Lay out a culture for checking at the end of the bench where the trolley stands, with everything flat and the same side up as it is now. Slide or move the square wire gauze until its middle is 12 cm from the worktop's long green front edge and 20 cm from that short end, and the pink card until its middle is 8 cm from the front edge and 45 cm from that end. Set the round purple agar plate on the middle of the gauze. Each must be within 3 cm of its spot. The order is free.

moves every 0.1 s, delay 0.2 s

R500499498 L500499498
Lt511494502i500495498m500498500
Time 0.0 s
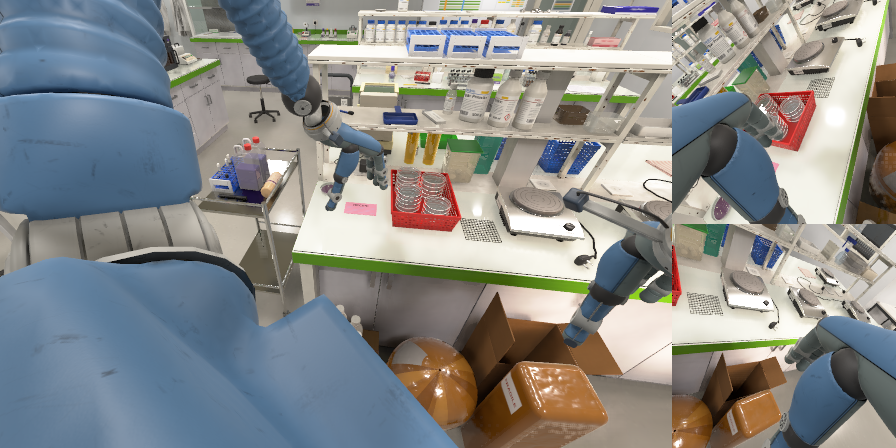C540 R615605320501600499579500561154t526483696i537667699m507668700r478668694e601461220 L518611418500600499421499439154t526517696i537333698m507332700r478331694e447456353

Lt559458501i503476489m500486498r499494498
Lt592411480i506455473m500464493r498481493
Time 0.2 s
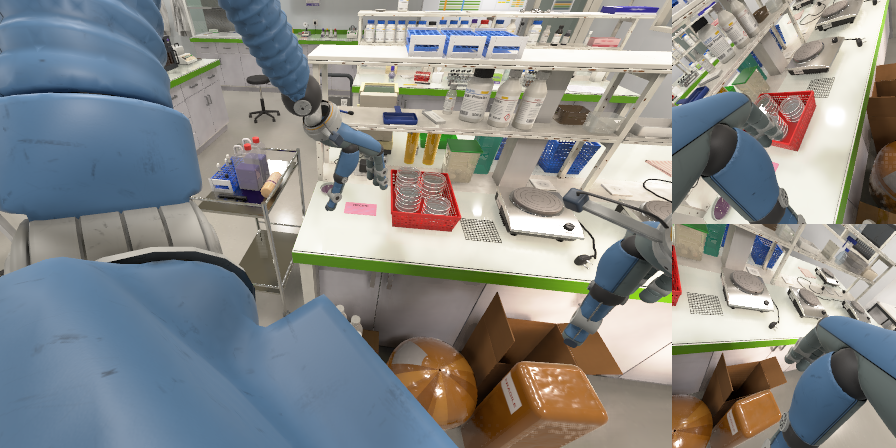C540 R615605320501600499579500561154t526483696i537667699m507668700r478668694e601461220 L518611418500600499421499439154t527517696i537333698m507332700r478331694e447457353

Lt581372447i509446461m501446481r494454477
Lt517363426i507464470m501443468r494454474
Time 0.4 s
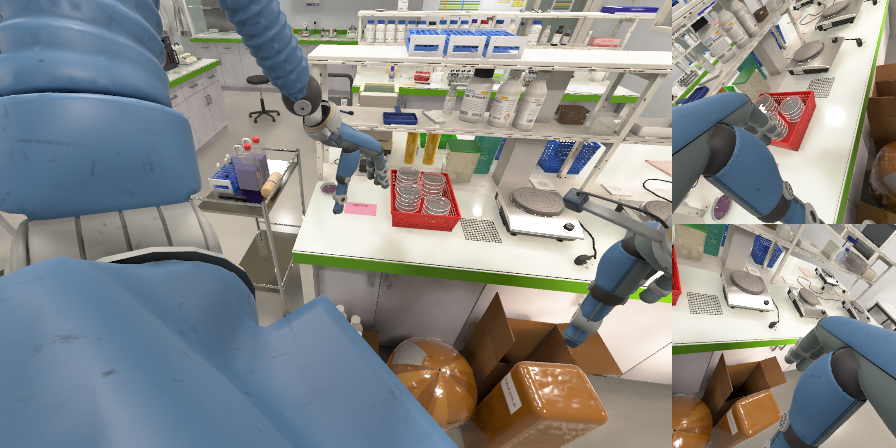C540 R615605320501600498579500561154t526483696i537667699m507668700r478668694e601462220 L518611418500600499421499439148t564496700i538320693m507323699r477328693e446457353

Lt473401441m501468478r494463473
Li501492491m500484485r497480481
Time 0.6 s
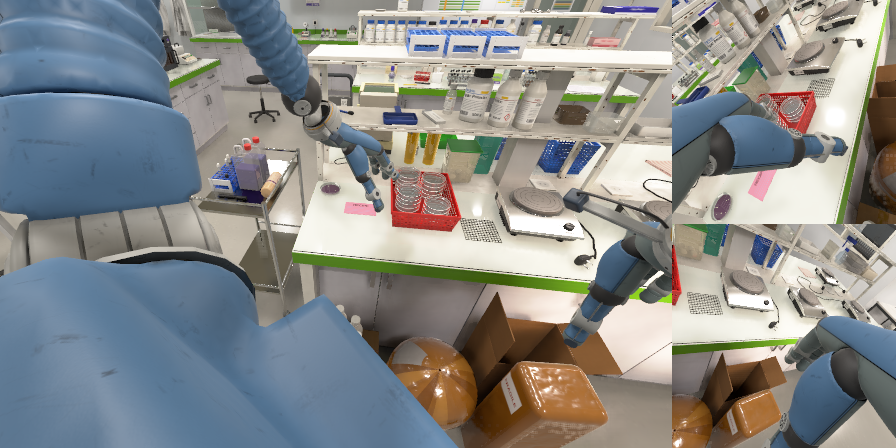C540 R615605320501600498579500561154t526483696i537667699m507668700r478668694e601462220 L518611418500600499421500439099t629410664i544287671m507285687r474297680e446457353

Lt481486494i501493492m500492492
Lt492496498m500493493
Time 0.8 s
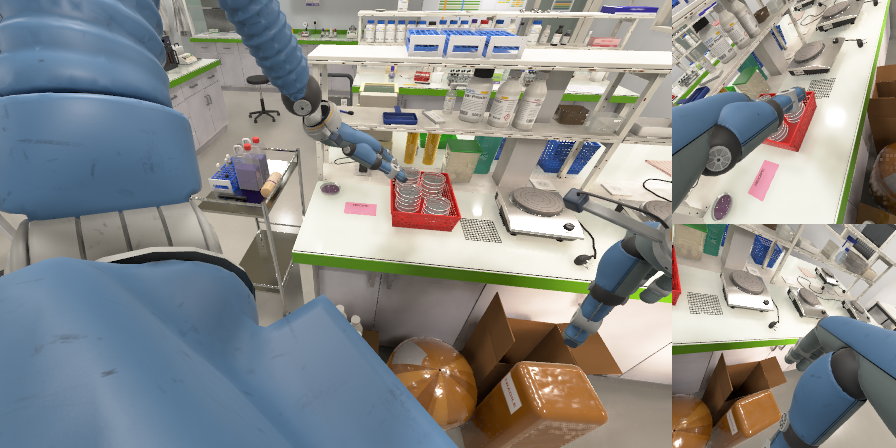C540 R615605320501600498579500561154t526483696i537667699m507668700r478668694e601462220 L518611418500600499421500439046t606343622i546280665m508263670r470276663e446457353

Li501492490e494507508
Lt499499499e484511510
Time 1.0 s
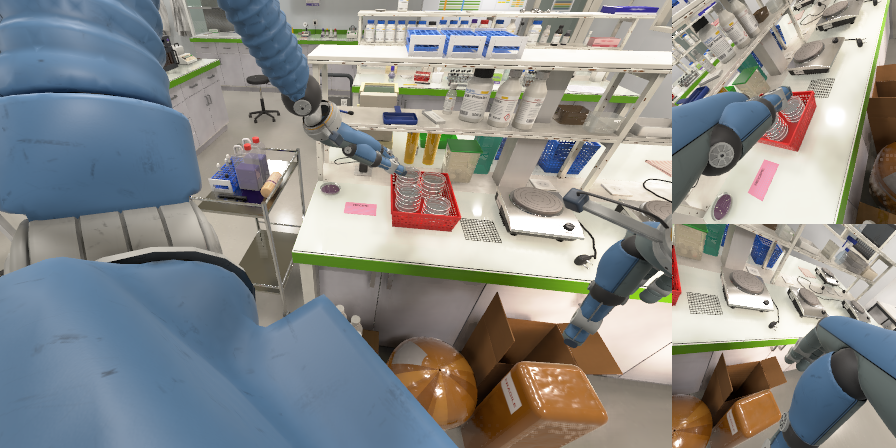C540 R615605320501600498579500561154t526483696i537667699m507668700r478668694e601462220 L518611418500600499421499439043t595337620i546278663m508257665r470269655e446457353

Lt500499500e478513511
R499498498 Le477514511
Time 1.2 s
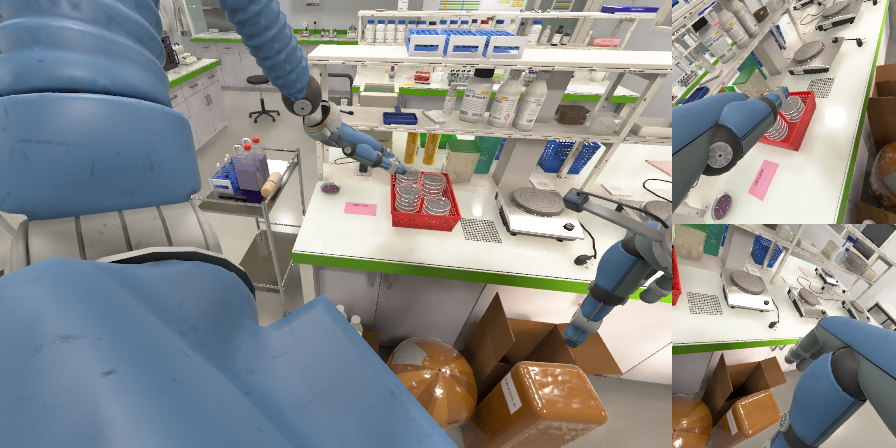C540 R615605320501600498579500561154t526483696i537667699m507668700r478668694e601462220 L518611418500600499421499439043t592335619i546276661m508255663r470269655e446457353

Le481513511
Lt493497500e485511510
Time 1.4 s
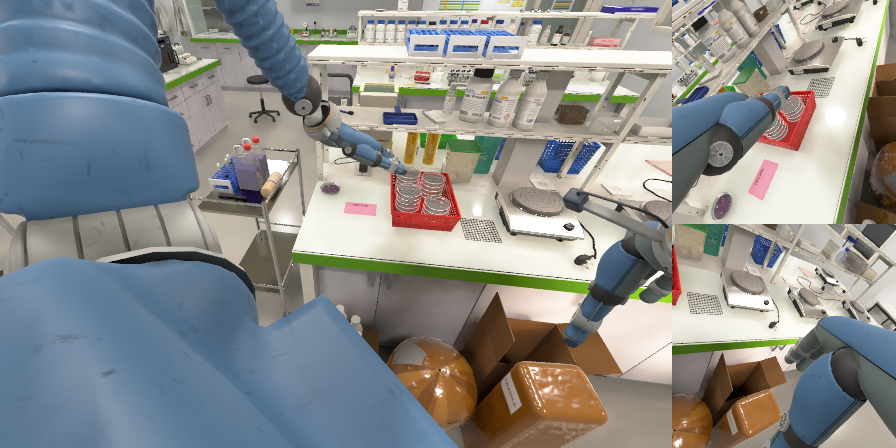C540 R615605320501600499579500561154t526483696i537667699m507668700r478668694e601462220 L518611418500600499421499439044t595335619i546275660m508255663r470269655e443458354

L500498497t491496500e488510509
Le491509508
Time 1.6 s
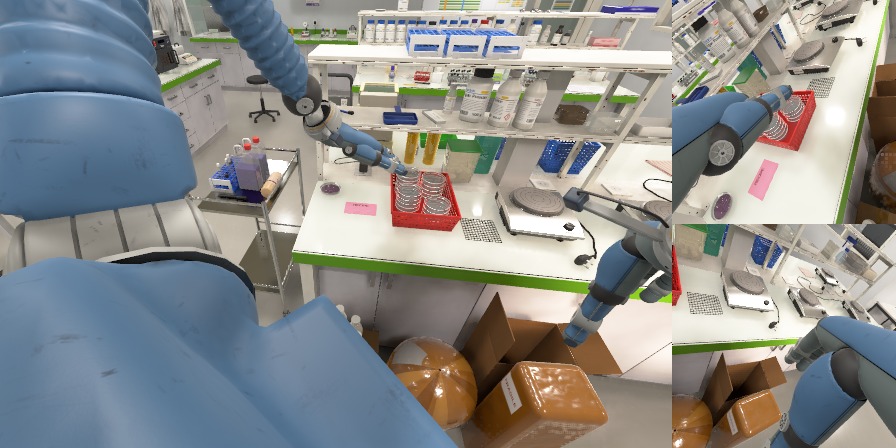C540 R615605320501600499579500561154t526483696i537667699m507668700r478668694e601461220 L518611418500600499421499439046t597337618i546275660m508255662r470269655e440459355

hold
Lt499500500e494508508
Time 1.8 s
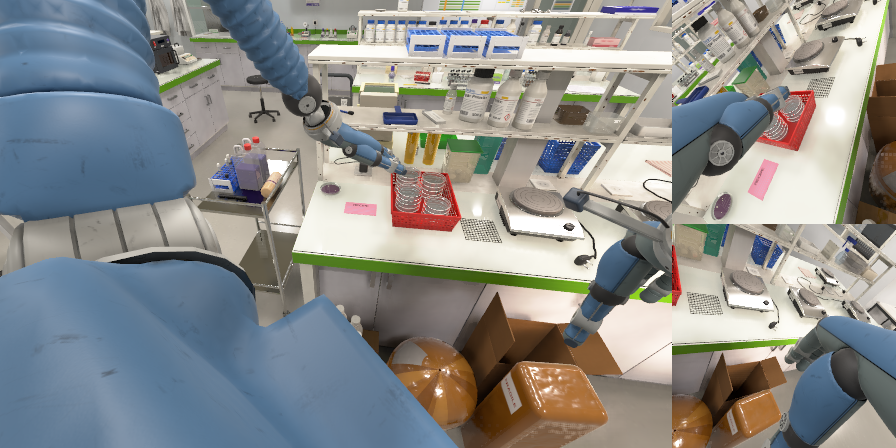C540 R615605320501600499579500561154t526483696i537667699m507668700r478668694e601461220 L518611418500600499421499439043t591334619i546275660m508255662r470269655e438460355

hold
L500498498t502501500e496507508
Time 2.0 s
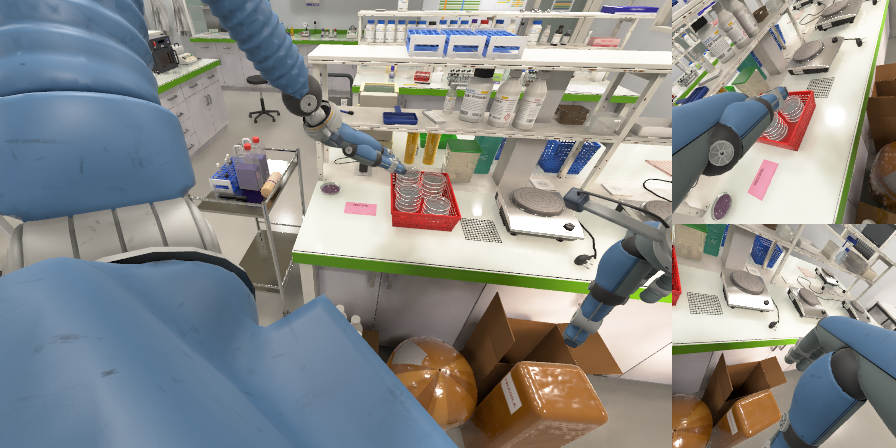C540 R615605320501600498579500561154t526483696i537667699m507668700r478668694e601461220 L518611418500600499421499439043t590334619i546275660m508255662r470269655e437460355

L505500496e507504507
L512504494501499499500e522501508
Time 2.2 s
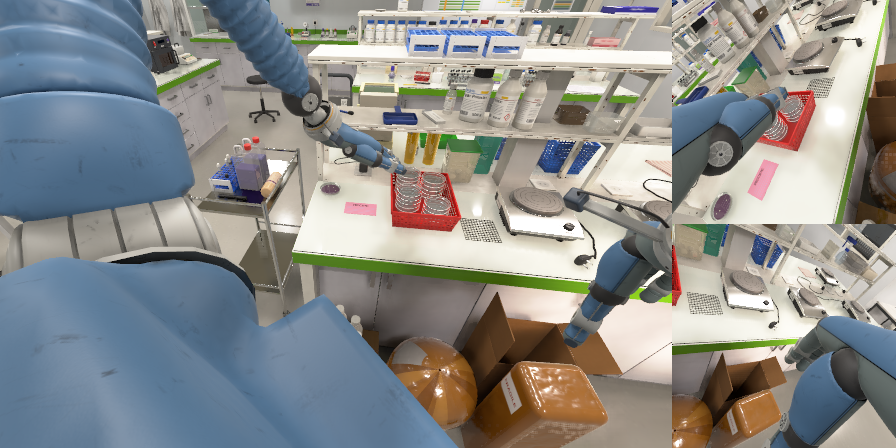C540 R615605320501600499579500561154t526483696i537667699m507668700r478668694e601461220 L518611418500600499421499439043t590334618i546275660m508255662r470269655e436460356

L525512488502497499500e552497509
L538520483502495499500
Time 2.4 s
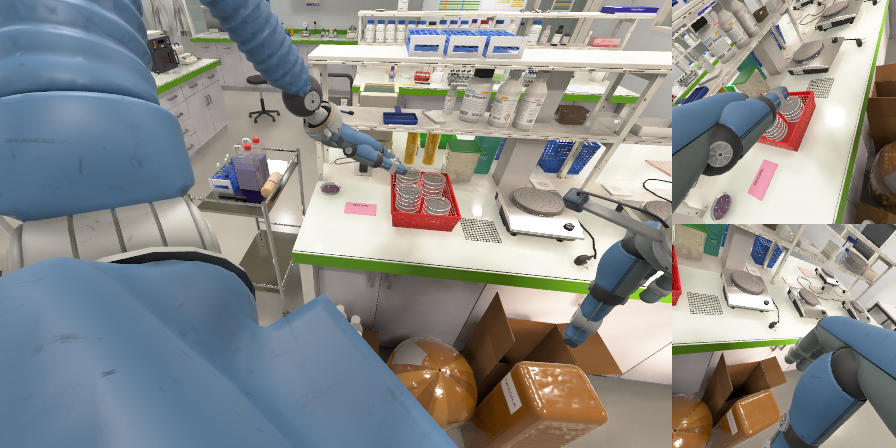C540 R615605320501600498579500561154t526483696i537667699m507668700r478668694e601461220 L519611418500600499421499439043t591334618i546275660m508255662r470269655e437461356

L550527478502493499500
L557531475503493499500
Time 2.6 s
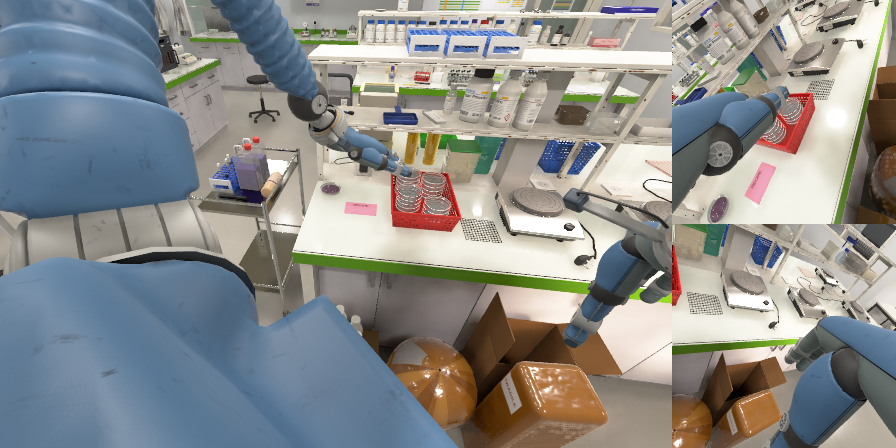C540 R615605320501600498579500561154t526483696i537667699m507668700r478668694e602462220 L523613416501600500422501437044t592334618i546275660m508255662r470269655e442460356

L561533474503493498500
L562534474503493498500
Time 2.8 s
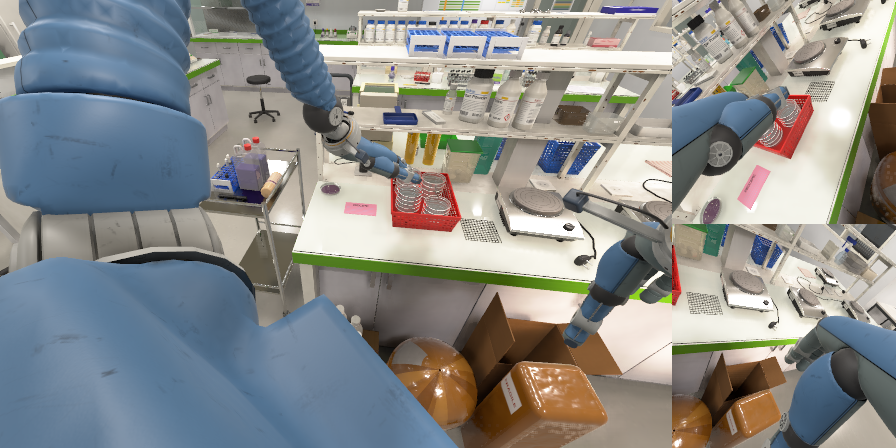C540 R615605320501600498579500561154t526483696i537667699m507668700r478668694e601462220 L531618413501600501425501434044t592334618i546275660m508255662r470269655e457458357

L562534473503493497500
L562533473503493497500
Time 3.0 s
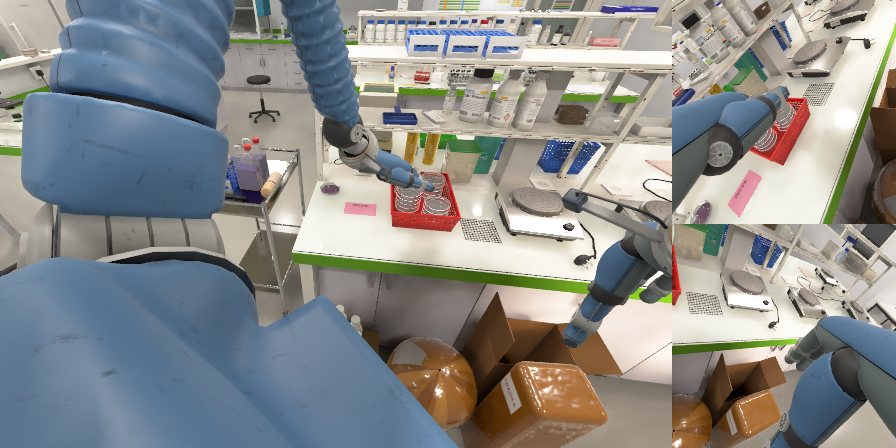C540 R615605320501600498580500561154t526483696i537667699m507668700r478668694e601462220 L540623410502600502428503431044t592334618i546275660m508255662r470269655e475459356

L563533472503493497500
L565534472503493497500
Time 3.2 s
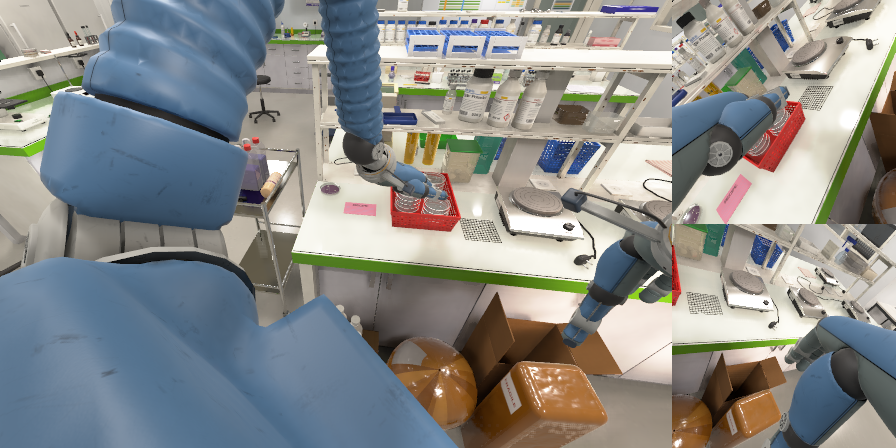C540 R614605320501600498580500561154t526483696i537667699m507668700r478668694e600461220 L550629407502600504431504428044t592334618i546275660m508255662r470269655e492462353

L565536471503493497500
L565536471503493497500
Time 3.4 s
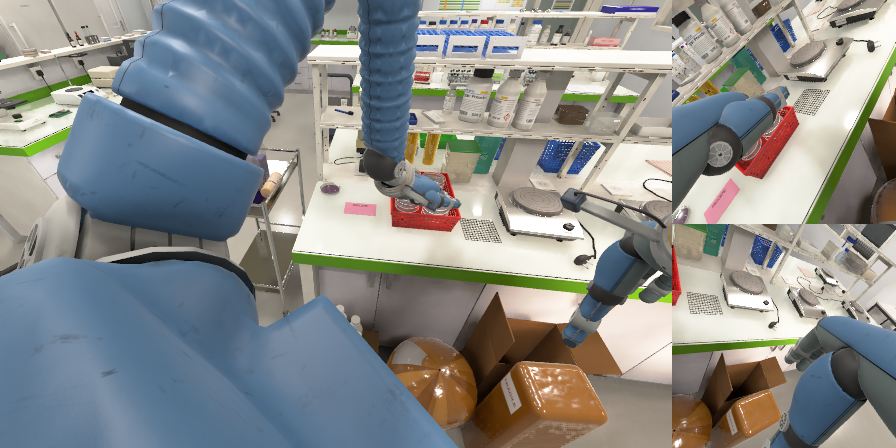C540 R614605320501600498580500561154t526483696i537667699m507668700r478668694e600461220 L559634403503600505435506425044t592334618i546275660m508255662r470269655e508467349

L564537471503493497500
L564536471504493497500
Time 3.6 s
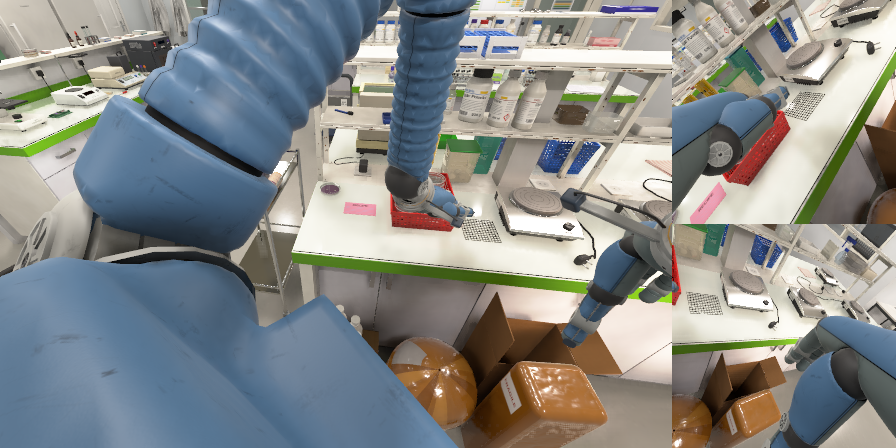C540 R614605320501600498580500561154t526483696i537667699m507668700r478668694e600461220 L570640399504600507438508422044t592335618i546275660m508255662r470269655e522473344

L564536472504493496500e561553456
L564535473504493496500e549551465
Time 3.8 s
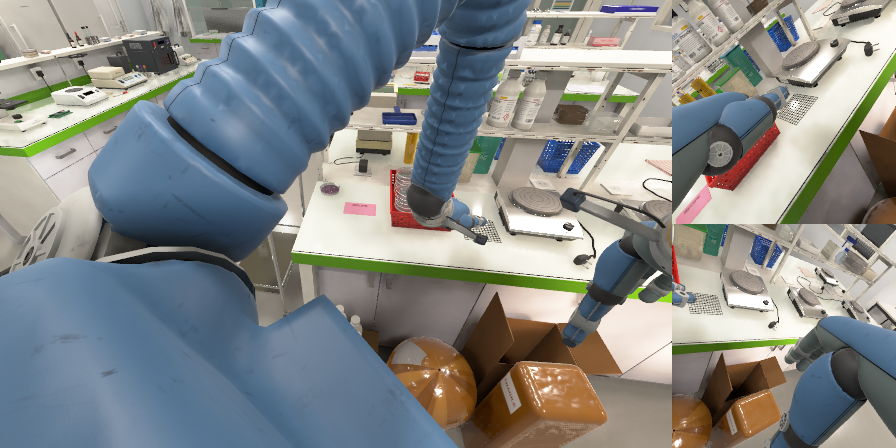C540 R614605320501600498580500561154t526483696i537667699m507668700r478668694e600461221 L579646396505600508442509419044t592335618i546275660m508255662r470269655e534480337

L562535477504493496500e537551481
L559536485504493497500e528551496
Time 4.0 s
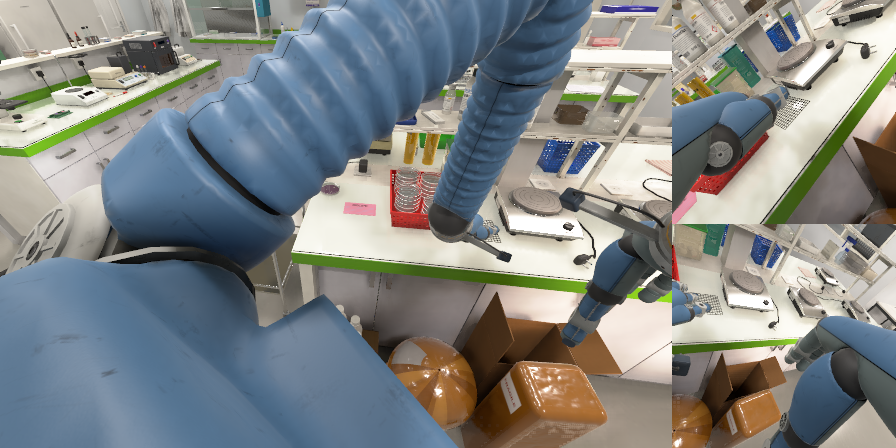C540 R614605321501600498580500561154t526483696i537667699m507668700r478668694e599461221 L589652392506599510446512417044t592335618i546275660m508255662r470269655e544487329

L554536500503494497500e517552517
L548536517e508553534
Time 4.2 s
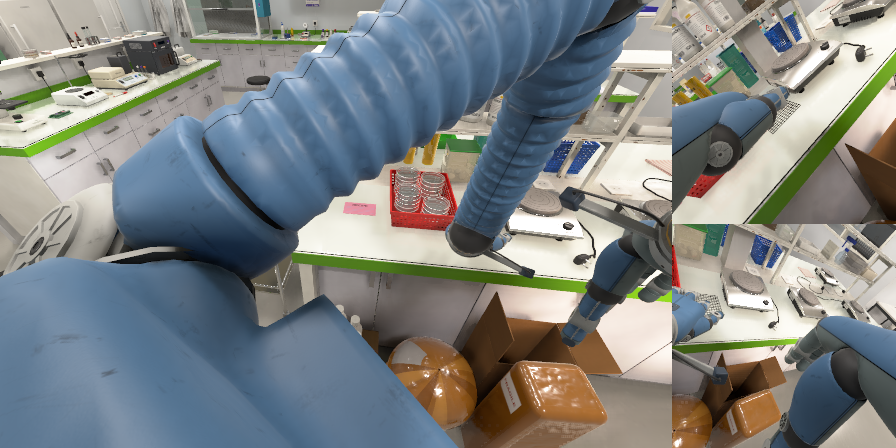C540 R614605321501600499580500561154t526483696i537667699m507668700r478668694e599461221 L599658389506599512450514415044t592335618i546275660m508255662r470269655e550494324

L537532537502498497500e498551548
L527527549e493547549
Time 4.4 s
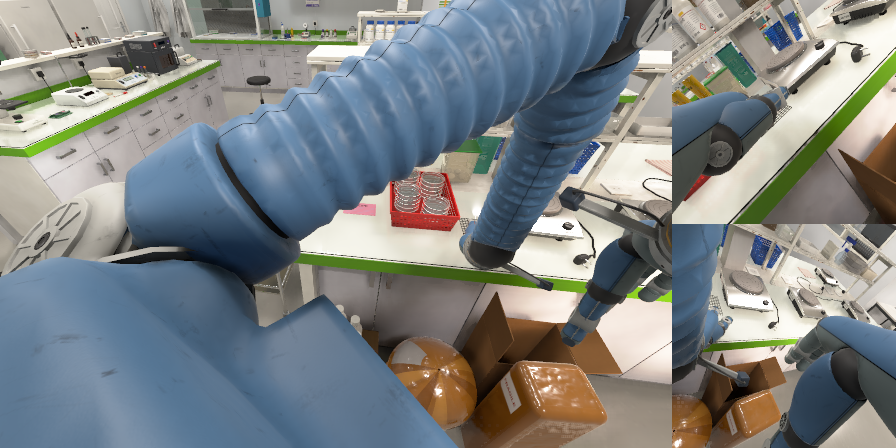C540 R614605321501600499580500561154t526483696i537667699m507668700r478668694e599461221 L608664389506599514453515413044t592335618i546275660m508255662r470269655e554501324

L516523550e492544543
L508521542
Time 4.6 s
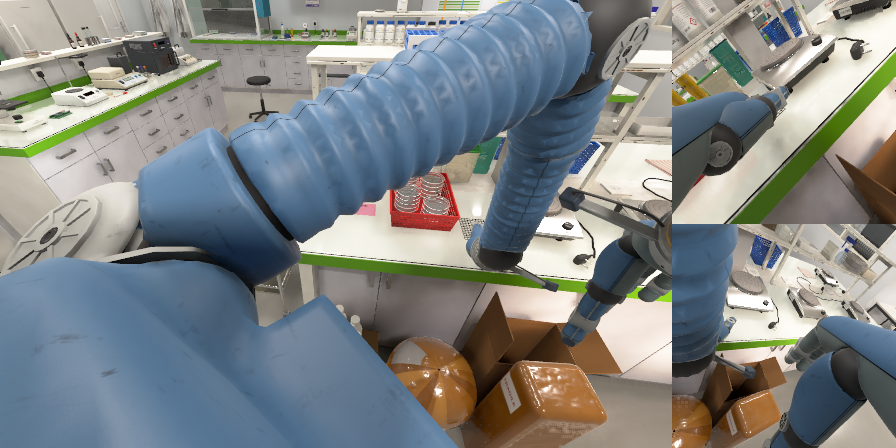C540 R614605321501600499579500561154t526483696i537667699m507668700r478668694e599461221 L614670395506599514454515412044t592335618i546275660m508255662r470269655e555509329

L503521527
L500522514
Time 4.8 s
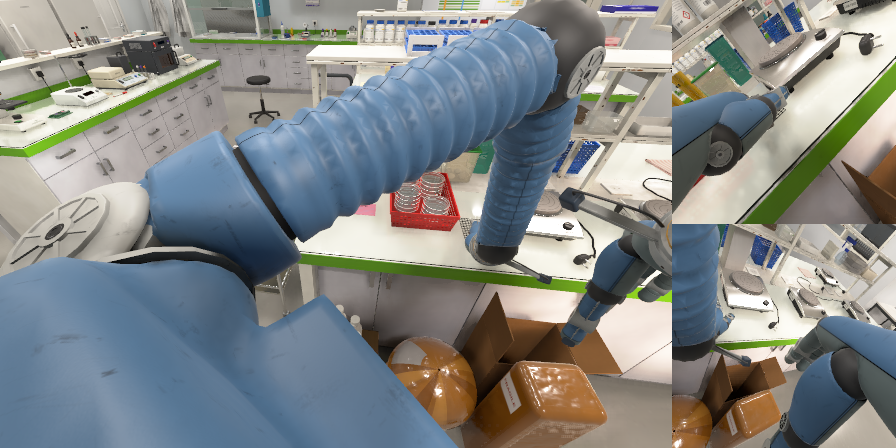C540 R613605321501600499579500561154t526483696i537667699m507668700r478668694e599461220 L617674403506599514455515412044t592335618i546275660m508255662r470269655e554515335

L500520506
L500517502
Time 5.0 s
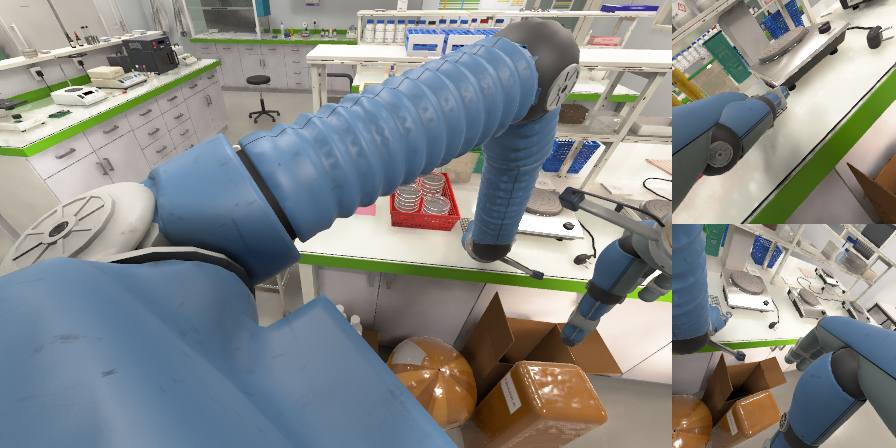C540 R613605320501600499579500561154t526483696i537667699m507668700r478668694e599461220 L617677407507599514455515412044t592335618i546275660m508255662r470269655e553520340

L500511501501500499500
hold
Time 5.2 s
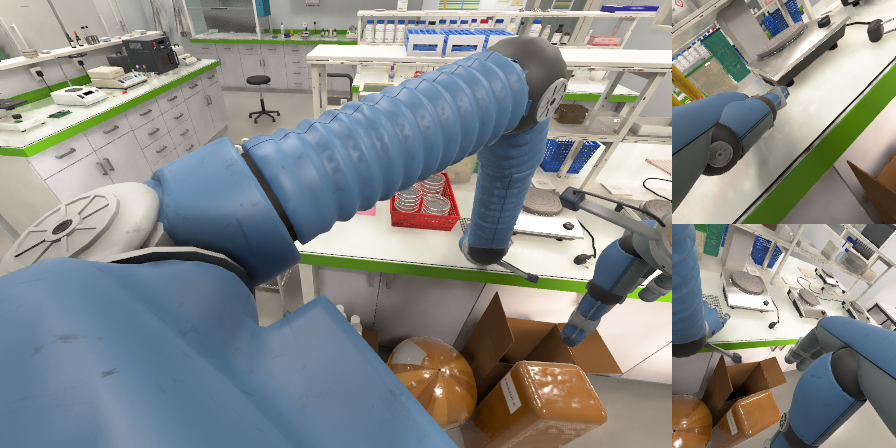C540 R614604320501600499579500561154t526483696i537667699m507668700r478668694e599461220 L617681408507599514455516412044t592335618i546275660m508255662r470269655e553524342

Li501496494
Lm500501502
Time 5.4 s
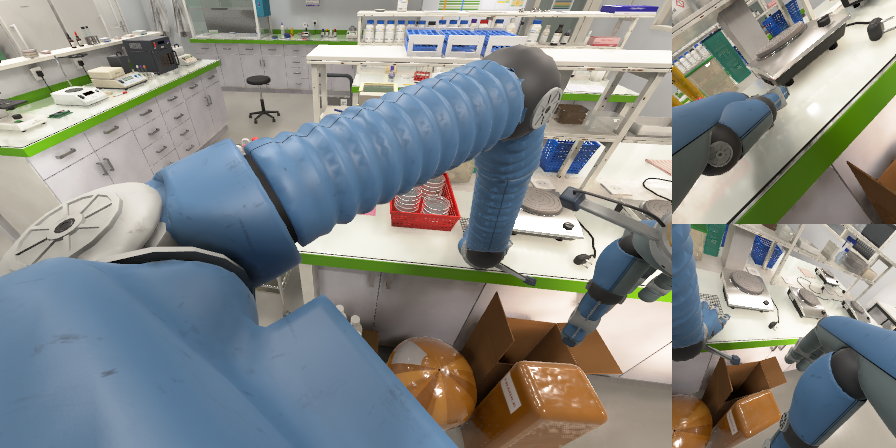C540 R614605320501600499579500561154t526483696i537667699m507668700r478668694e599461220 L618682409509598516455518413045t592335618i546274658m508254661r470269655e553526343

Li501497494m500502502
Li501497494
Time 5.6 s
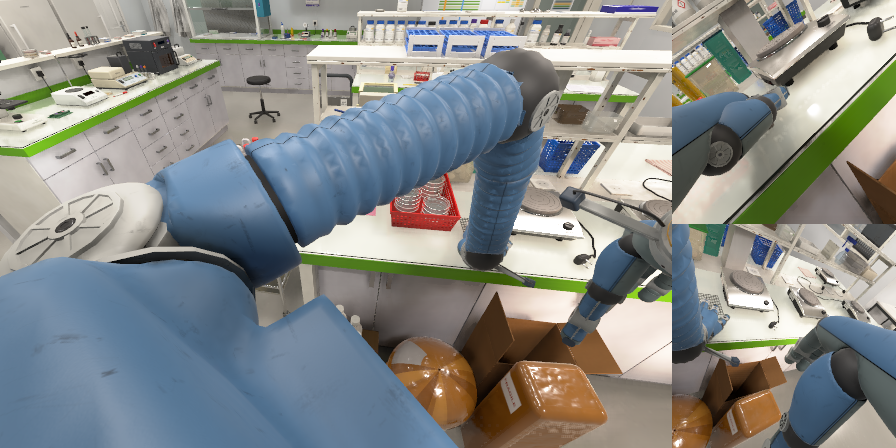C540 R614605321501600499579500561154t526483696i537667699m507668700r478668694e599461221 L618683409509598517455519413045t592335618i547273657m508254661r470269655e553527343

Li500498495
L498500495i500500499m500503504
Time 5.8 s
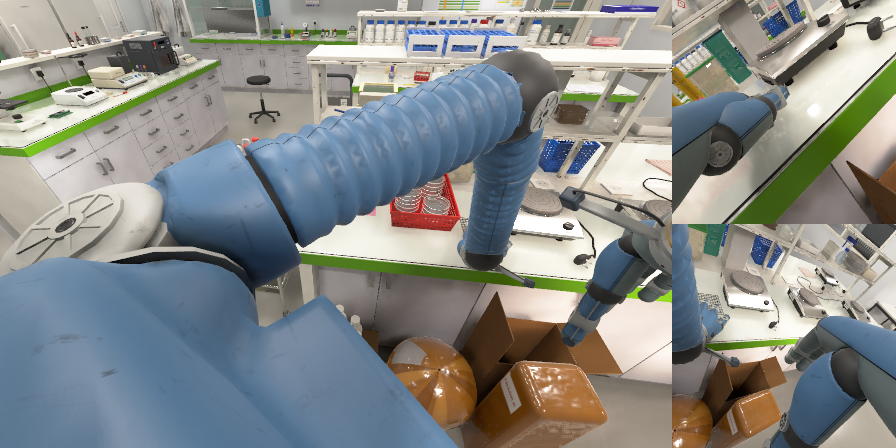C540 R614605321501600498579500561154t526483696i537667699m507668700r478668694e599461221 L618683409509598517455519413047t592335618i547271655m508253660r470269655e553527343

L496499490i500501502m500504505
L494500479i500501503
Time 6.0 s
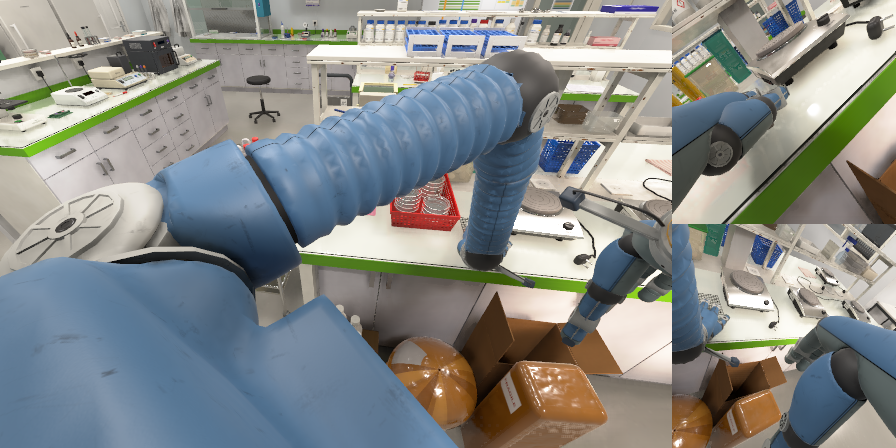C540 R614605321501600498579500561154t526483696i537667699m507668700r478668694e599461221 L618683409509598517455519413047t592335618i547270651m508253660r470269655e553527343

L491501468m500505506
L488502458m500505506
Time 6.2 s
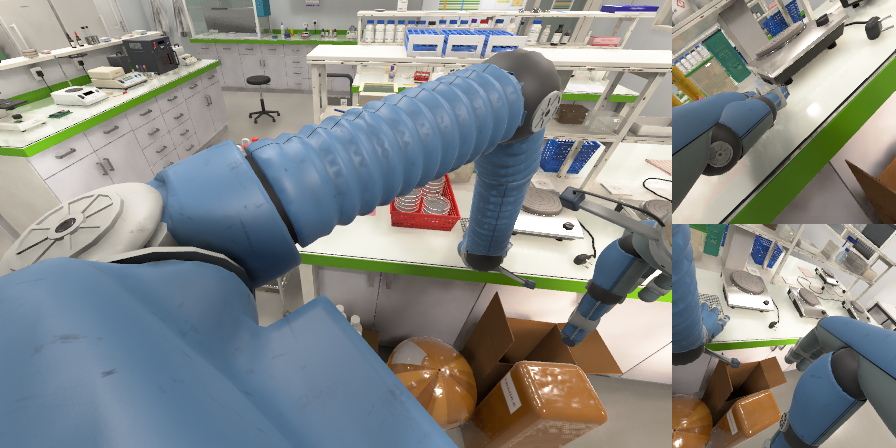C540 R614605321501600498579500561154t526483696i537667699m507668700r478668694e599461220 L617683407509598517455519413047t592335618i547271653m508253660r470269655e553527342

L485502453m500505506
L483502452m500505506
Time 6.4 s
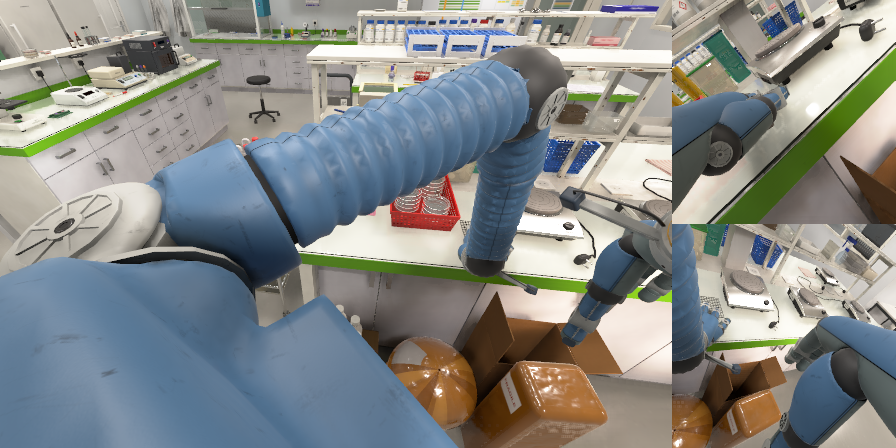C540 R614605320501600498579500561154t526483696i537667699m507668700r478668694e599461220 L616683402509598517455519413047t592335618i547271654m508254661r470269655e554526341

L479502455
L472501461
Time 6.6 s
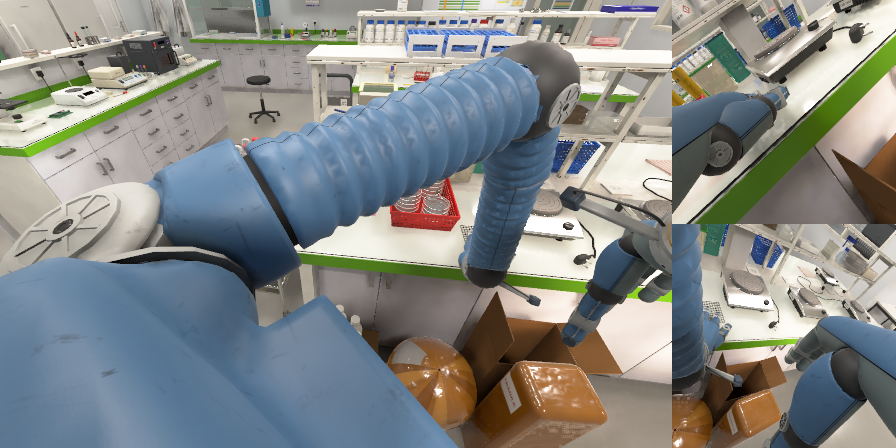C540 R614605321501600498579500561154t526483696i537667699m507668700r478668694e599461221 L614683395510598517455520413046t592335618i547271654m508254662r470269655e555524339

L465500467m500505505
L457500476
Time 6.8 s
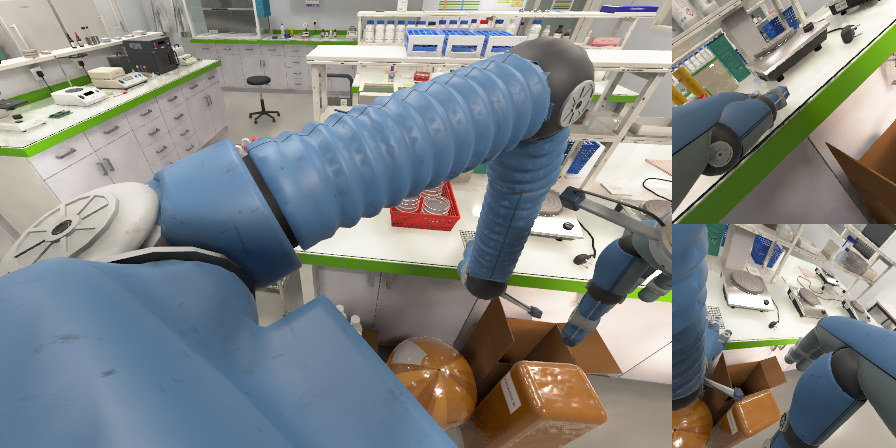C540 R614605321501600498579500561154t526483696i537667699m507668700r478668694e599461221 L611683388510598518455520413046t592335618i547271654m508255662r470269655e556523336

L452500484
L448501492
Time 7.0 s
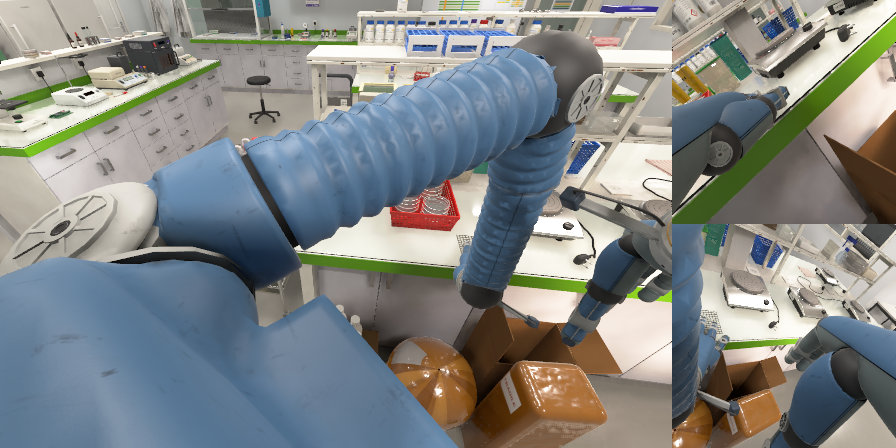C540 R614605321501600498579500561154t526483696i537667699m507668700r478668694e599461221 L606683383510598518455521413045t592335618i547271654m508256663r470269655e556522335

L447501498m500503503
L448501502
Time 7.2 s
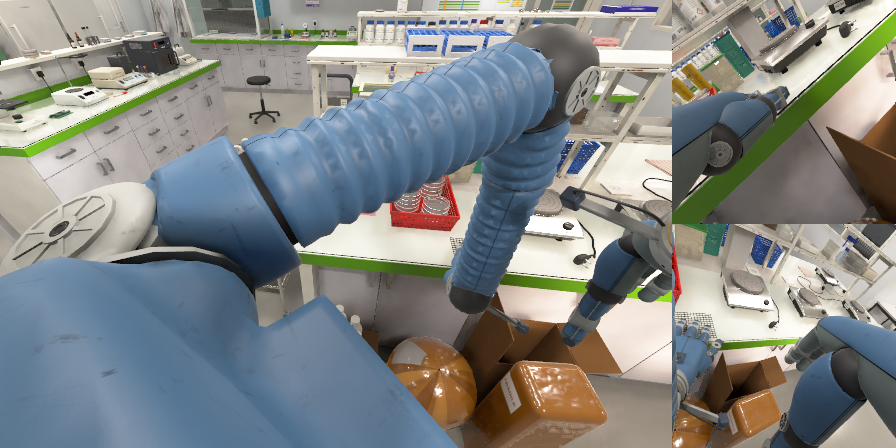C540 R614605321501600498579500561154t526483696i537667699m507668700r478668694e599461221 L598683381510598518455521413045t592335618i547271654m508256664r470269655e555520336

L449501505m499502503
L449500507
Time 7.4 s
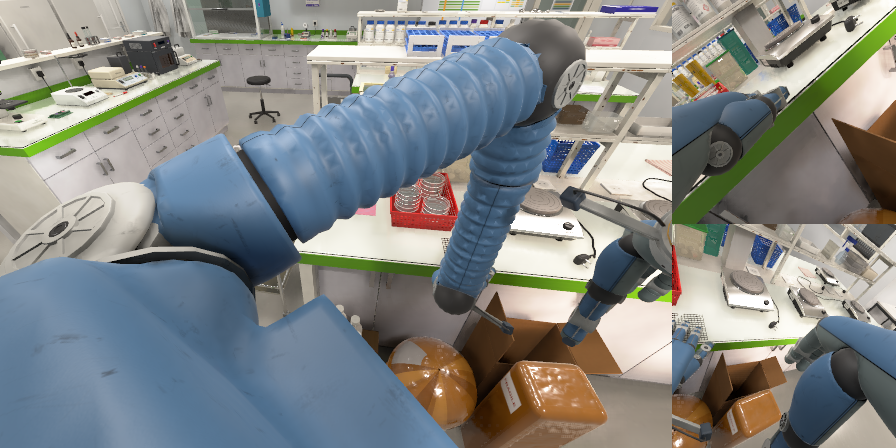C540 R614605321501600499579500561154t526483696i537667699m507668700r478668694e600461221 L590683381510598518454520413045t592335618i547271654m508256663r470269655e554520339

L448500508
L447500509
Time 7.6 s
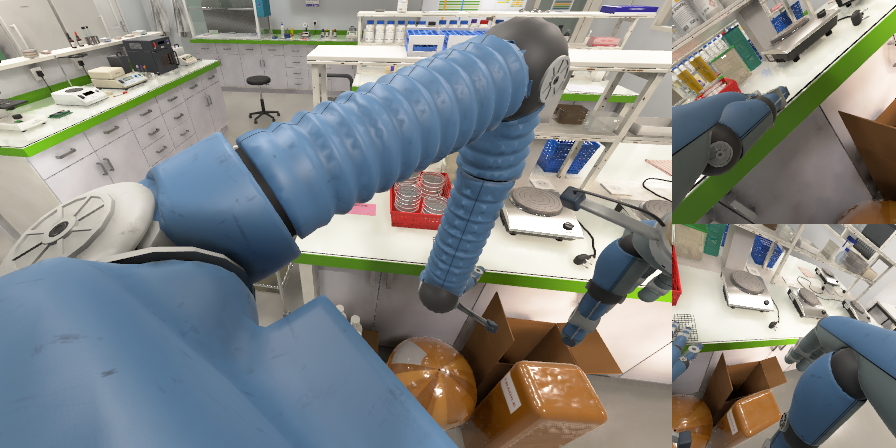C540 R614605321501600499579500561154t526483696i537667699m507668700r478668694e600461221 L583683382510598518454520413046t592335618i547271654m508255663r470269655e551519343

L446500509
L446501509m499503503
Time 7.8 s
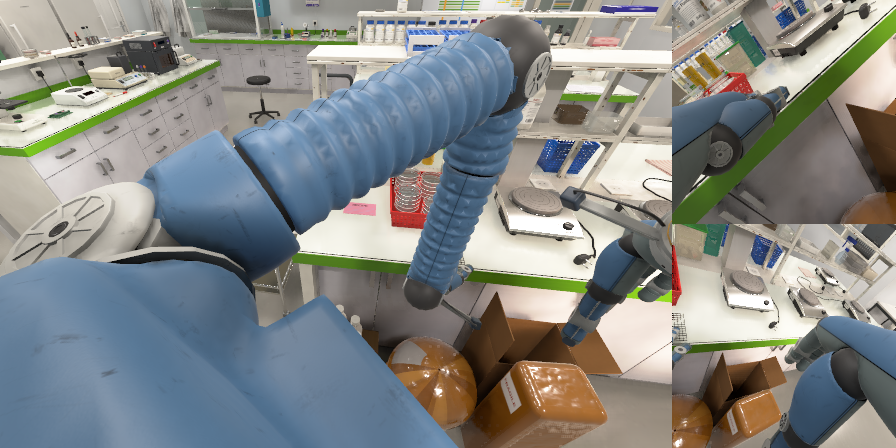C540 R614605321501600499579500561154t526483696i537667699m507668700r478668694e600461221 L575683383510598517454520413046t592335618i547271654m508255663r470269655e549519346

L446501508
L447501507
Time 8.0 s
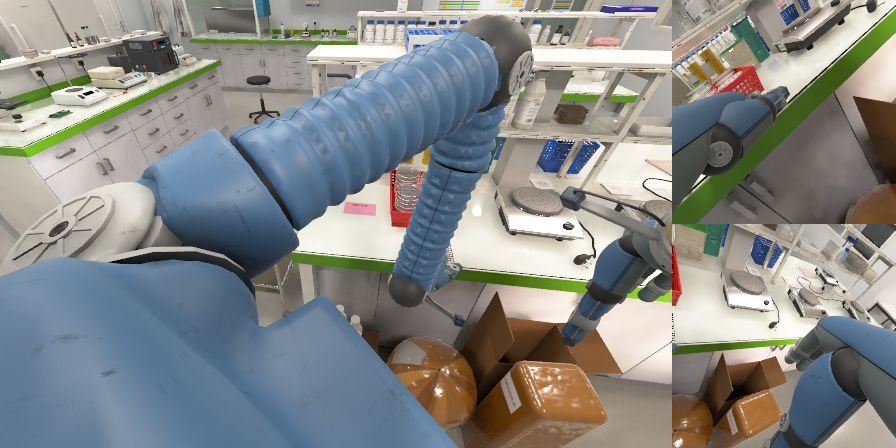C540 R614605321501600499579500561154t526483696i537667699m507668700r478668694e600461221 L567683385510598517454520413046t592335618i547271654m508255663r470269655e546519351

L447500506
L448501506
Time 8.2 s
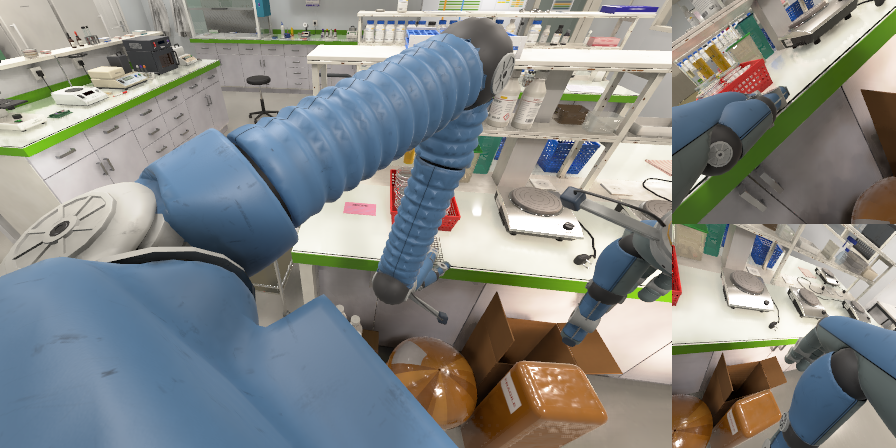C540 R614605321501600499579500561154t526483696i537667699m507668700r478668694e600461221 L559683386509598517454520413046t592335618i547271654m508255662r470269655e543520355

L448501506
L447502506
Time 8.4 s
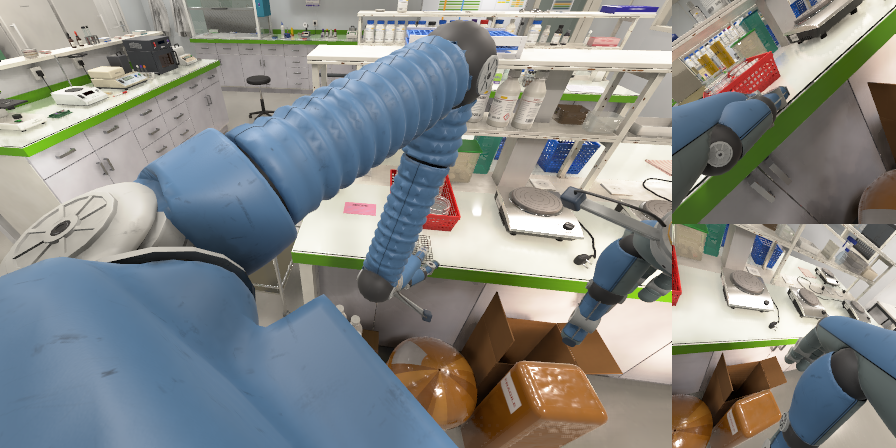C540 R614605321501600499579500561154t526483696i537667699m507668700r478668694e600461221 L551683387510598517454519413046t592335618i547271654m508255663r470269655e540521359

L446502506
L446501506
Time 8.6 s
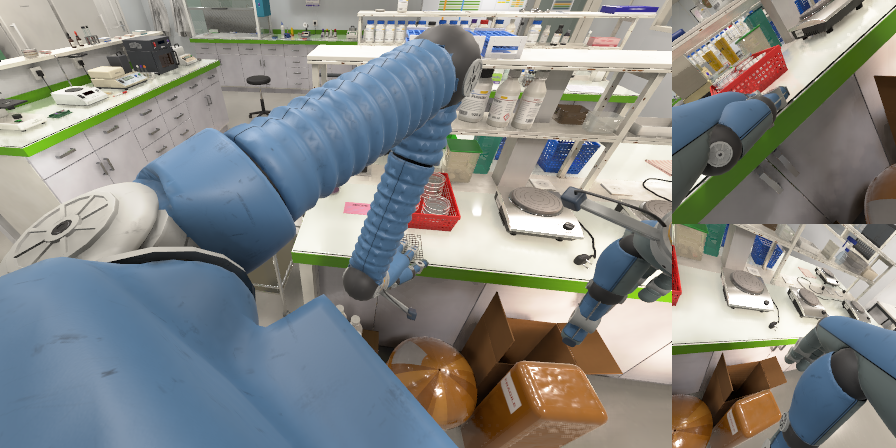C540 R614605321501600499579500561154t526483696i537667699m507668700r478668694e600461220 L543683389509598517454519413046t592335618i547271654m508255662r470269655e537523363

L446501506
L446501506
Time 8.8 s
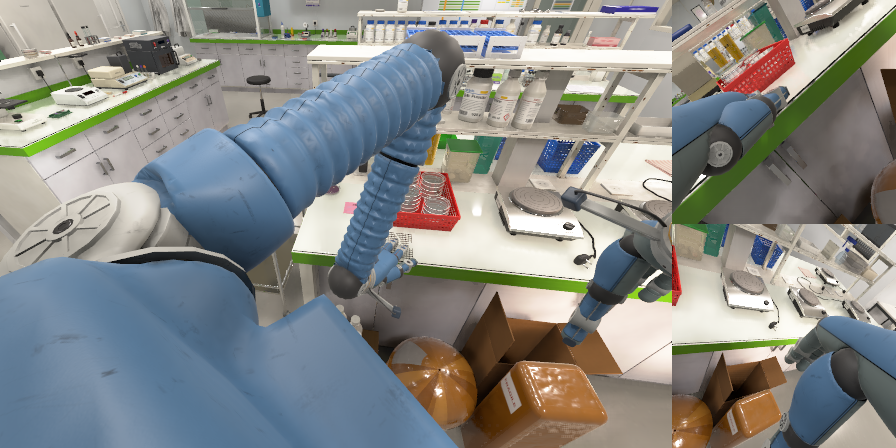C540 R614605321501600499579500561154t526483696i537667699m507668700r478668694e600461220 L535683390510598517454520413046t592335618i547271654m508255662r470269655e533525367

L446500507
L446499508
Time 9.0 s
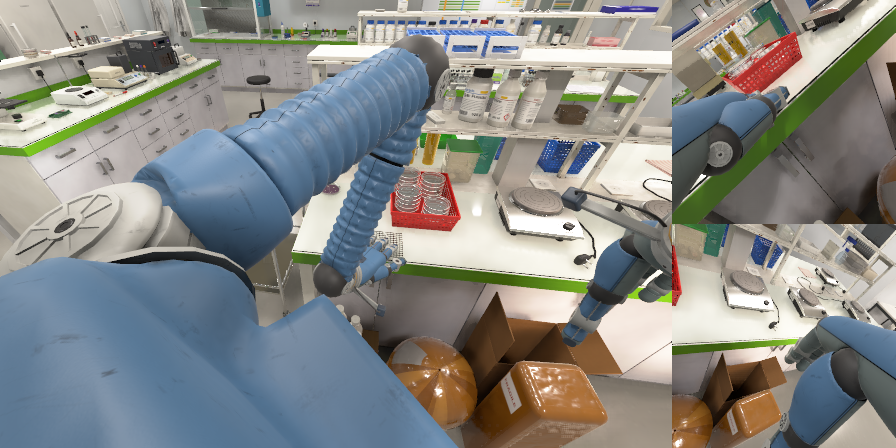C540 R614605321501600499579500561154t526483696i537667699m507668700r478668694e600461220 L526683391509598517454520413046t592335618i547271654m508255662r470269655e530527370

L446499508
L447499510
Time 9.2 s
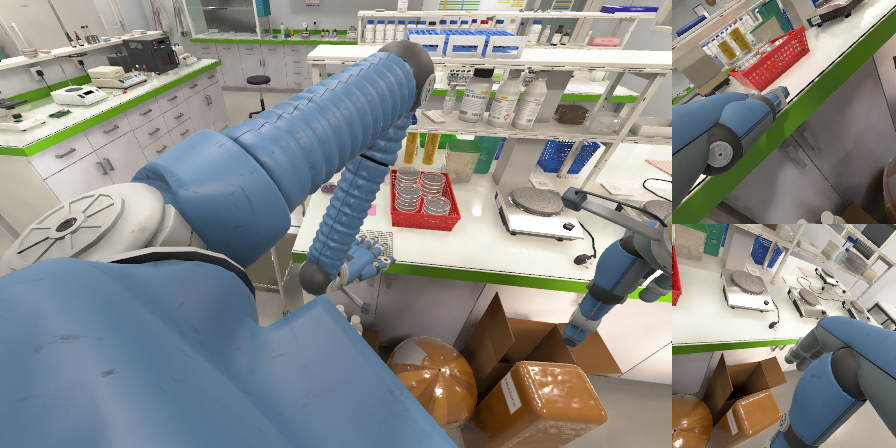C540 R614605321501600499579500561154t526483696i537667699m507668700r478668694e600461220 L518683392509598517454519413046t592335618i547271654m508255662r470269655e526529374

L448499511
L450499514
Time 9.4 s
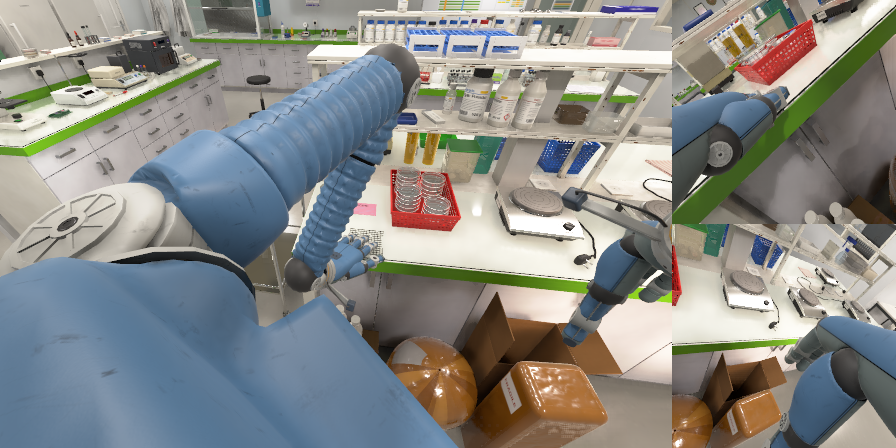C540 R614605321501600499579500561154t526483696i537667699m507668700r478668694e601461220 L510683394509598517454519413046t592335618i547271654m508255662r470269655e521530378

L450500516
L451500519
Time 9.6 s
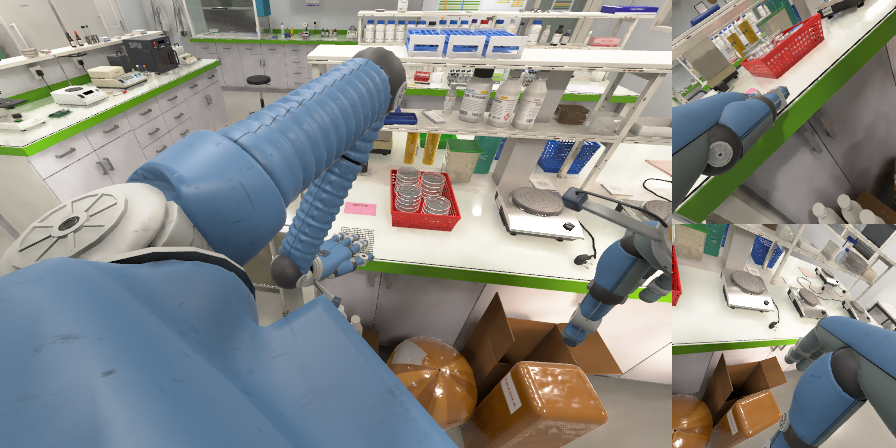C540 R614605320501600499579500561154t526483696i537667699m507668700r478668694e601461220 L502682396509598517454519413046t592335618i547271654m508255662r470269655e516532381

L452499521
L456498522
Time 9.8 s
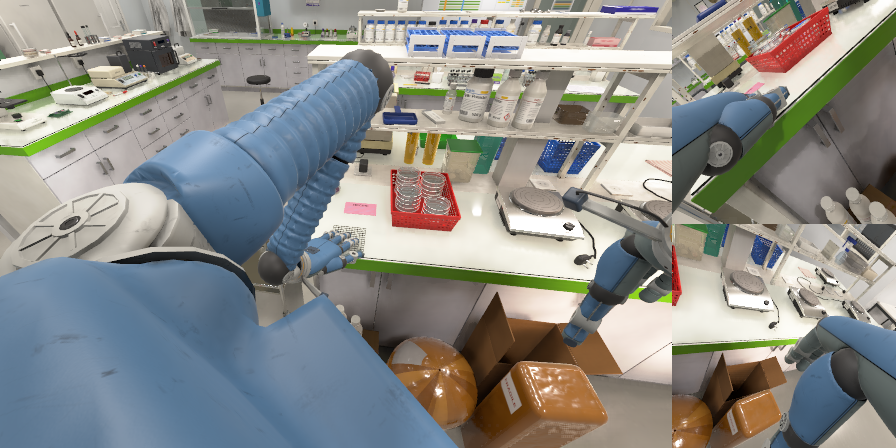C540 R614605320501600499579500561154t526483696i537667699m507668700r478668694e601461220 L495682399509598516454519413046t592335618i547271654m508255662r470269655e512533384

L459498522
L467498518
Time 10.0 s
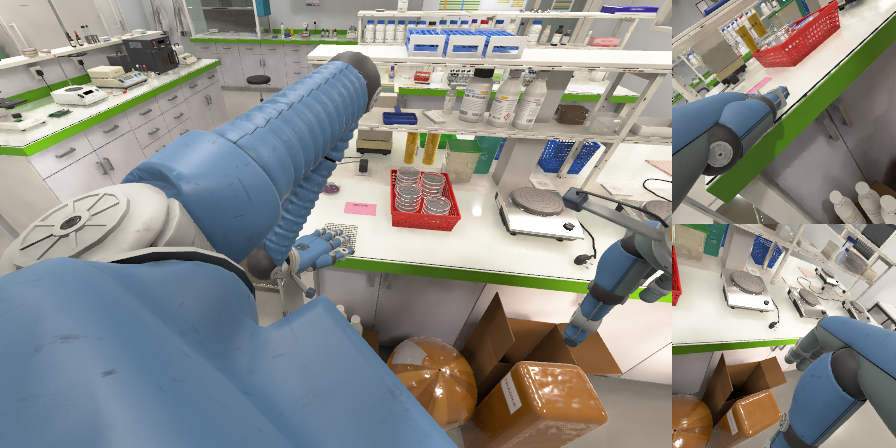C540 R615605320501600499579500561154t526483696i537667699m507668700r478668694e601461220 L488682402509598516454519413046t592335618i547271654m508255662r470269655e507534386

L476499512
L486499506
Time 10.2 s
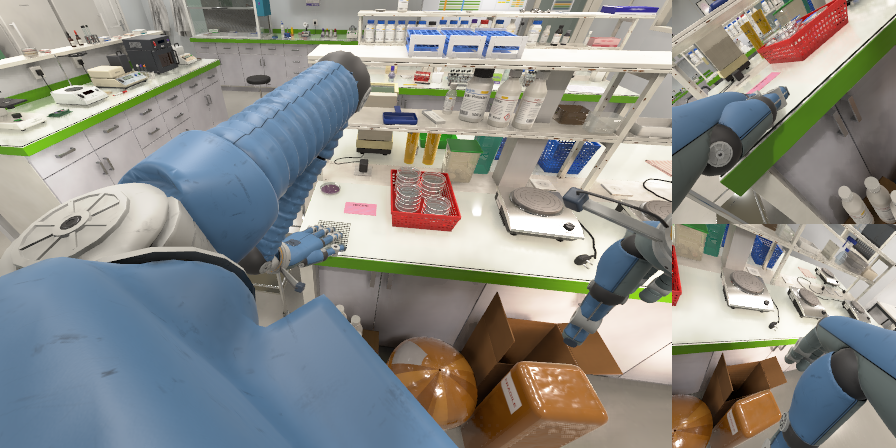C540 R615605320501600499579500561154t526483696i537667699m507668700r478668694e601461220 L482682406509598516454519413046t592335618i547271654m508255662r470269655e502534388

hold
hold
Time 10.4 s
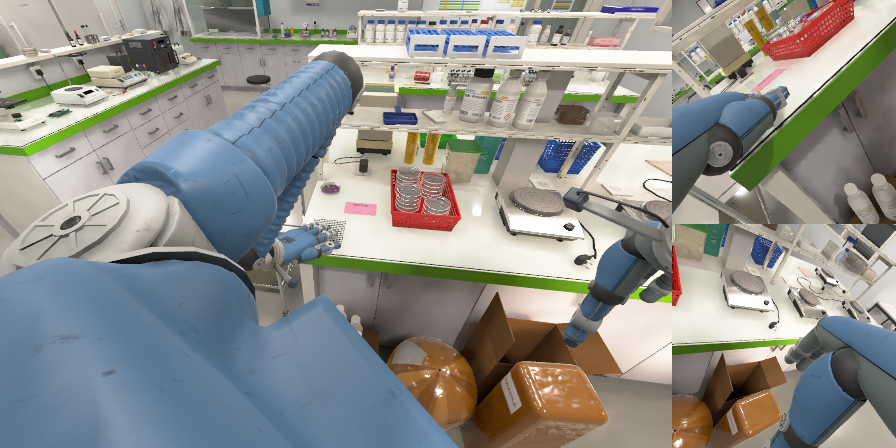C540 R615605320501600499579500561154t526483696i537667699m507668700r478668694e601461220 L478682408509598516454518413046t592335618i547271654m508255662r470269655e500534390

Lm500503504
hold
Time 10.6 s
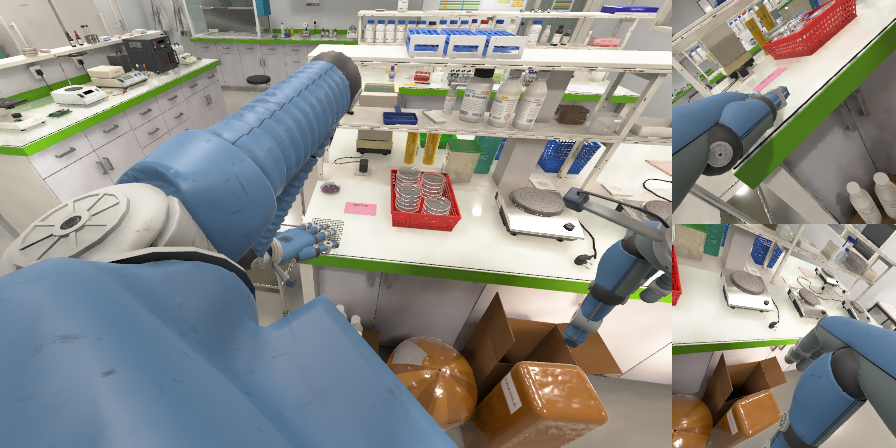C540 R615605320501600499579500561154t526483696i537667699m507668700r478668694e601461220 L477682408509598516454518413046t592335618i547271654m508255662r470269655e499535390

hold
Lm500503503
L499500498m500502502
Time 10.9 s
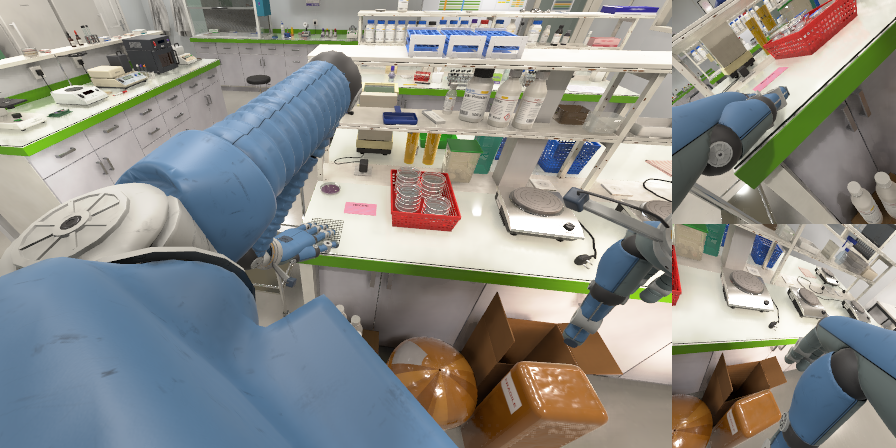C540 R615605320501600499579500561154t526483696i537667699m507668700r478668694e601461220 L477682409509598516454519413046t592335618i547271654m508255663r470269655e499534390

Lm499503502
L499496498
L500489498
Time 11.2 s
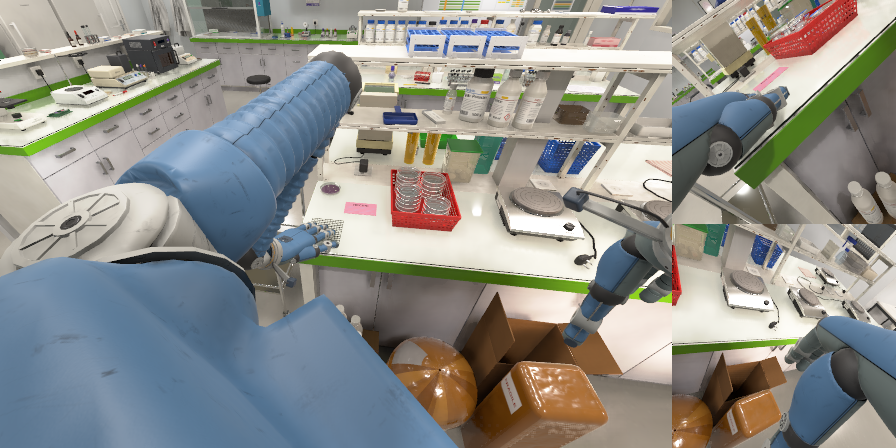C540 R615605320501600498579500561154t526483696i537667699m507668700r478668694e601461220 L477682409509598516454519413046t592335618i547271654m508255663r470269655e499535390

L501480499m500503504
L503470501m500501502
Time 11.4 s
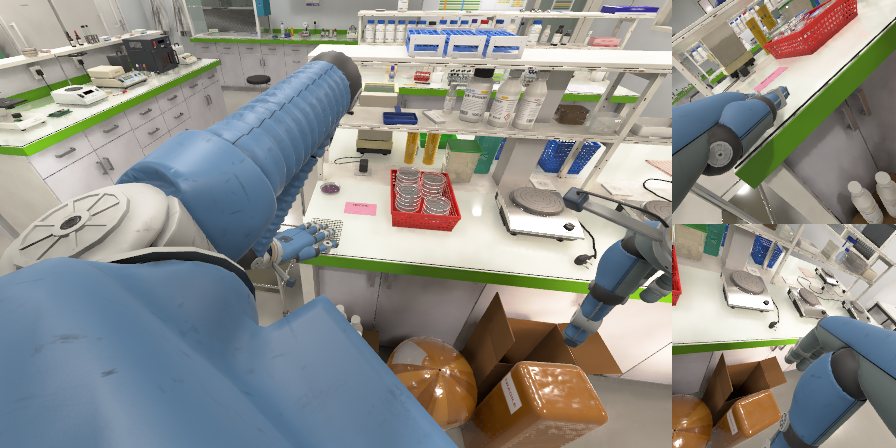C540 R615605320501600498579500561154t526483696i537667699m507668700r478668694e601461220 L477682408509598516455518413045t592335618i547271654m507257663r470269655e499534390

L509466508m501498498
L519470517m501497497e519464485
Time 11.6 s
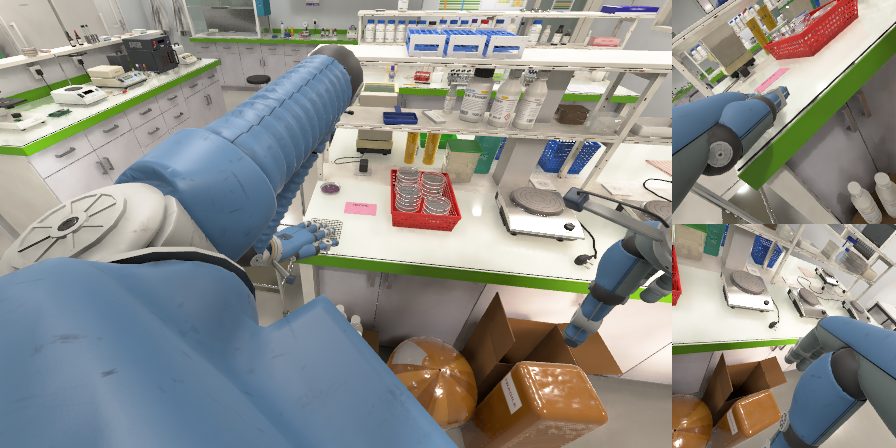C540 R615605320501600498579500561154t526483696i537667699m507668700r478668694e601461220 L477679408508598515455517413044t592335618i547271654m507258666r470269655e499532389

L532478528e524468482
L544485538m500499499e528472480
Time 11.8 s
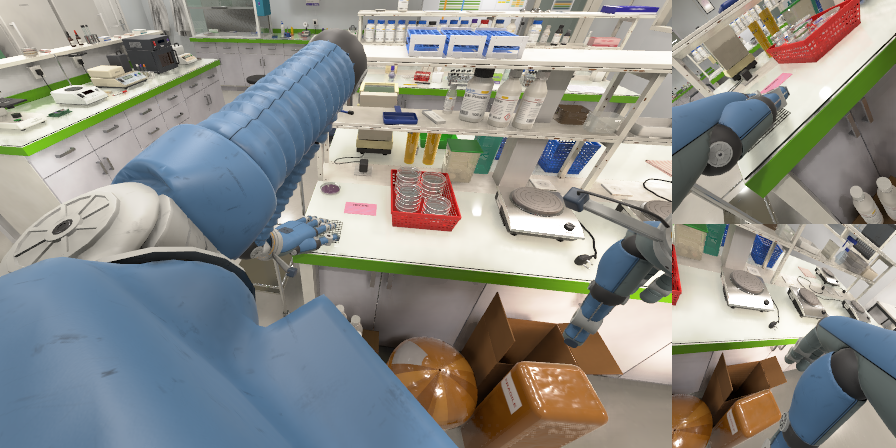C540 R615605320501600498579500561154t526483696i537667699m507668700r478668694e601461220 L478674410508599515455517413045t592335618i547271654m508257664r470269655e500526388

L552489544e527476480
L557491546e527481480
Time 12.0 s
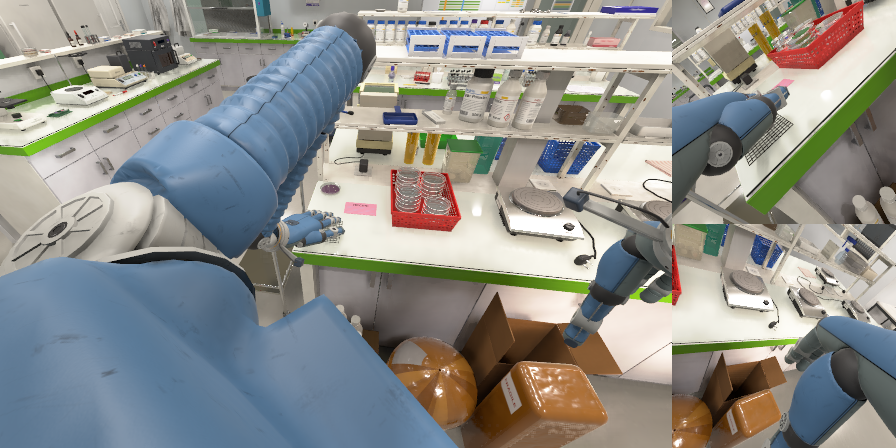C540 R615605320501600498579500561154t526483696i537667699m507668700r478668694e601461220 L484671415508599514455517412046t592335618i547271654m508255663r470269655e504521386

L556495545e525489483
L553500541e522499487
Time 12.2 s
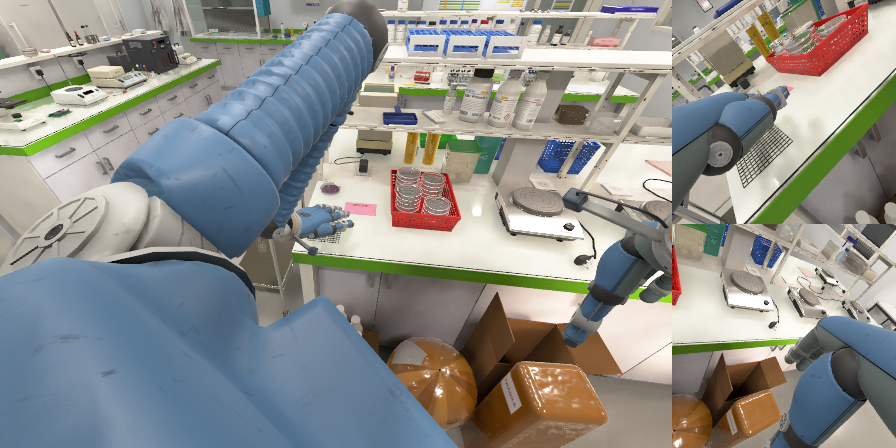C540 R615605320501600498579500561154t526483696i537667699m507668700r478668694e601462220 L492670422508599514455516412046t592335618i547271654m508256663r470269655e507516382

L544509535e519512493
L535518527
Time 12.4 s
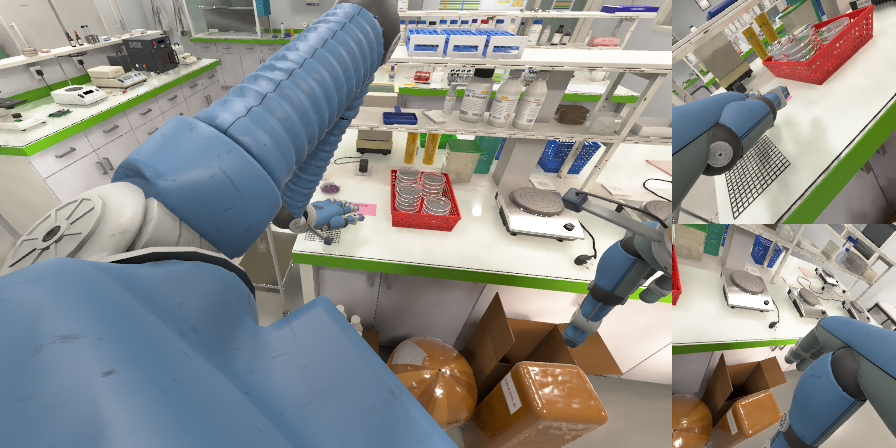C540 R614605320501600498579500561154t526483696i537667699m507668700r478668694e601461220 L500670429508599513455515412046t592335618i547271654m508256663r470269655e511513379

L523524518
L513525509
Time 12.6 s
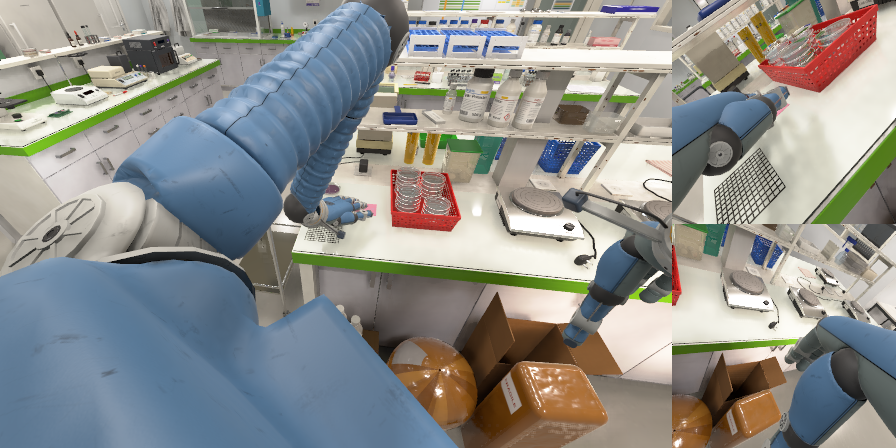C540 R614605320501600499579500561154t526483696i537667699m507668700r478668694e601461220 L508672435507599513455515412046t592335618i547271654m508256663r470269655e514513378

L505523504
L501520500
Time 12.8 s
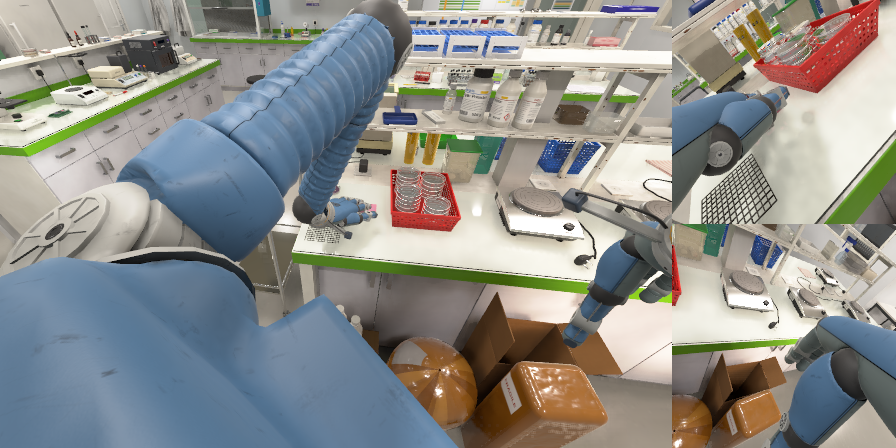C540 R614605320501600499579500561154t526483696i537667699m507668700r478668694e600461220 L511676438507599513454515412046t592335618i547271654m508256663r470269655e515516378

L499516499
hold
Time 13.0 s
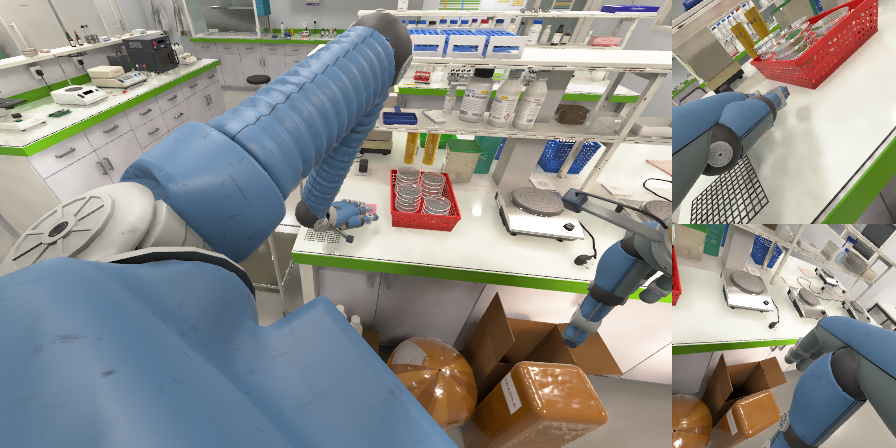C540 R614605320501600499579500561154t526483696i537667699m507668700r478668694e600461220 L512680439508599514454516412046t592335618i547271654m508256663r470269655e516520378

hold
hold
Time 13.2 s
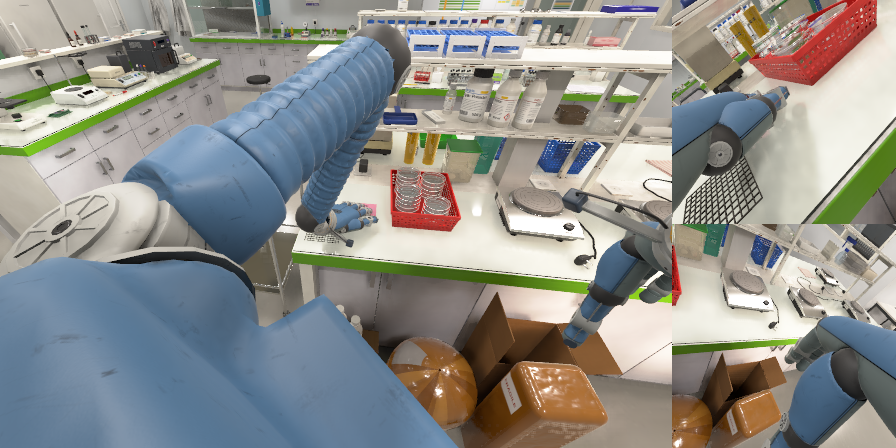C540 R614605320501600499579500561154t526483696i537667699m507668700r478668694e601461220 L512682439508599515455517413046t592335618i547271654m508254661r470269655e517524379

hold
Lm500502503
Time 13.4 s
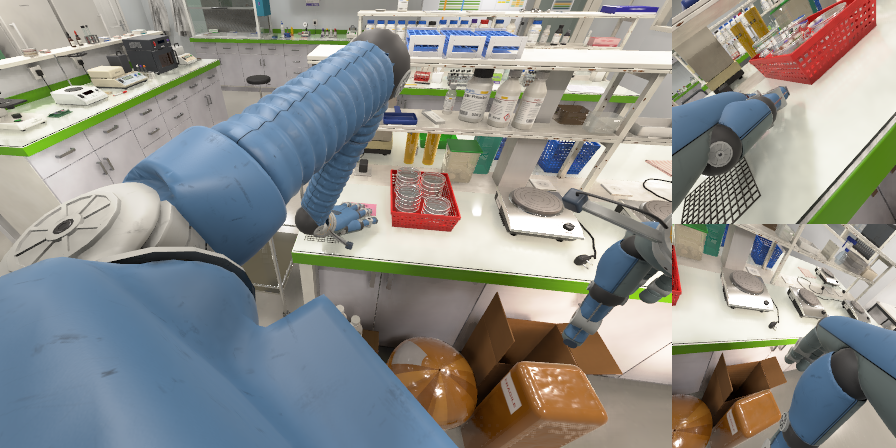C540 R614605320501600499579500561154t526483696i537667699m507668700r478668694e601461220 L512683439508598516455518413046t592335618i547271654m508254661r470269655e517525379

hold
L500500496m500503503
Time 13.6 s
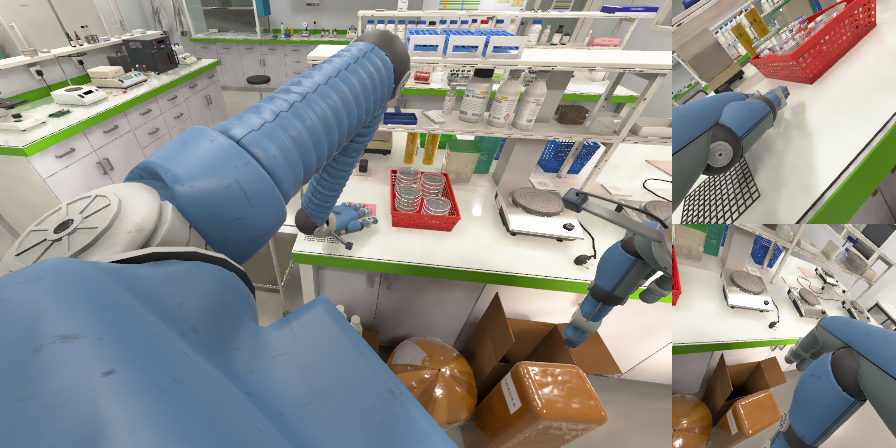C540 R614605320501600498579500561154t526483696i537667699m507668700r478668694e601461220 L512683439509598516455518413046t592335618i547271654m508254661r470269655e517526379

L502500492m499503503
L505501485
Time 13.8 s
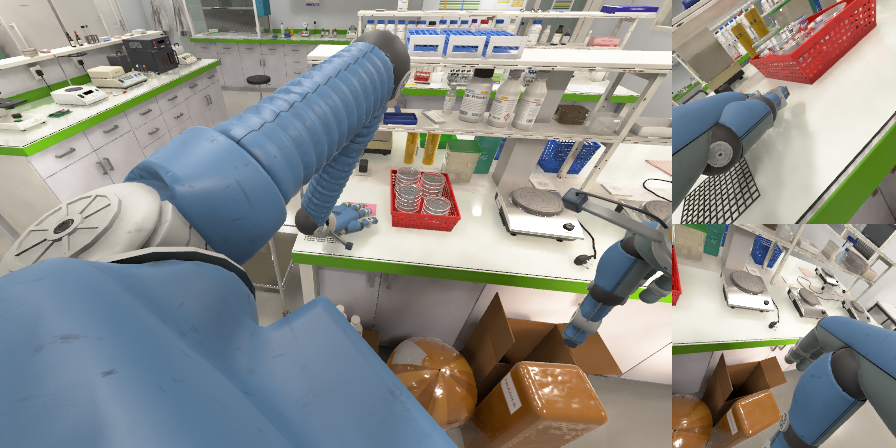C540 R614605320501600498579500561154t526483696i537667699m507668700r478668694e601461220 L512683439509598516455518413047t592335618i547271654m508254661r470269655e517526379

L508501475m500503504
L510501465m501504505
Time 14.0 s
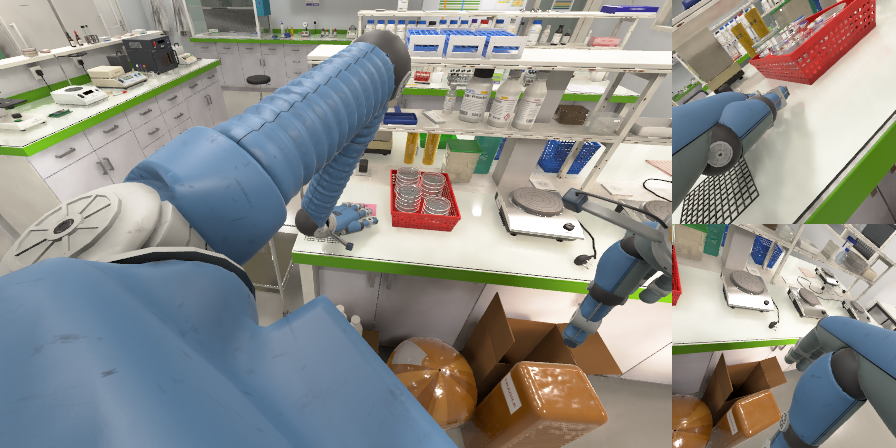C540 R614605320501600498579500561154t526483696i537667699m507668700r478668694e601461220 L513683439509598516455518413046t592335618i547271654m507254661r470269655e517526379

L511500457
L509500452
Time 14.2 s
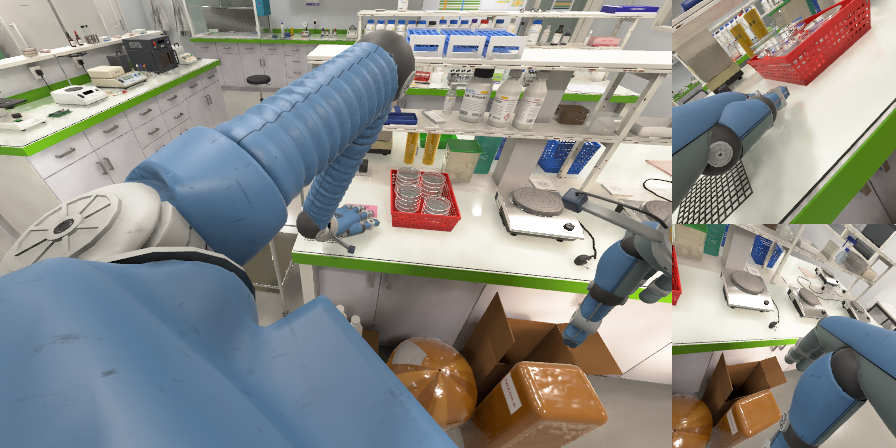C540 R614605320501600498579500561154t526483696i537667699m507668700r478668694e601461220 L514683435509598516455519413047t592335618i547271654m506253660r470269655e519526378

L504501448m502504505e519504487
L499501447e516505489
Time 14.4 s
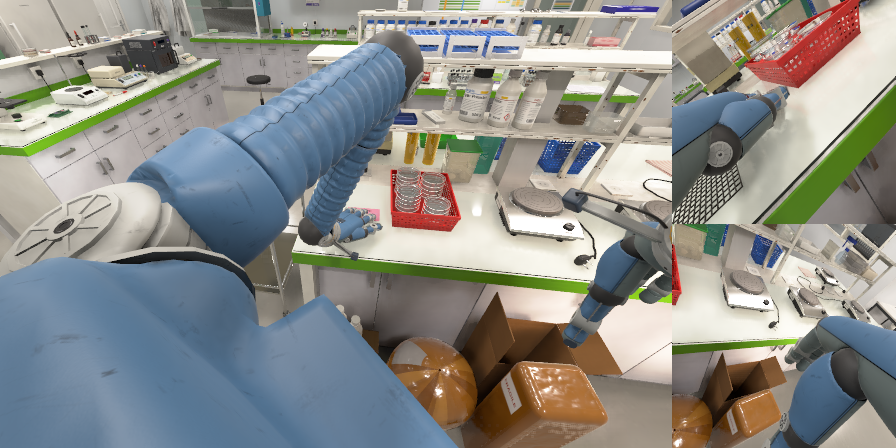C540 R614605320501600498579500561154t526483696i537667699m507668700r478668694e601461220 L516683429509598517455519413046t592335618i547271654m507255662r470269655e521526376

L496500446e514506490
L499500447m501503503e515505489
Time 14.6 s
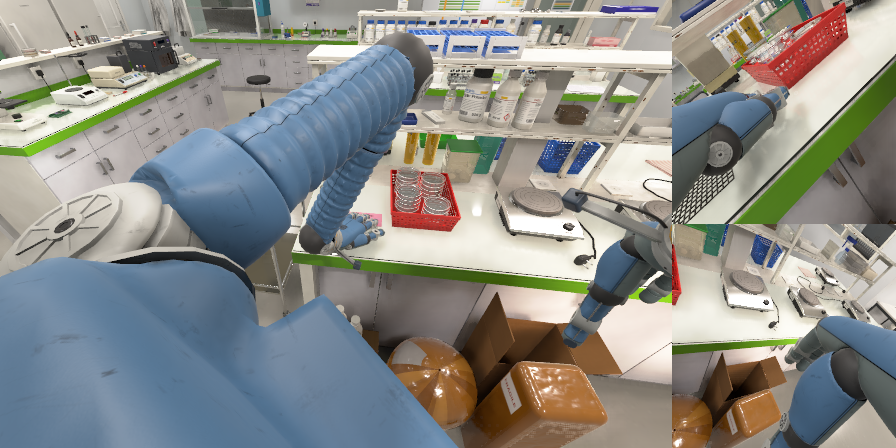C540 R614605320501600498579500561154t526483696i537667699m507668700r478668694e600461220 L516683421508598517455519413046t592335618i547271654m508255662r470269655e525526374

L505500448
L516500451
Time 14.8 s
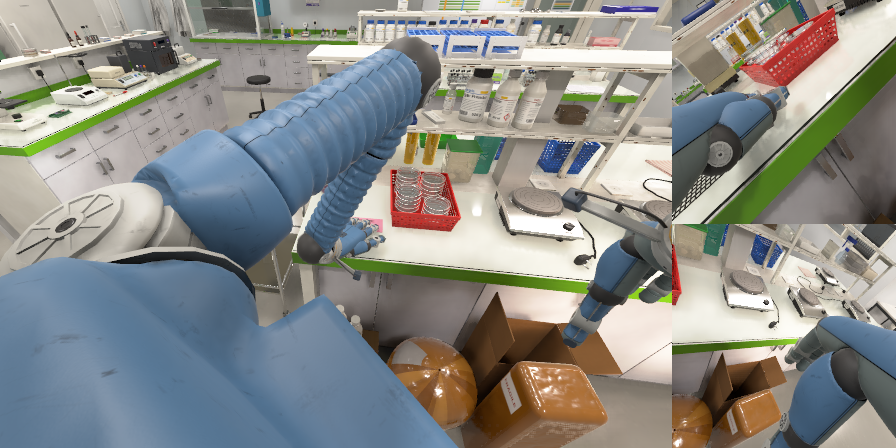C540 R614605320501600498579500561154t526483696i537667699m507668700r478668694e600461220 L516683413509598518455520413046t592335618i547271654m508255663r470269655e527527372

L526499456
L535499462
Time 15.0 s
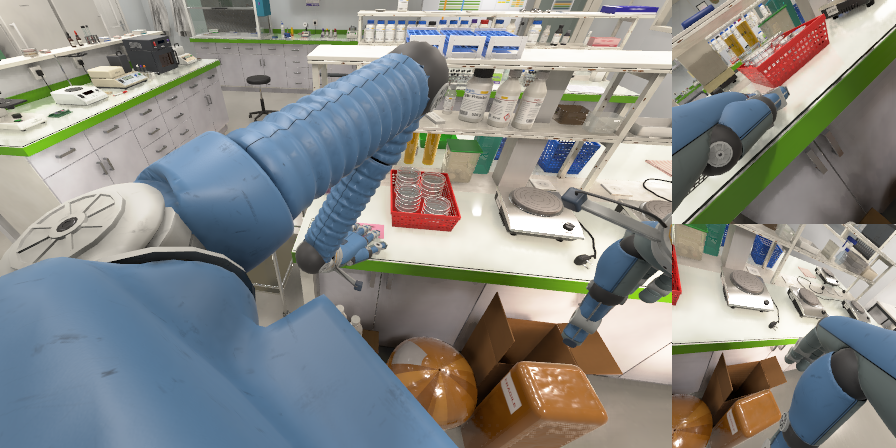C540 R614605320501600498579500561154t526483696i537667699m507668700r478668694e601461220 L517683405509598518455520413045t592335618i547271654m508256663r470269655e530528370

L542499468
L545499474
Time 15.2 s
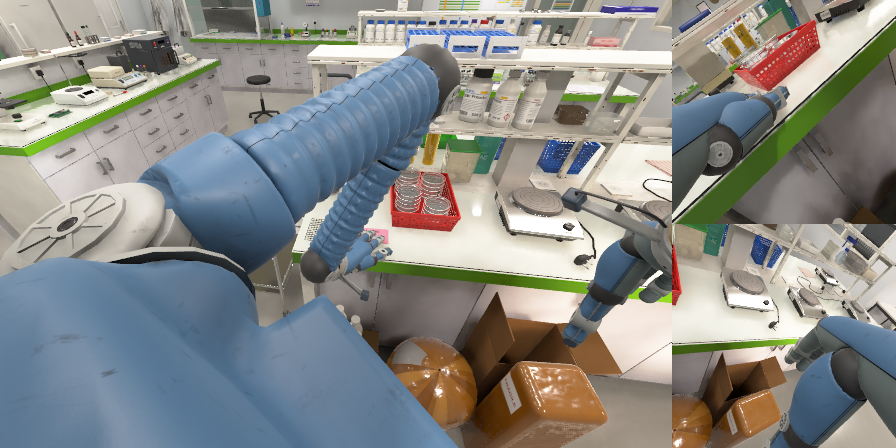C540 R614605320501600498579500561154t526483696i537667699m507668700r478668694e601461220 L521682399509598517456519413045t592335618i547271654m508256663r470269655e534529367

L548500479m501502502
L548500482
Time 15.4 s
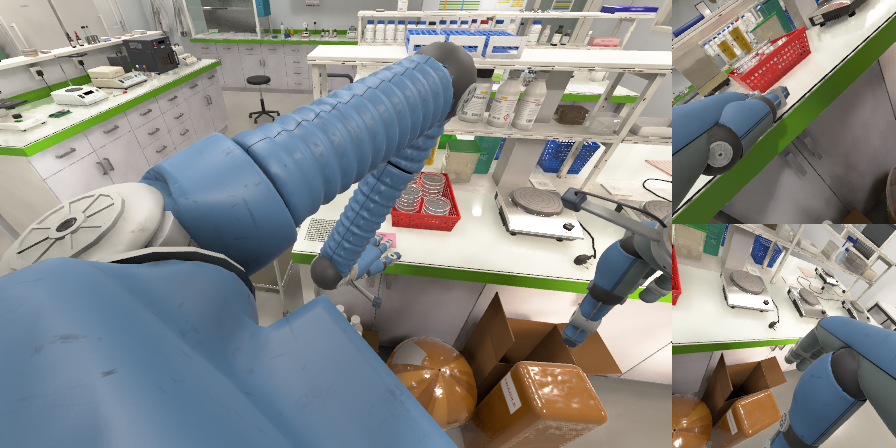C540 R614605320501600498579500561154t526483696i537667699m507668700r478668694e600461220 L527682394508598517456519412046t592335618i547271654m508256663r470269655e538528363

L549499484
L549499485
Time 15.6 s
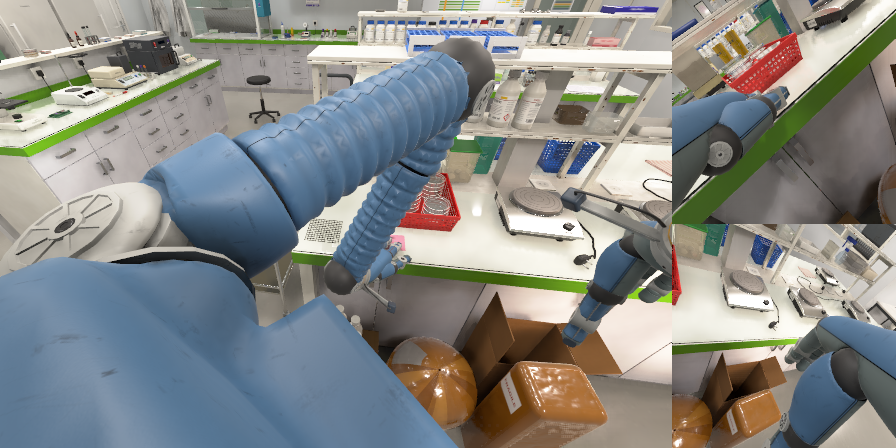C540 R614605321501600498579500561154t526483696i537667699m507668700r478668694e600461221 L535683392508598517456519412046t592335618i547271654m508255662r470269655e541526359

L550499486
L549500487
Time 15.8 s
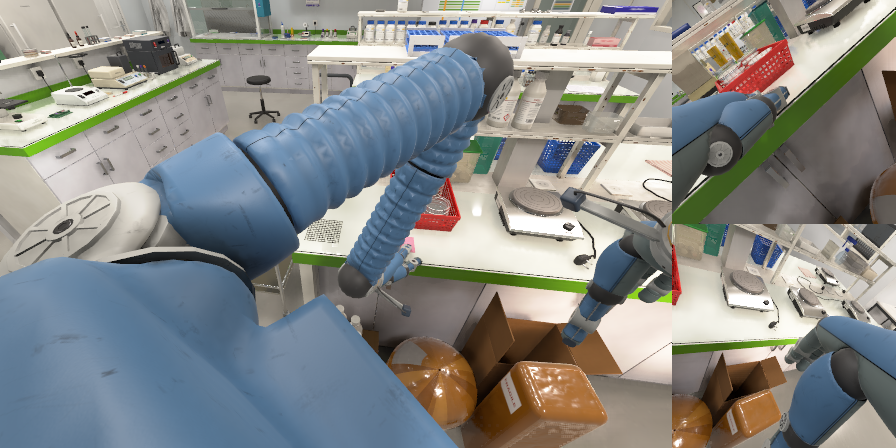C540 R614605321501600498579500561154t526483696i537667699m507668700r478668694e600461221 L542683389508598517456519412046t592335618i547271654m508255662r470269655e545524354

L547500489
L538499492
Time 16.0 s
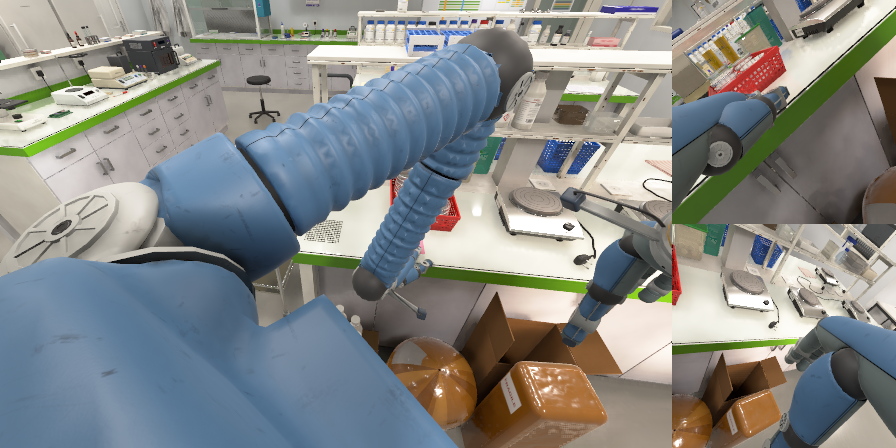C540 R614605321501600498580500561154t526483696i537667699m507668700r478668694e600461221 L550683388508598516456518412046t592335618i547271654m507255661r470269655e548523350

L529499495m501504504
L518499498
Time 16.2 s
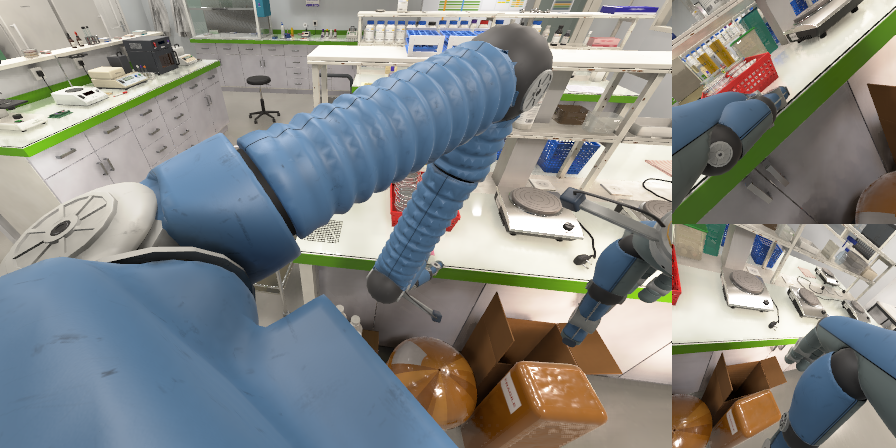C540 R614605321501600498579500561154t526483696i537667699m507668700r478668694e600461221 L558683386508598517456519412046t592335618i547271654m507254661r470269655e550521346

L509499499m502504504
Lm502504505
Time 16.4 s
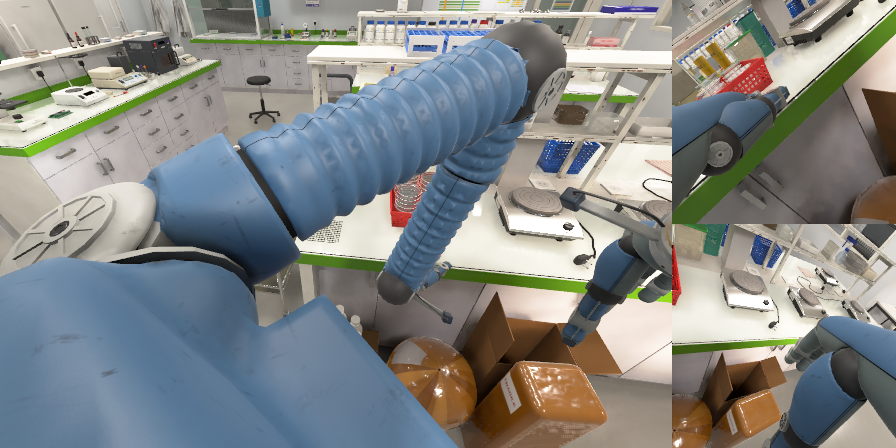C540 R614605321501600498579500561154t526483696i537667699m507668700r478668694e600461221 L562683386508598517456518412046t592335618i547271654m507255662r470269655e552520343

Lm502505506
hold
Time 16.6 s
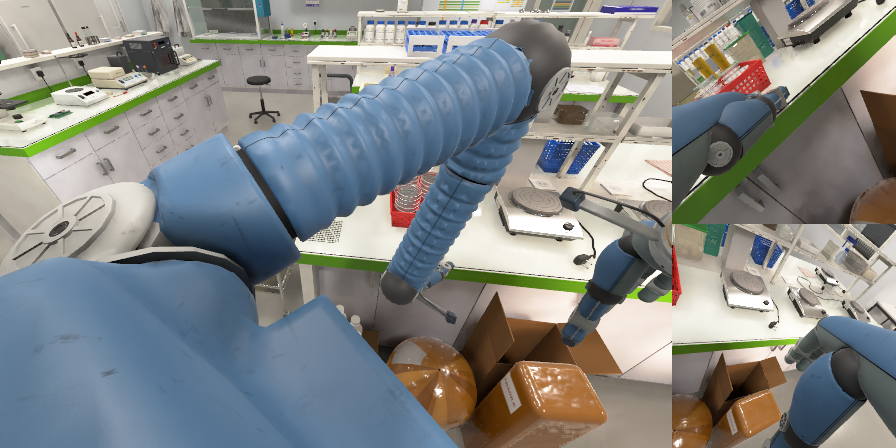C540 R614605321501600498579500561154t526483696i537667699m507668700r478668694e600461221 L564683386508598517455519412046t592335618i547271654m507255662r470269655e552520342

Lm501504505
hold
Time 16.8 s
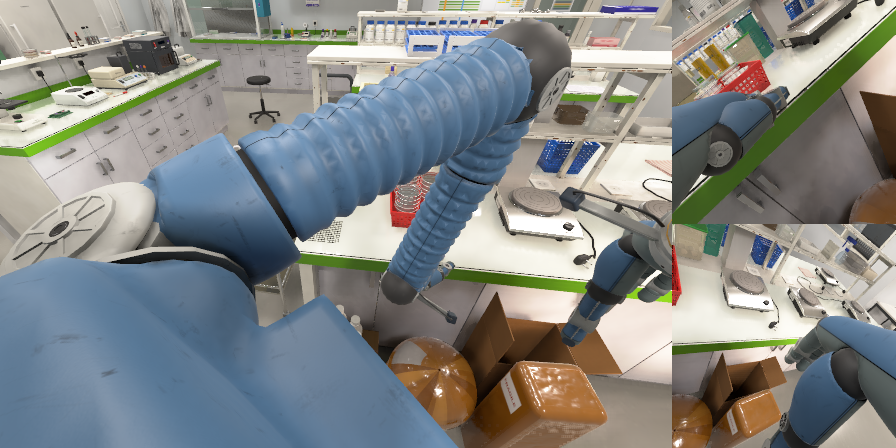C540 R614605321501600498579500561154t526483696i537667699m507668700r478668694e600461221 L564682386509598517455519413045t592335618i547271654m508256663r470269655e552520342

L499497499m502503504
L498491499
L496482500
L494472500m501502502e492472499
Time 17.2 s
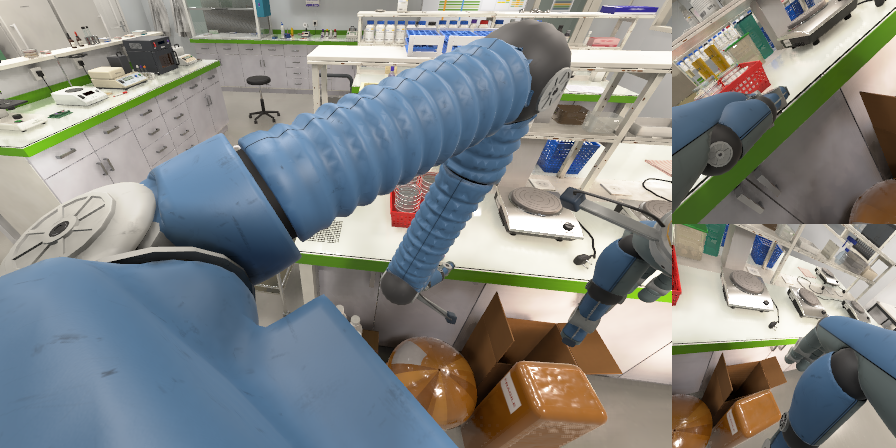C540 R614605321501600499579500561154t526483696i537667699m507668700r478668694e600461221 L564682386509598517455519413046t592335618i547271654m508256663r470269655e552520342

L486468502m499499499e489470501
L477470505m498497496
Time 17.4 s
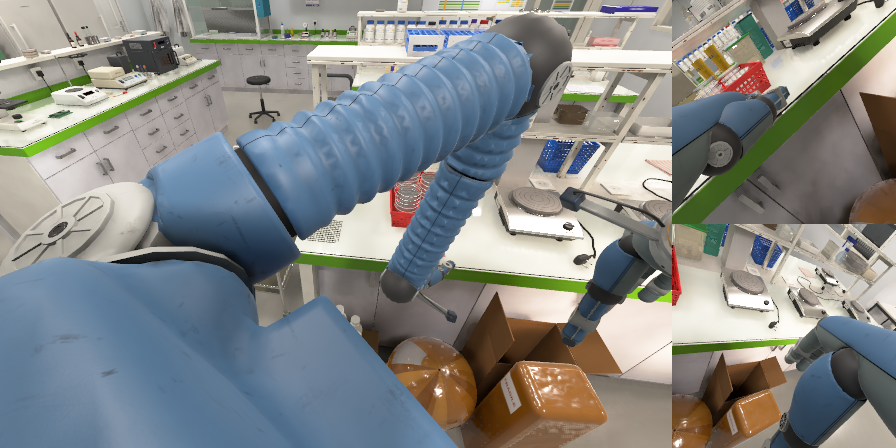C540 R614605321501600498579500561154t526483696i537667699m507668700r478668694e600461221 L564681385509598516455518413044t592335618i547271654m509258666r470269655e551518342

L462477509
L447484513
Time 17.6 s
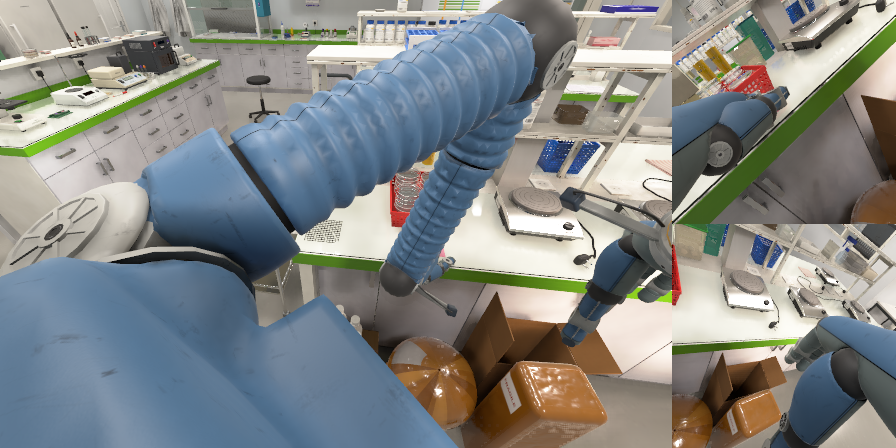C540 R614605321501600498579500561154t526483696i537667699m507668700r478668694e600461221 L562676386508598515455518413044t592335618i547271654m509258666r470269655e550513341

L436491515m500499499
L431497516
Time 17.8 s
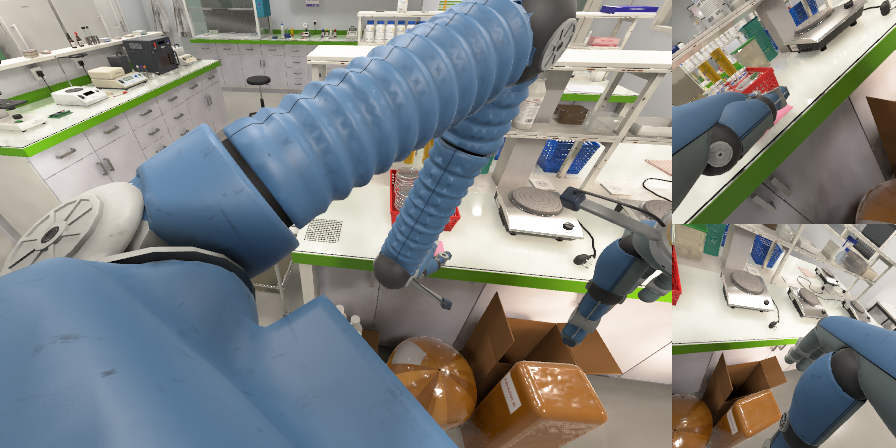C540 R614605321501600499579500561154t526483696i537667699m507668700r478668694e600461221 L557672387508598515454517413045t592335618i547271654m508256663r470269655e547509343

L430499516
L429497517
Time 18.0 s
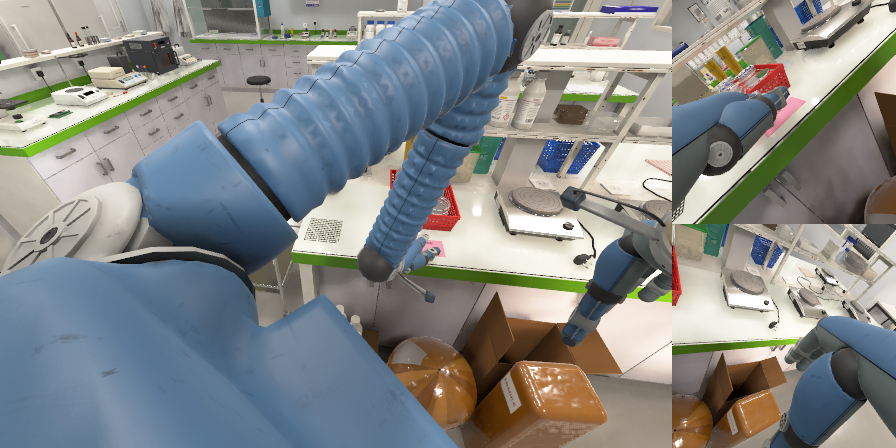C540 R614605321501600499579500561154t526483696i537667699m507668700r478668694e600461221 L548670389508598515454517413046t592335618i547271654m508256663r470269655e543508349

L429495517
L429494517e465510537
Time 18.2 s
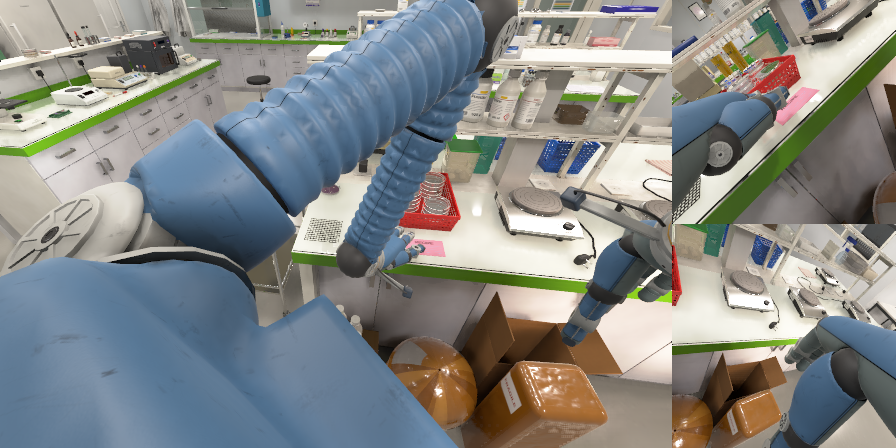C540 R614605321501600499579500561154t526483696i537667699m507668700r478668694e600461220 L538670392509598515454517413046t592335618i547271654m508255662r470269655e538510356

L429495517
L429496517
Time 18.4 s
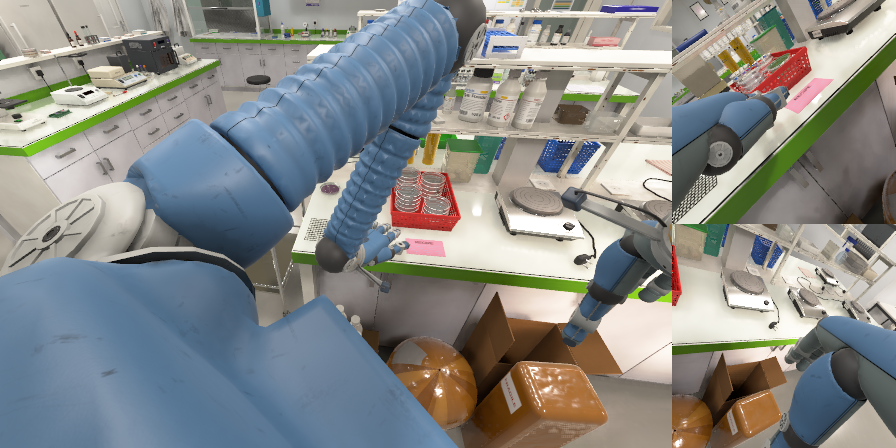C540 R614605320501600499579500561154t526483696i537667699m507668700r478668694e600461220 L527669395509598515454518413046t592335618i547271654m508255662r470269655e533511363

L429497518
L430497518
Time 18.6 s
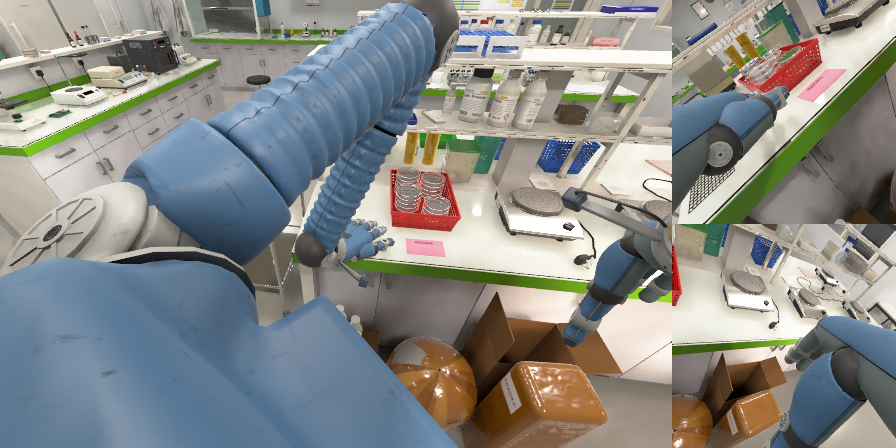C540 R614605320501600499579500561154t526483696i537667699m507668700r478668694e600461220 L516669398509598515454517413046t592335618i547271654m508255662r470269655e527513369

L433500518
L437507515
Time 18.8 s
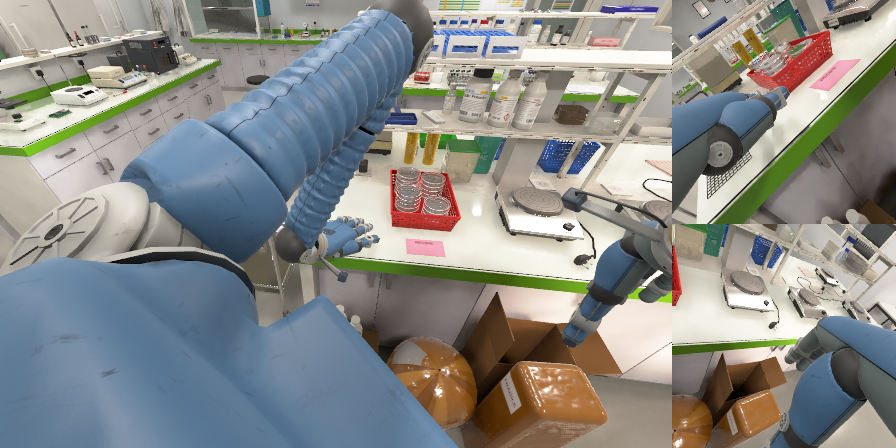C540 R614605320501600499579500561154t526483696i537667699m507668700r478668694e601461220 L505668401509598515454517413046t592335618i547271654m508255662r470269655e520515374

L446516512
L457525509
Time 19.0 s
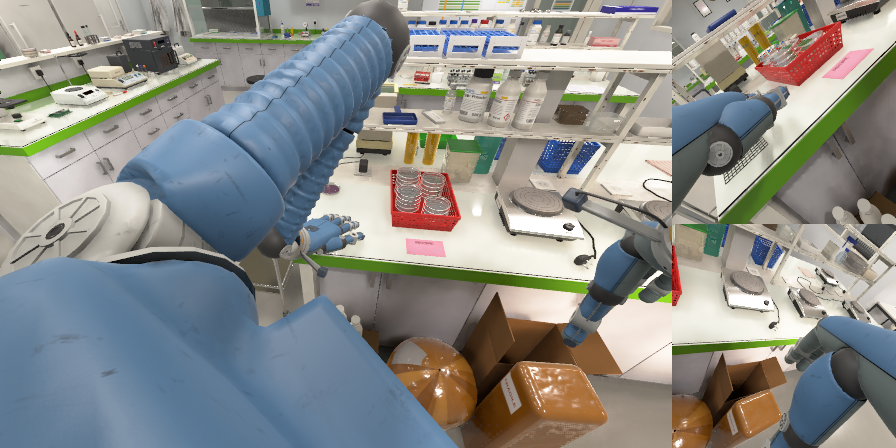C540 R614605320501600499579500561154t526483696i537667699m507668700r478668694e601461220 L494668404509599515454517413046t592335618i547271654m508255662r470269655e513517380

L471528506e484537514
L484526502
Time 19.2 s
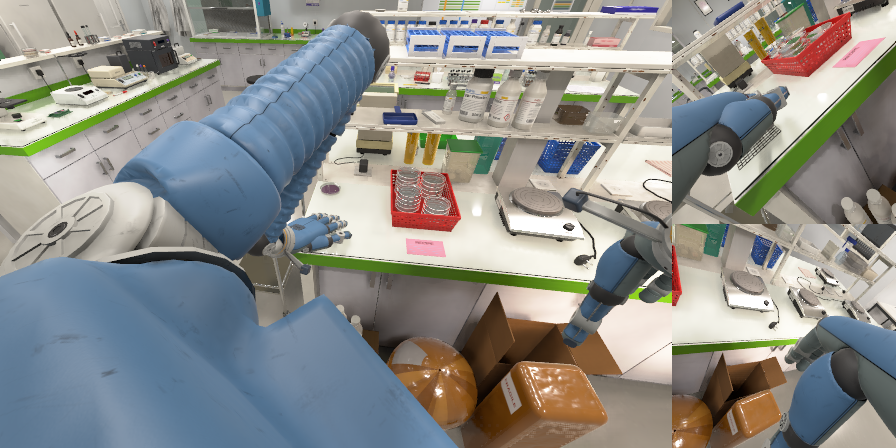C540 R615605320501600499579500561154t526483696i537667699m507668700r478668694e601461220 L485670406509599514454517413046t592335618i547271654m508255662r470269655e507521384

L494522499
L498517499
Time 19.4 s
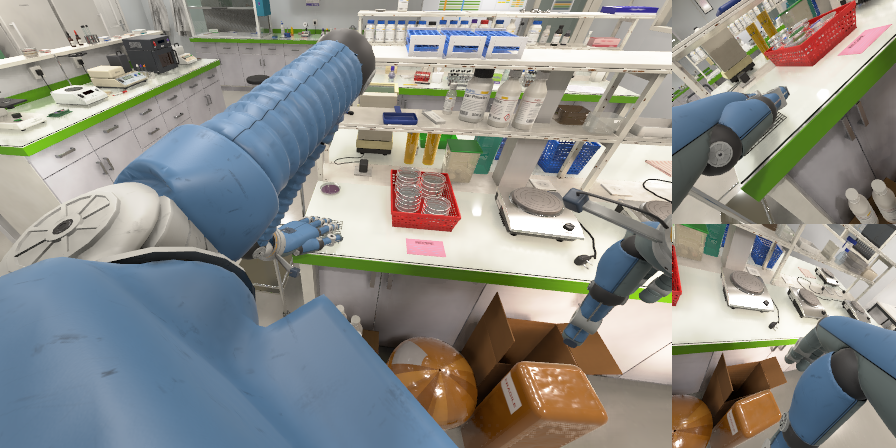C540 R615605320501600499579500561154t526483696i537667699m507668700r478668694e601461220 L479675408509599514454517413046t592335618i547271654m508255662r470269655e503527387

L499513498
hold
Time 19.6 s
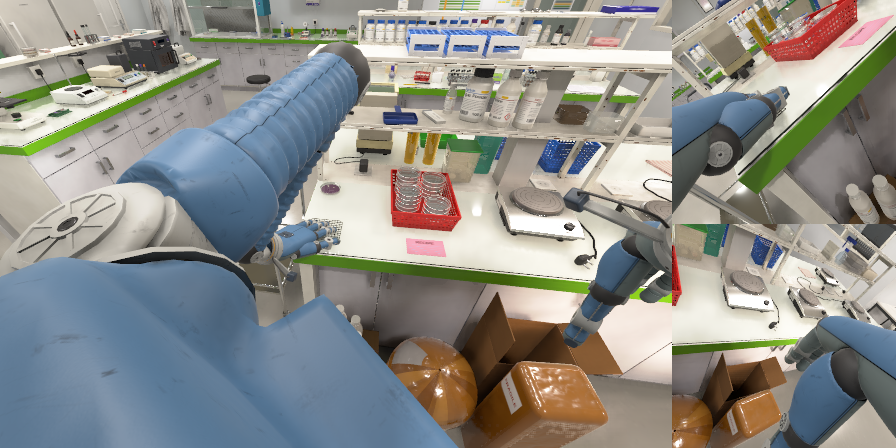C540 R615605320501600499579500561154t526483696i537667699m507668700r478668694e601461220 L478679408509599514454517413046t592335618i547271654m508255662r470269655e502532388

hold
hold
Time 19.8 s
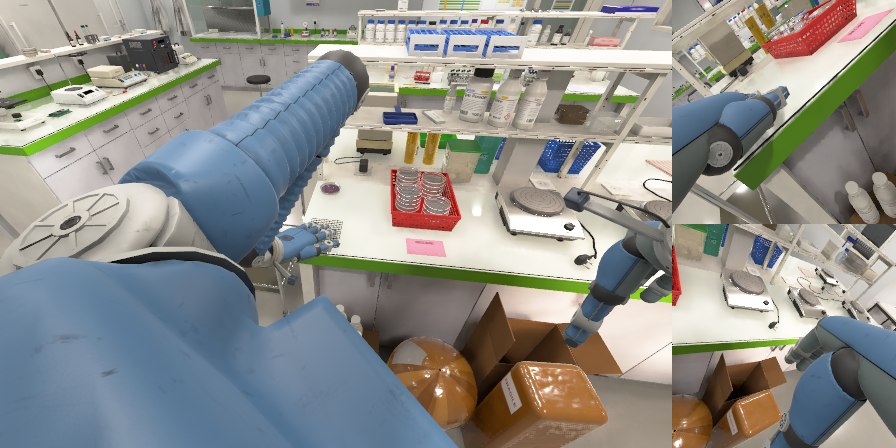C540 R615604320501600499579500561154t526483696i537667699m507668700r478668694e601461220 L478682408508599515455517413046t592335618i547271654m508255662r470269655e502534389

Lm500502503
Lm500503503
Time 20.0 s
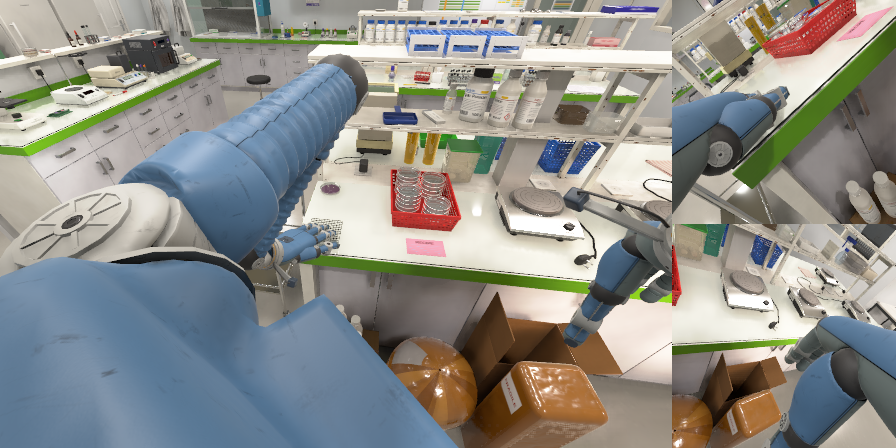C540 R615604320501600499579500561154t526483696i537667699m507668700r478668694e601461220 L478683408508598516455518413047t592335618i547271654m508253660r470269655e502536389

Lm499503504
L501499499
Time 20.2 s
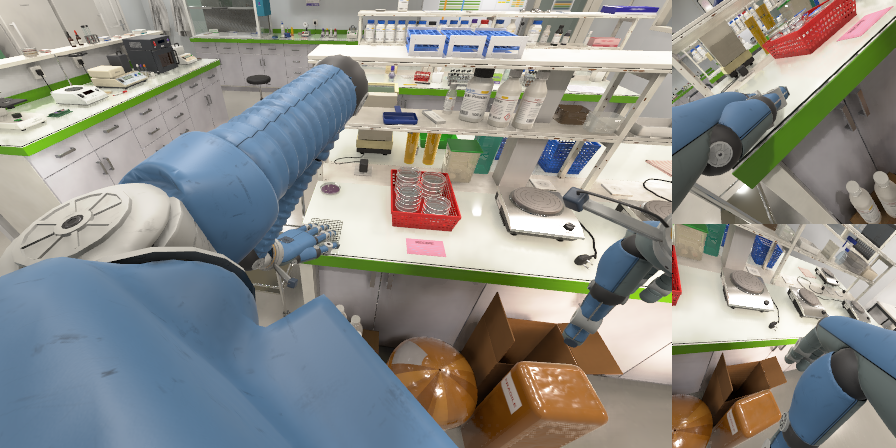C540 R615604320501600498579500561154t526483696i537667699m507668700r478668694e601461220 L478683408508598516455518413047t592335618i547271654m508253660r470269655e502536389

L503499498m499504504
L507499497m500503503
L514500495m500503503
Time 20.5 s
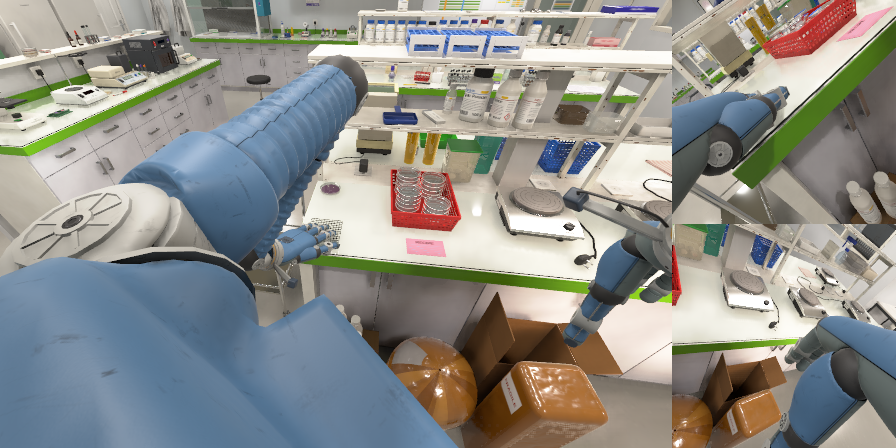C540 R615604320501600498579500561154t526483696i537667699m507668700r478668694e601461220 L478683408509598516455518413047t592335618i547271654m508254661r470269655e501536389

L522500493m501503504
L531499491m501504504
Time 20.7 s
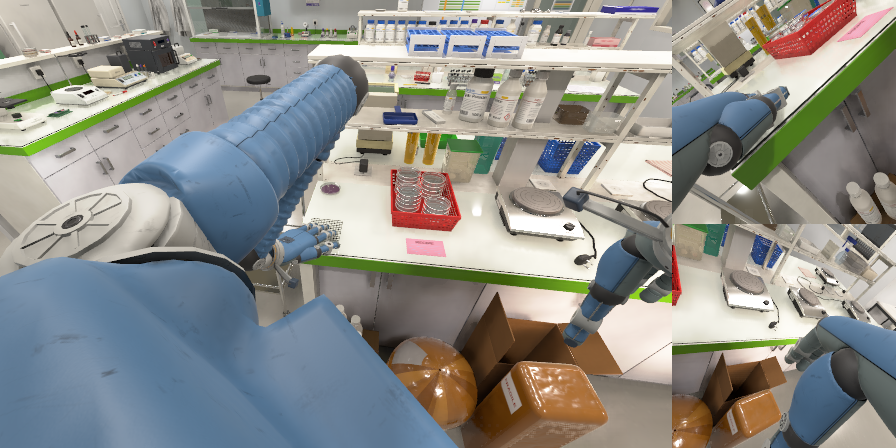C540 R615604320501600498579500561154t526483696i537667699m507668700r478668694e601461220 L478683408509598516455518413046t592335618i547271654m507255661r470269655e502536389

L538499490m501504505
L542499491
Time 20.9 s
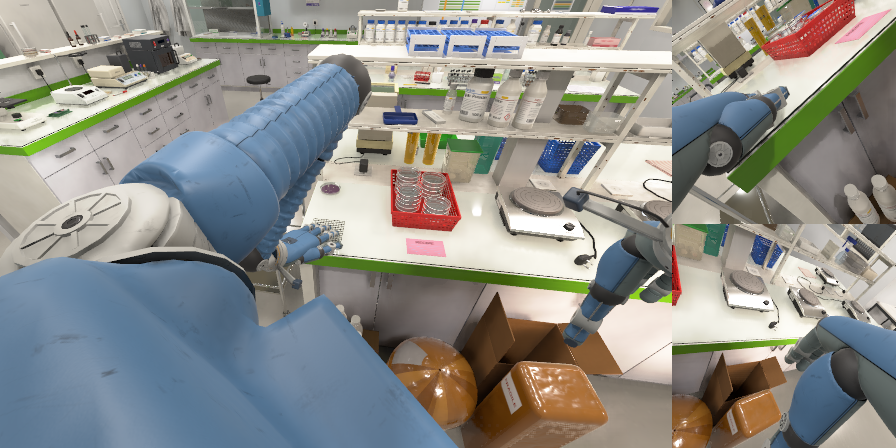C540 R615604320501600498579500561154t526483696i537667699m507668700r478668694e601461220 L481683407509598516455519413046t592335618i547271654m507254661r470269655e504535388

L542500492m502503504
L539500494m502504504
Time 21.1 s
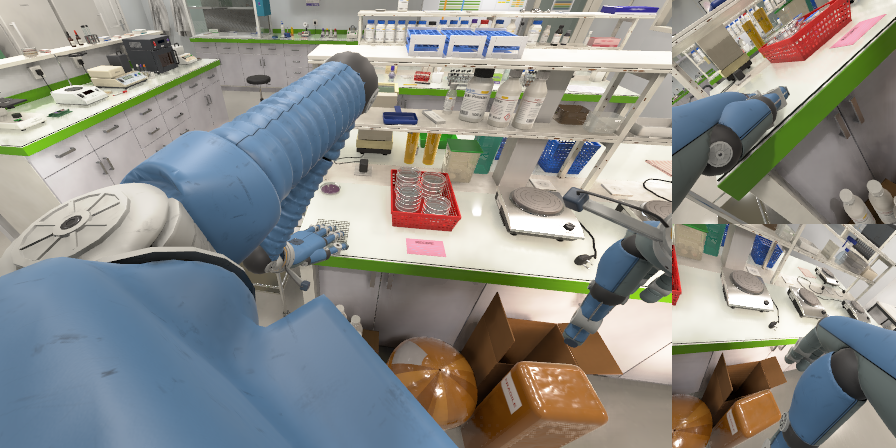C540 R615604320501600498579500561154t526483696i537667699m507668700r478668694e601461220 L487683406509598517455519413046t592335618i547271654m507255662r470269655e507534386

L534500494m502504504
L526500496
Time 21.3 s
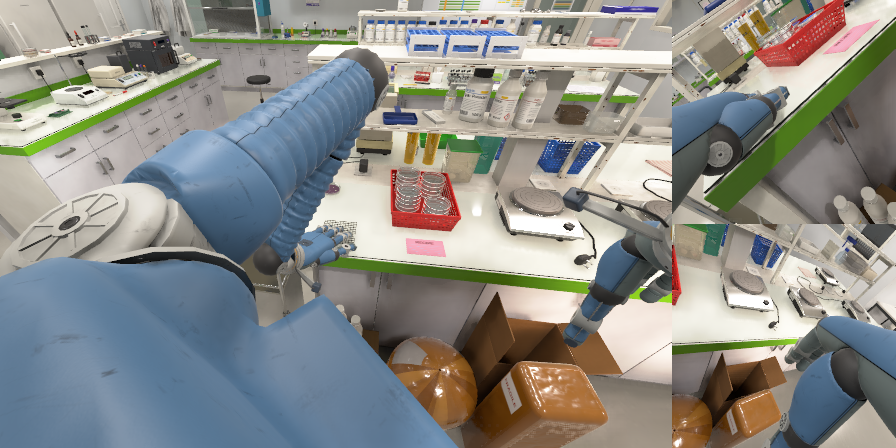C540 R615605320501600498579500561154t526483696i537667699m507668700r478668694e601461220 L493683405508598517456519412046t592335618i547271654m507255662r470269655e511532384

L519500496m501504505
L511500497
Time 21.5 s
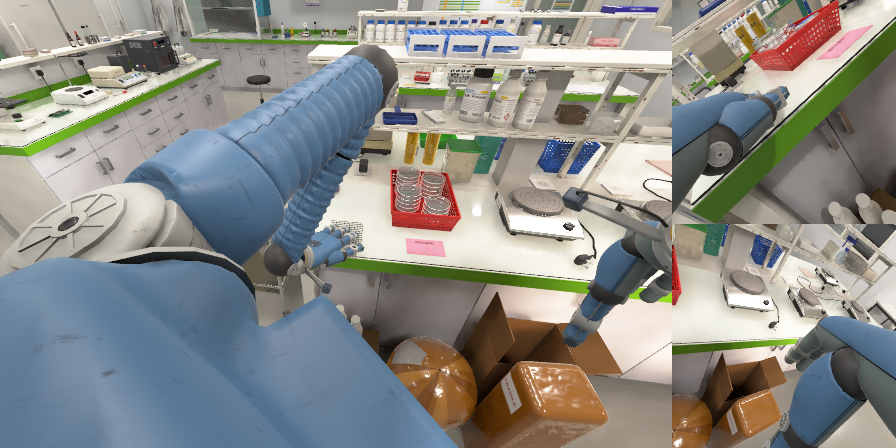C540 R615605320501600498579500561154t526483696i537667699m507668700r478668694e601461220 L499683405508598517456519412046t592335618i547271654m508255662r470269655e514531382

hold
hold
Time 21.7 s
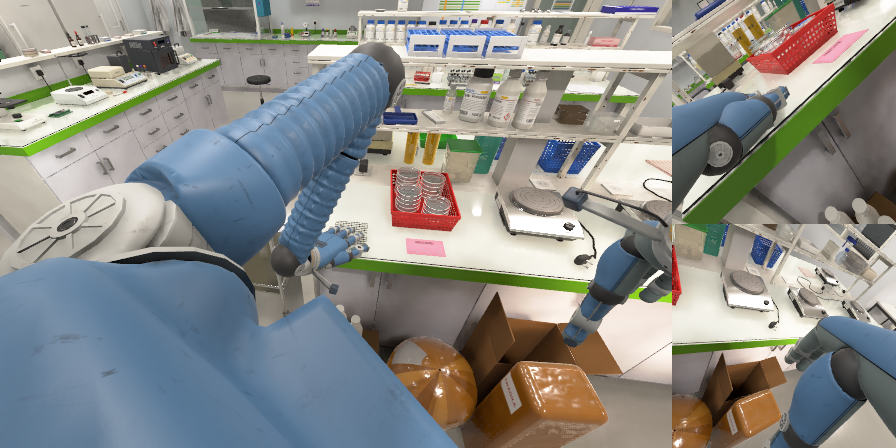C540 R614605320501600498579500561154t526483696i537667699m507668700r478668694e601461220 L502683405508598517455519413046t592335618i547271654m508255662r470269655e516530381

hold
Lm501505505
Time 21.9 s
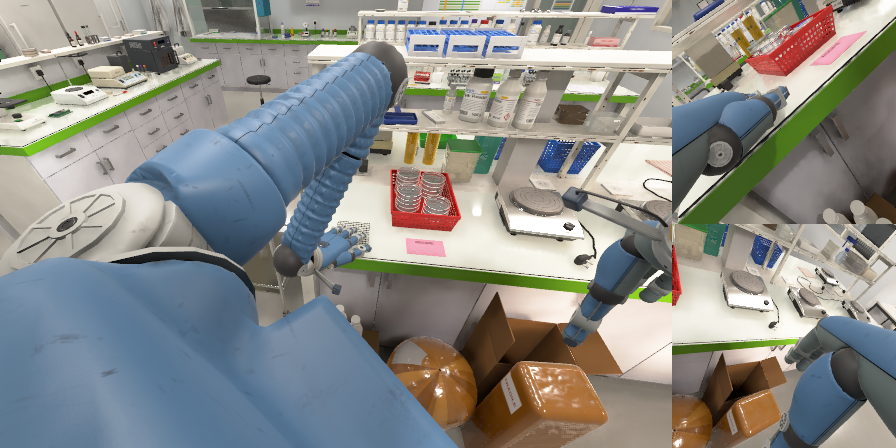C540 R614604320501600498579500561154t526483696i537667699m507668700r478668694e601461220 L503683404508598517455519413046t592335618i547271654m508255662r470269655e517530381

hold
hold
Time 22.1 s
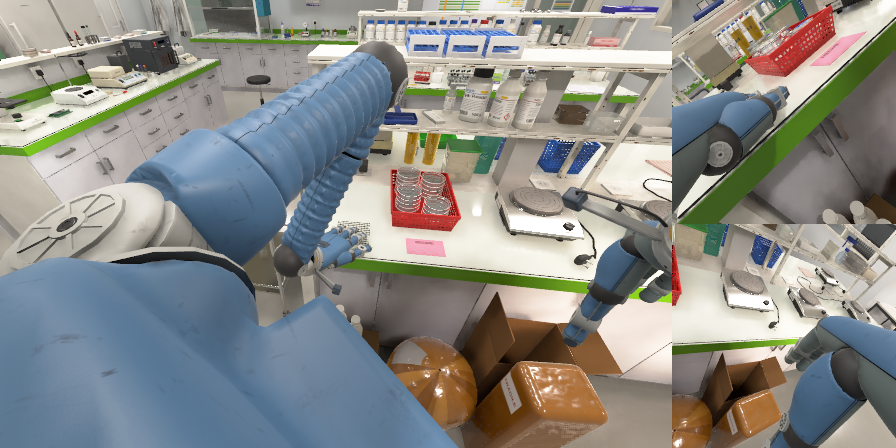C540 R614604320501600498579500561154t526483696i537667699m507668700r478668694e601461220 L504683404509598517455519413046t592335618i547271654m508255662r470269655e517530380

hold
hold
hold
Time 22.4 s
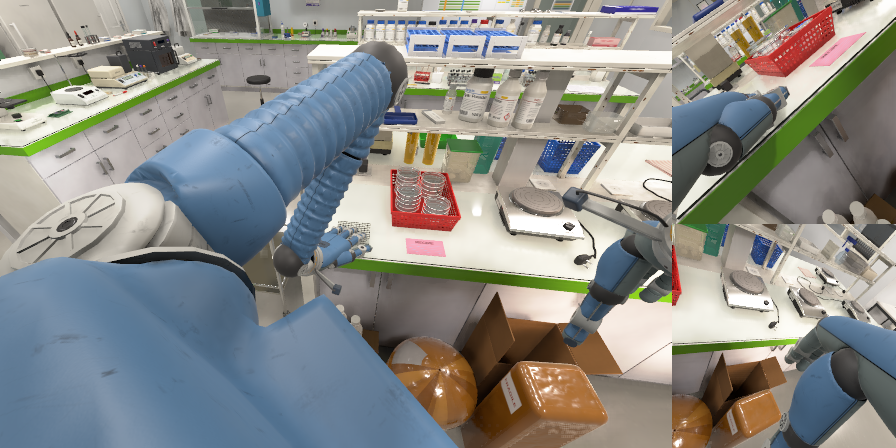C540 R614604320501600499579500561154t526483696i537667699m507668700r478668694e601461220 L504683404509598517455519413046t592335618i547271654m508256662r470269655e517530381

hold
L499499498
L499494498m500504505
L498488498
L499478500m500503504
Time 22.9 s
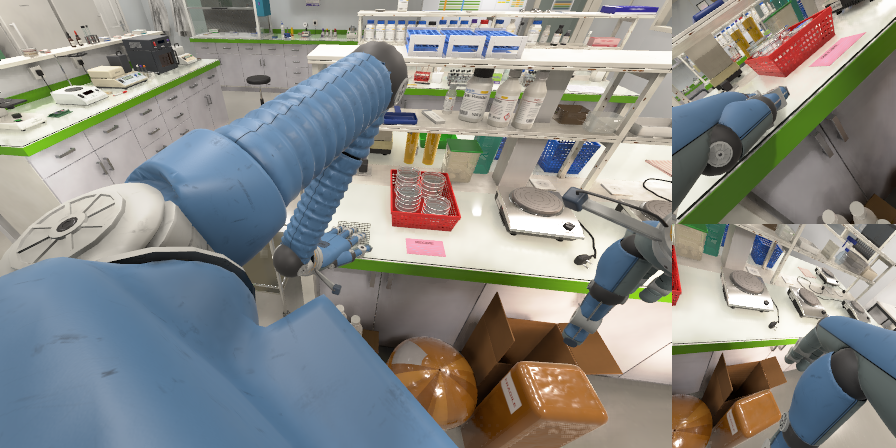C540 R614604320501600498579500561154t526483696i537667699m507668700r478668694e601461220 L504682404509598517455519413046t592335618i547271654m508256663r470269655e517530381

L500469505e502464491
L500462516499501502500m500498498
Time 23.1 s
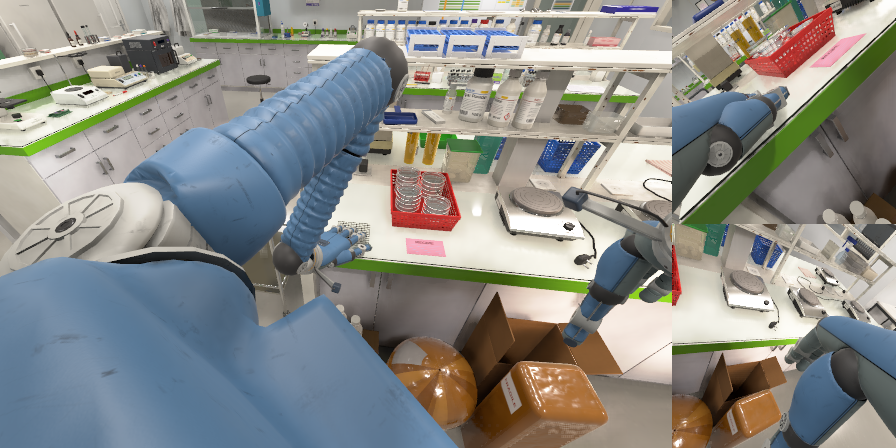C540 R614605320501600498579500561154t526483696i537667699m507668700r478668694e601461220 L503681404508598516455518413044t592335618i547271654m508258666r470269655e516528380

L499458526500503505500m500497496
L498455536501504507500
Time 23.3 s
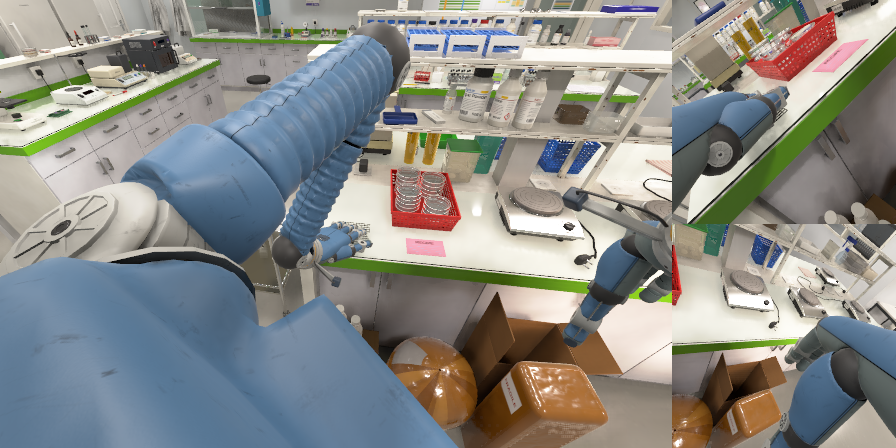C540 R614604320501600498579500561154t526483696i537667699m507668700r478668694e601461220 L503676405508598515455517413044t592335618i547271654m508259667r470269655e516523379

L499453543502504508500
L499451547502504508500m499499499
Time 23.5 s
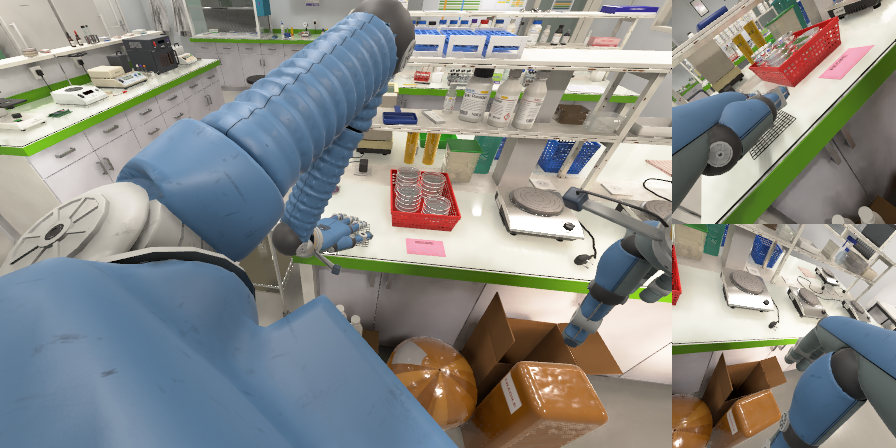C540 R614604320501600498579500561154t526483696i537667699m507668700r478668694e601461220 L503670409506599515452516413045t592335618i547271654m508257664r470269655e516516377

L500450547502504508500
L499452545503504507500
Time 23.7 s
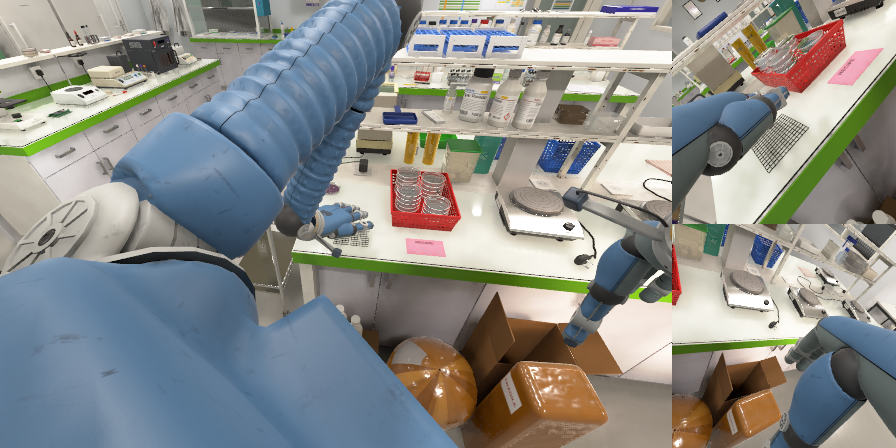C540 R614605320501600498579500561154t526483696i537667699m507668700r478668694e601461220 L503663416502599515450514415045t592335618i547271654m508256663r470269655e516507374

L498456540503503507500
L498465532503502505500
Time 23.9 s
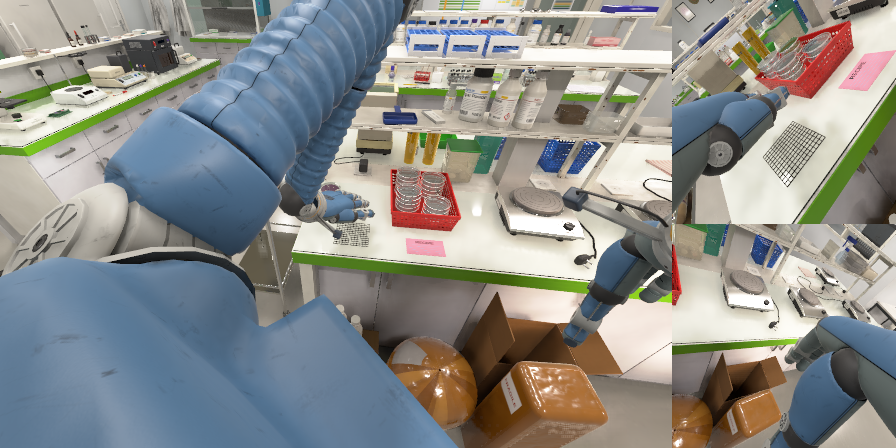C540 R614605320501600498579500561154t526483696i537667699m507668700r478668694e601461220 L503656424498599515447512416046t592335618i547271654m508255662r470269655e515498370

L499475523503502504500
L499485512
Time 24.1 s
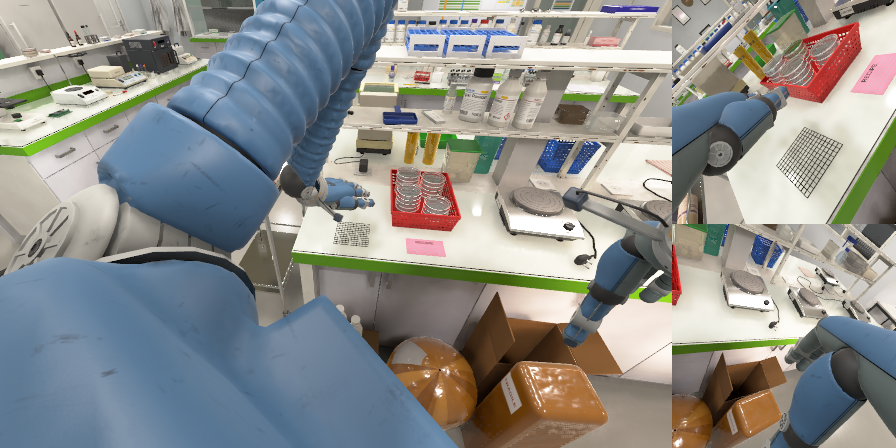C540 R614604320501600498579500561154t526483696i537667699m507668700r478668694e601461220 L502649431495599515445510417046t592335618i547271654m507255663r470269655e514491367

L499492505
L499496501
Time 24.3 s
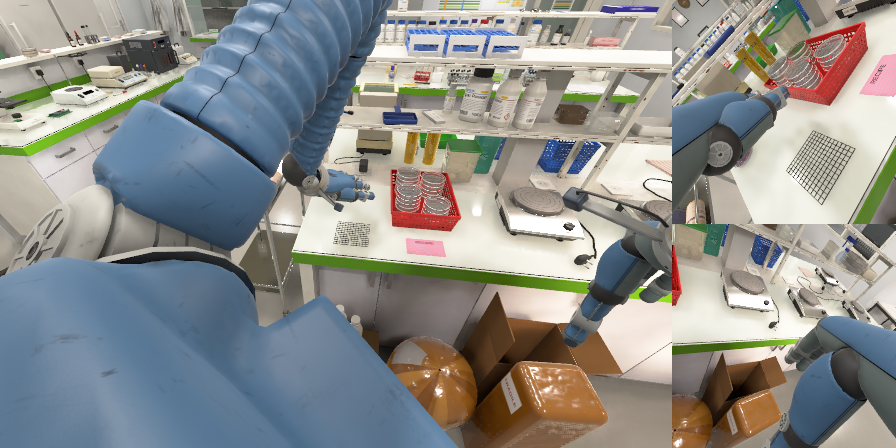C540 R614604320501600498579500561154t526483696i537667699m507668700r478668694e601461220 L502646435493598516444510418046t592335618i547271654m507255663r470269655e512487365

hold
hold
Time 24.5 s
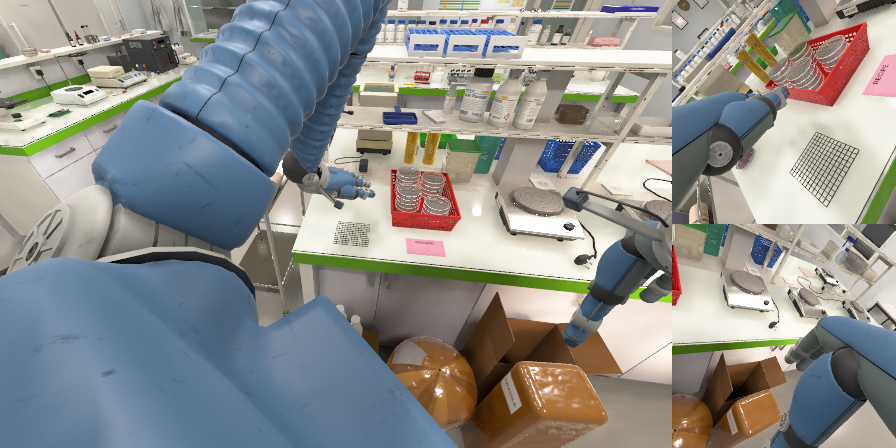C540 R614604320501600498579500561154t526483696i537667699m507668700r478668694e601461220 L502645435493598517443510418046t592335618i547271654m507255663r470269655e512486364

hold
hold
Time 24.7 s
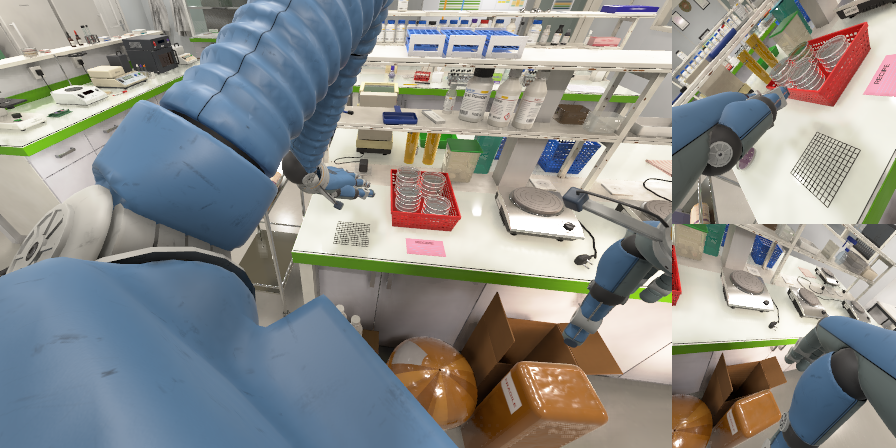C540 R614604320501600498579500561154t526483696i537667699m507668700r478668694e601461220 L502645436493598518443511418046t592335618i547271654m507255663r470269655e513487364

hold
L500497497
L500496497
hold
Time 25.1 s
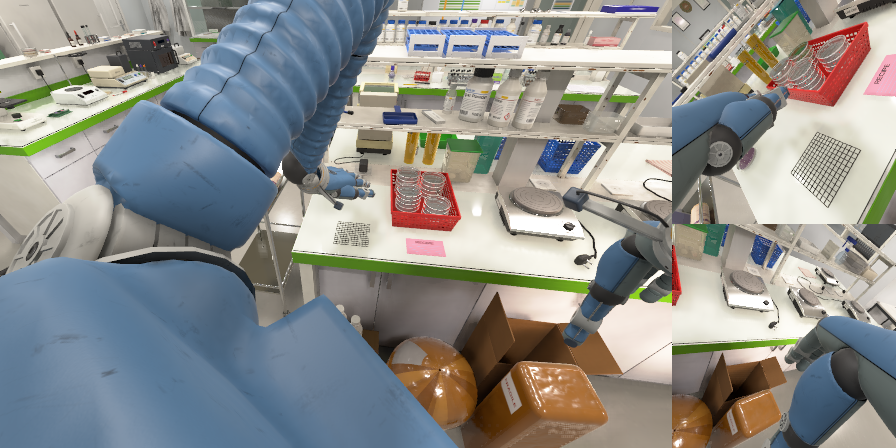C540 R614604320501600498579500561154t526483696i537667699m507668700r478668694e601461220 L502645436493598518443511418046t592335618i547271654m507255663r470269655e513487364

L500497498
hold
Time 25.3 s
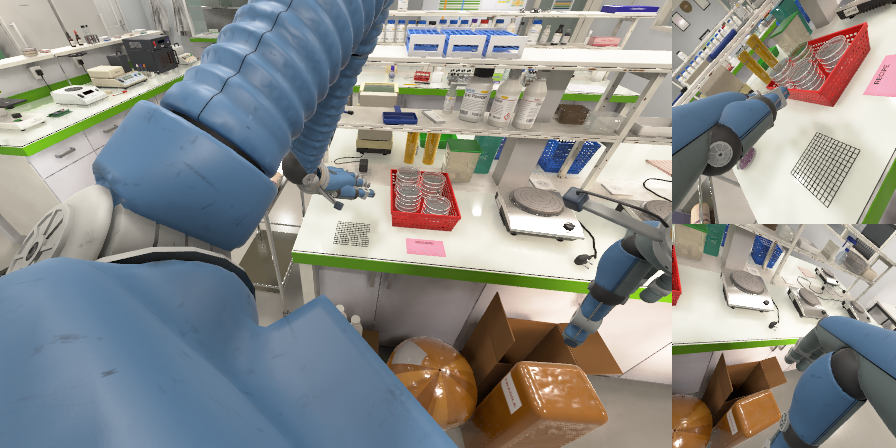C540 R614604320501600498579500561154t526483696i537667699m507668700r478668694e601461220 L502644435493598518443511418046t592335618i547271654m507255663r470269655e513487364

hold
Lt502501501i499501502
Lt522518510i494512513m499523519r500508508
Lt535559537i487527525m499597538r502558535
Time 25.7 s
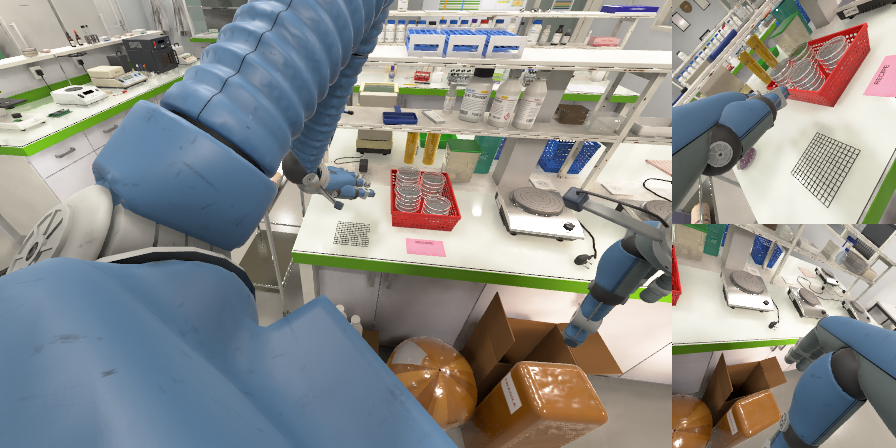C540 R614604320501600498579500561154t526483696i537667699m507668700r478668694e601461220 L502644435493598518443511418046t592335618i547271654m507255663r470269655e513486364

Lt515605563i484550536m501656497r508634520
Lt456636569i487549529m504640440r511652454
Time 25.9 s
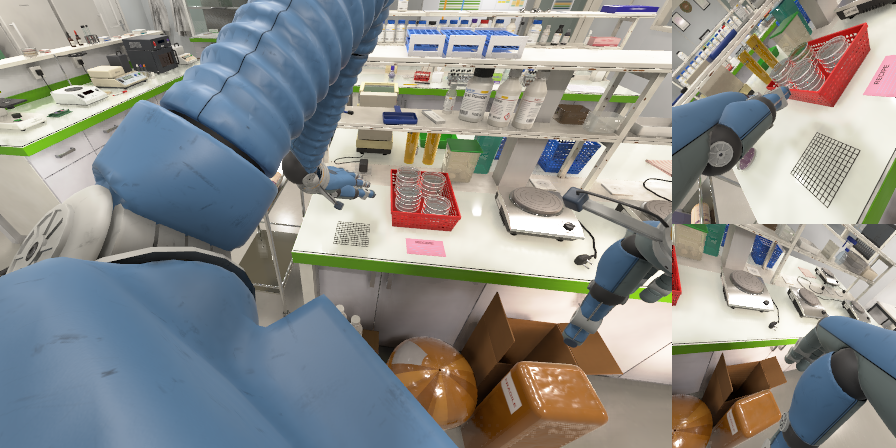C540 R614604320501600498579500561154t526483696i537667699m507668700r478668694e601461220 L502644435493598518443511418046t598338621i545274658m507260667r470270657e513486364

Lt404625543i492534517m505575428r509602421
Lt415581514i497515506
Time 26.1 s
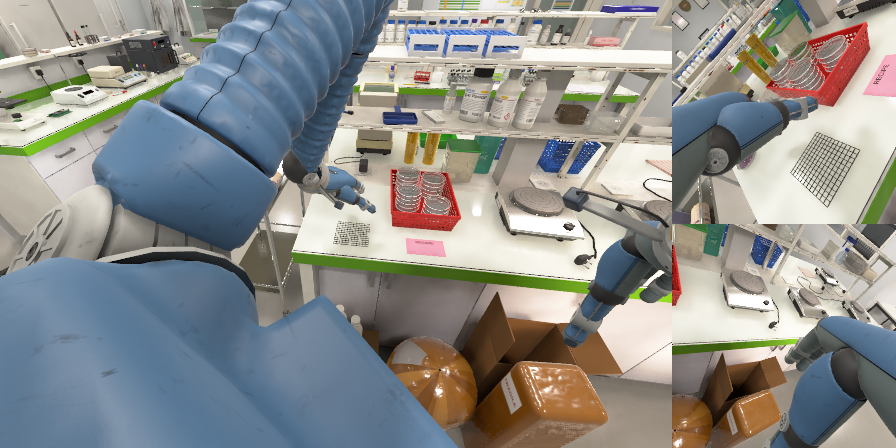C540 R614604320501600498579500561154t526483696i537667699m507668700r478668694e601461220 L502644435492598517443510418036t625389654i534298680m506356698r473335690e513486364

Lt454534498m500504489
Lt486513496m500500492r500500492
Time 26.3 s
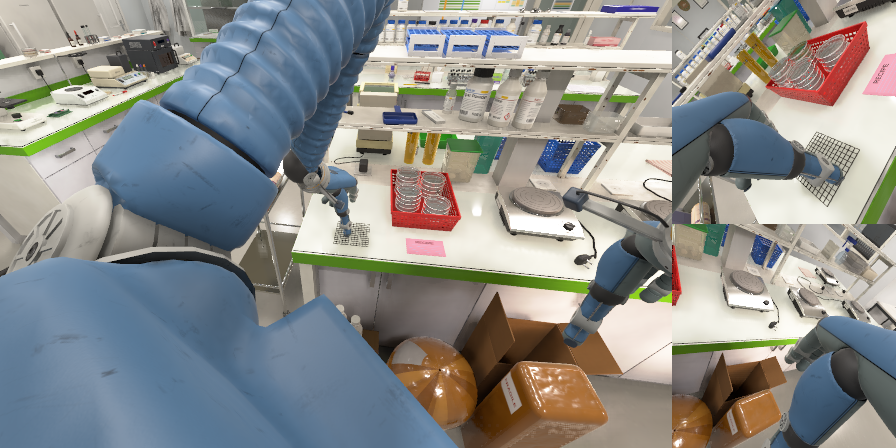C540 R614604320501600498579500561154t526483696i537667699m507668700r478668694e601461220 L502644435492598517443510418075t576479700i528329696m510427635r481433632e513486364

Lt496505498r500499494
L499498502t497489500i499516502r500499496e502505503
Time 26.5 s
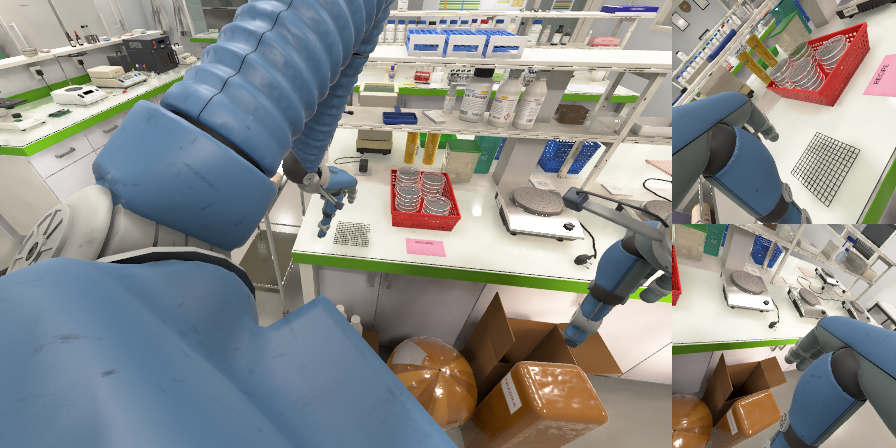C540 R614604320501600498579500561154t526483696i537667699m507668700r478668694e601461220 L502644435492598518443510418105t531512698i527333697m511430626r481436612e513486364

L498499508500500501500t499483501i500520502
L497499522500501502500t499484501
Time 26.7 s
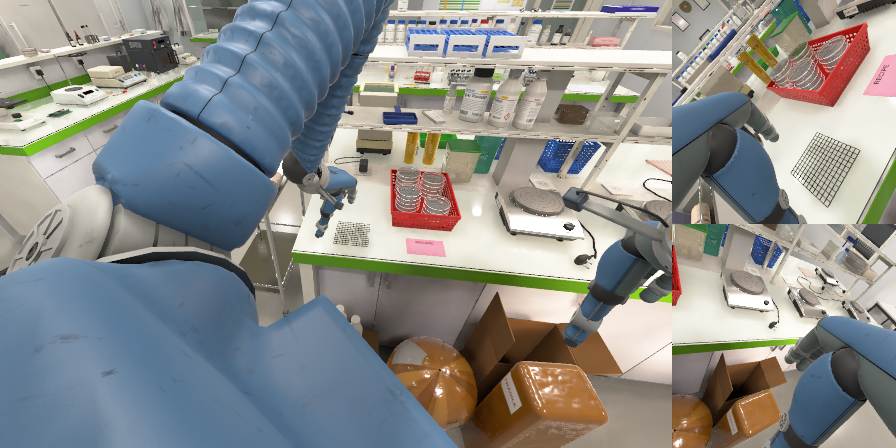C540 R614604320501600498579500561154t526483696i537667699m507668700r478668694e601461220 L502644435493598518443511418109t528516697i527333697m511430621r481436608e513486364

L497499539500502504500t500492501i500507501m500500498r500500499
L496499555501503505500t500497500i500502500m500500499r501500500
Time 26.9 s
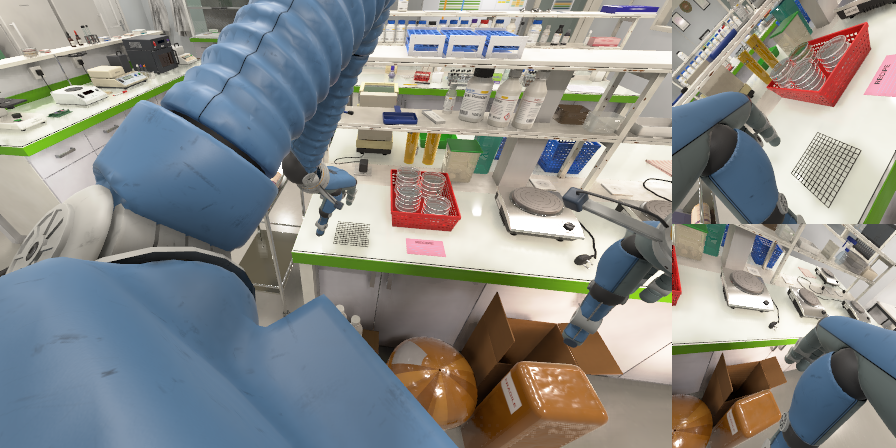C540 R614605320501600499579500561154t526483696i537667699m507668700r478668694e601461220 L502644436492598518443511418091t527505698i526348700m511430620r481435607e513487364

L496498565502504506500t500499500i499500500r501500500
L496498570502504506500i500499500m500500501r500500501
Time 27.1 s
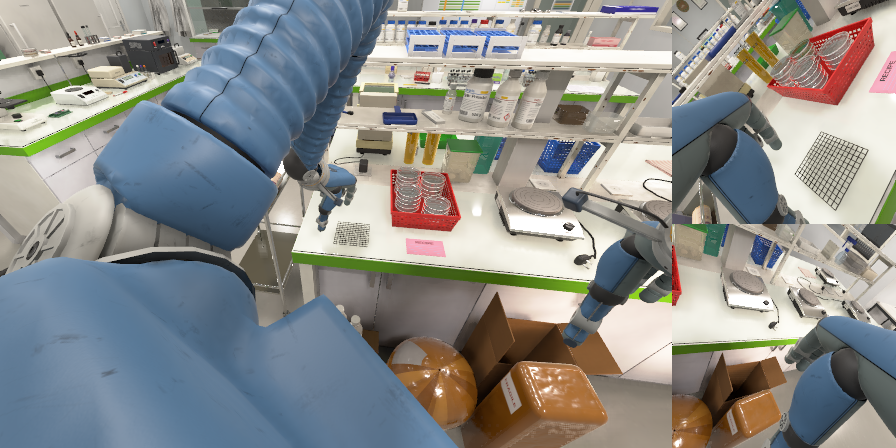C540 R614605320501600499579500561154t526483696i537667699m507668700r478668694e601461220 L502645441491598518442509419081t527498698i527353700m511430620r481435607e512488366

L497499571503504507500i500499500r499500500
L498499572503504507500e481528526
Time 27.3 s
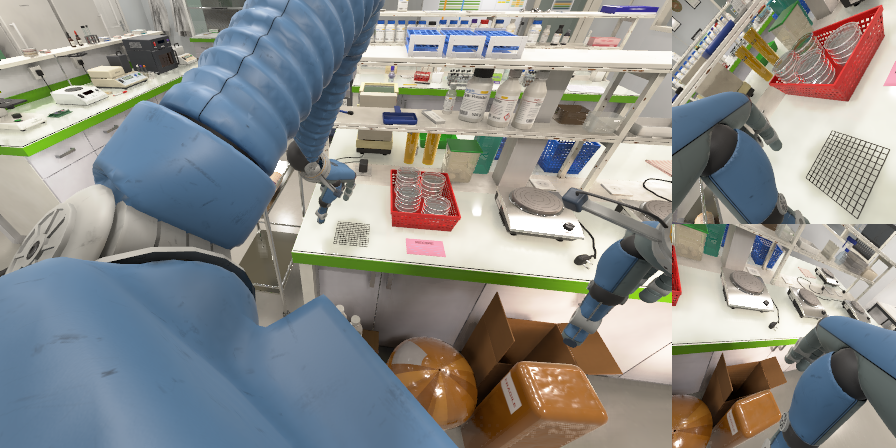C540 R614605320501600499579500561154t526483696i537667699m507668700r478668694e601461220 L501646451488598517440507420080t527497698i527354700m511430619r482435606e508489369

L498500573504504507500e478533528
L498501572504504506500
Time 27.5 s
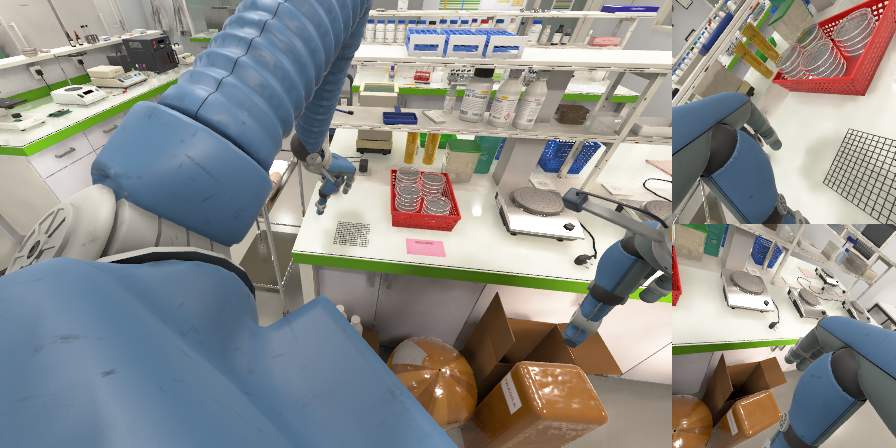C540 R614605320501600499579500561154t526483696i537667699m507668700r478668694e601461220 L500646463484597517438504422080t527497698i526353700m511430619r482435607e504491373

L497503570505504506500
L497505565505504504500
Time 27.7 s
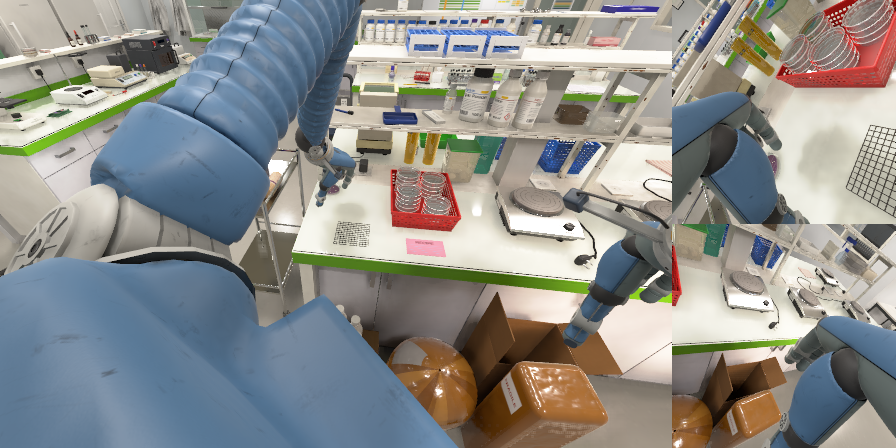C540 R614605320501600499579500561154t526483696i537667699m507668700r478668694e601461219 L500647474480596518436501423080t527497698i527353700m511430620r481435607e499495377

L496508559e468547528
L495510554504501500500e489554522
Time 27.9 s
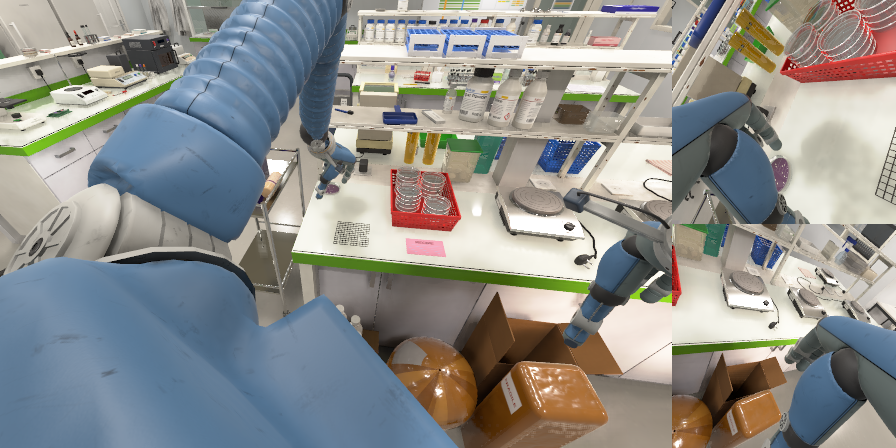C540 R614605320501600499579500561154t526483696i537667699m507668700r478668694e601461219 L500648486477595518434498425080t527497698i527353700m511430620r481435607e492499382

L495510544e507554516
L497510533e512549511
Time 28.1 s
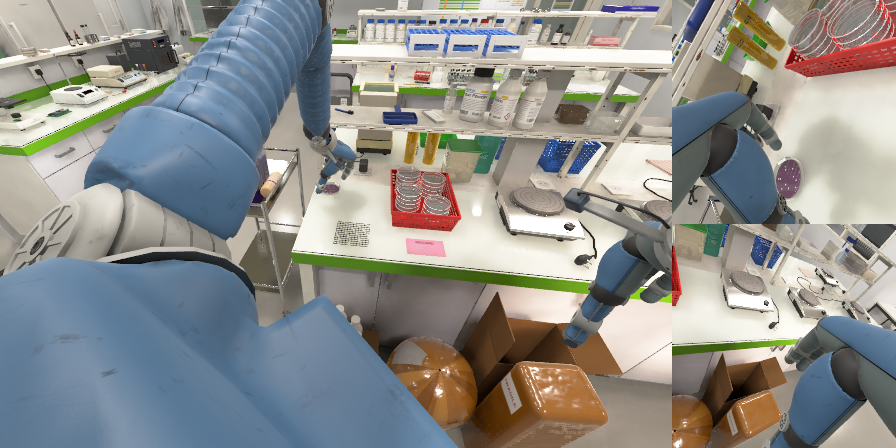C540 R614604320501600499579500561154t526483696i537667699m507668700r478668694e601461219 L499650495474595520433497426080t527497698i527353700m511430620r481435607e484504386

L500506521
hold
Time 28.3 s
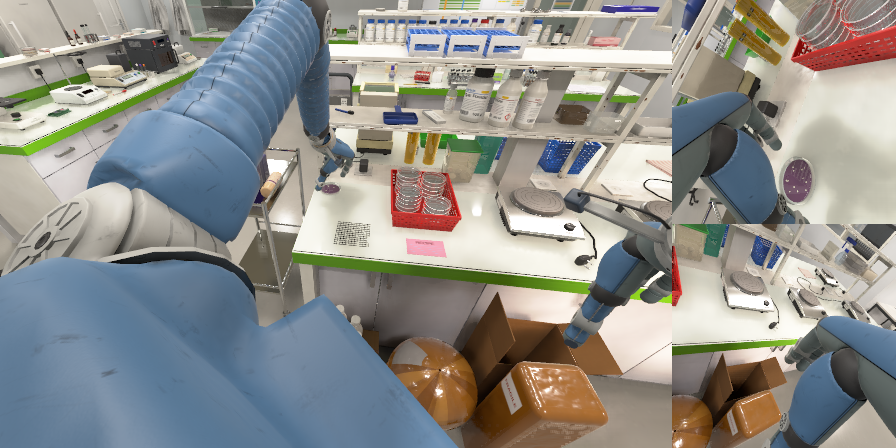C540 R615605320501600499579500561154t526483696i537667699m507668700r478668694e601461219 L498652503474595520433497426080t527497698i527353700m511430620r481435607e486512389

L500499503
L500498499
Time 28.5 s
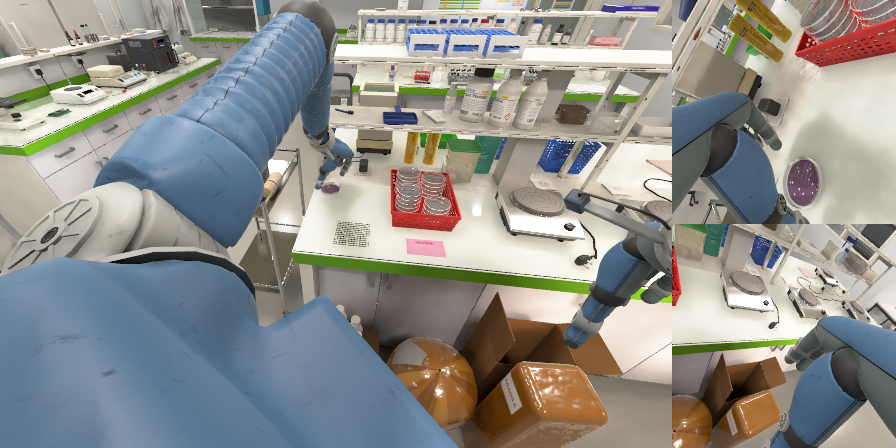C540 R615605320501600499579500561154t526483696i537667699m507668700r478668694e601461219 L498654508474594520433498426080t527497698i527353700m511430620r481435607e487517390

hold
L500498497501500500500
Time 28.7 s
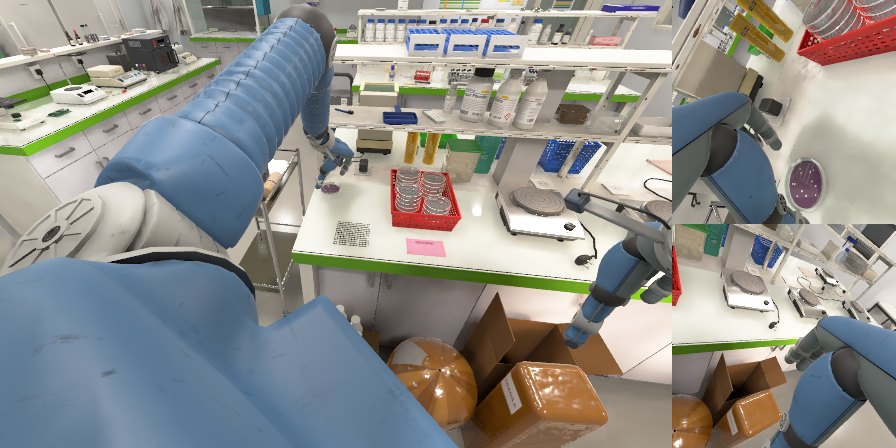C540 R614605319501600499579500561154t526483696i537667699m507668700r478668694e601461219 L498654509475594521433499426080t527497698i527353700m511430620r481435607e486518390

L500498497
hold
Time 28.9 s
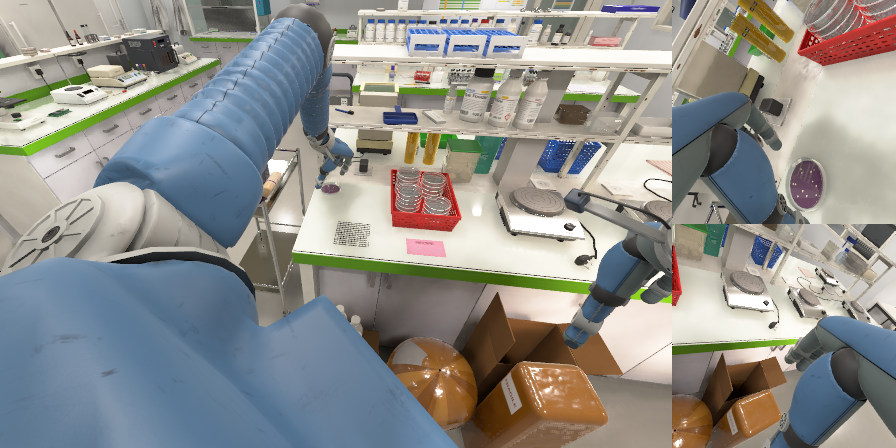C540 R615605320501600499579500561154t526483696i537667699m507668700r478668694e601461219 L498654509475594522433500426080t527497698i527353700m511430620r481435607e486518390

L499501497
L498505497
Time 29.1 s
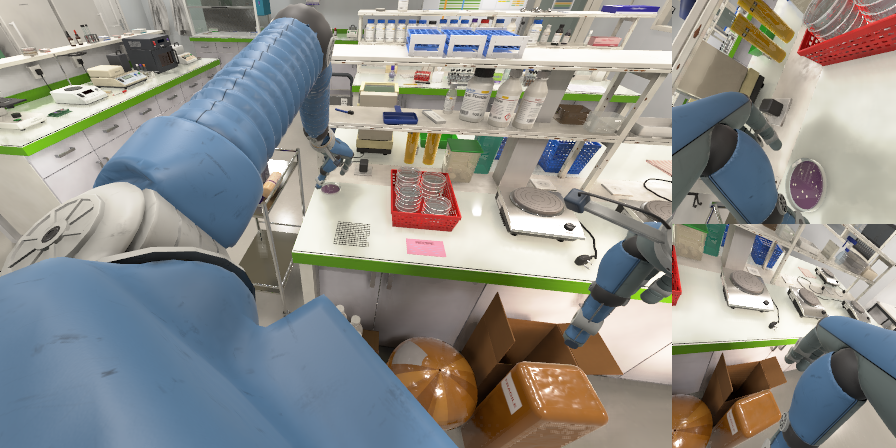C540 R615605320501600498579500561154t526483696i537667699m507668700r478668694e601461219 L498654509475594522433500426080t527497698i527353700m511430620r481435607e486518390

L498511497
L498517496
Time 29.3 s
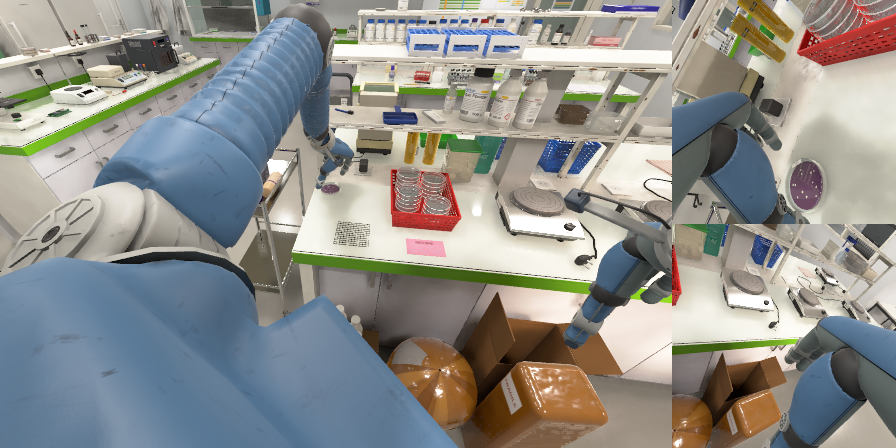C540 R615605320501600498579500561154t526483696i537667699m507668700r478668694e601461219 L498654509475594522433500426080t527497698i527353700m511430620r481435607e485518390

L498518496
L498517496
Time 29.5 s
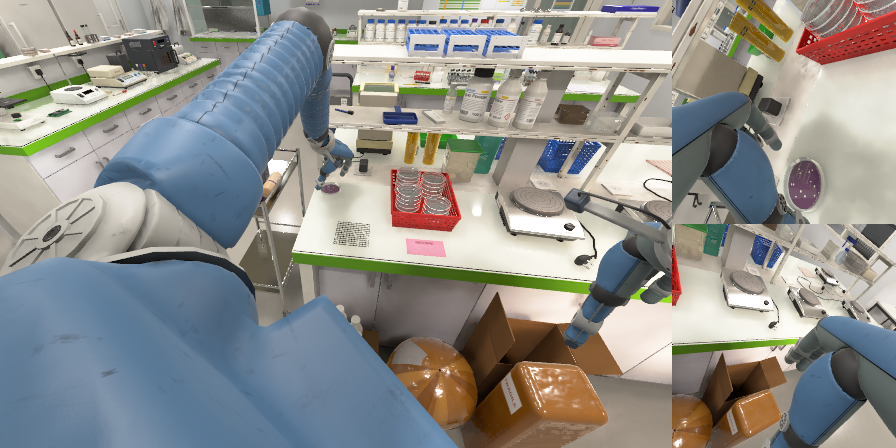C540 R615605320501600499579500561154t526483696i537667699m507668700r478668694e601461219 L498656509475594522433499426080t527497698i527353700m511430620r481435607e485520391

L498514496
L498511496
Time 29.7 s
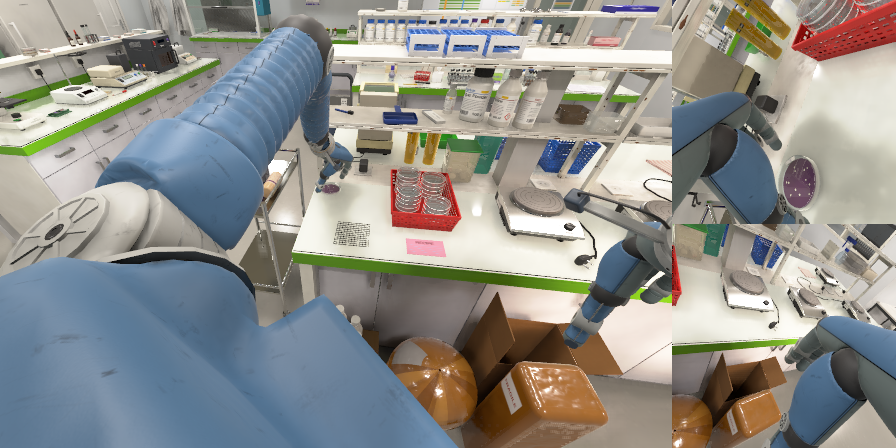C540 R615605320501600499579500561154t526483696i537667699m507668700r478668694e601461219 L498660509474594522433499426080t527497698i527353700m511430620r481435607e485522391

L499507496
hold
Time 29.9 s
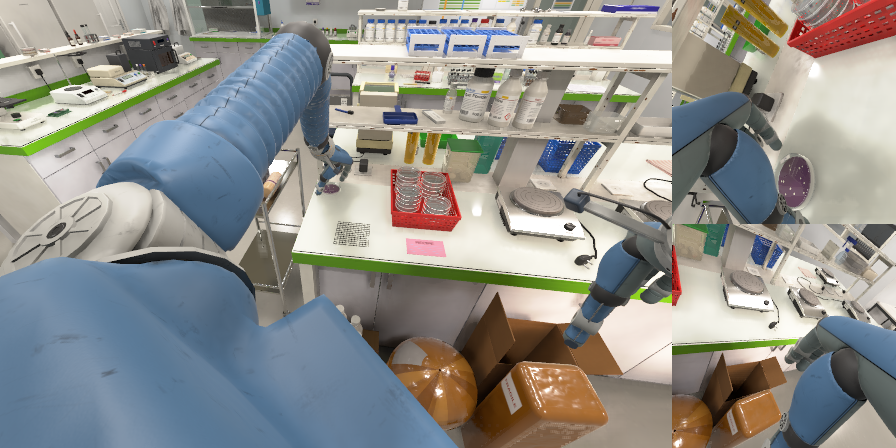C540 R615605320501600499579500561154t526483696i537667699m507668700r478668694e601461219 L498663509474594522433499426080t527497698i527353700m511430620r481435607e485524392

hold
hold
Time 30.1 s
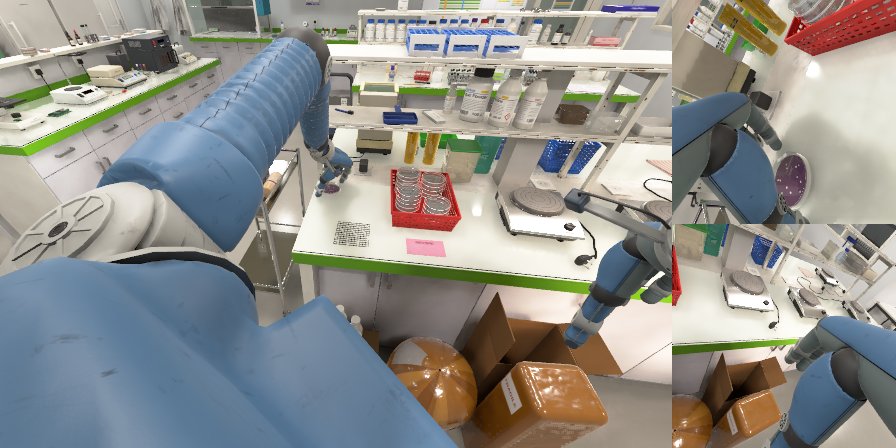C540 R615605320501600499579500561154t526483696i537667699m507668700r478668694e601461219 L498664509474594522433499426080t527497698i527353700m511430620r481435607e484526392

Lt500498500i500501500
Lt500490500i500510500
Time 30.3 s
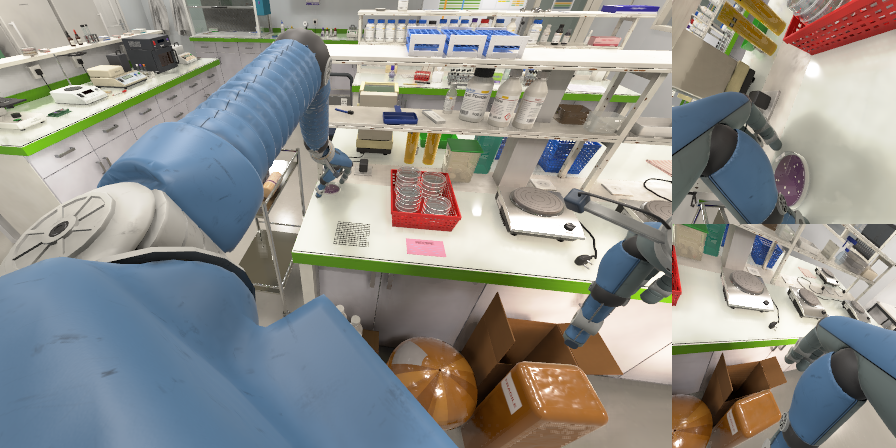C540 R615605320501600499579500561154t526483696i537667699m507668700r478668694e601461219 L498665509475594522433499426080t527497698i527353700m511430620r481435607e484526392

Lt500488500i500512500
Lt500488500i500512500
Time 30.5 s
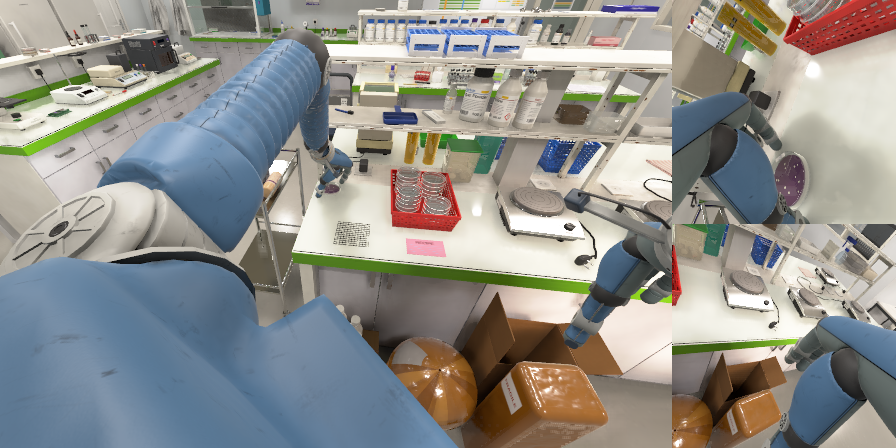C540 R615605320501600499579500561154t526483696i537667699m507668700r478668694e601461219 L498665509475594522433499426079t527496698i527354700m511430620r481435607e484526392

Lt500489500i500512500
Lt500490500i500512500
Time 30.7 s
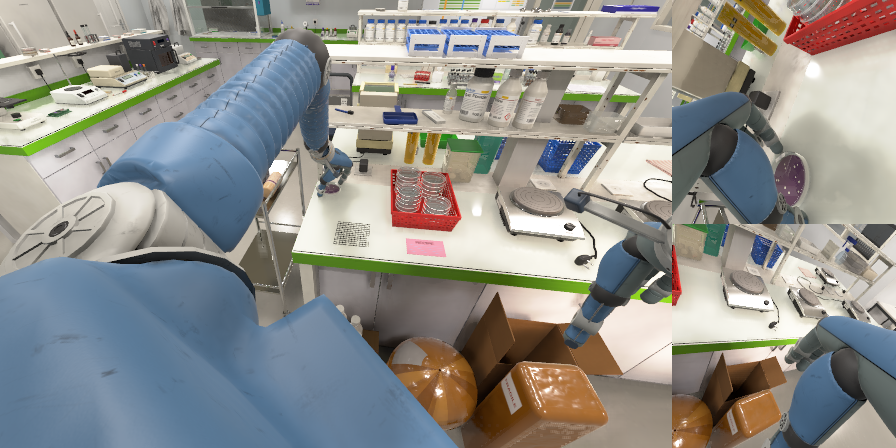C540 R615605320501600499579500561154t526483696i537667699m507668700r478668694e601461219 L498665509475594522433500426065t527488698i527364700m511430620r481435607e484526392

Lt500491500i500510500
Lt499500500i500502500
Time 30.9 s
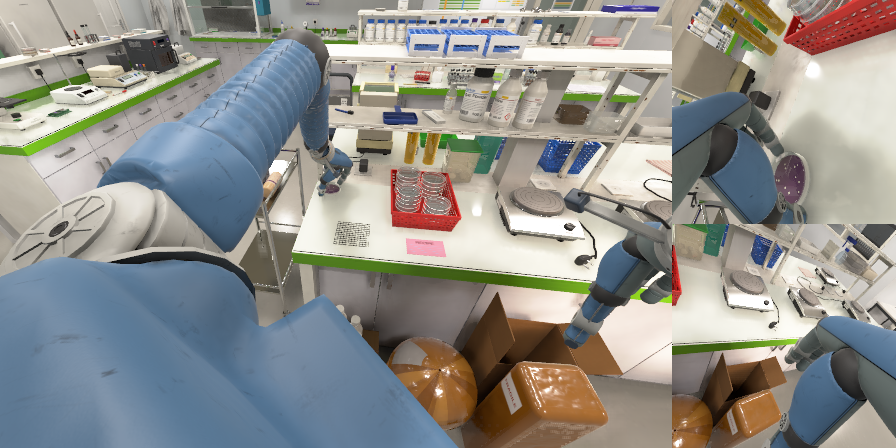C540 R615605320501600498579500561154t526483696i537667699m507668700r478668694e601461219 L498665509475594522433500426056t527481698i526370700m511430620r481435607e484526392

Lt500495500i501506500m500500496r500500496
Lt501490499i502511499m500501495r500500495
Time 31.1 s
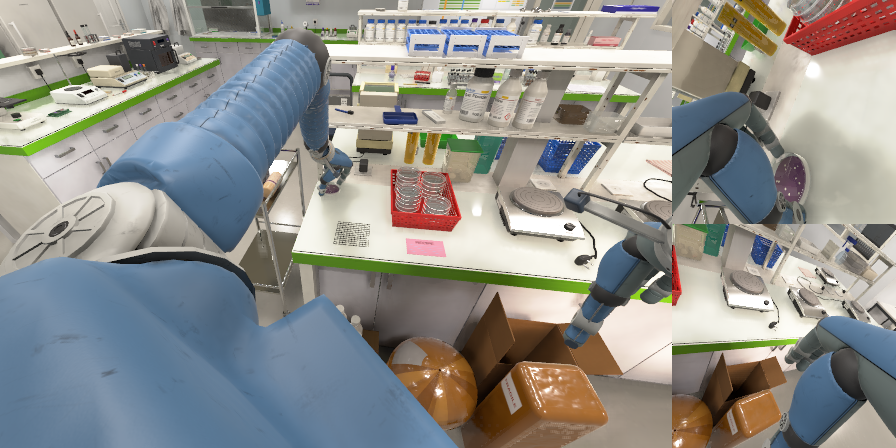C540 R615605320501600498579500561154t526483696i537667699m507668700r478668694e601461219 L498665509475594522433500426054t527481698i526372700m511430620r481435607e484526392

Lt501488499m500501495r500500495
Lt501486499i501514499m500500495r500500495
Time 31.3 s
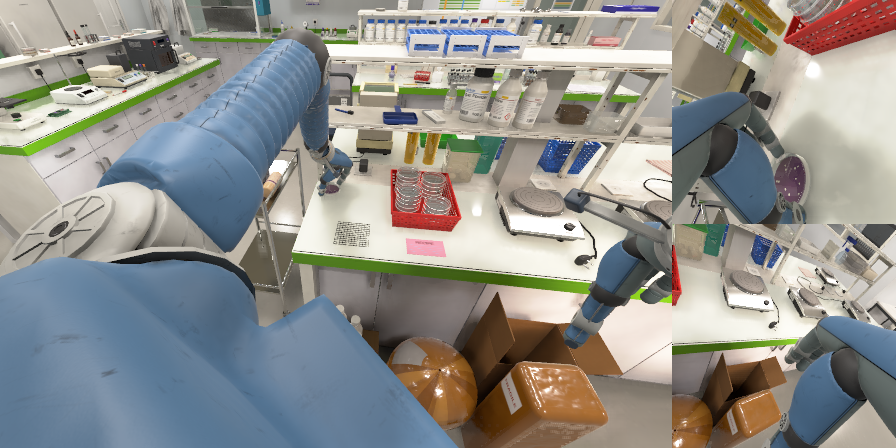C540 R615605320501600498579500561154t526483696i537667699m507668700r478668694e601461219 L498665509475594522433500426055t526481698i526372700m511430617r481435604e484526392

Lt501485499m500500495r500499495
Lm500500495r500499495
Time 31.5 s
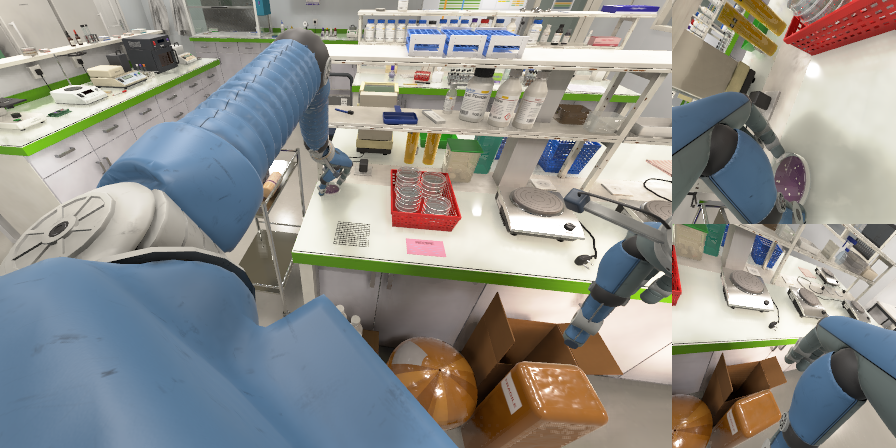C540 R615605320501600498579500561154t526483696i537667699m507668700r478668694e601461219 L498665509475594522433500426053t527481698i527373700m511430614r481435601e484526392

Lm500500495r500499496
Lt501486499m500500495r500499496
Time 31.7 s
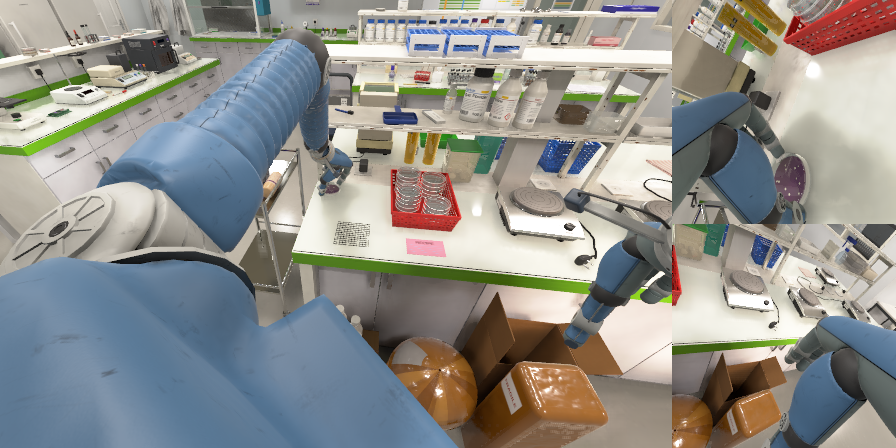C540 R615605320501600498579500561154t526483696i537667699m507668700r478668694e601461219 L498665509475594522433500426053t527480698i526373700m511430611r481435598e484526393

Lm500500495r500499496
Lm500500495r500499496
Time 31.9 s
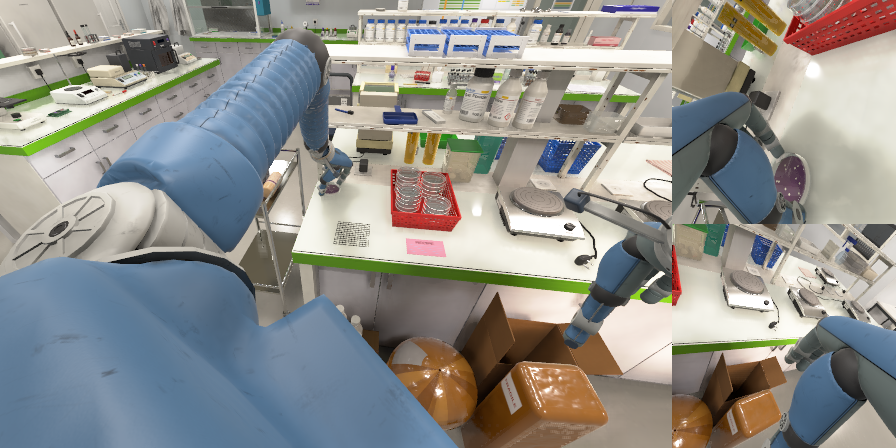C540 R615605320501600498579500561154t526483696i537667699m507668700r478668694e601461219 L498665509475594522433500426053t527480698i526373700m511430608r481434595e484526392

hold
Lm500498498r500498498
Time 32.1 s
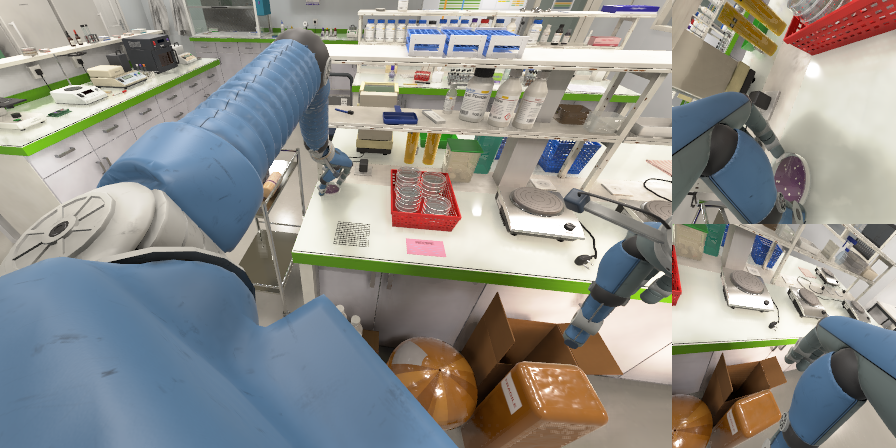C540 R615605320501600498579500561154t526483696i537667699m507668700r478668694e601461219 L498665509475594522433500426053t527480698i526373700m511430605r481433592e484526392

L499497495
hold
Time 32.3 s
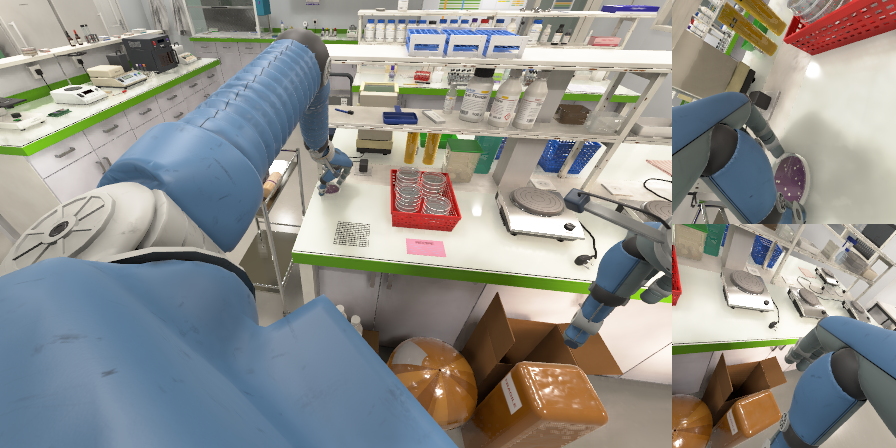C540 R615605320501600498579500561154t526483696i537667699m507668700r478668694e601461219 L498665509475594522433500426053t527480698i526373700m511430602r481433591e484526392

hold
hold
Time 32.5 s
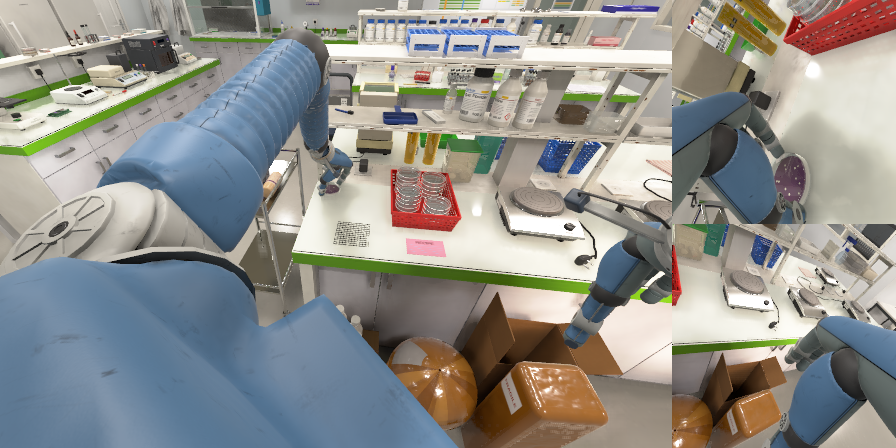C540 R615605320501600498579500561154t526483696i537667699m507668700r478668694e601461219 L498665509475594522433500426054t527480698i526373700m511428602r481431590e484526392

L499491495
L499484493
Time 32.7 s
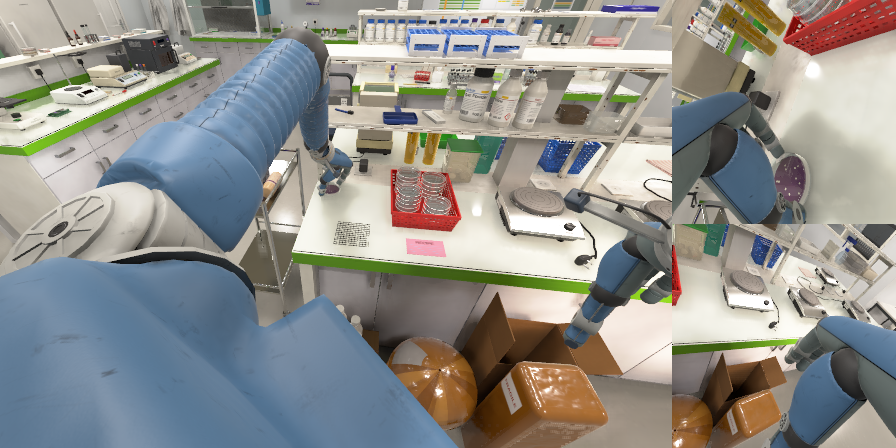C540 R615605320501600498579500561154t526483696i537667699m507668700r478668694e601461219 L498665509475594522433500426054t527480698i526373700m511428602r481431590e484526392

L502476486
L505472477
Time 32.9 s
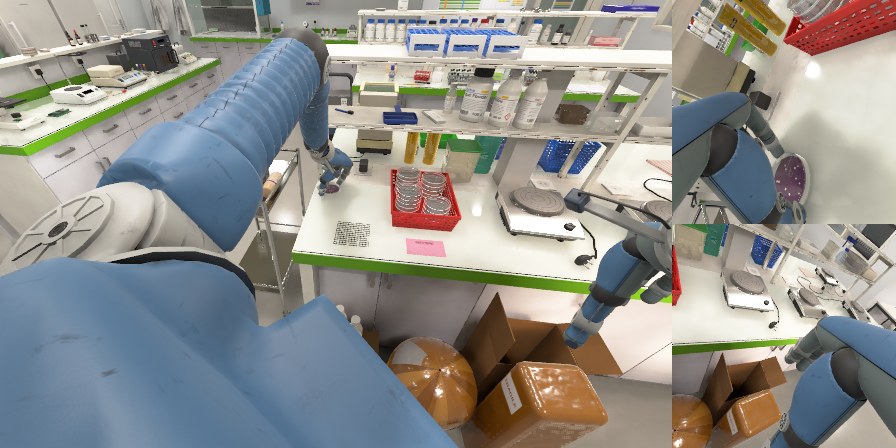C540 R615605320501600498579500561154t526483696i537667699m507668700r478668694e601461219 L498664509475594523433500426054t527480698i526373700m511428602r481431590e484526392

L509476468
L510484461
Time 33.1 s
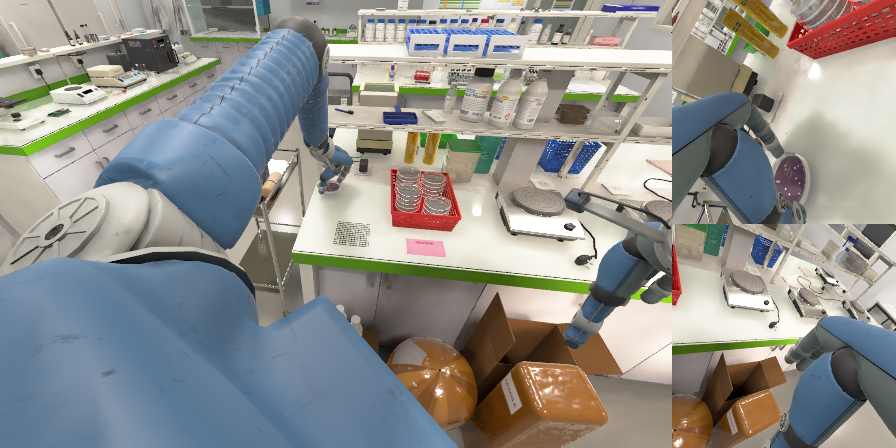C540 R615605319501600498579500561154t526483696i537667699m507668700r478668694e601461219 L498661507475594523433500426054t527480698i526373700m511428602r481431590e483522392

L511492454
L514497445
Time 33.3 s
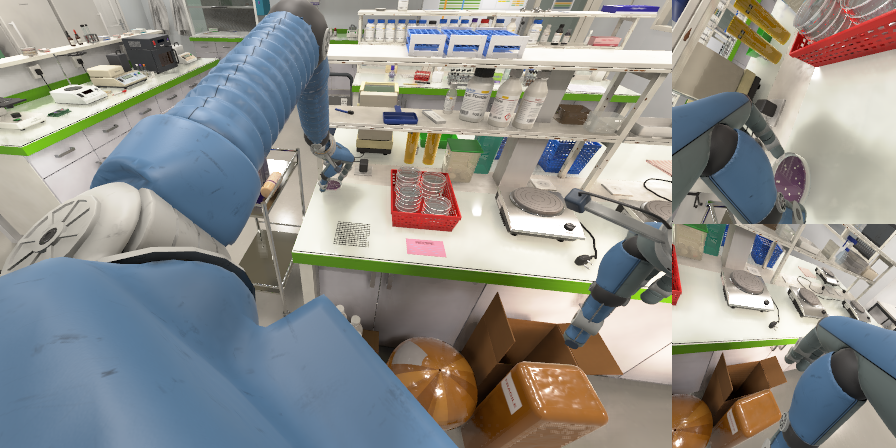C540 R615605319501600498579500561154t526483696i537667699m507668700r478668694e601461219 L500656504476594523433501426054t527480698i526373700m511428602r481431590e484516390

L517500437
L519501432
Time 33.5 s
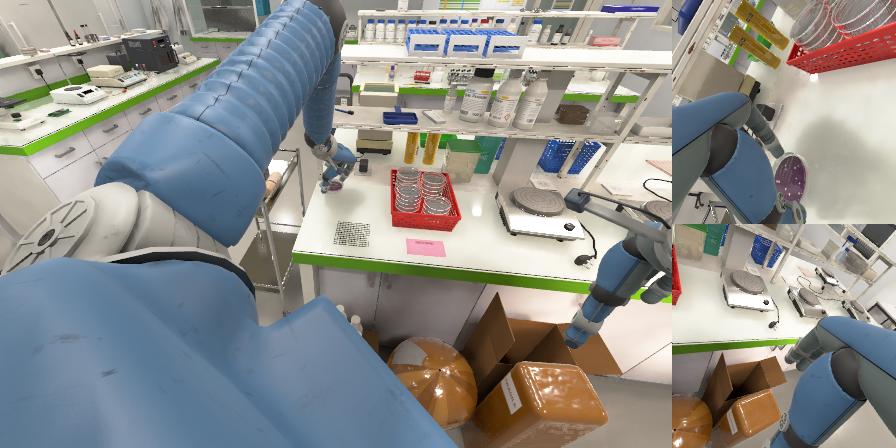C540 R615605320501600498579500561154t526483696i537667699m507668700r478668694e601461219 L501655498476594524433502426054t527480698i526373700m511428602r481431590e491512387

L520501431e555492468
L519501431
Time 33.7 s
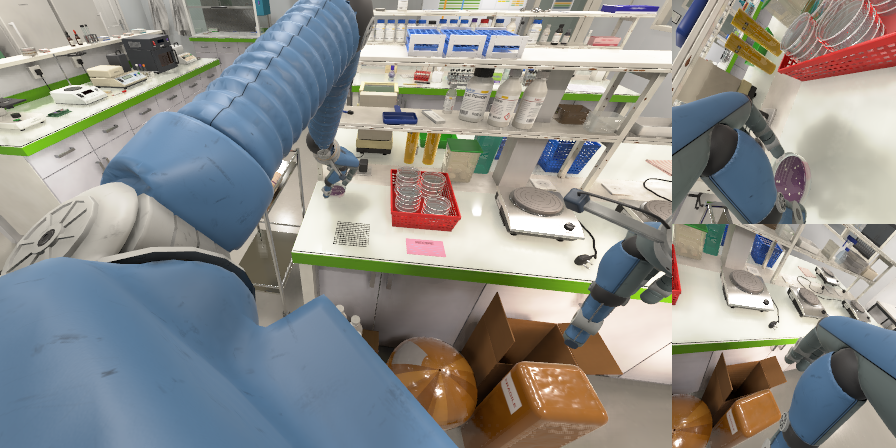C540 R615605320501600498579500561154t526483696i537667699m507668700r478668694e601461219 L504654488476594525433503426054t527480698i526373700m511428602r481431590e501509382

L519501431
L519501432
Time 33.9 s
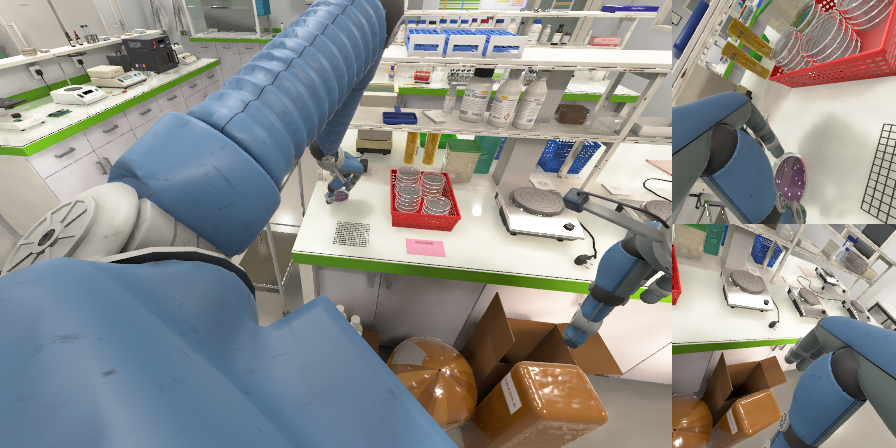C540 R614605320501600498579500561154t526483696i537667699m507668700r478668694e601461219 L507654478476594525433503426054t527480698i526373700m511428602r481431590e511507377

L521502432
L521501433
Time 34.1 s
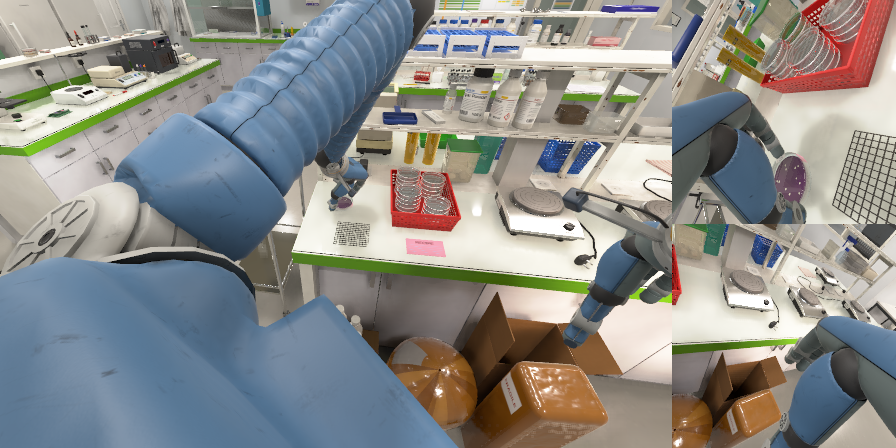C540 R614605320501600498579500561154t526483696i537667699m507668700r478668694e600461220 L510654468476594525433502426054t527480698i526373700m511428602r481431590e520506370

L520502436
L515505446
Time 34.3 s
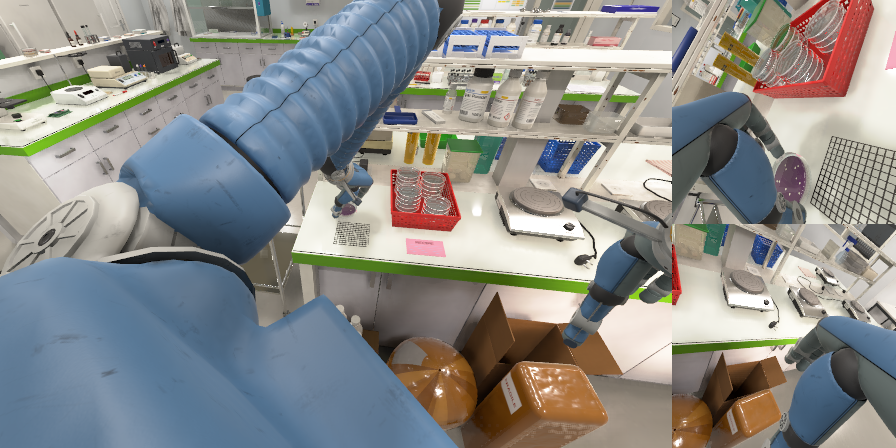C540 R614605320501600498579500561154t526483696i537667699m507668700r478668694e600461220 L513654458476594525433502426054t527480698i526373700m511428602r481431590e527504364

L511509457
L506514472e515514490
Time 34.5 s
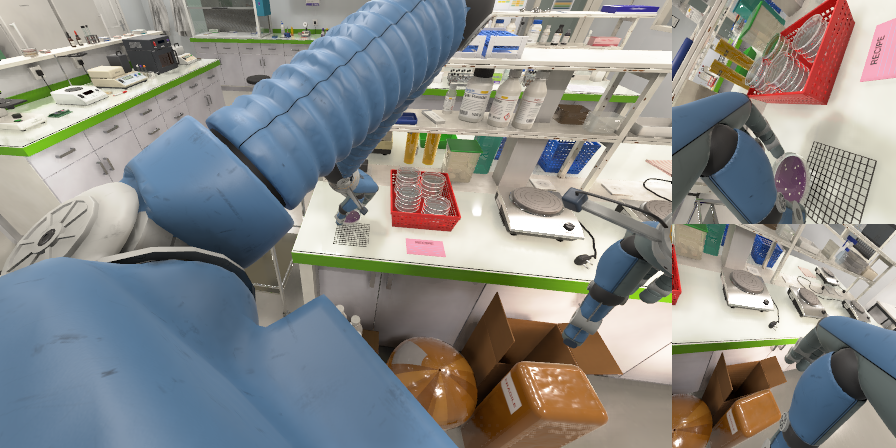C540 R614605320501600498580500561154t526483696i537667699m507668700r478668694e600461220 L516655448476594525433502426054t527480698i526373700m511428602r481431590e534504358

L503515484
L502511492
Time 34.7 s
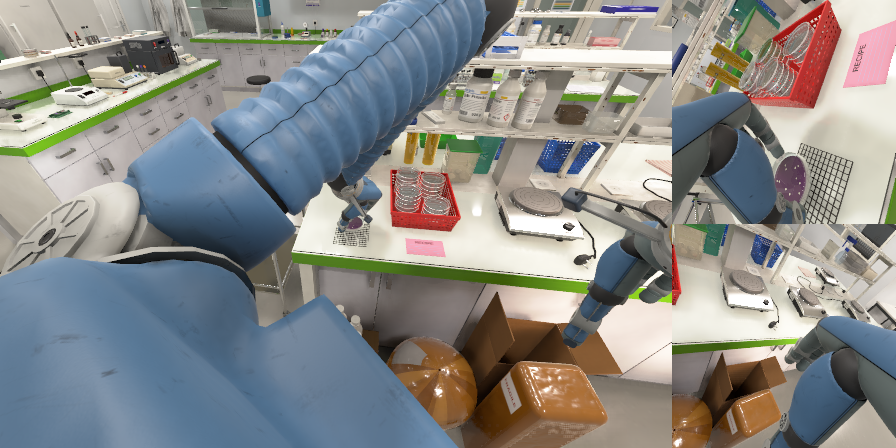C540 R614605320501600498580500561154t526483696i537667699m507668700r478668694e600461220 L518656442475594524433501426054t527480698i526373700m511428602r481431590e538504353

L501505496
hold
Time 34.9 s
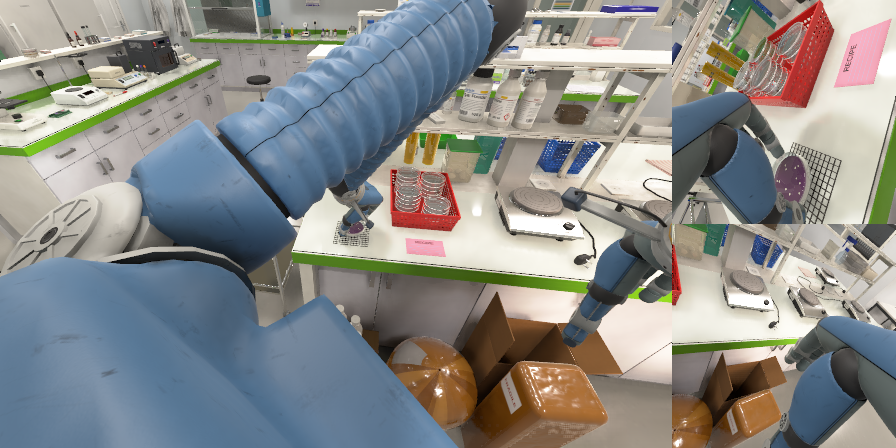C540 R614605320501600498579500561154t526483696i537667699m507668700r478668694e600461220 L518659440475594524433500426054t527480698i526373700m511428602r481431590e540506352

hold
hold
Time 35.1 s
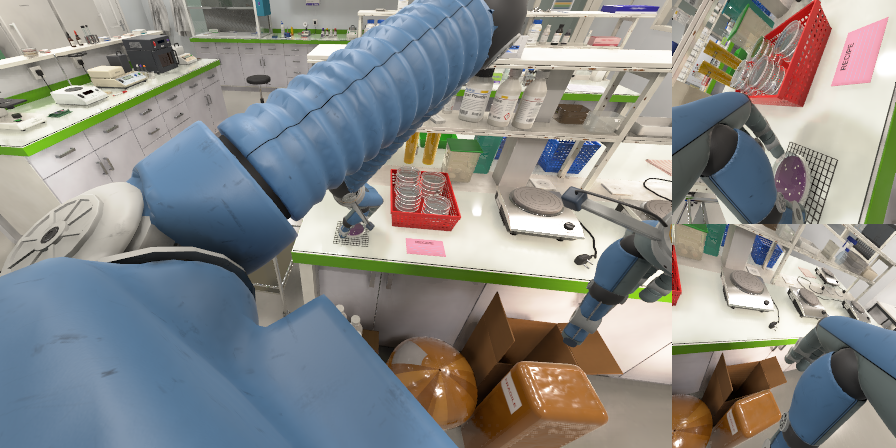C540 R614604320501600498579500561154t526483696i537667699m507668700r478668694e600461220 L518660439475594523433500426054t527480698i526373700m511428602r481431590e541507352

hold
hold
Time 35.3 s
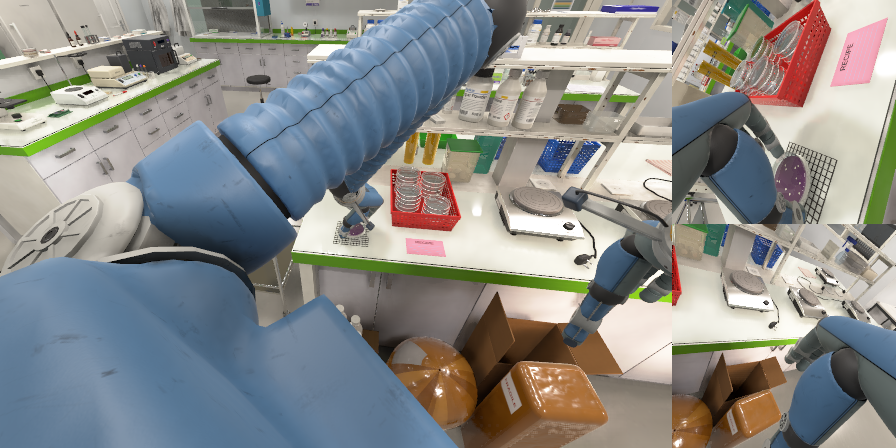C540 R614604320501600499579500561154t526483696i537667699m507668700r478668694e600461220 L519660439475594523433500426054t527480698i526373700m511428602r481431590e541507352

hold
L499499499
L499499500
hold
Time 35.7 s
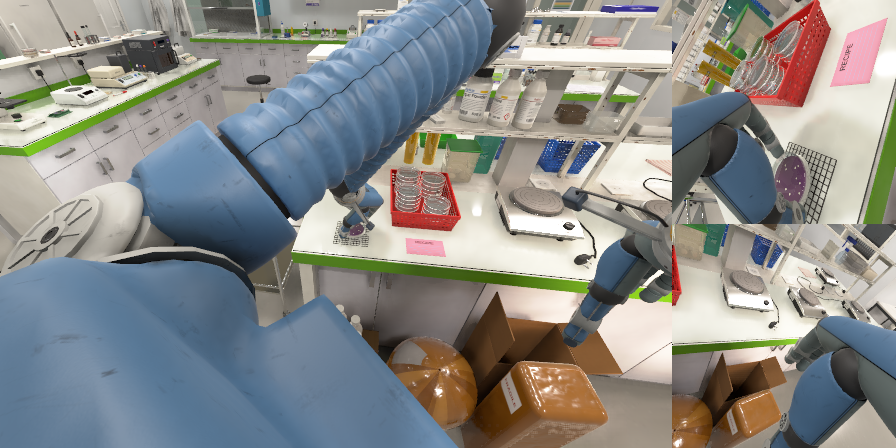C540 R614604320501600498579500561154t526483696i537667699m507668700r478668694e600461220 L519660439475594523433500426054t527480698i526373700m511428602r481431590e540507352

hold
hold
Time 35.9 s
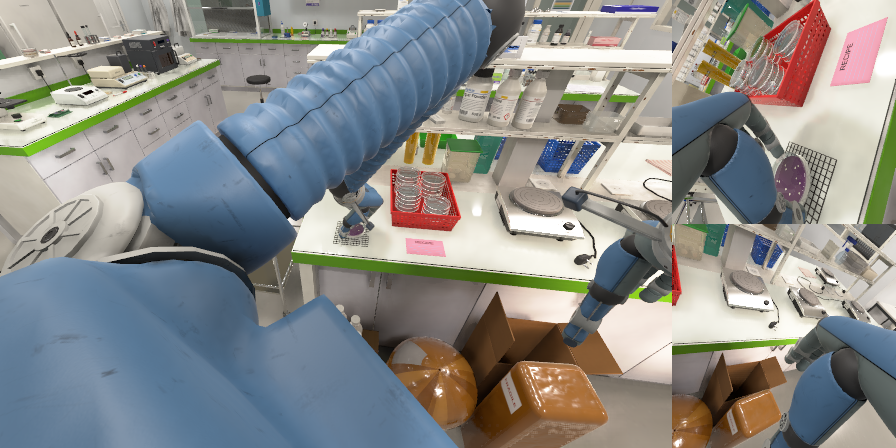C540 R614604320501600498579500561154t526483696i537667699m507668700r478668694e600461220 L518660439475594523433500426054t527480698i526373700m511428602r481431590e540507352

hold
L500502499
L501506500
L501509501
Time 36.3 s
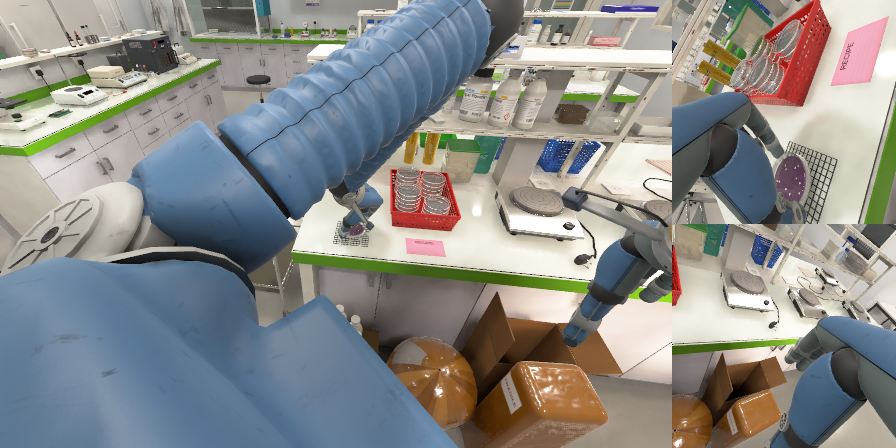C540 R614604320501600498579500561154t526483696i537667699m507668700r478668694e600461220 L518660440475594523433500426054t527480698i526373700m511428602r481431590e540507352

L500510501
hold
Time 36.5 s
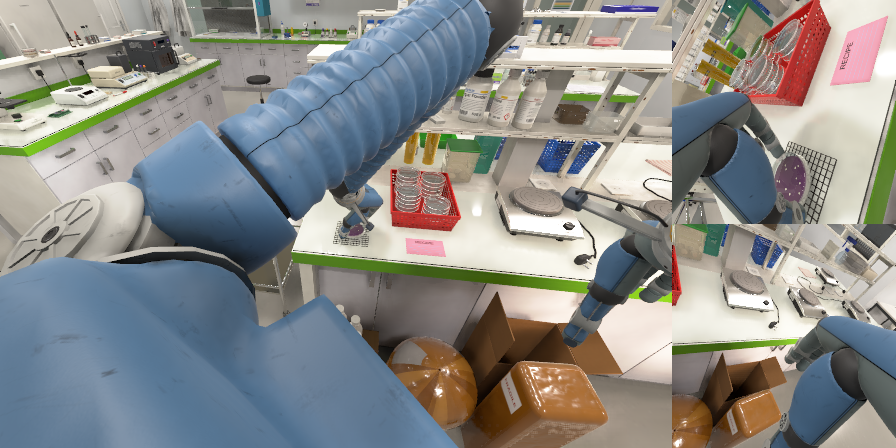C540 R614604320501600499579500561154t526483696i537667699m507668700r478668694e600461220 L518661440475594523433500426054t527480698i526373700m511428602r481431590e540508353

hold
L500499499
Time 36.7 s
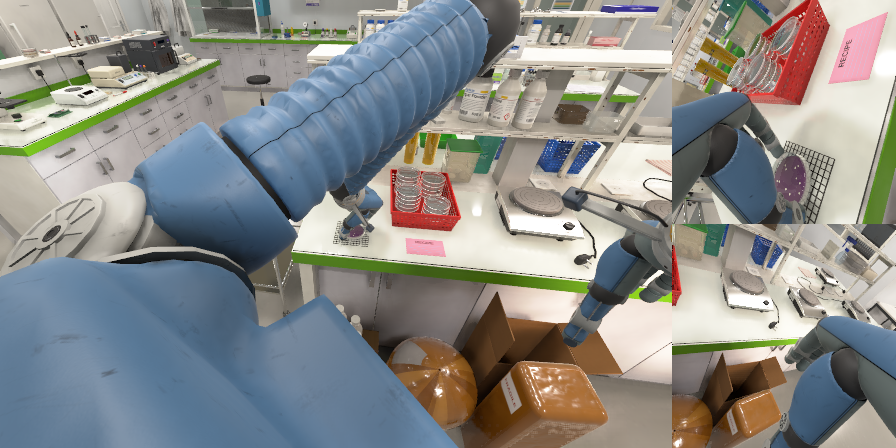C540 R614604320501600499579500561154t526483696i537667699m507668700r478668694e600461220 L519663440475594522433500426054t527480698i526373700m511428602r481431590e541510353

hold
hold
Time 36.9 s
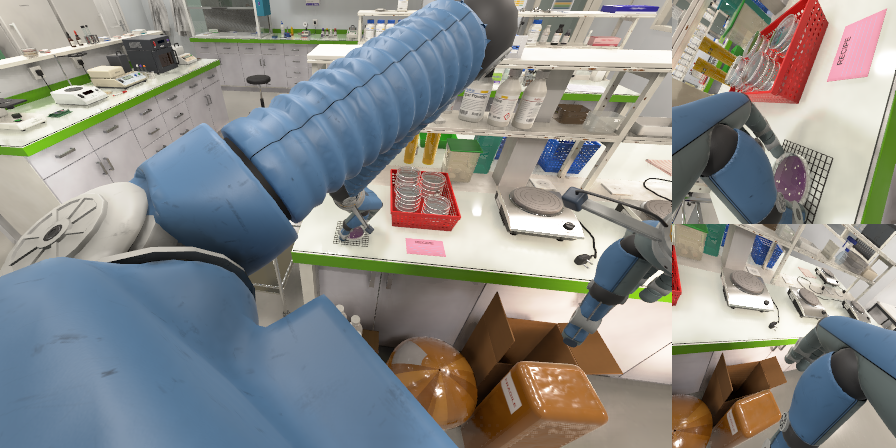C540 R614604320501600498579500561154t526483696i537667699m507668700r478668694e600461220 L519664440475594522433500426054t527480698i526373700m511428602r481431590e541511354

hold
L500497499t500493500i501507500
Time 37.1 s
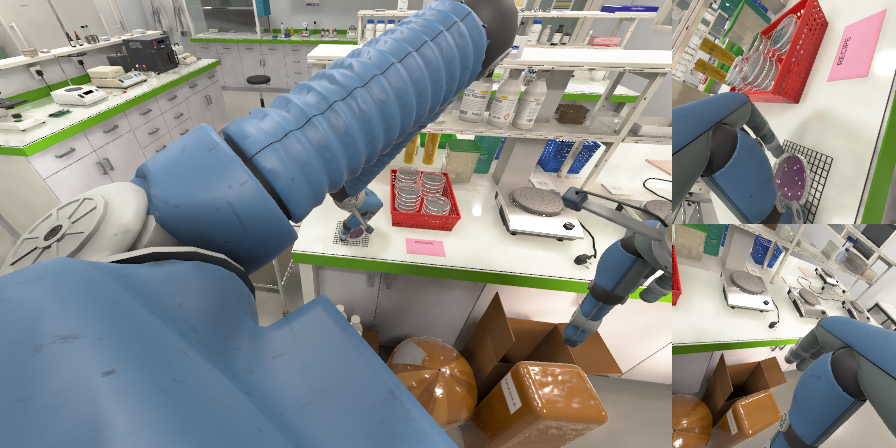C540 R614604320501600499579500561154t526483696i537667699m507668700r478668694e600461220 L519664440475594523433500426054t527480698i526373700m511428602r481431590e541511354

L500496499t501500500i500501500
L500492499t500502500i500499500
L500486498t500503500i500497500
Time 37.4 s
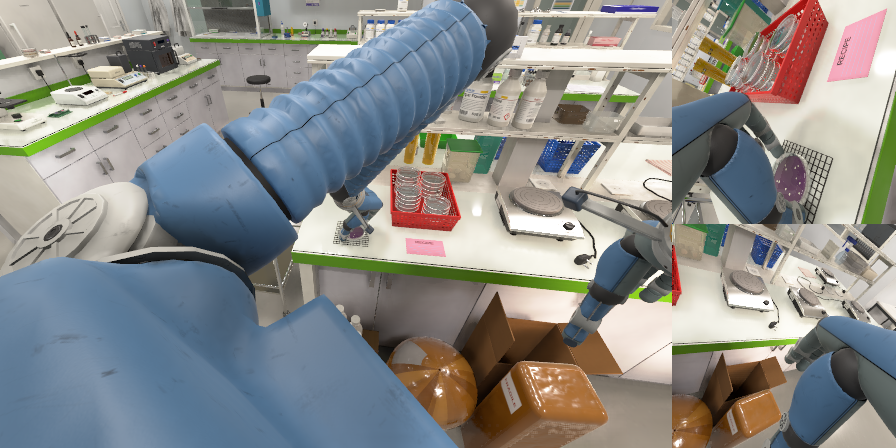C540 R614604320501600498579500561154t526483696i537667699m507668700r478668694e600461220 L519664440475594522433500426055t527481698i526372700m511428602r481431590e541511354

L499477497t500503500i500496500
L498469494t500507500i500491500m500501504r500502504
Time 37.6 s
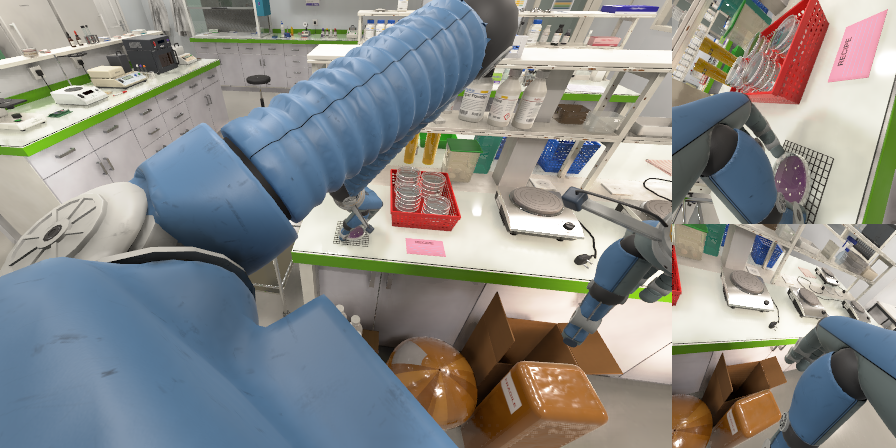C540 R614604320501600498579500561154t526483696i537667699m507668700r478668694e600461220 L519663440475594523433500426057t527483698i526371700m511428602r481431590e541511354

L495463488t500509500i500488500m500501509r500503509
L493460480m500500509r501504510
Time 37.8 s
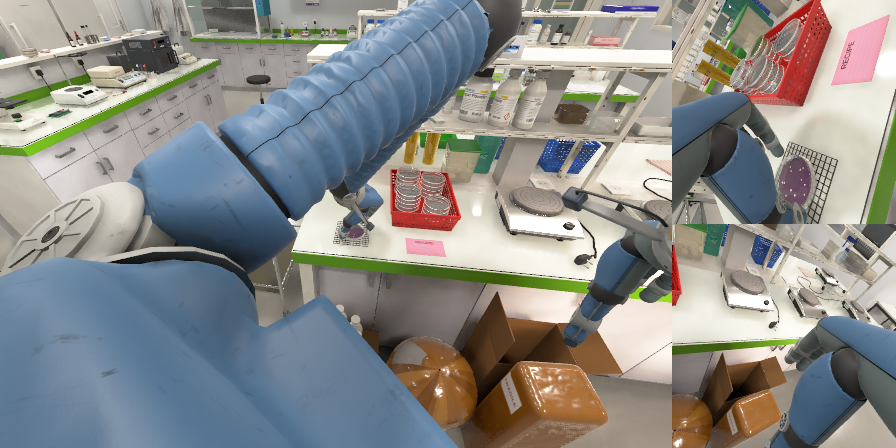C540 R614604320501600498579500561154t526483696i537667699m507668700r478668694e600461220 L519660440475594523433500426060t527484698i526369700m511428602r481431590e540508353

L488459470m500500510r500502510
L484458462m500500509r500501507e497464475
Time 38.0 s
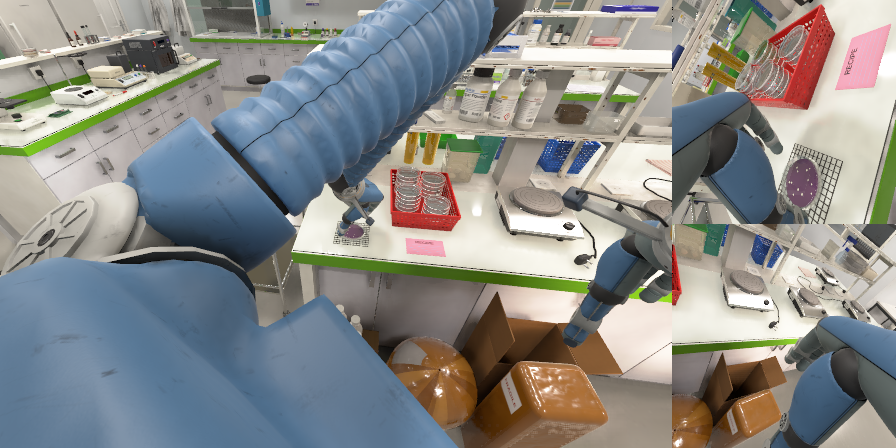C540 R614604320501600498579500561154t526483696i537667699m507668700r478668694e600461220 L518654439475594523433500426070t527490698i526360700m511429608r481434596e539503351

L482458453m500501507r500500505e498464470
L482459449r500500503
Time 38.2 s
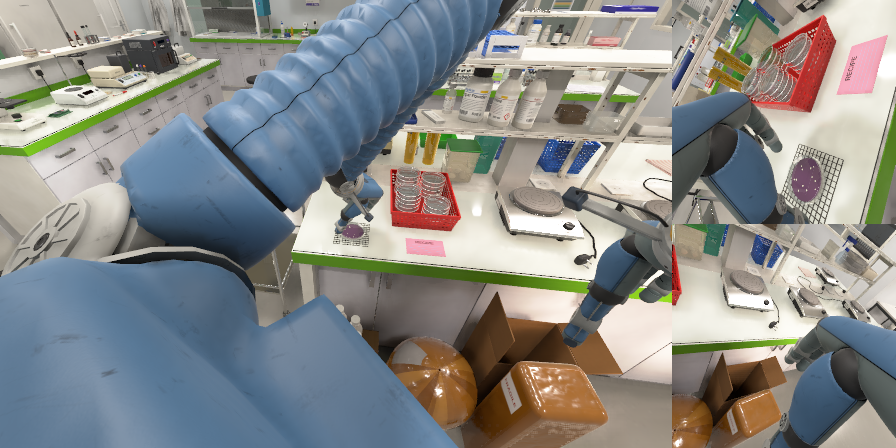C540 R614604320501600498579500561154t526483696i537667699m507668700r478668694e600461220 L516648434475594524433501426073t527492698i526358700m511429614r482436602e538497348

L483462450m500500502
L483466456m500500501
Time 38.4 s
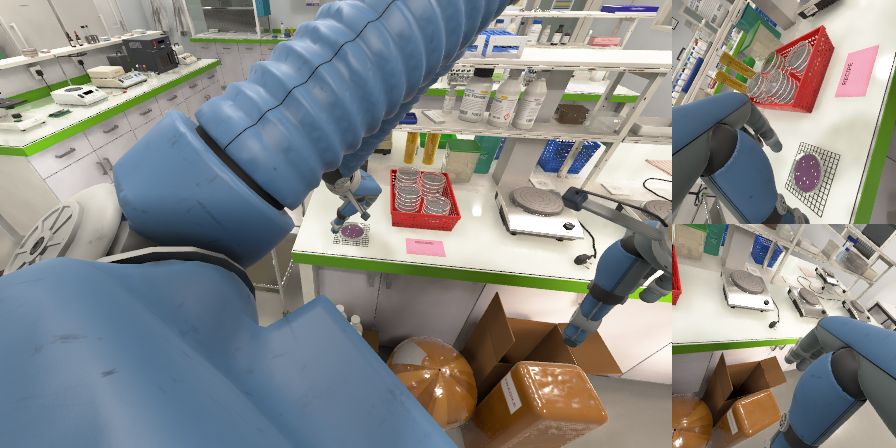C540 R614605320501600498579500561154t526483696i537667699m507668700r478668694e600461220 L514641427475594524432501426073t527493698i526358700m511430618r482436605e539491343

L486474467
L490482478
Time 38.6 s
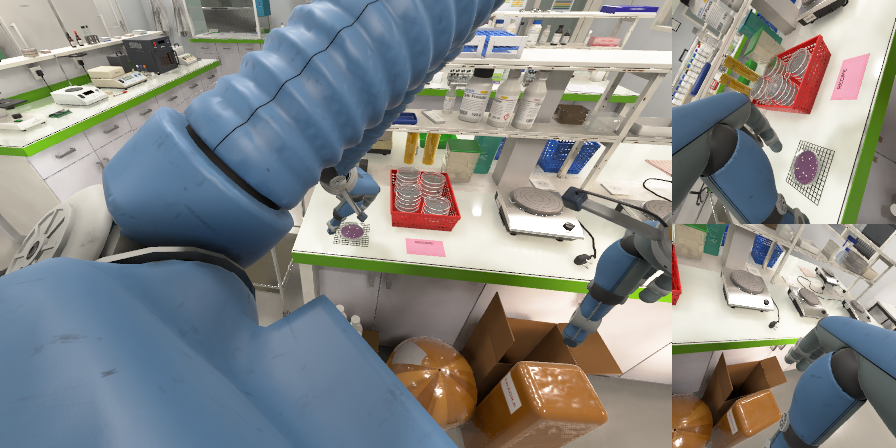C540 R614605320501600498579500561154t526483696i537667699m507668700r478668694e600461220 L511635419476594525432502426073t527493698i526358700m511430619r482436606e539485337

L494490487
hold
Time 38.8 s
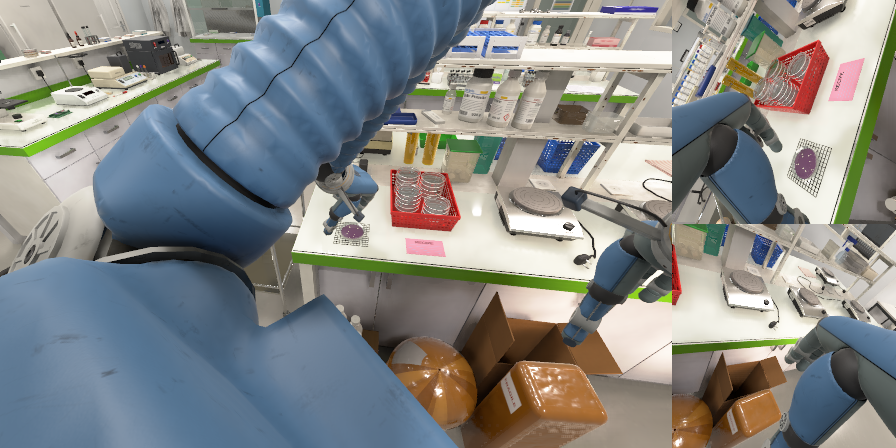C540 R614605321501600498579500561154t526483696i537667699m507668700r478668694e600461221 L509631415475594525433502426073t527493698i526358700m511430620r482436606e538481333

hold
hold
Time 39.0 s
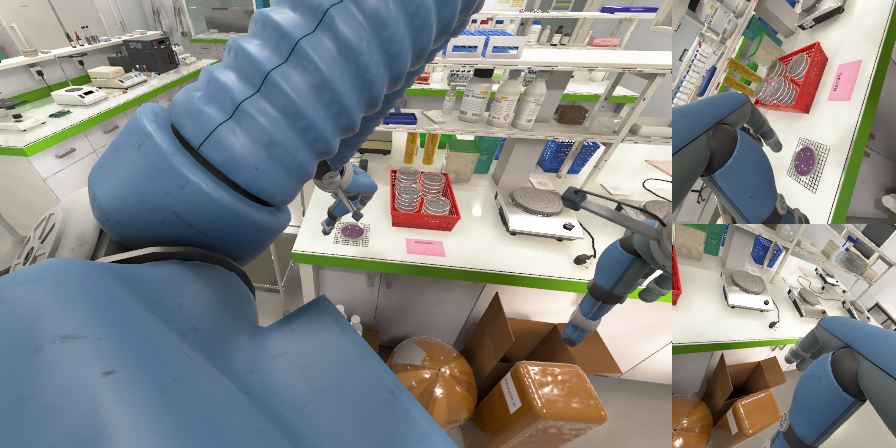C540 R614605321501600498579500561154t526483696i537667699m507668700r478668694e600461221 L508629413475594524433501426073t527493698i526358700m511430620r482436606e537478331

hold
hold
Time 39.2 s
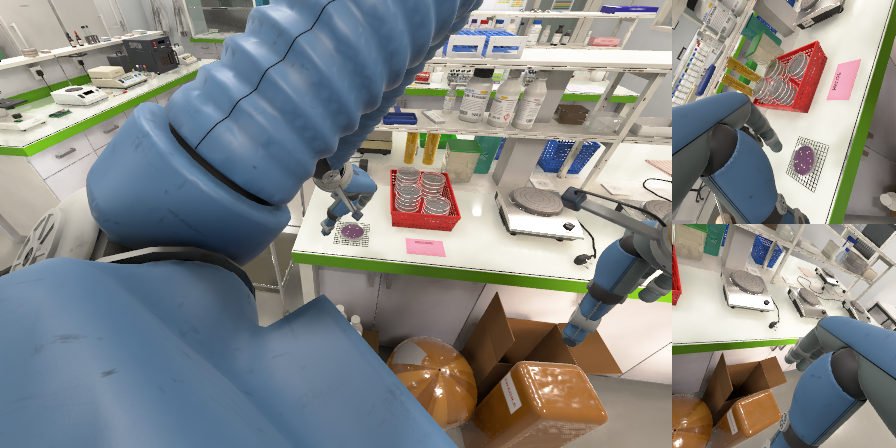C540 R614605321501600498579500561154t526483696i537667699m507668700r478668694e600461220 L508629412475594523433500426073t527493698i526358700m511430620r482436606e536477330

hold
hold
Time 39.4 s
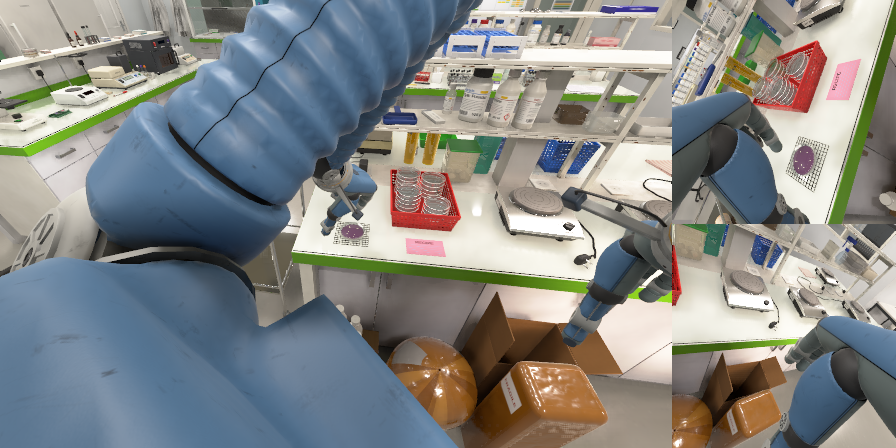C540 R614605321501600498579500561154t526483696i537667699m507668700r478668694e600461220 L508629412475594523433500426073t527493698i526358700m511430620r482436606e536477330

hold
hold
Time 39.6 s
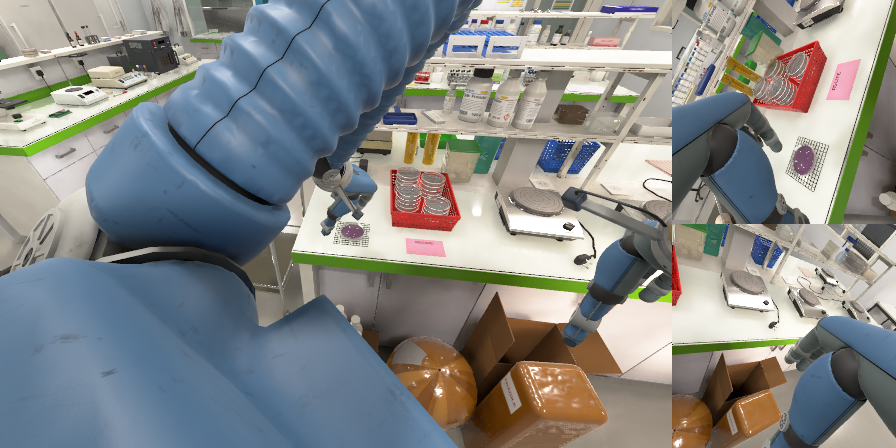C540 R614605321501600499579500561154t526483696i537667699m507668700r478668694e600461220 L508629412475594523433500426073t527493698i526358700m511430620r482436606e536477330

hold
hold
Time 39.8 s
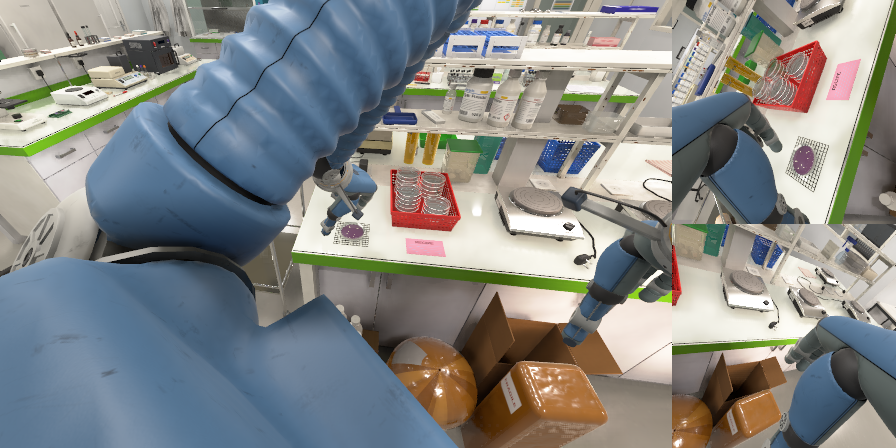C540 R614605321501600499579500561154t526483696i537667699m507668700r478668694e600461220 L508629412475594523433500426073t527493698i526358700m511430620r482436606e536477330

hold
hold
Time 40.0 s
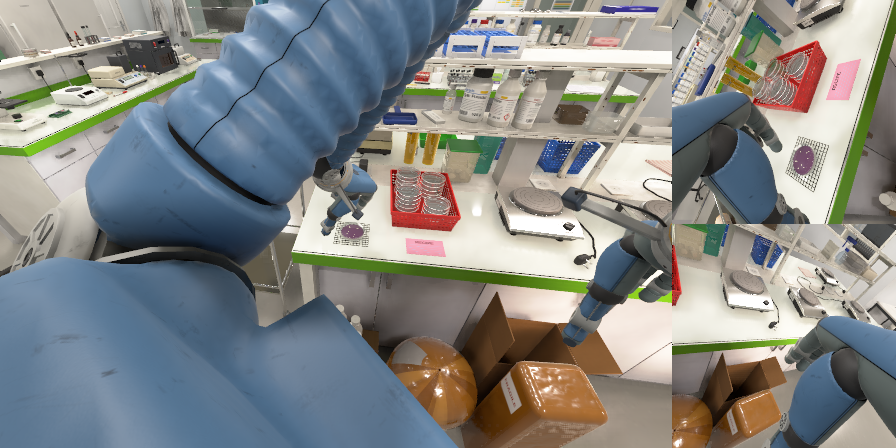C540 R614605321501600498579500561154t526483696i537667699m507668700r478668694e600461220 L508629412475594523433500426073t527493698i526358700m511430620r482436606e536477330

done
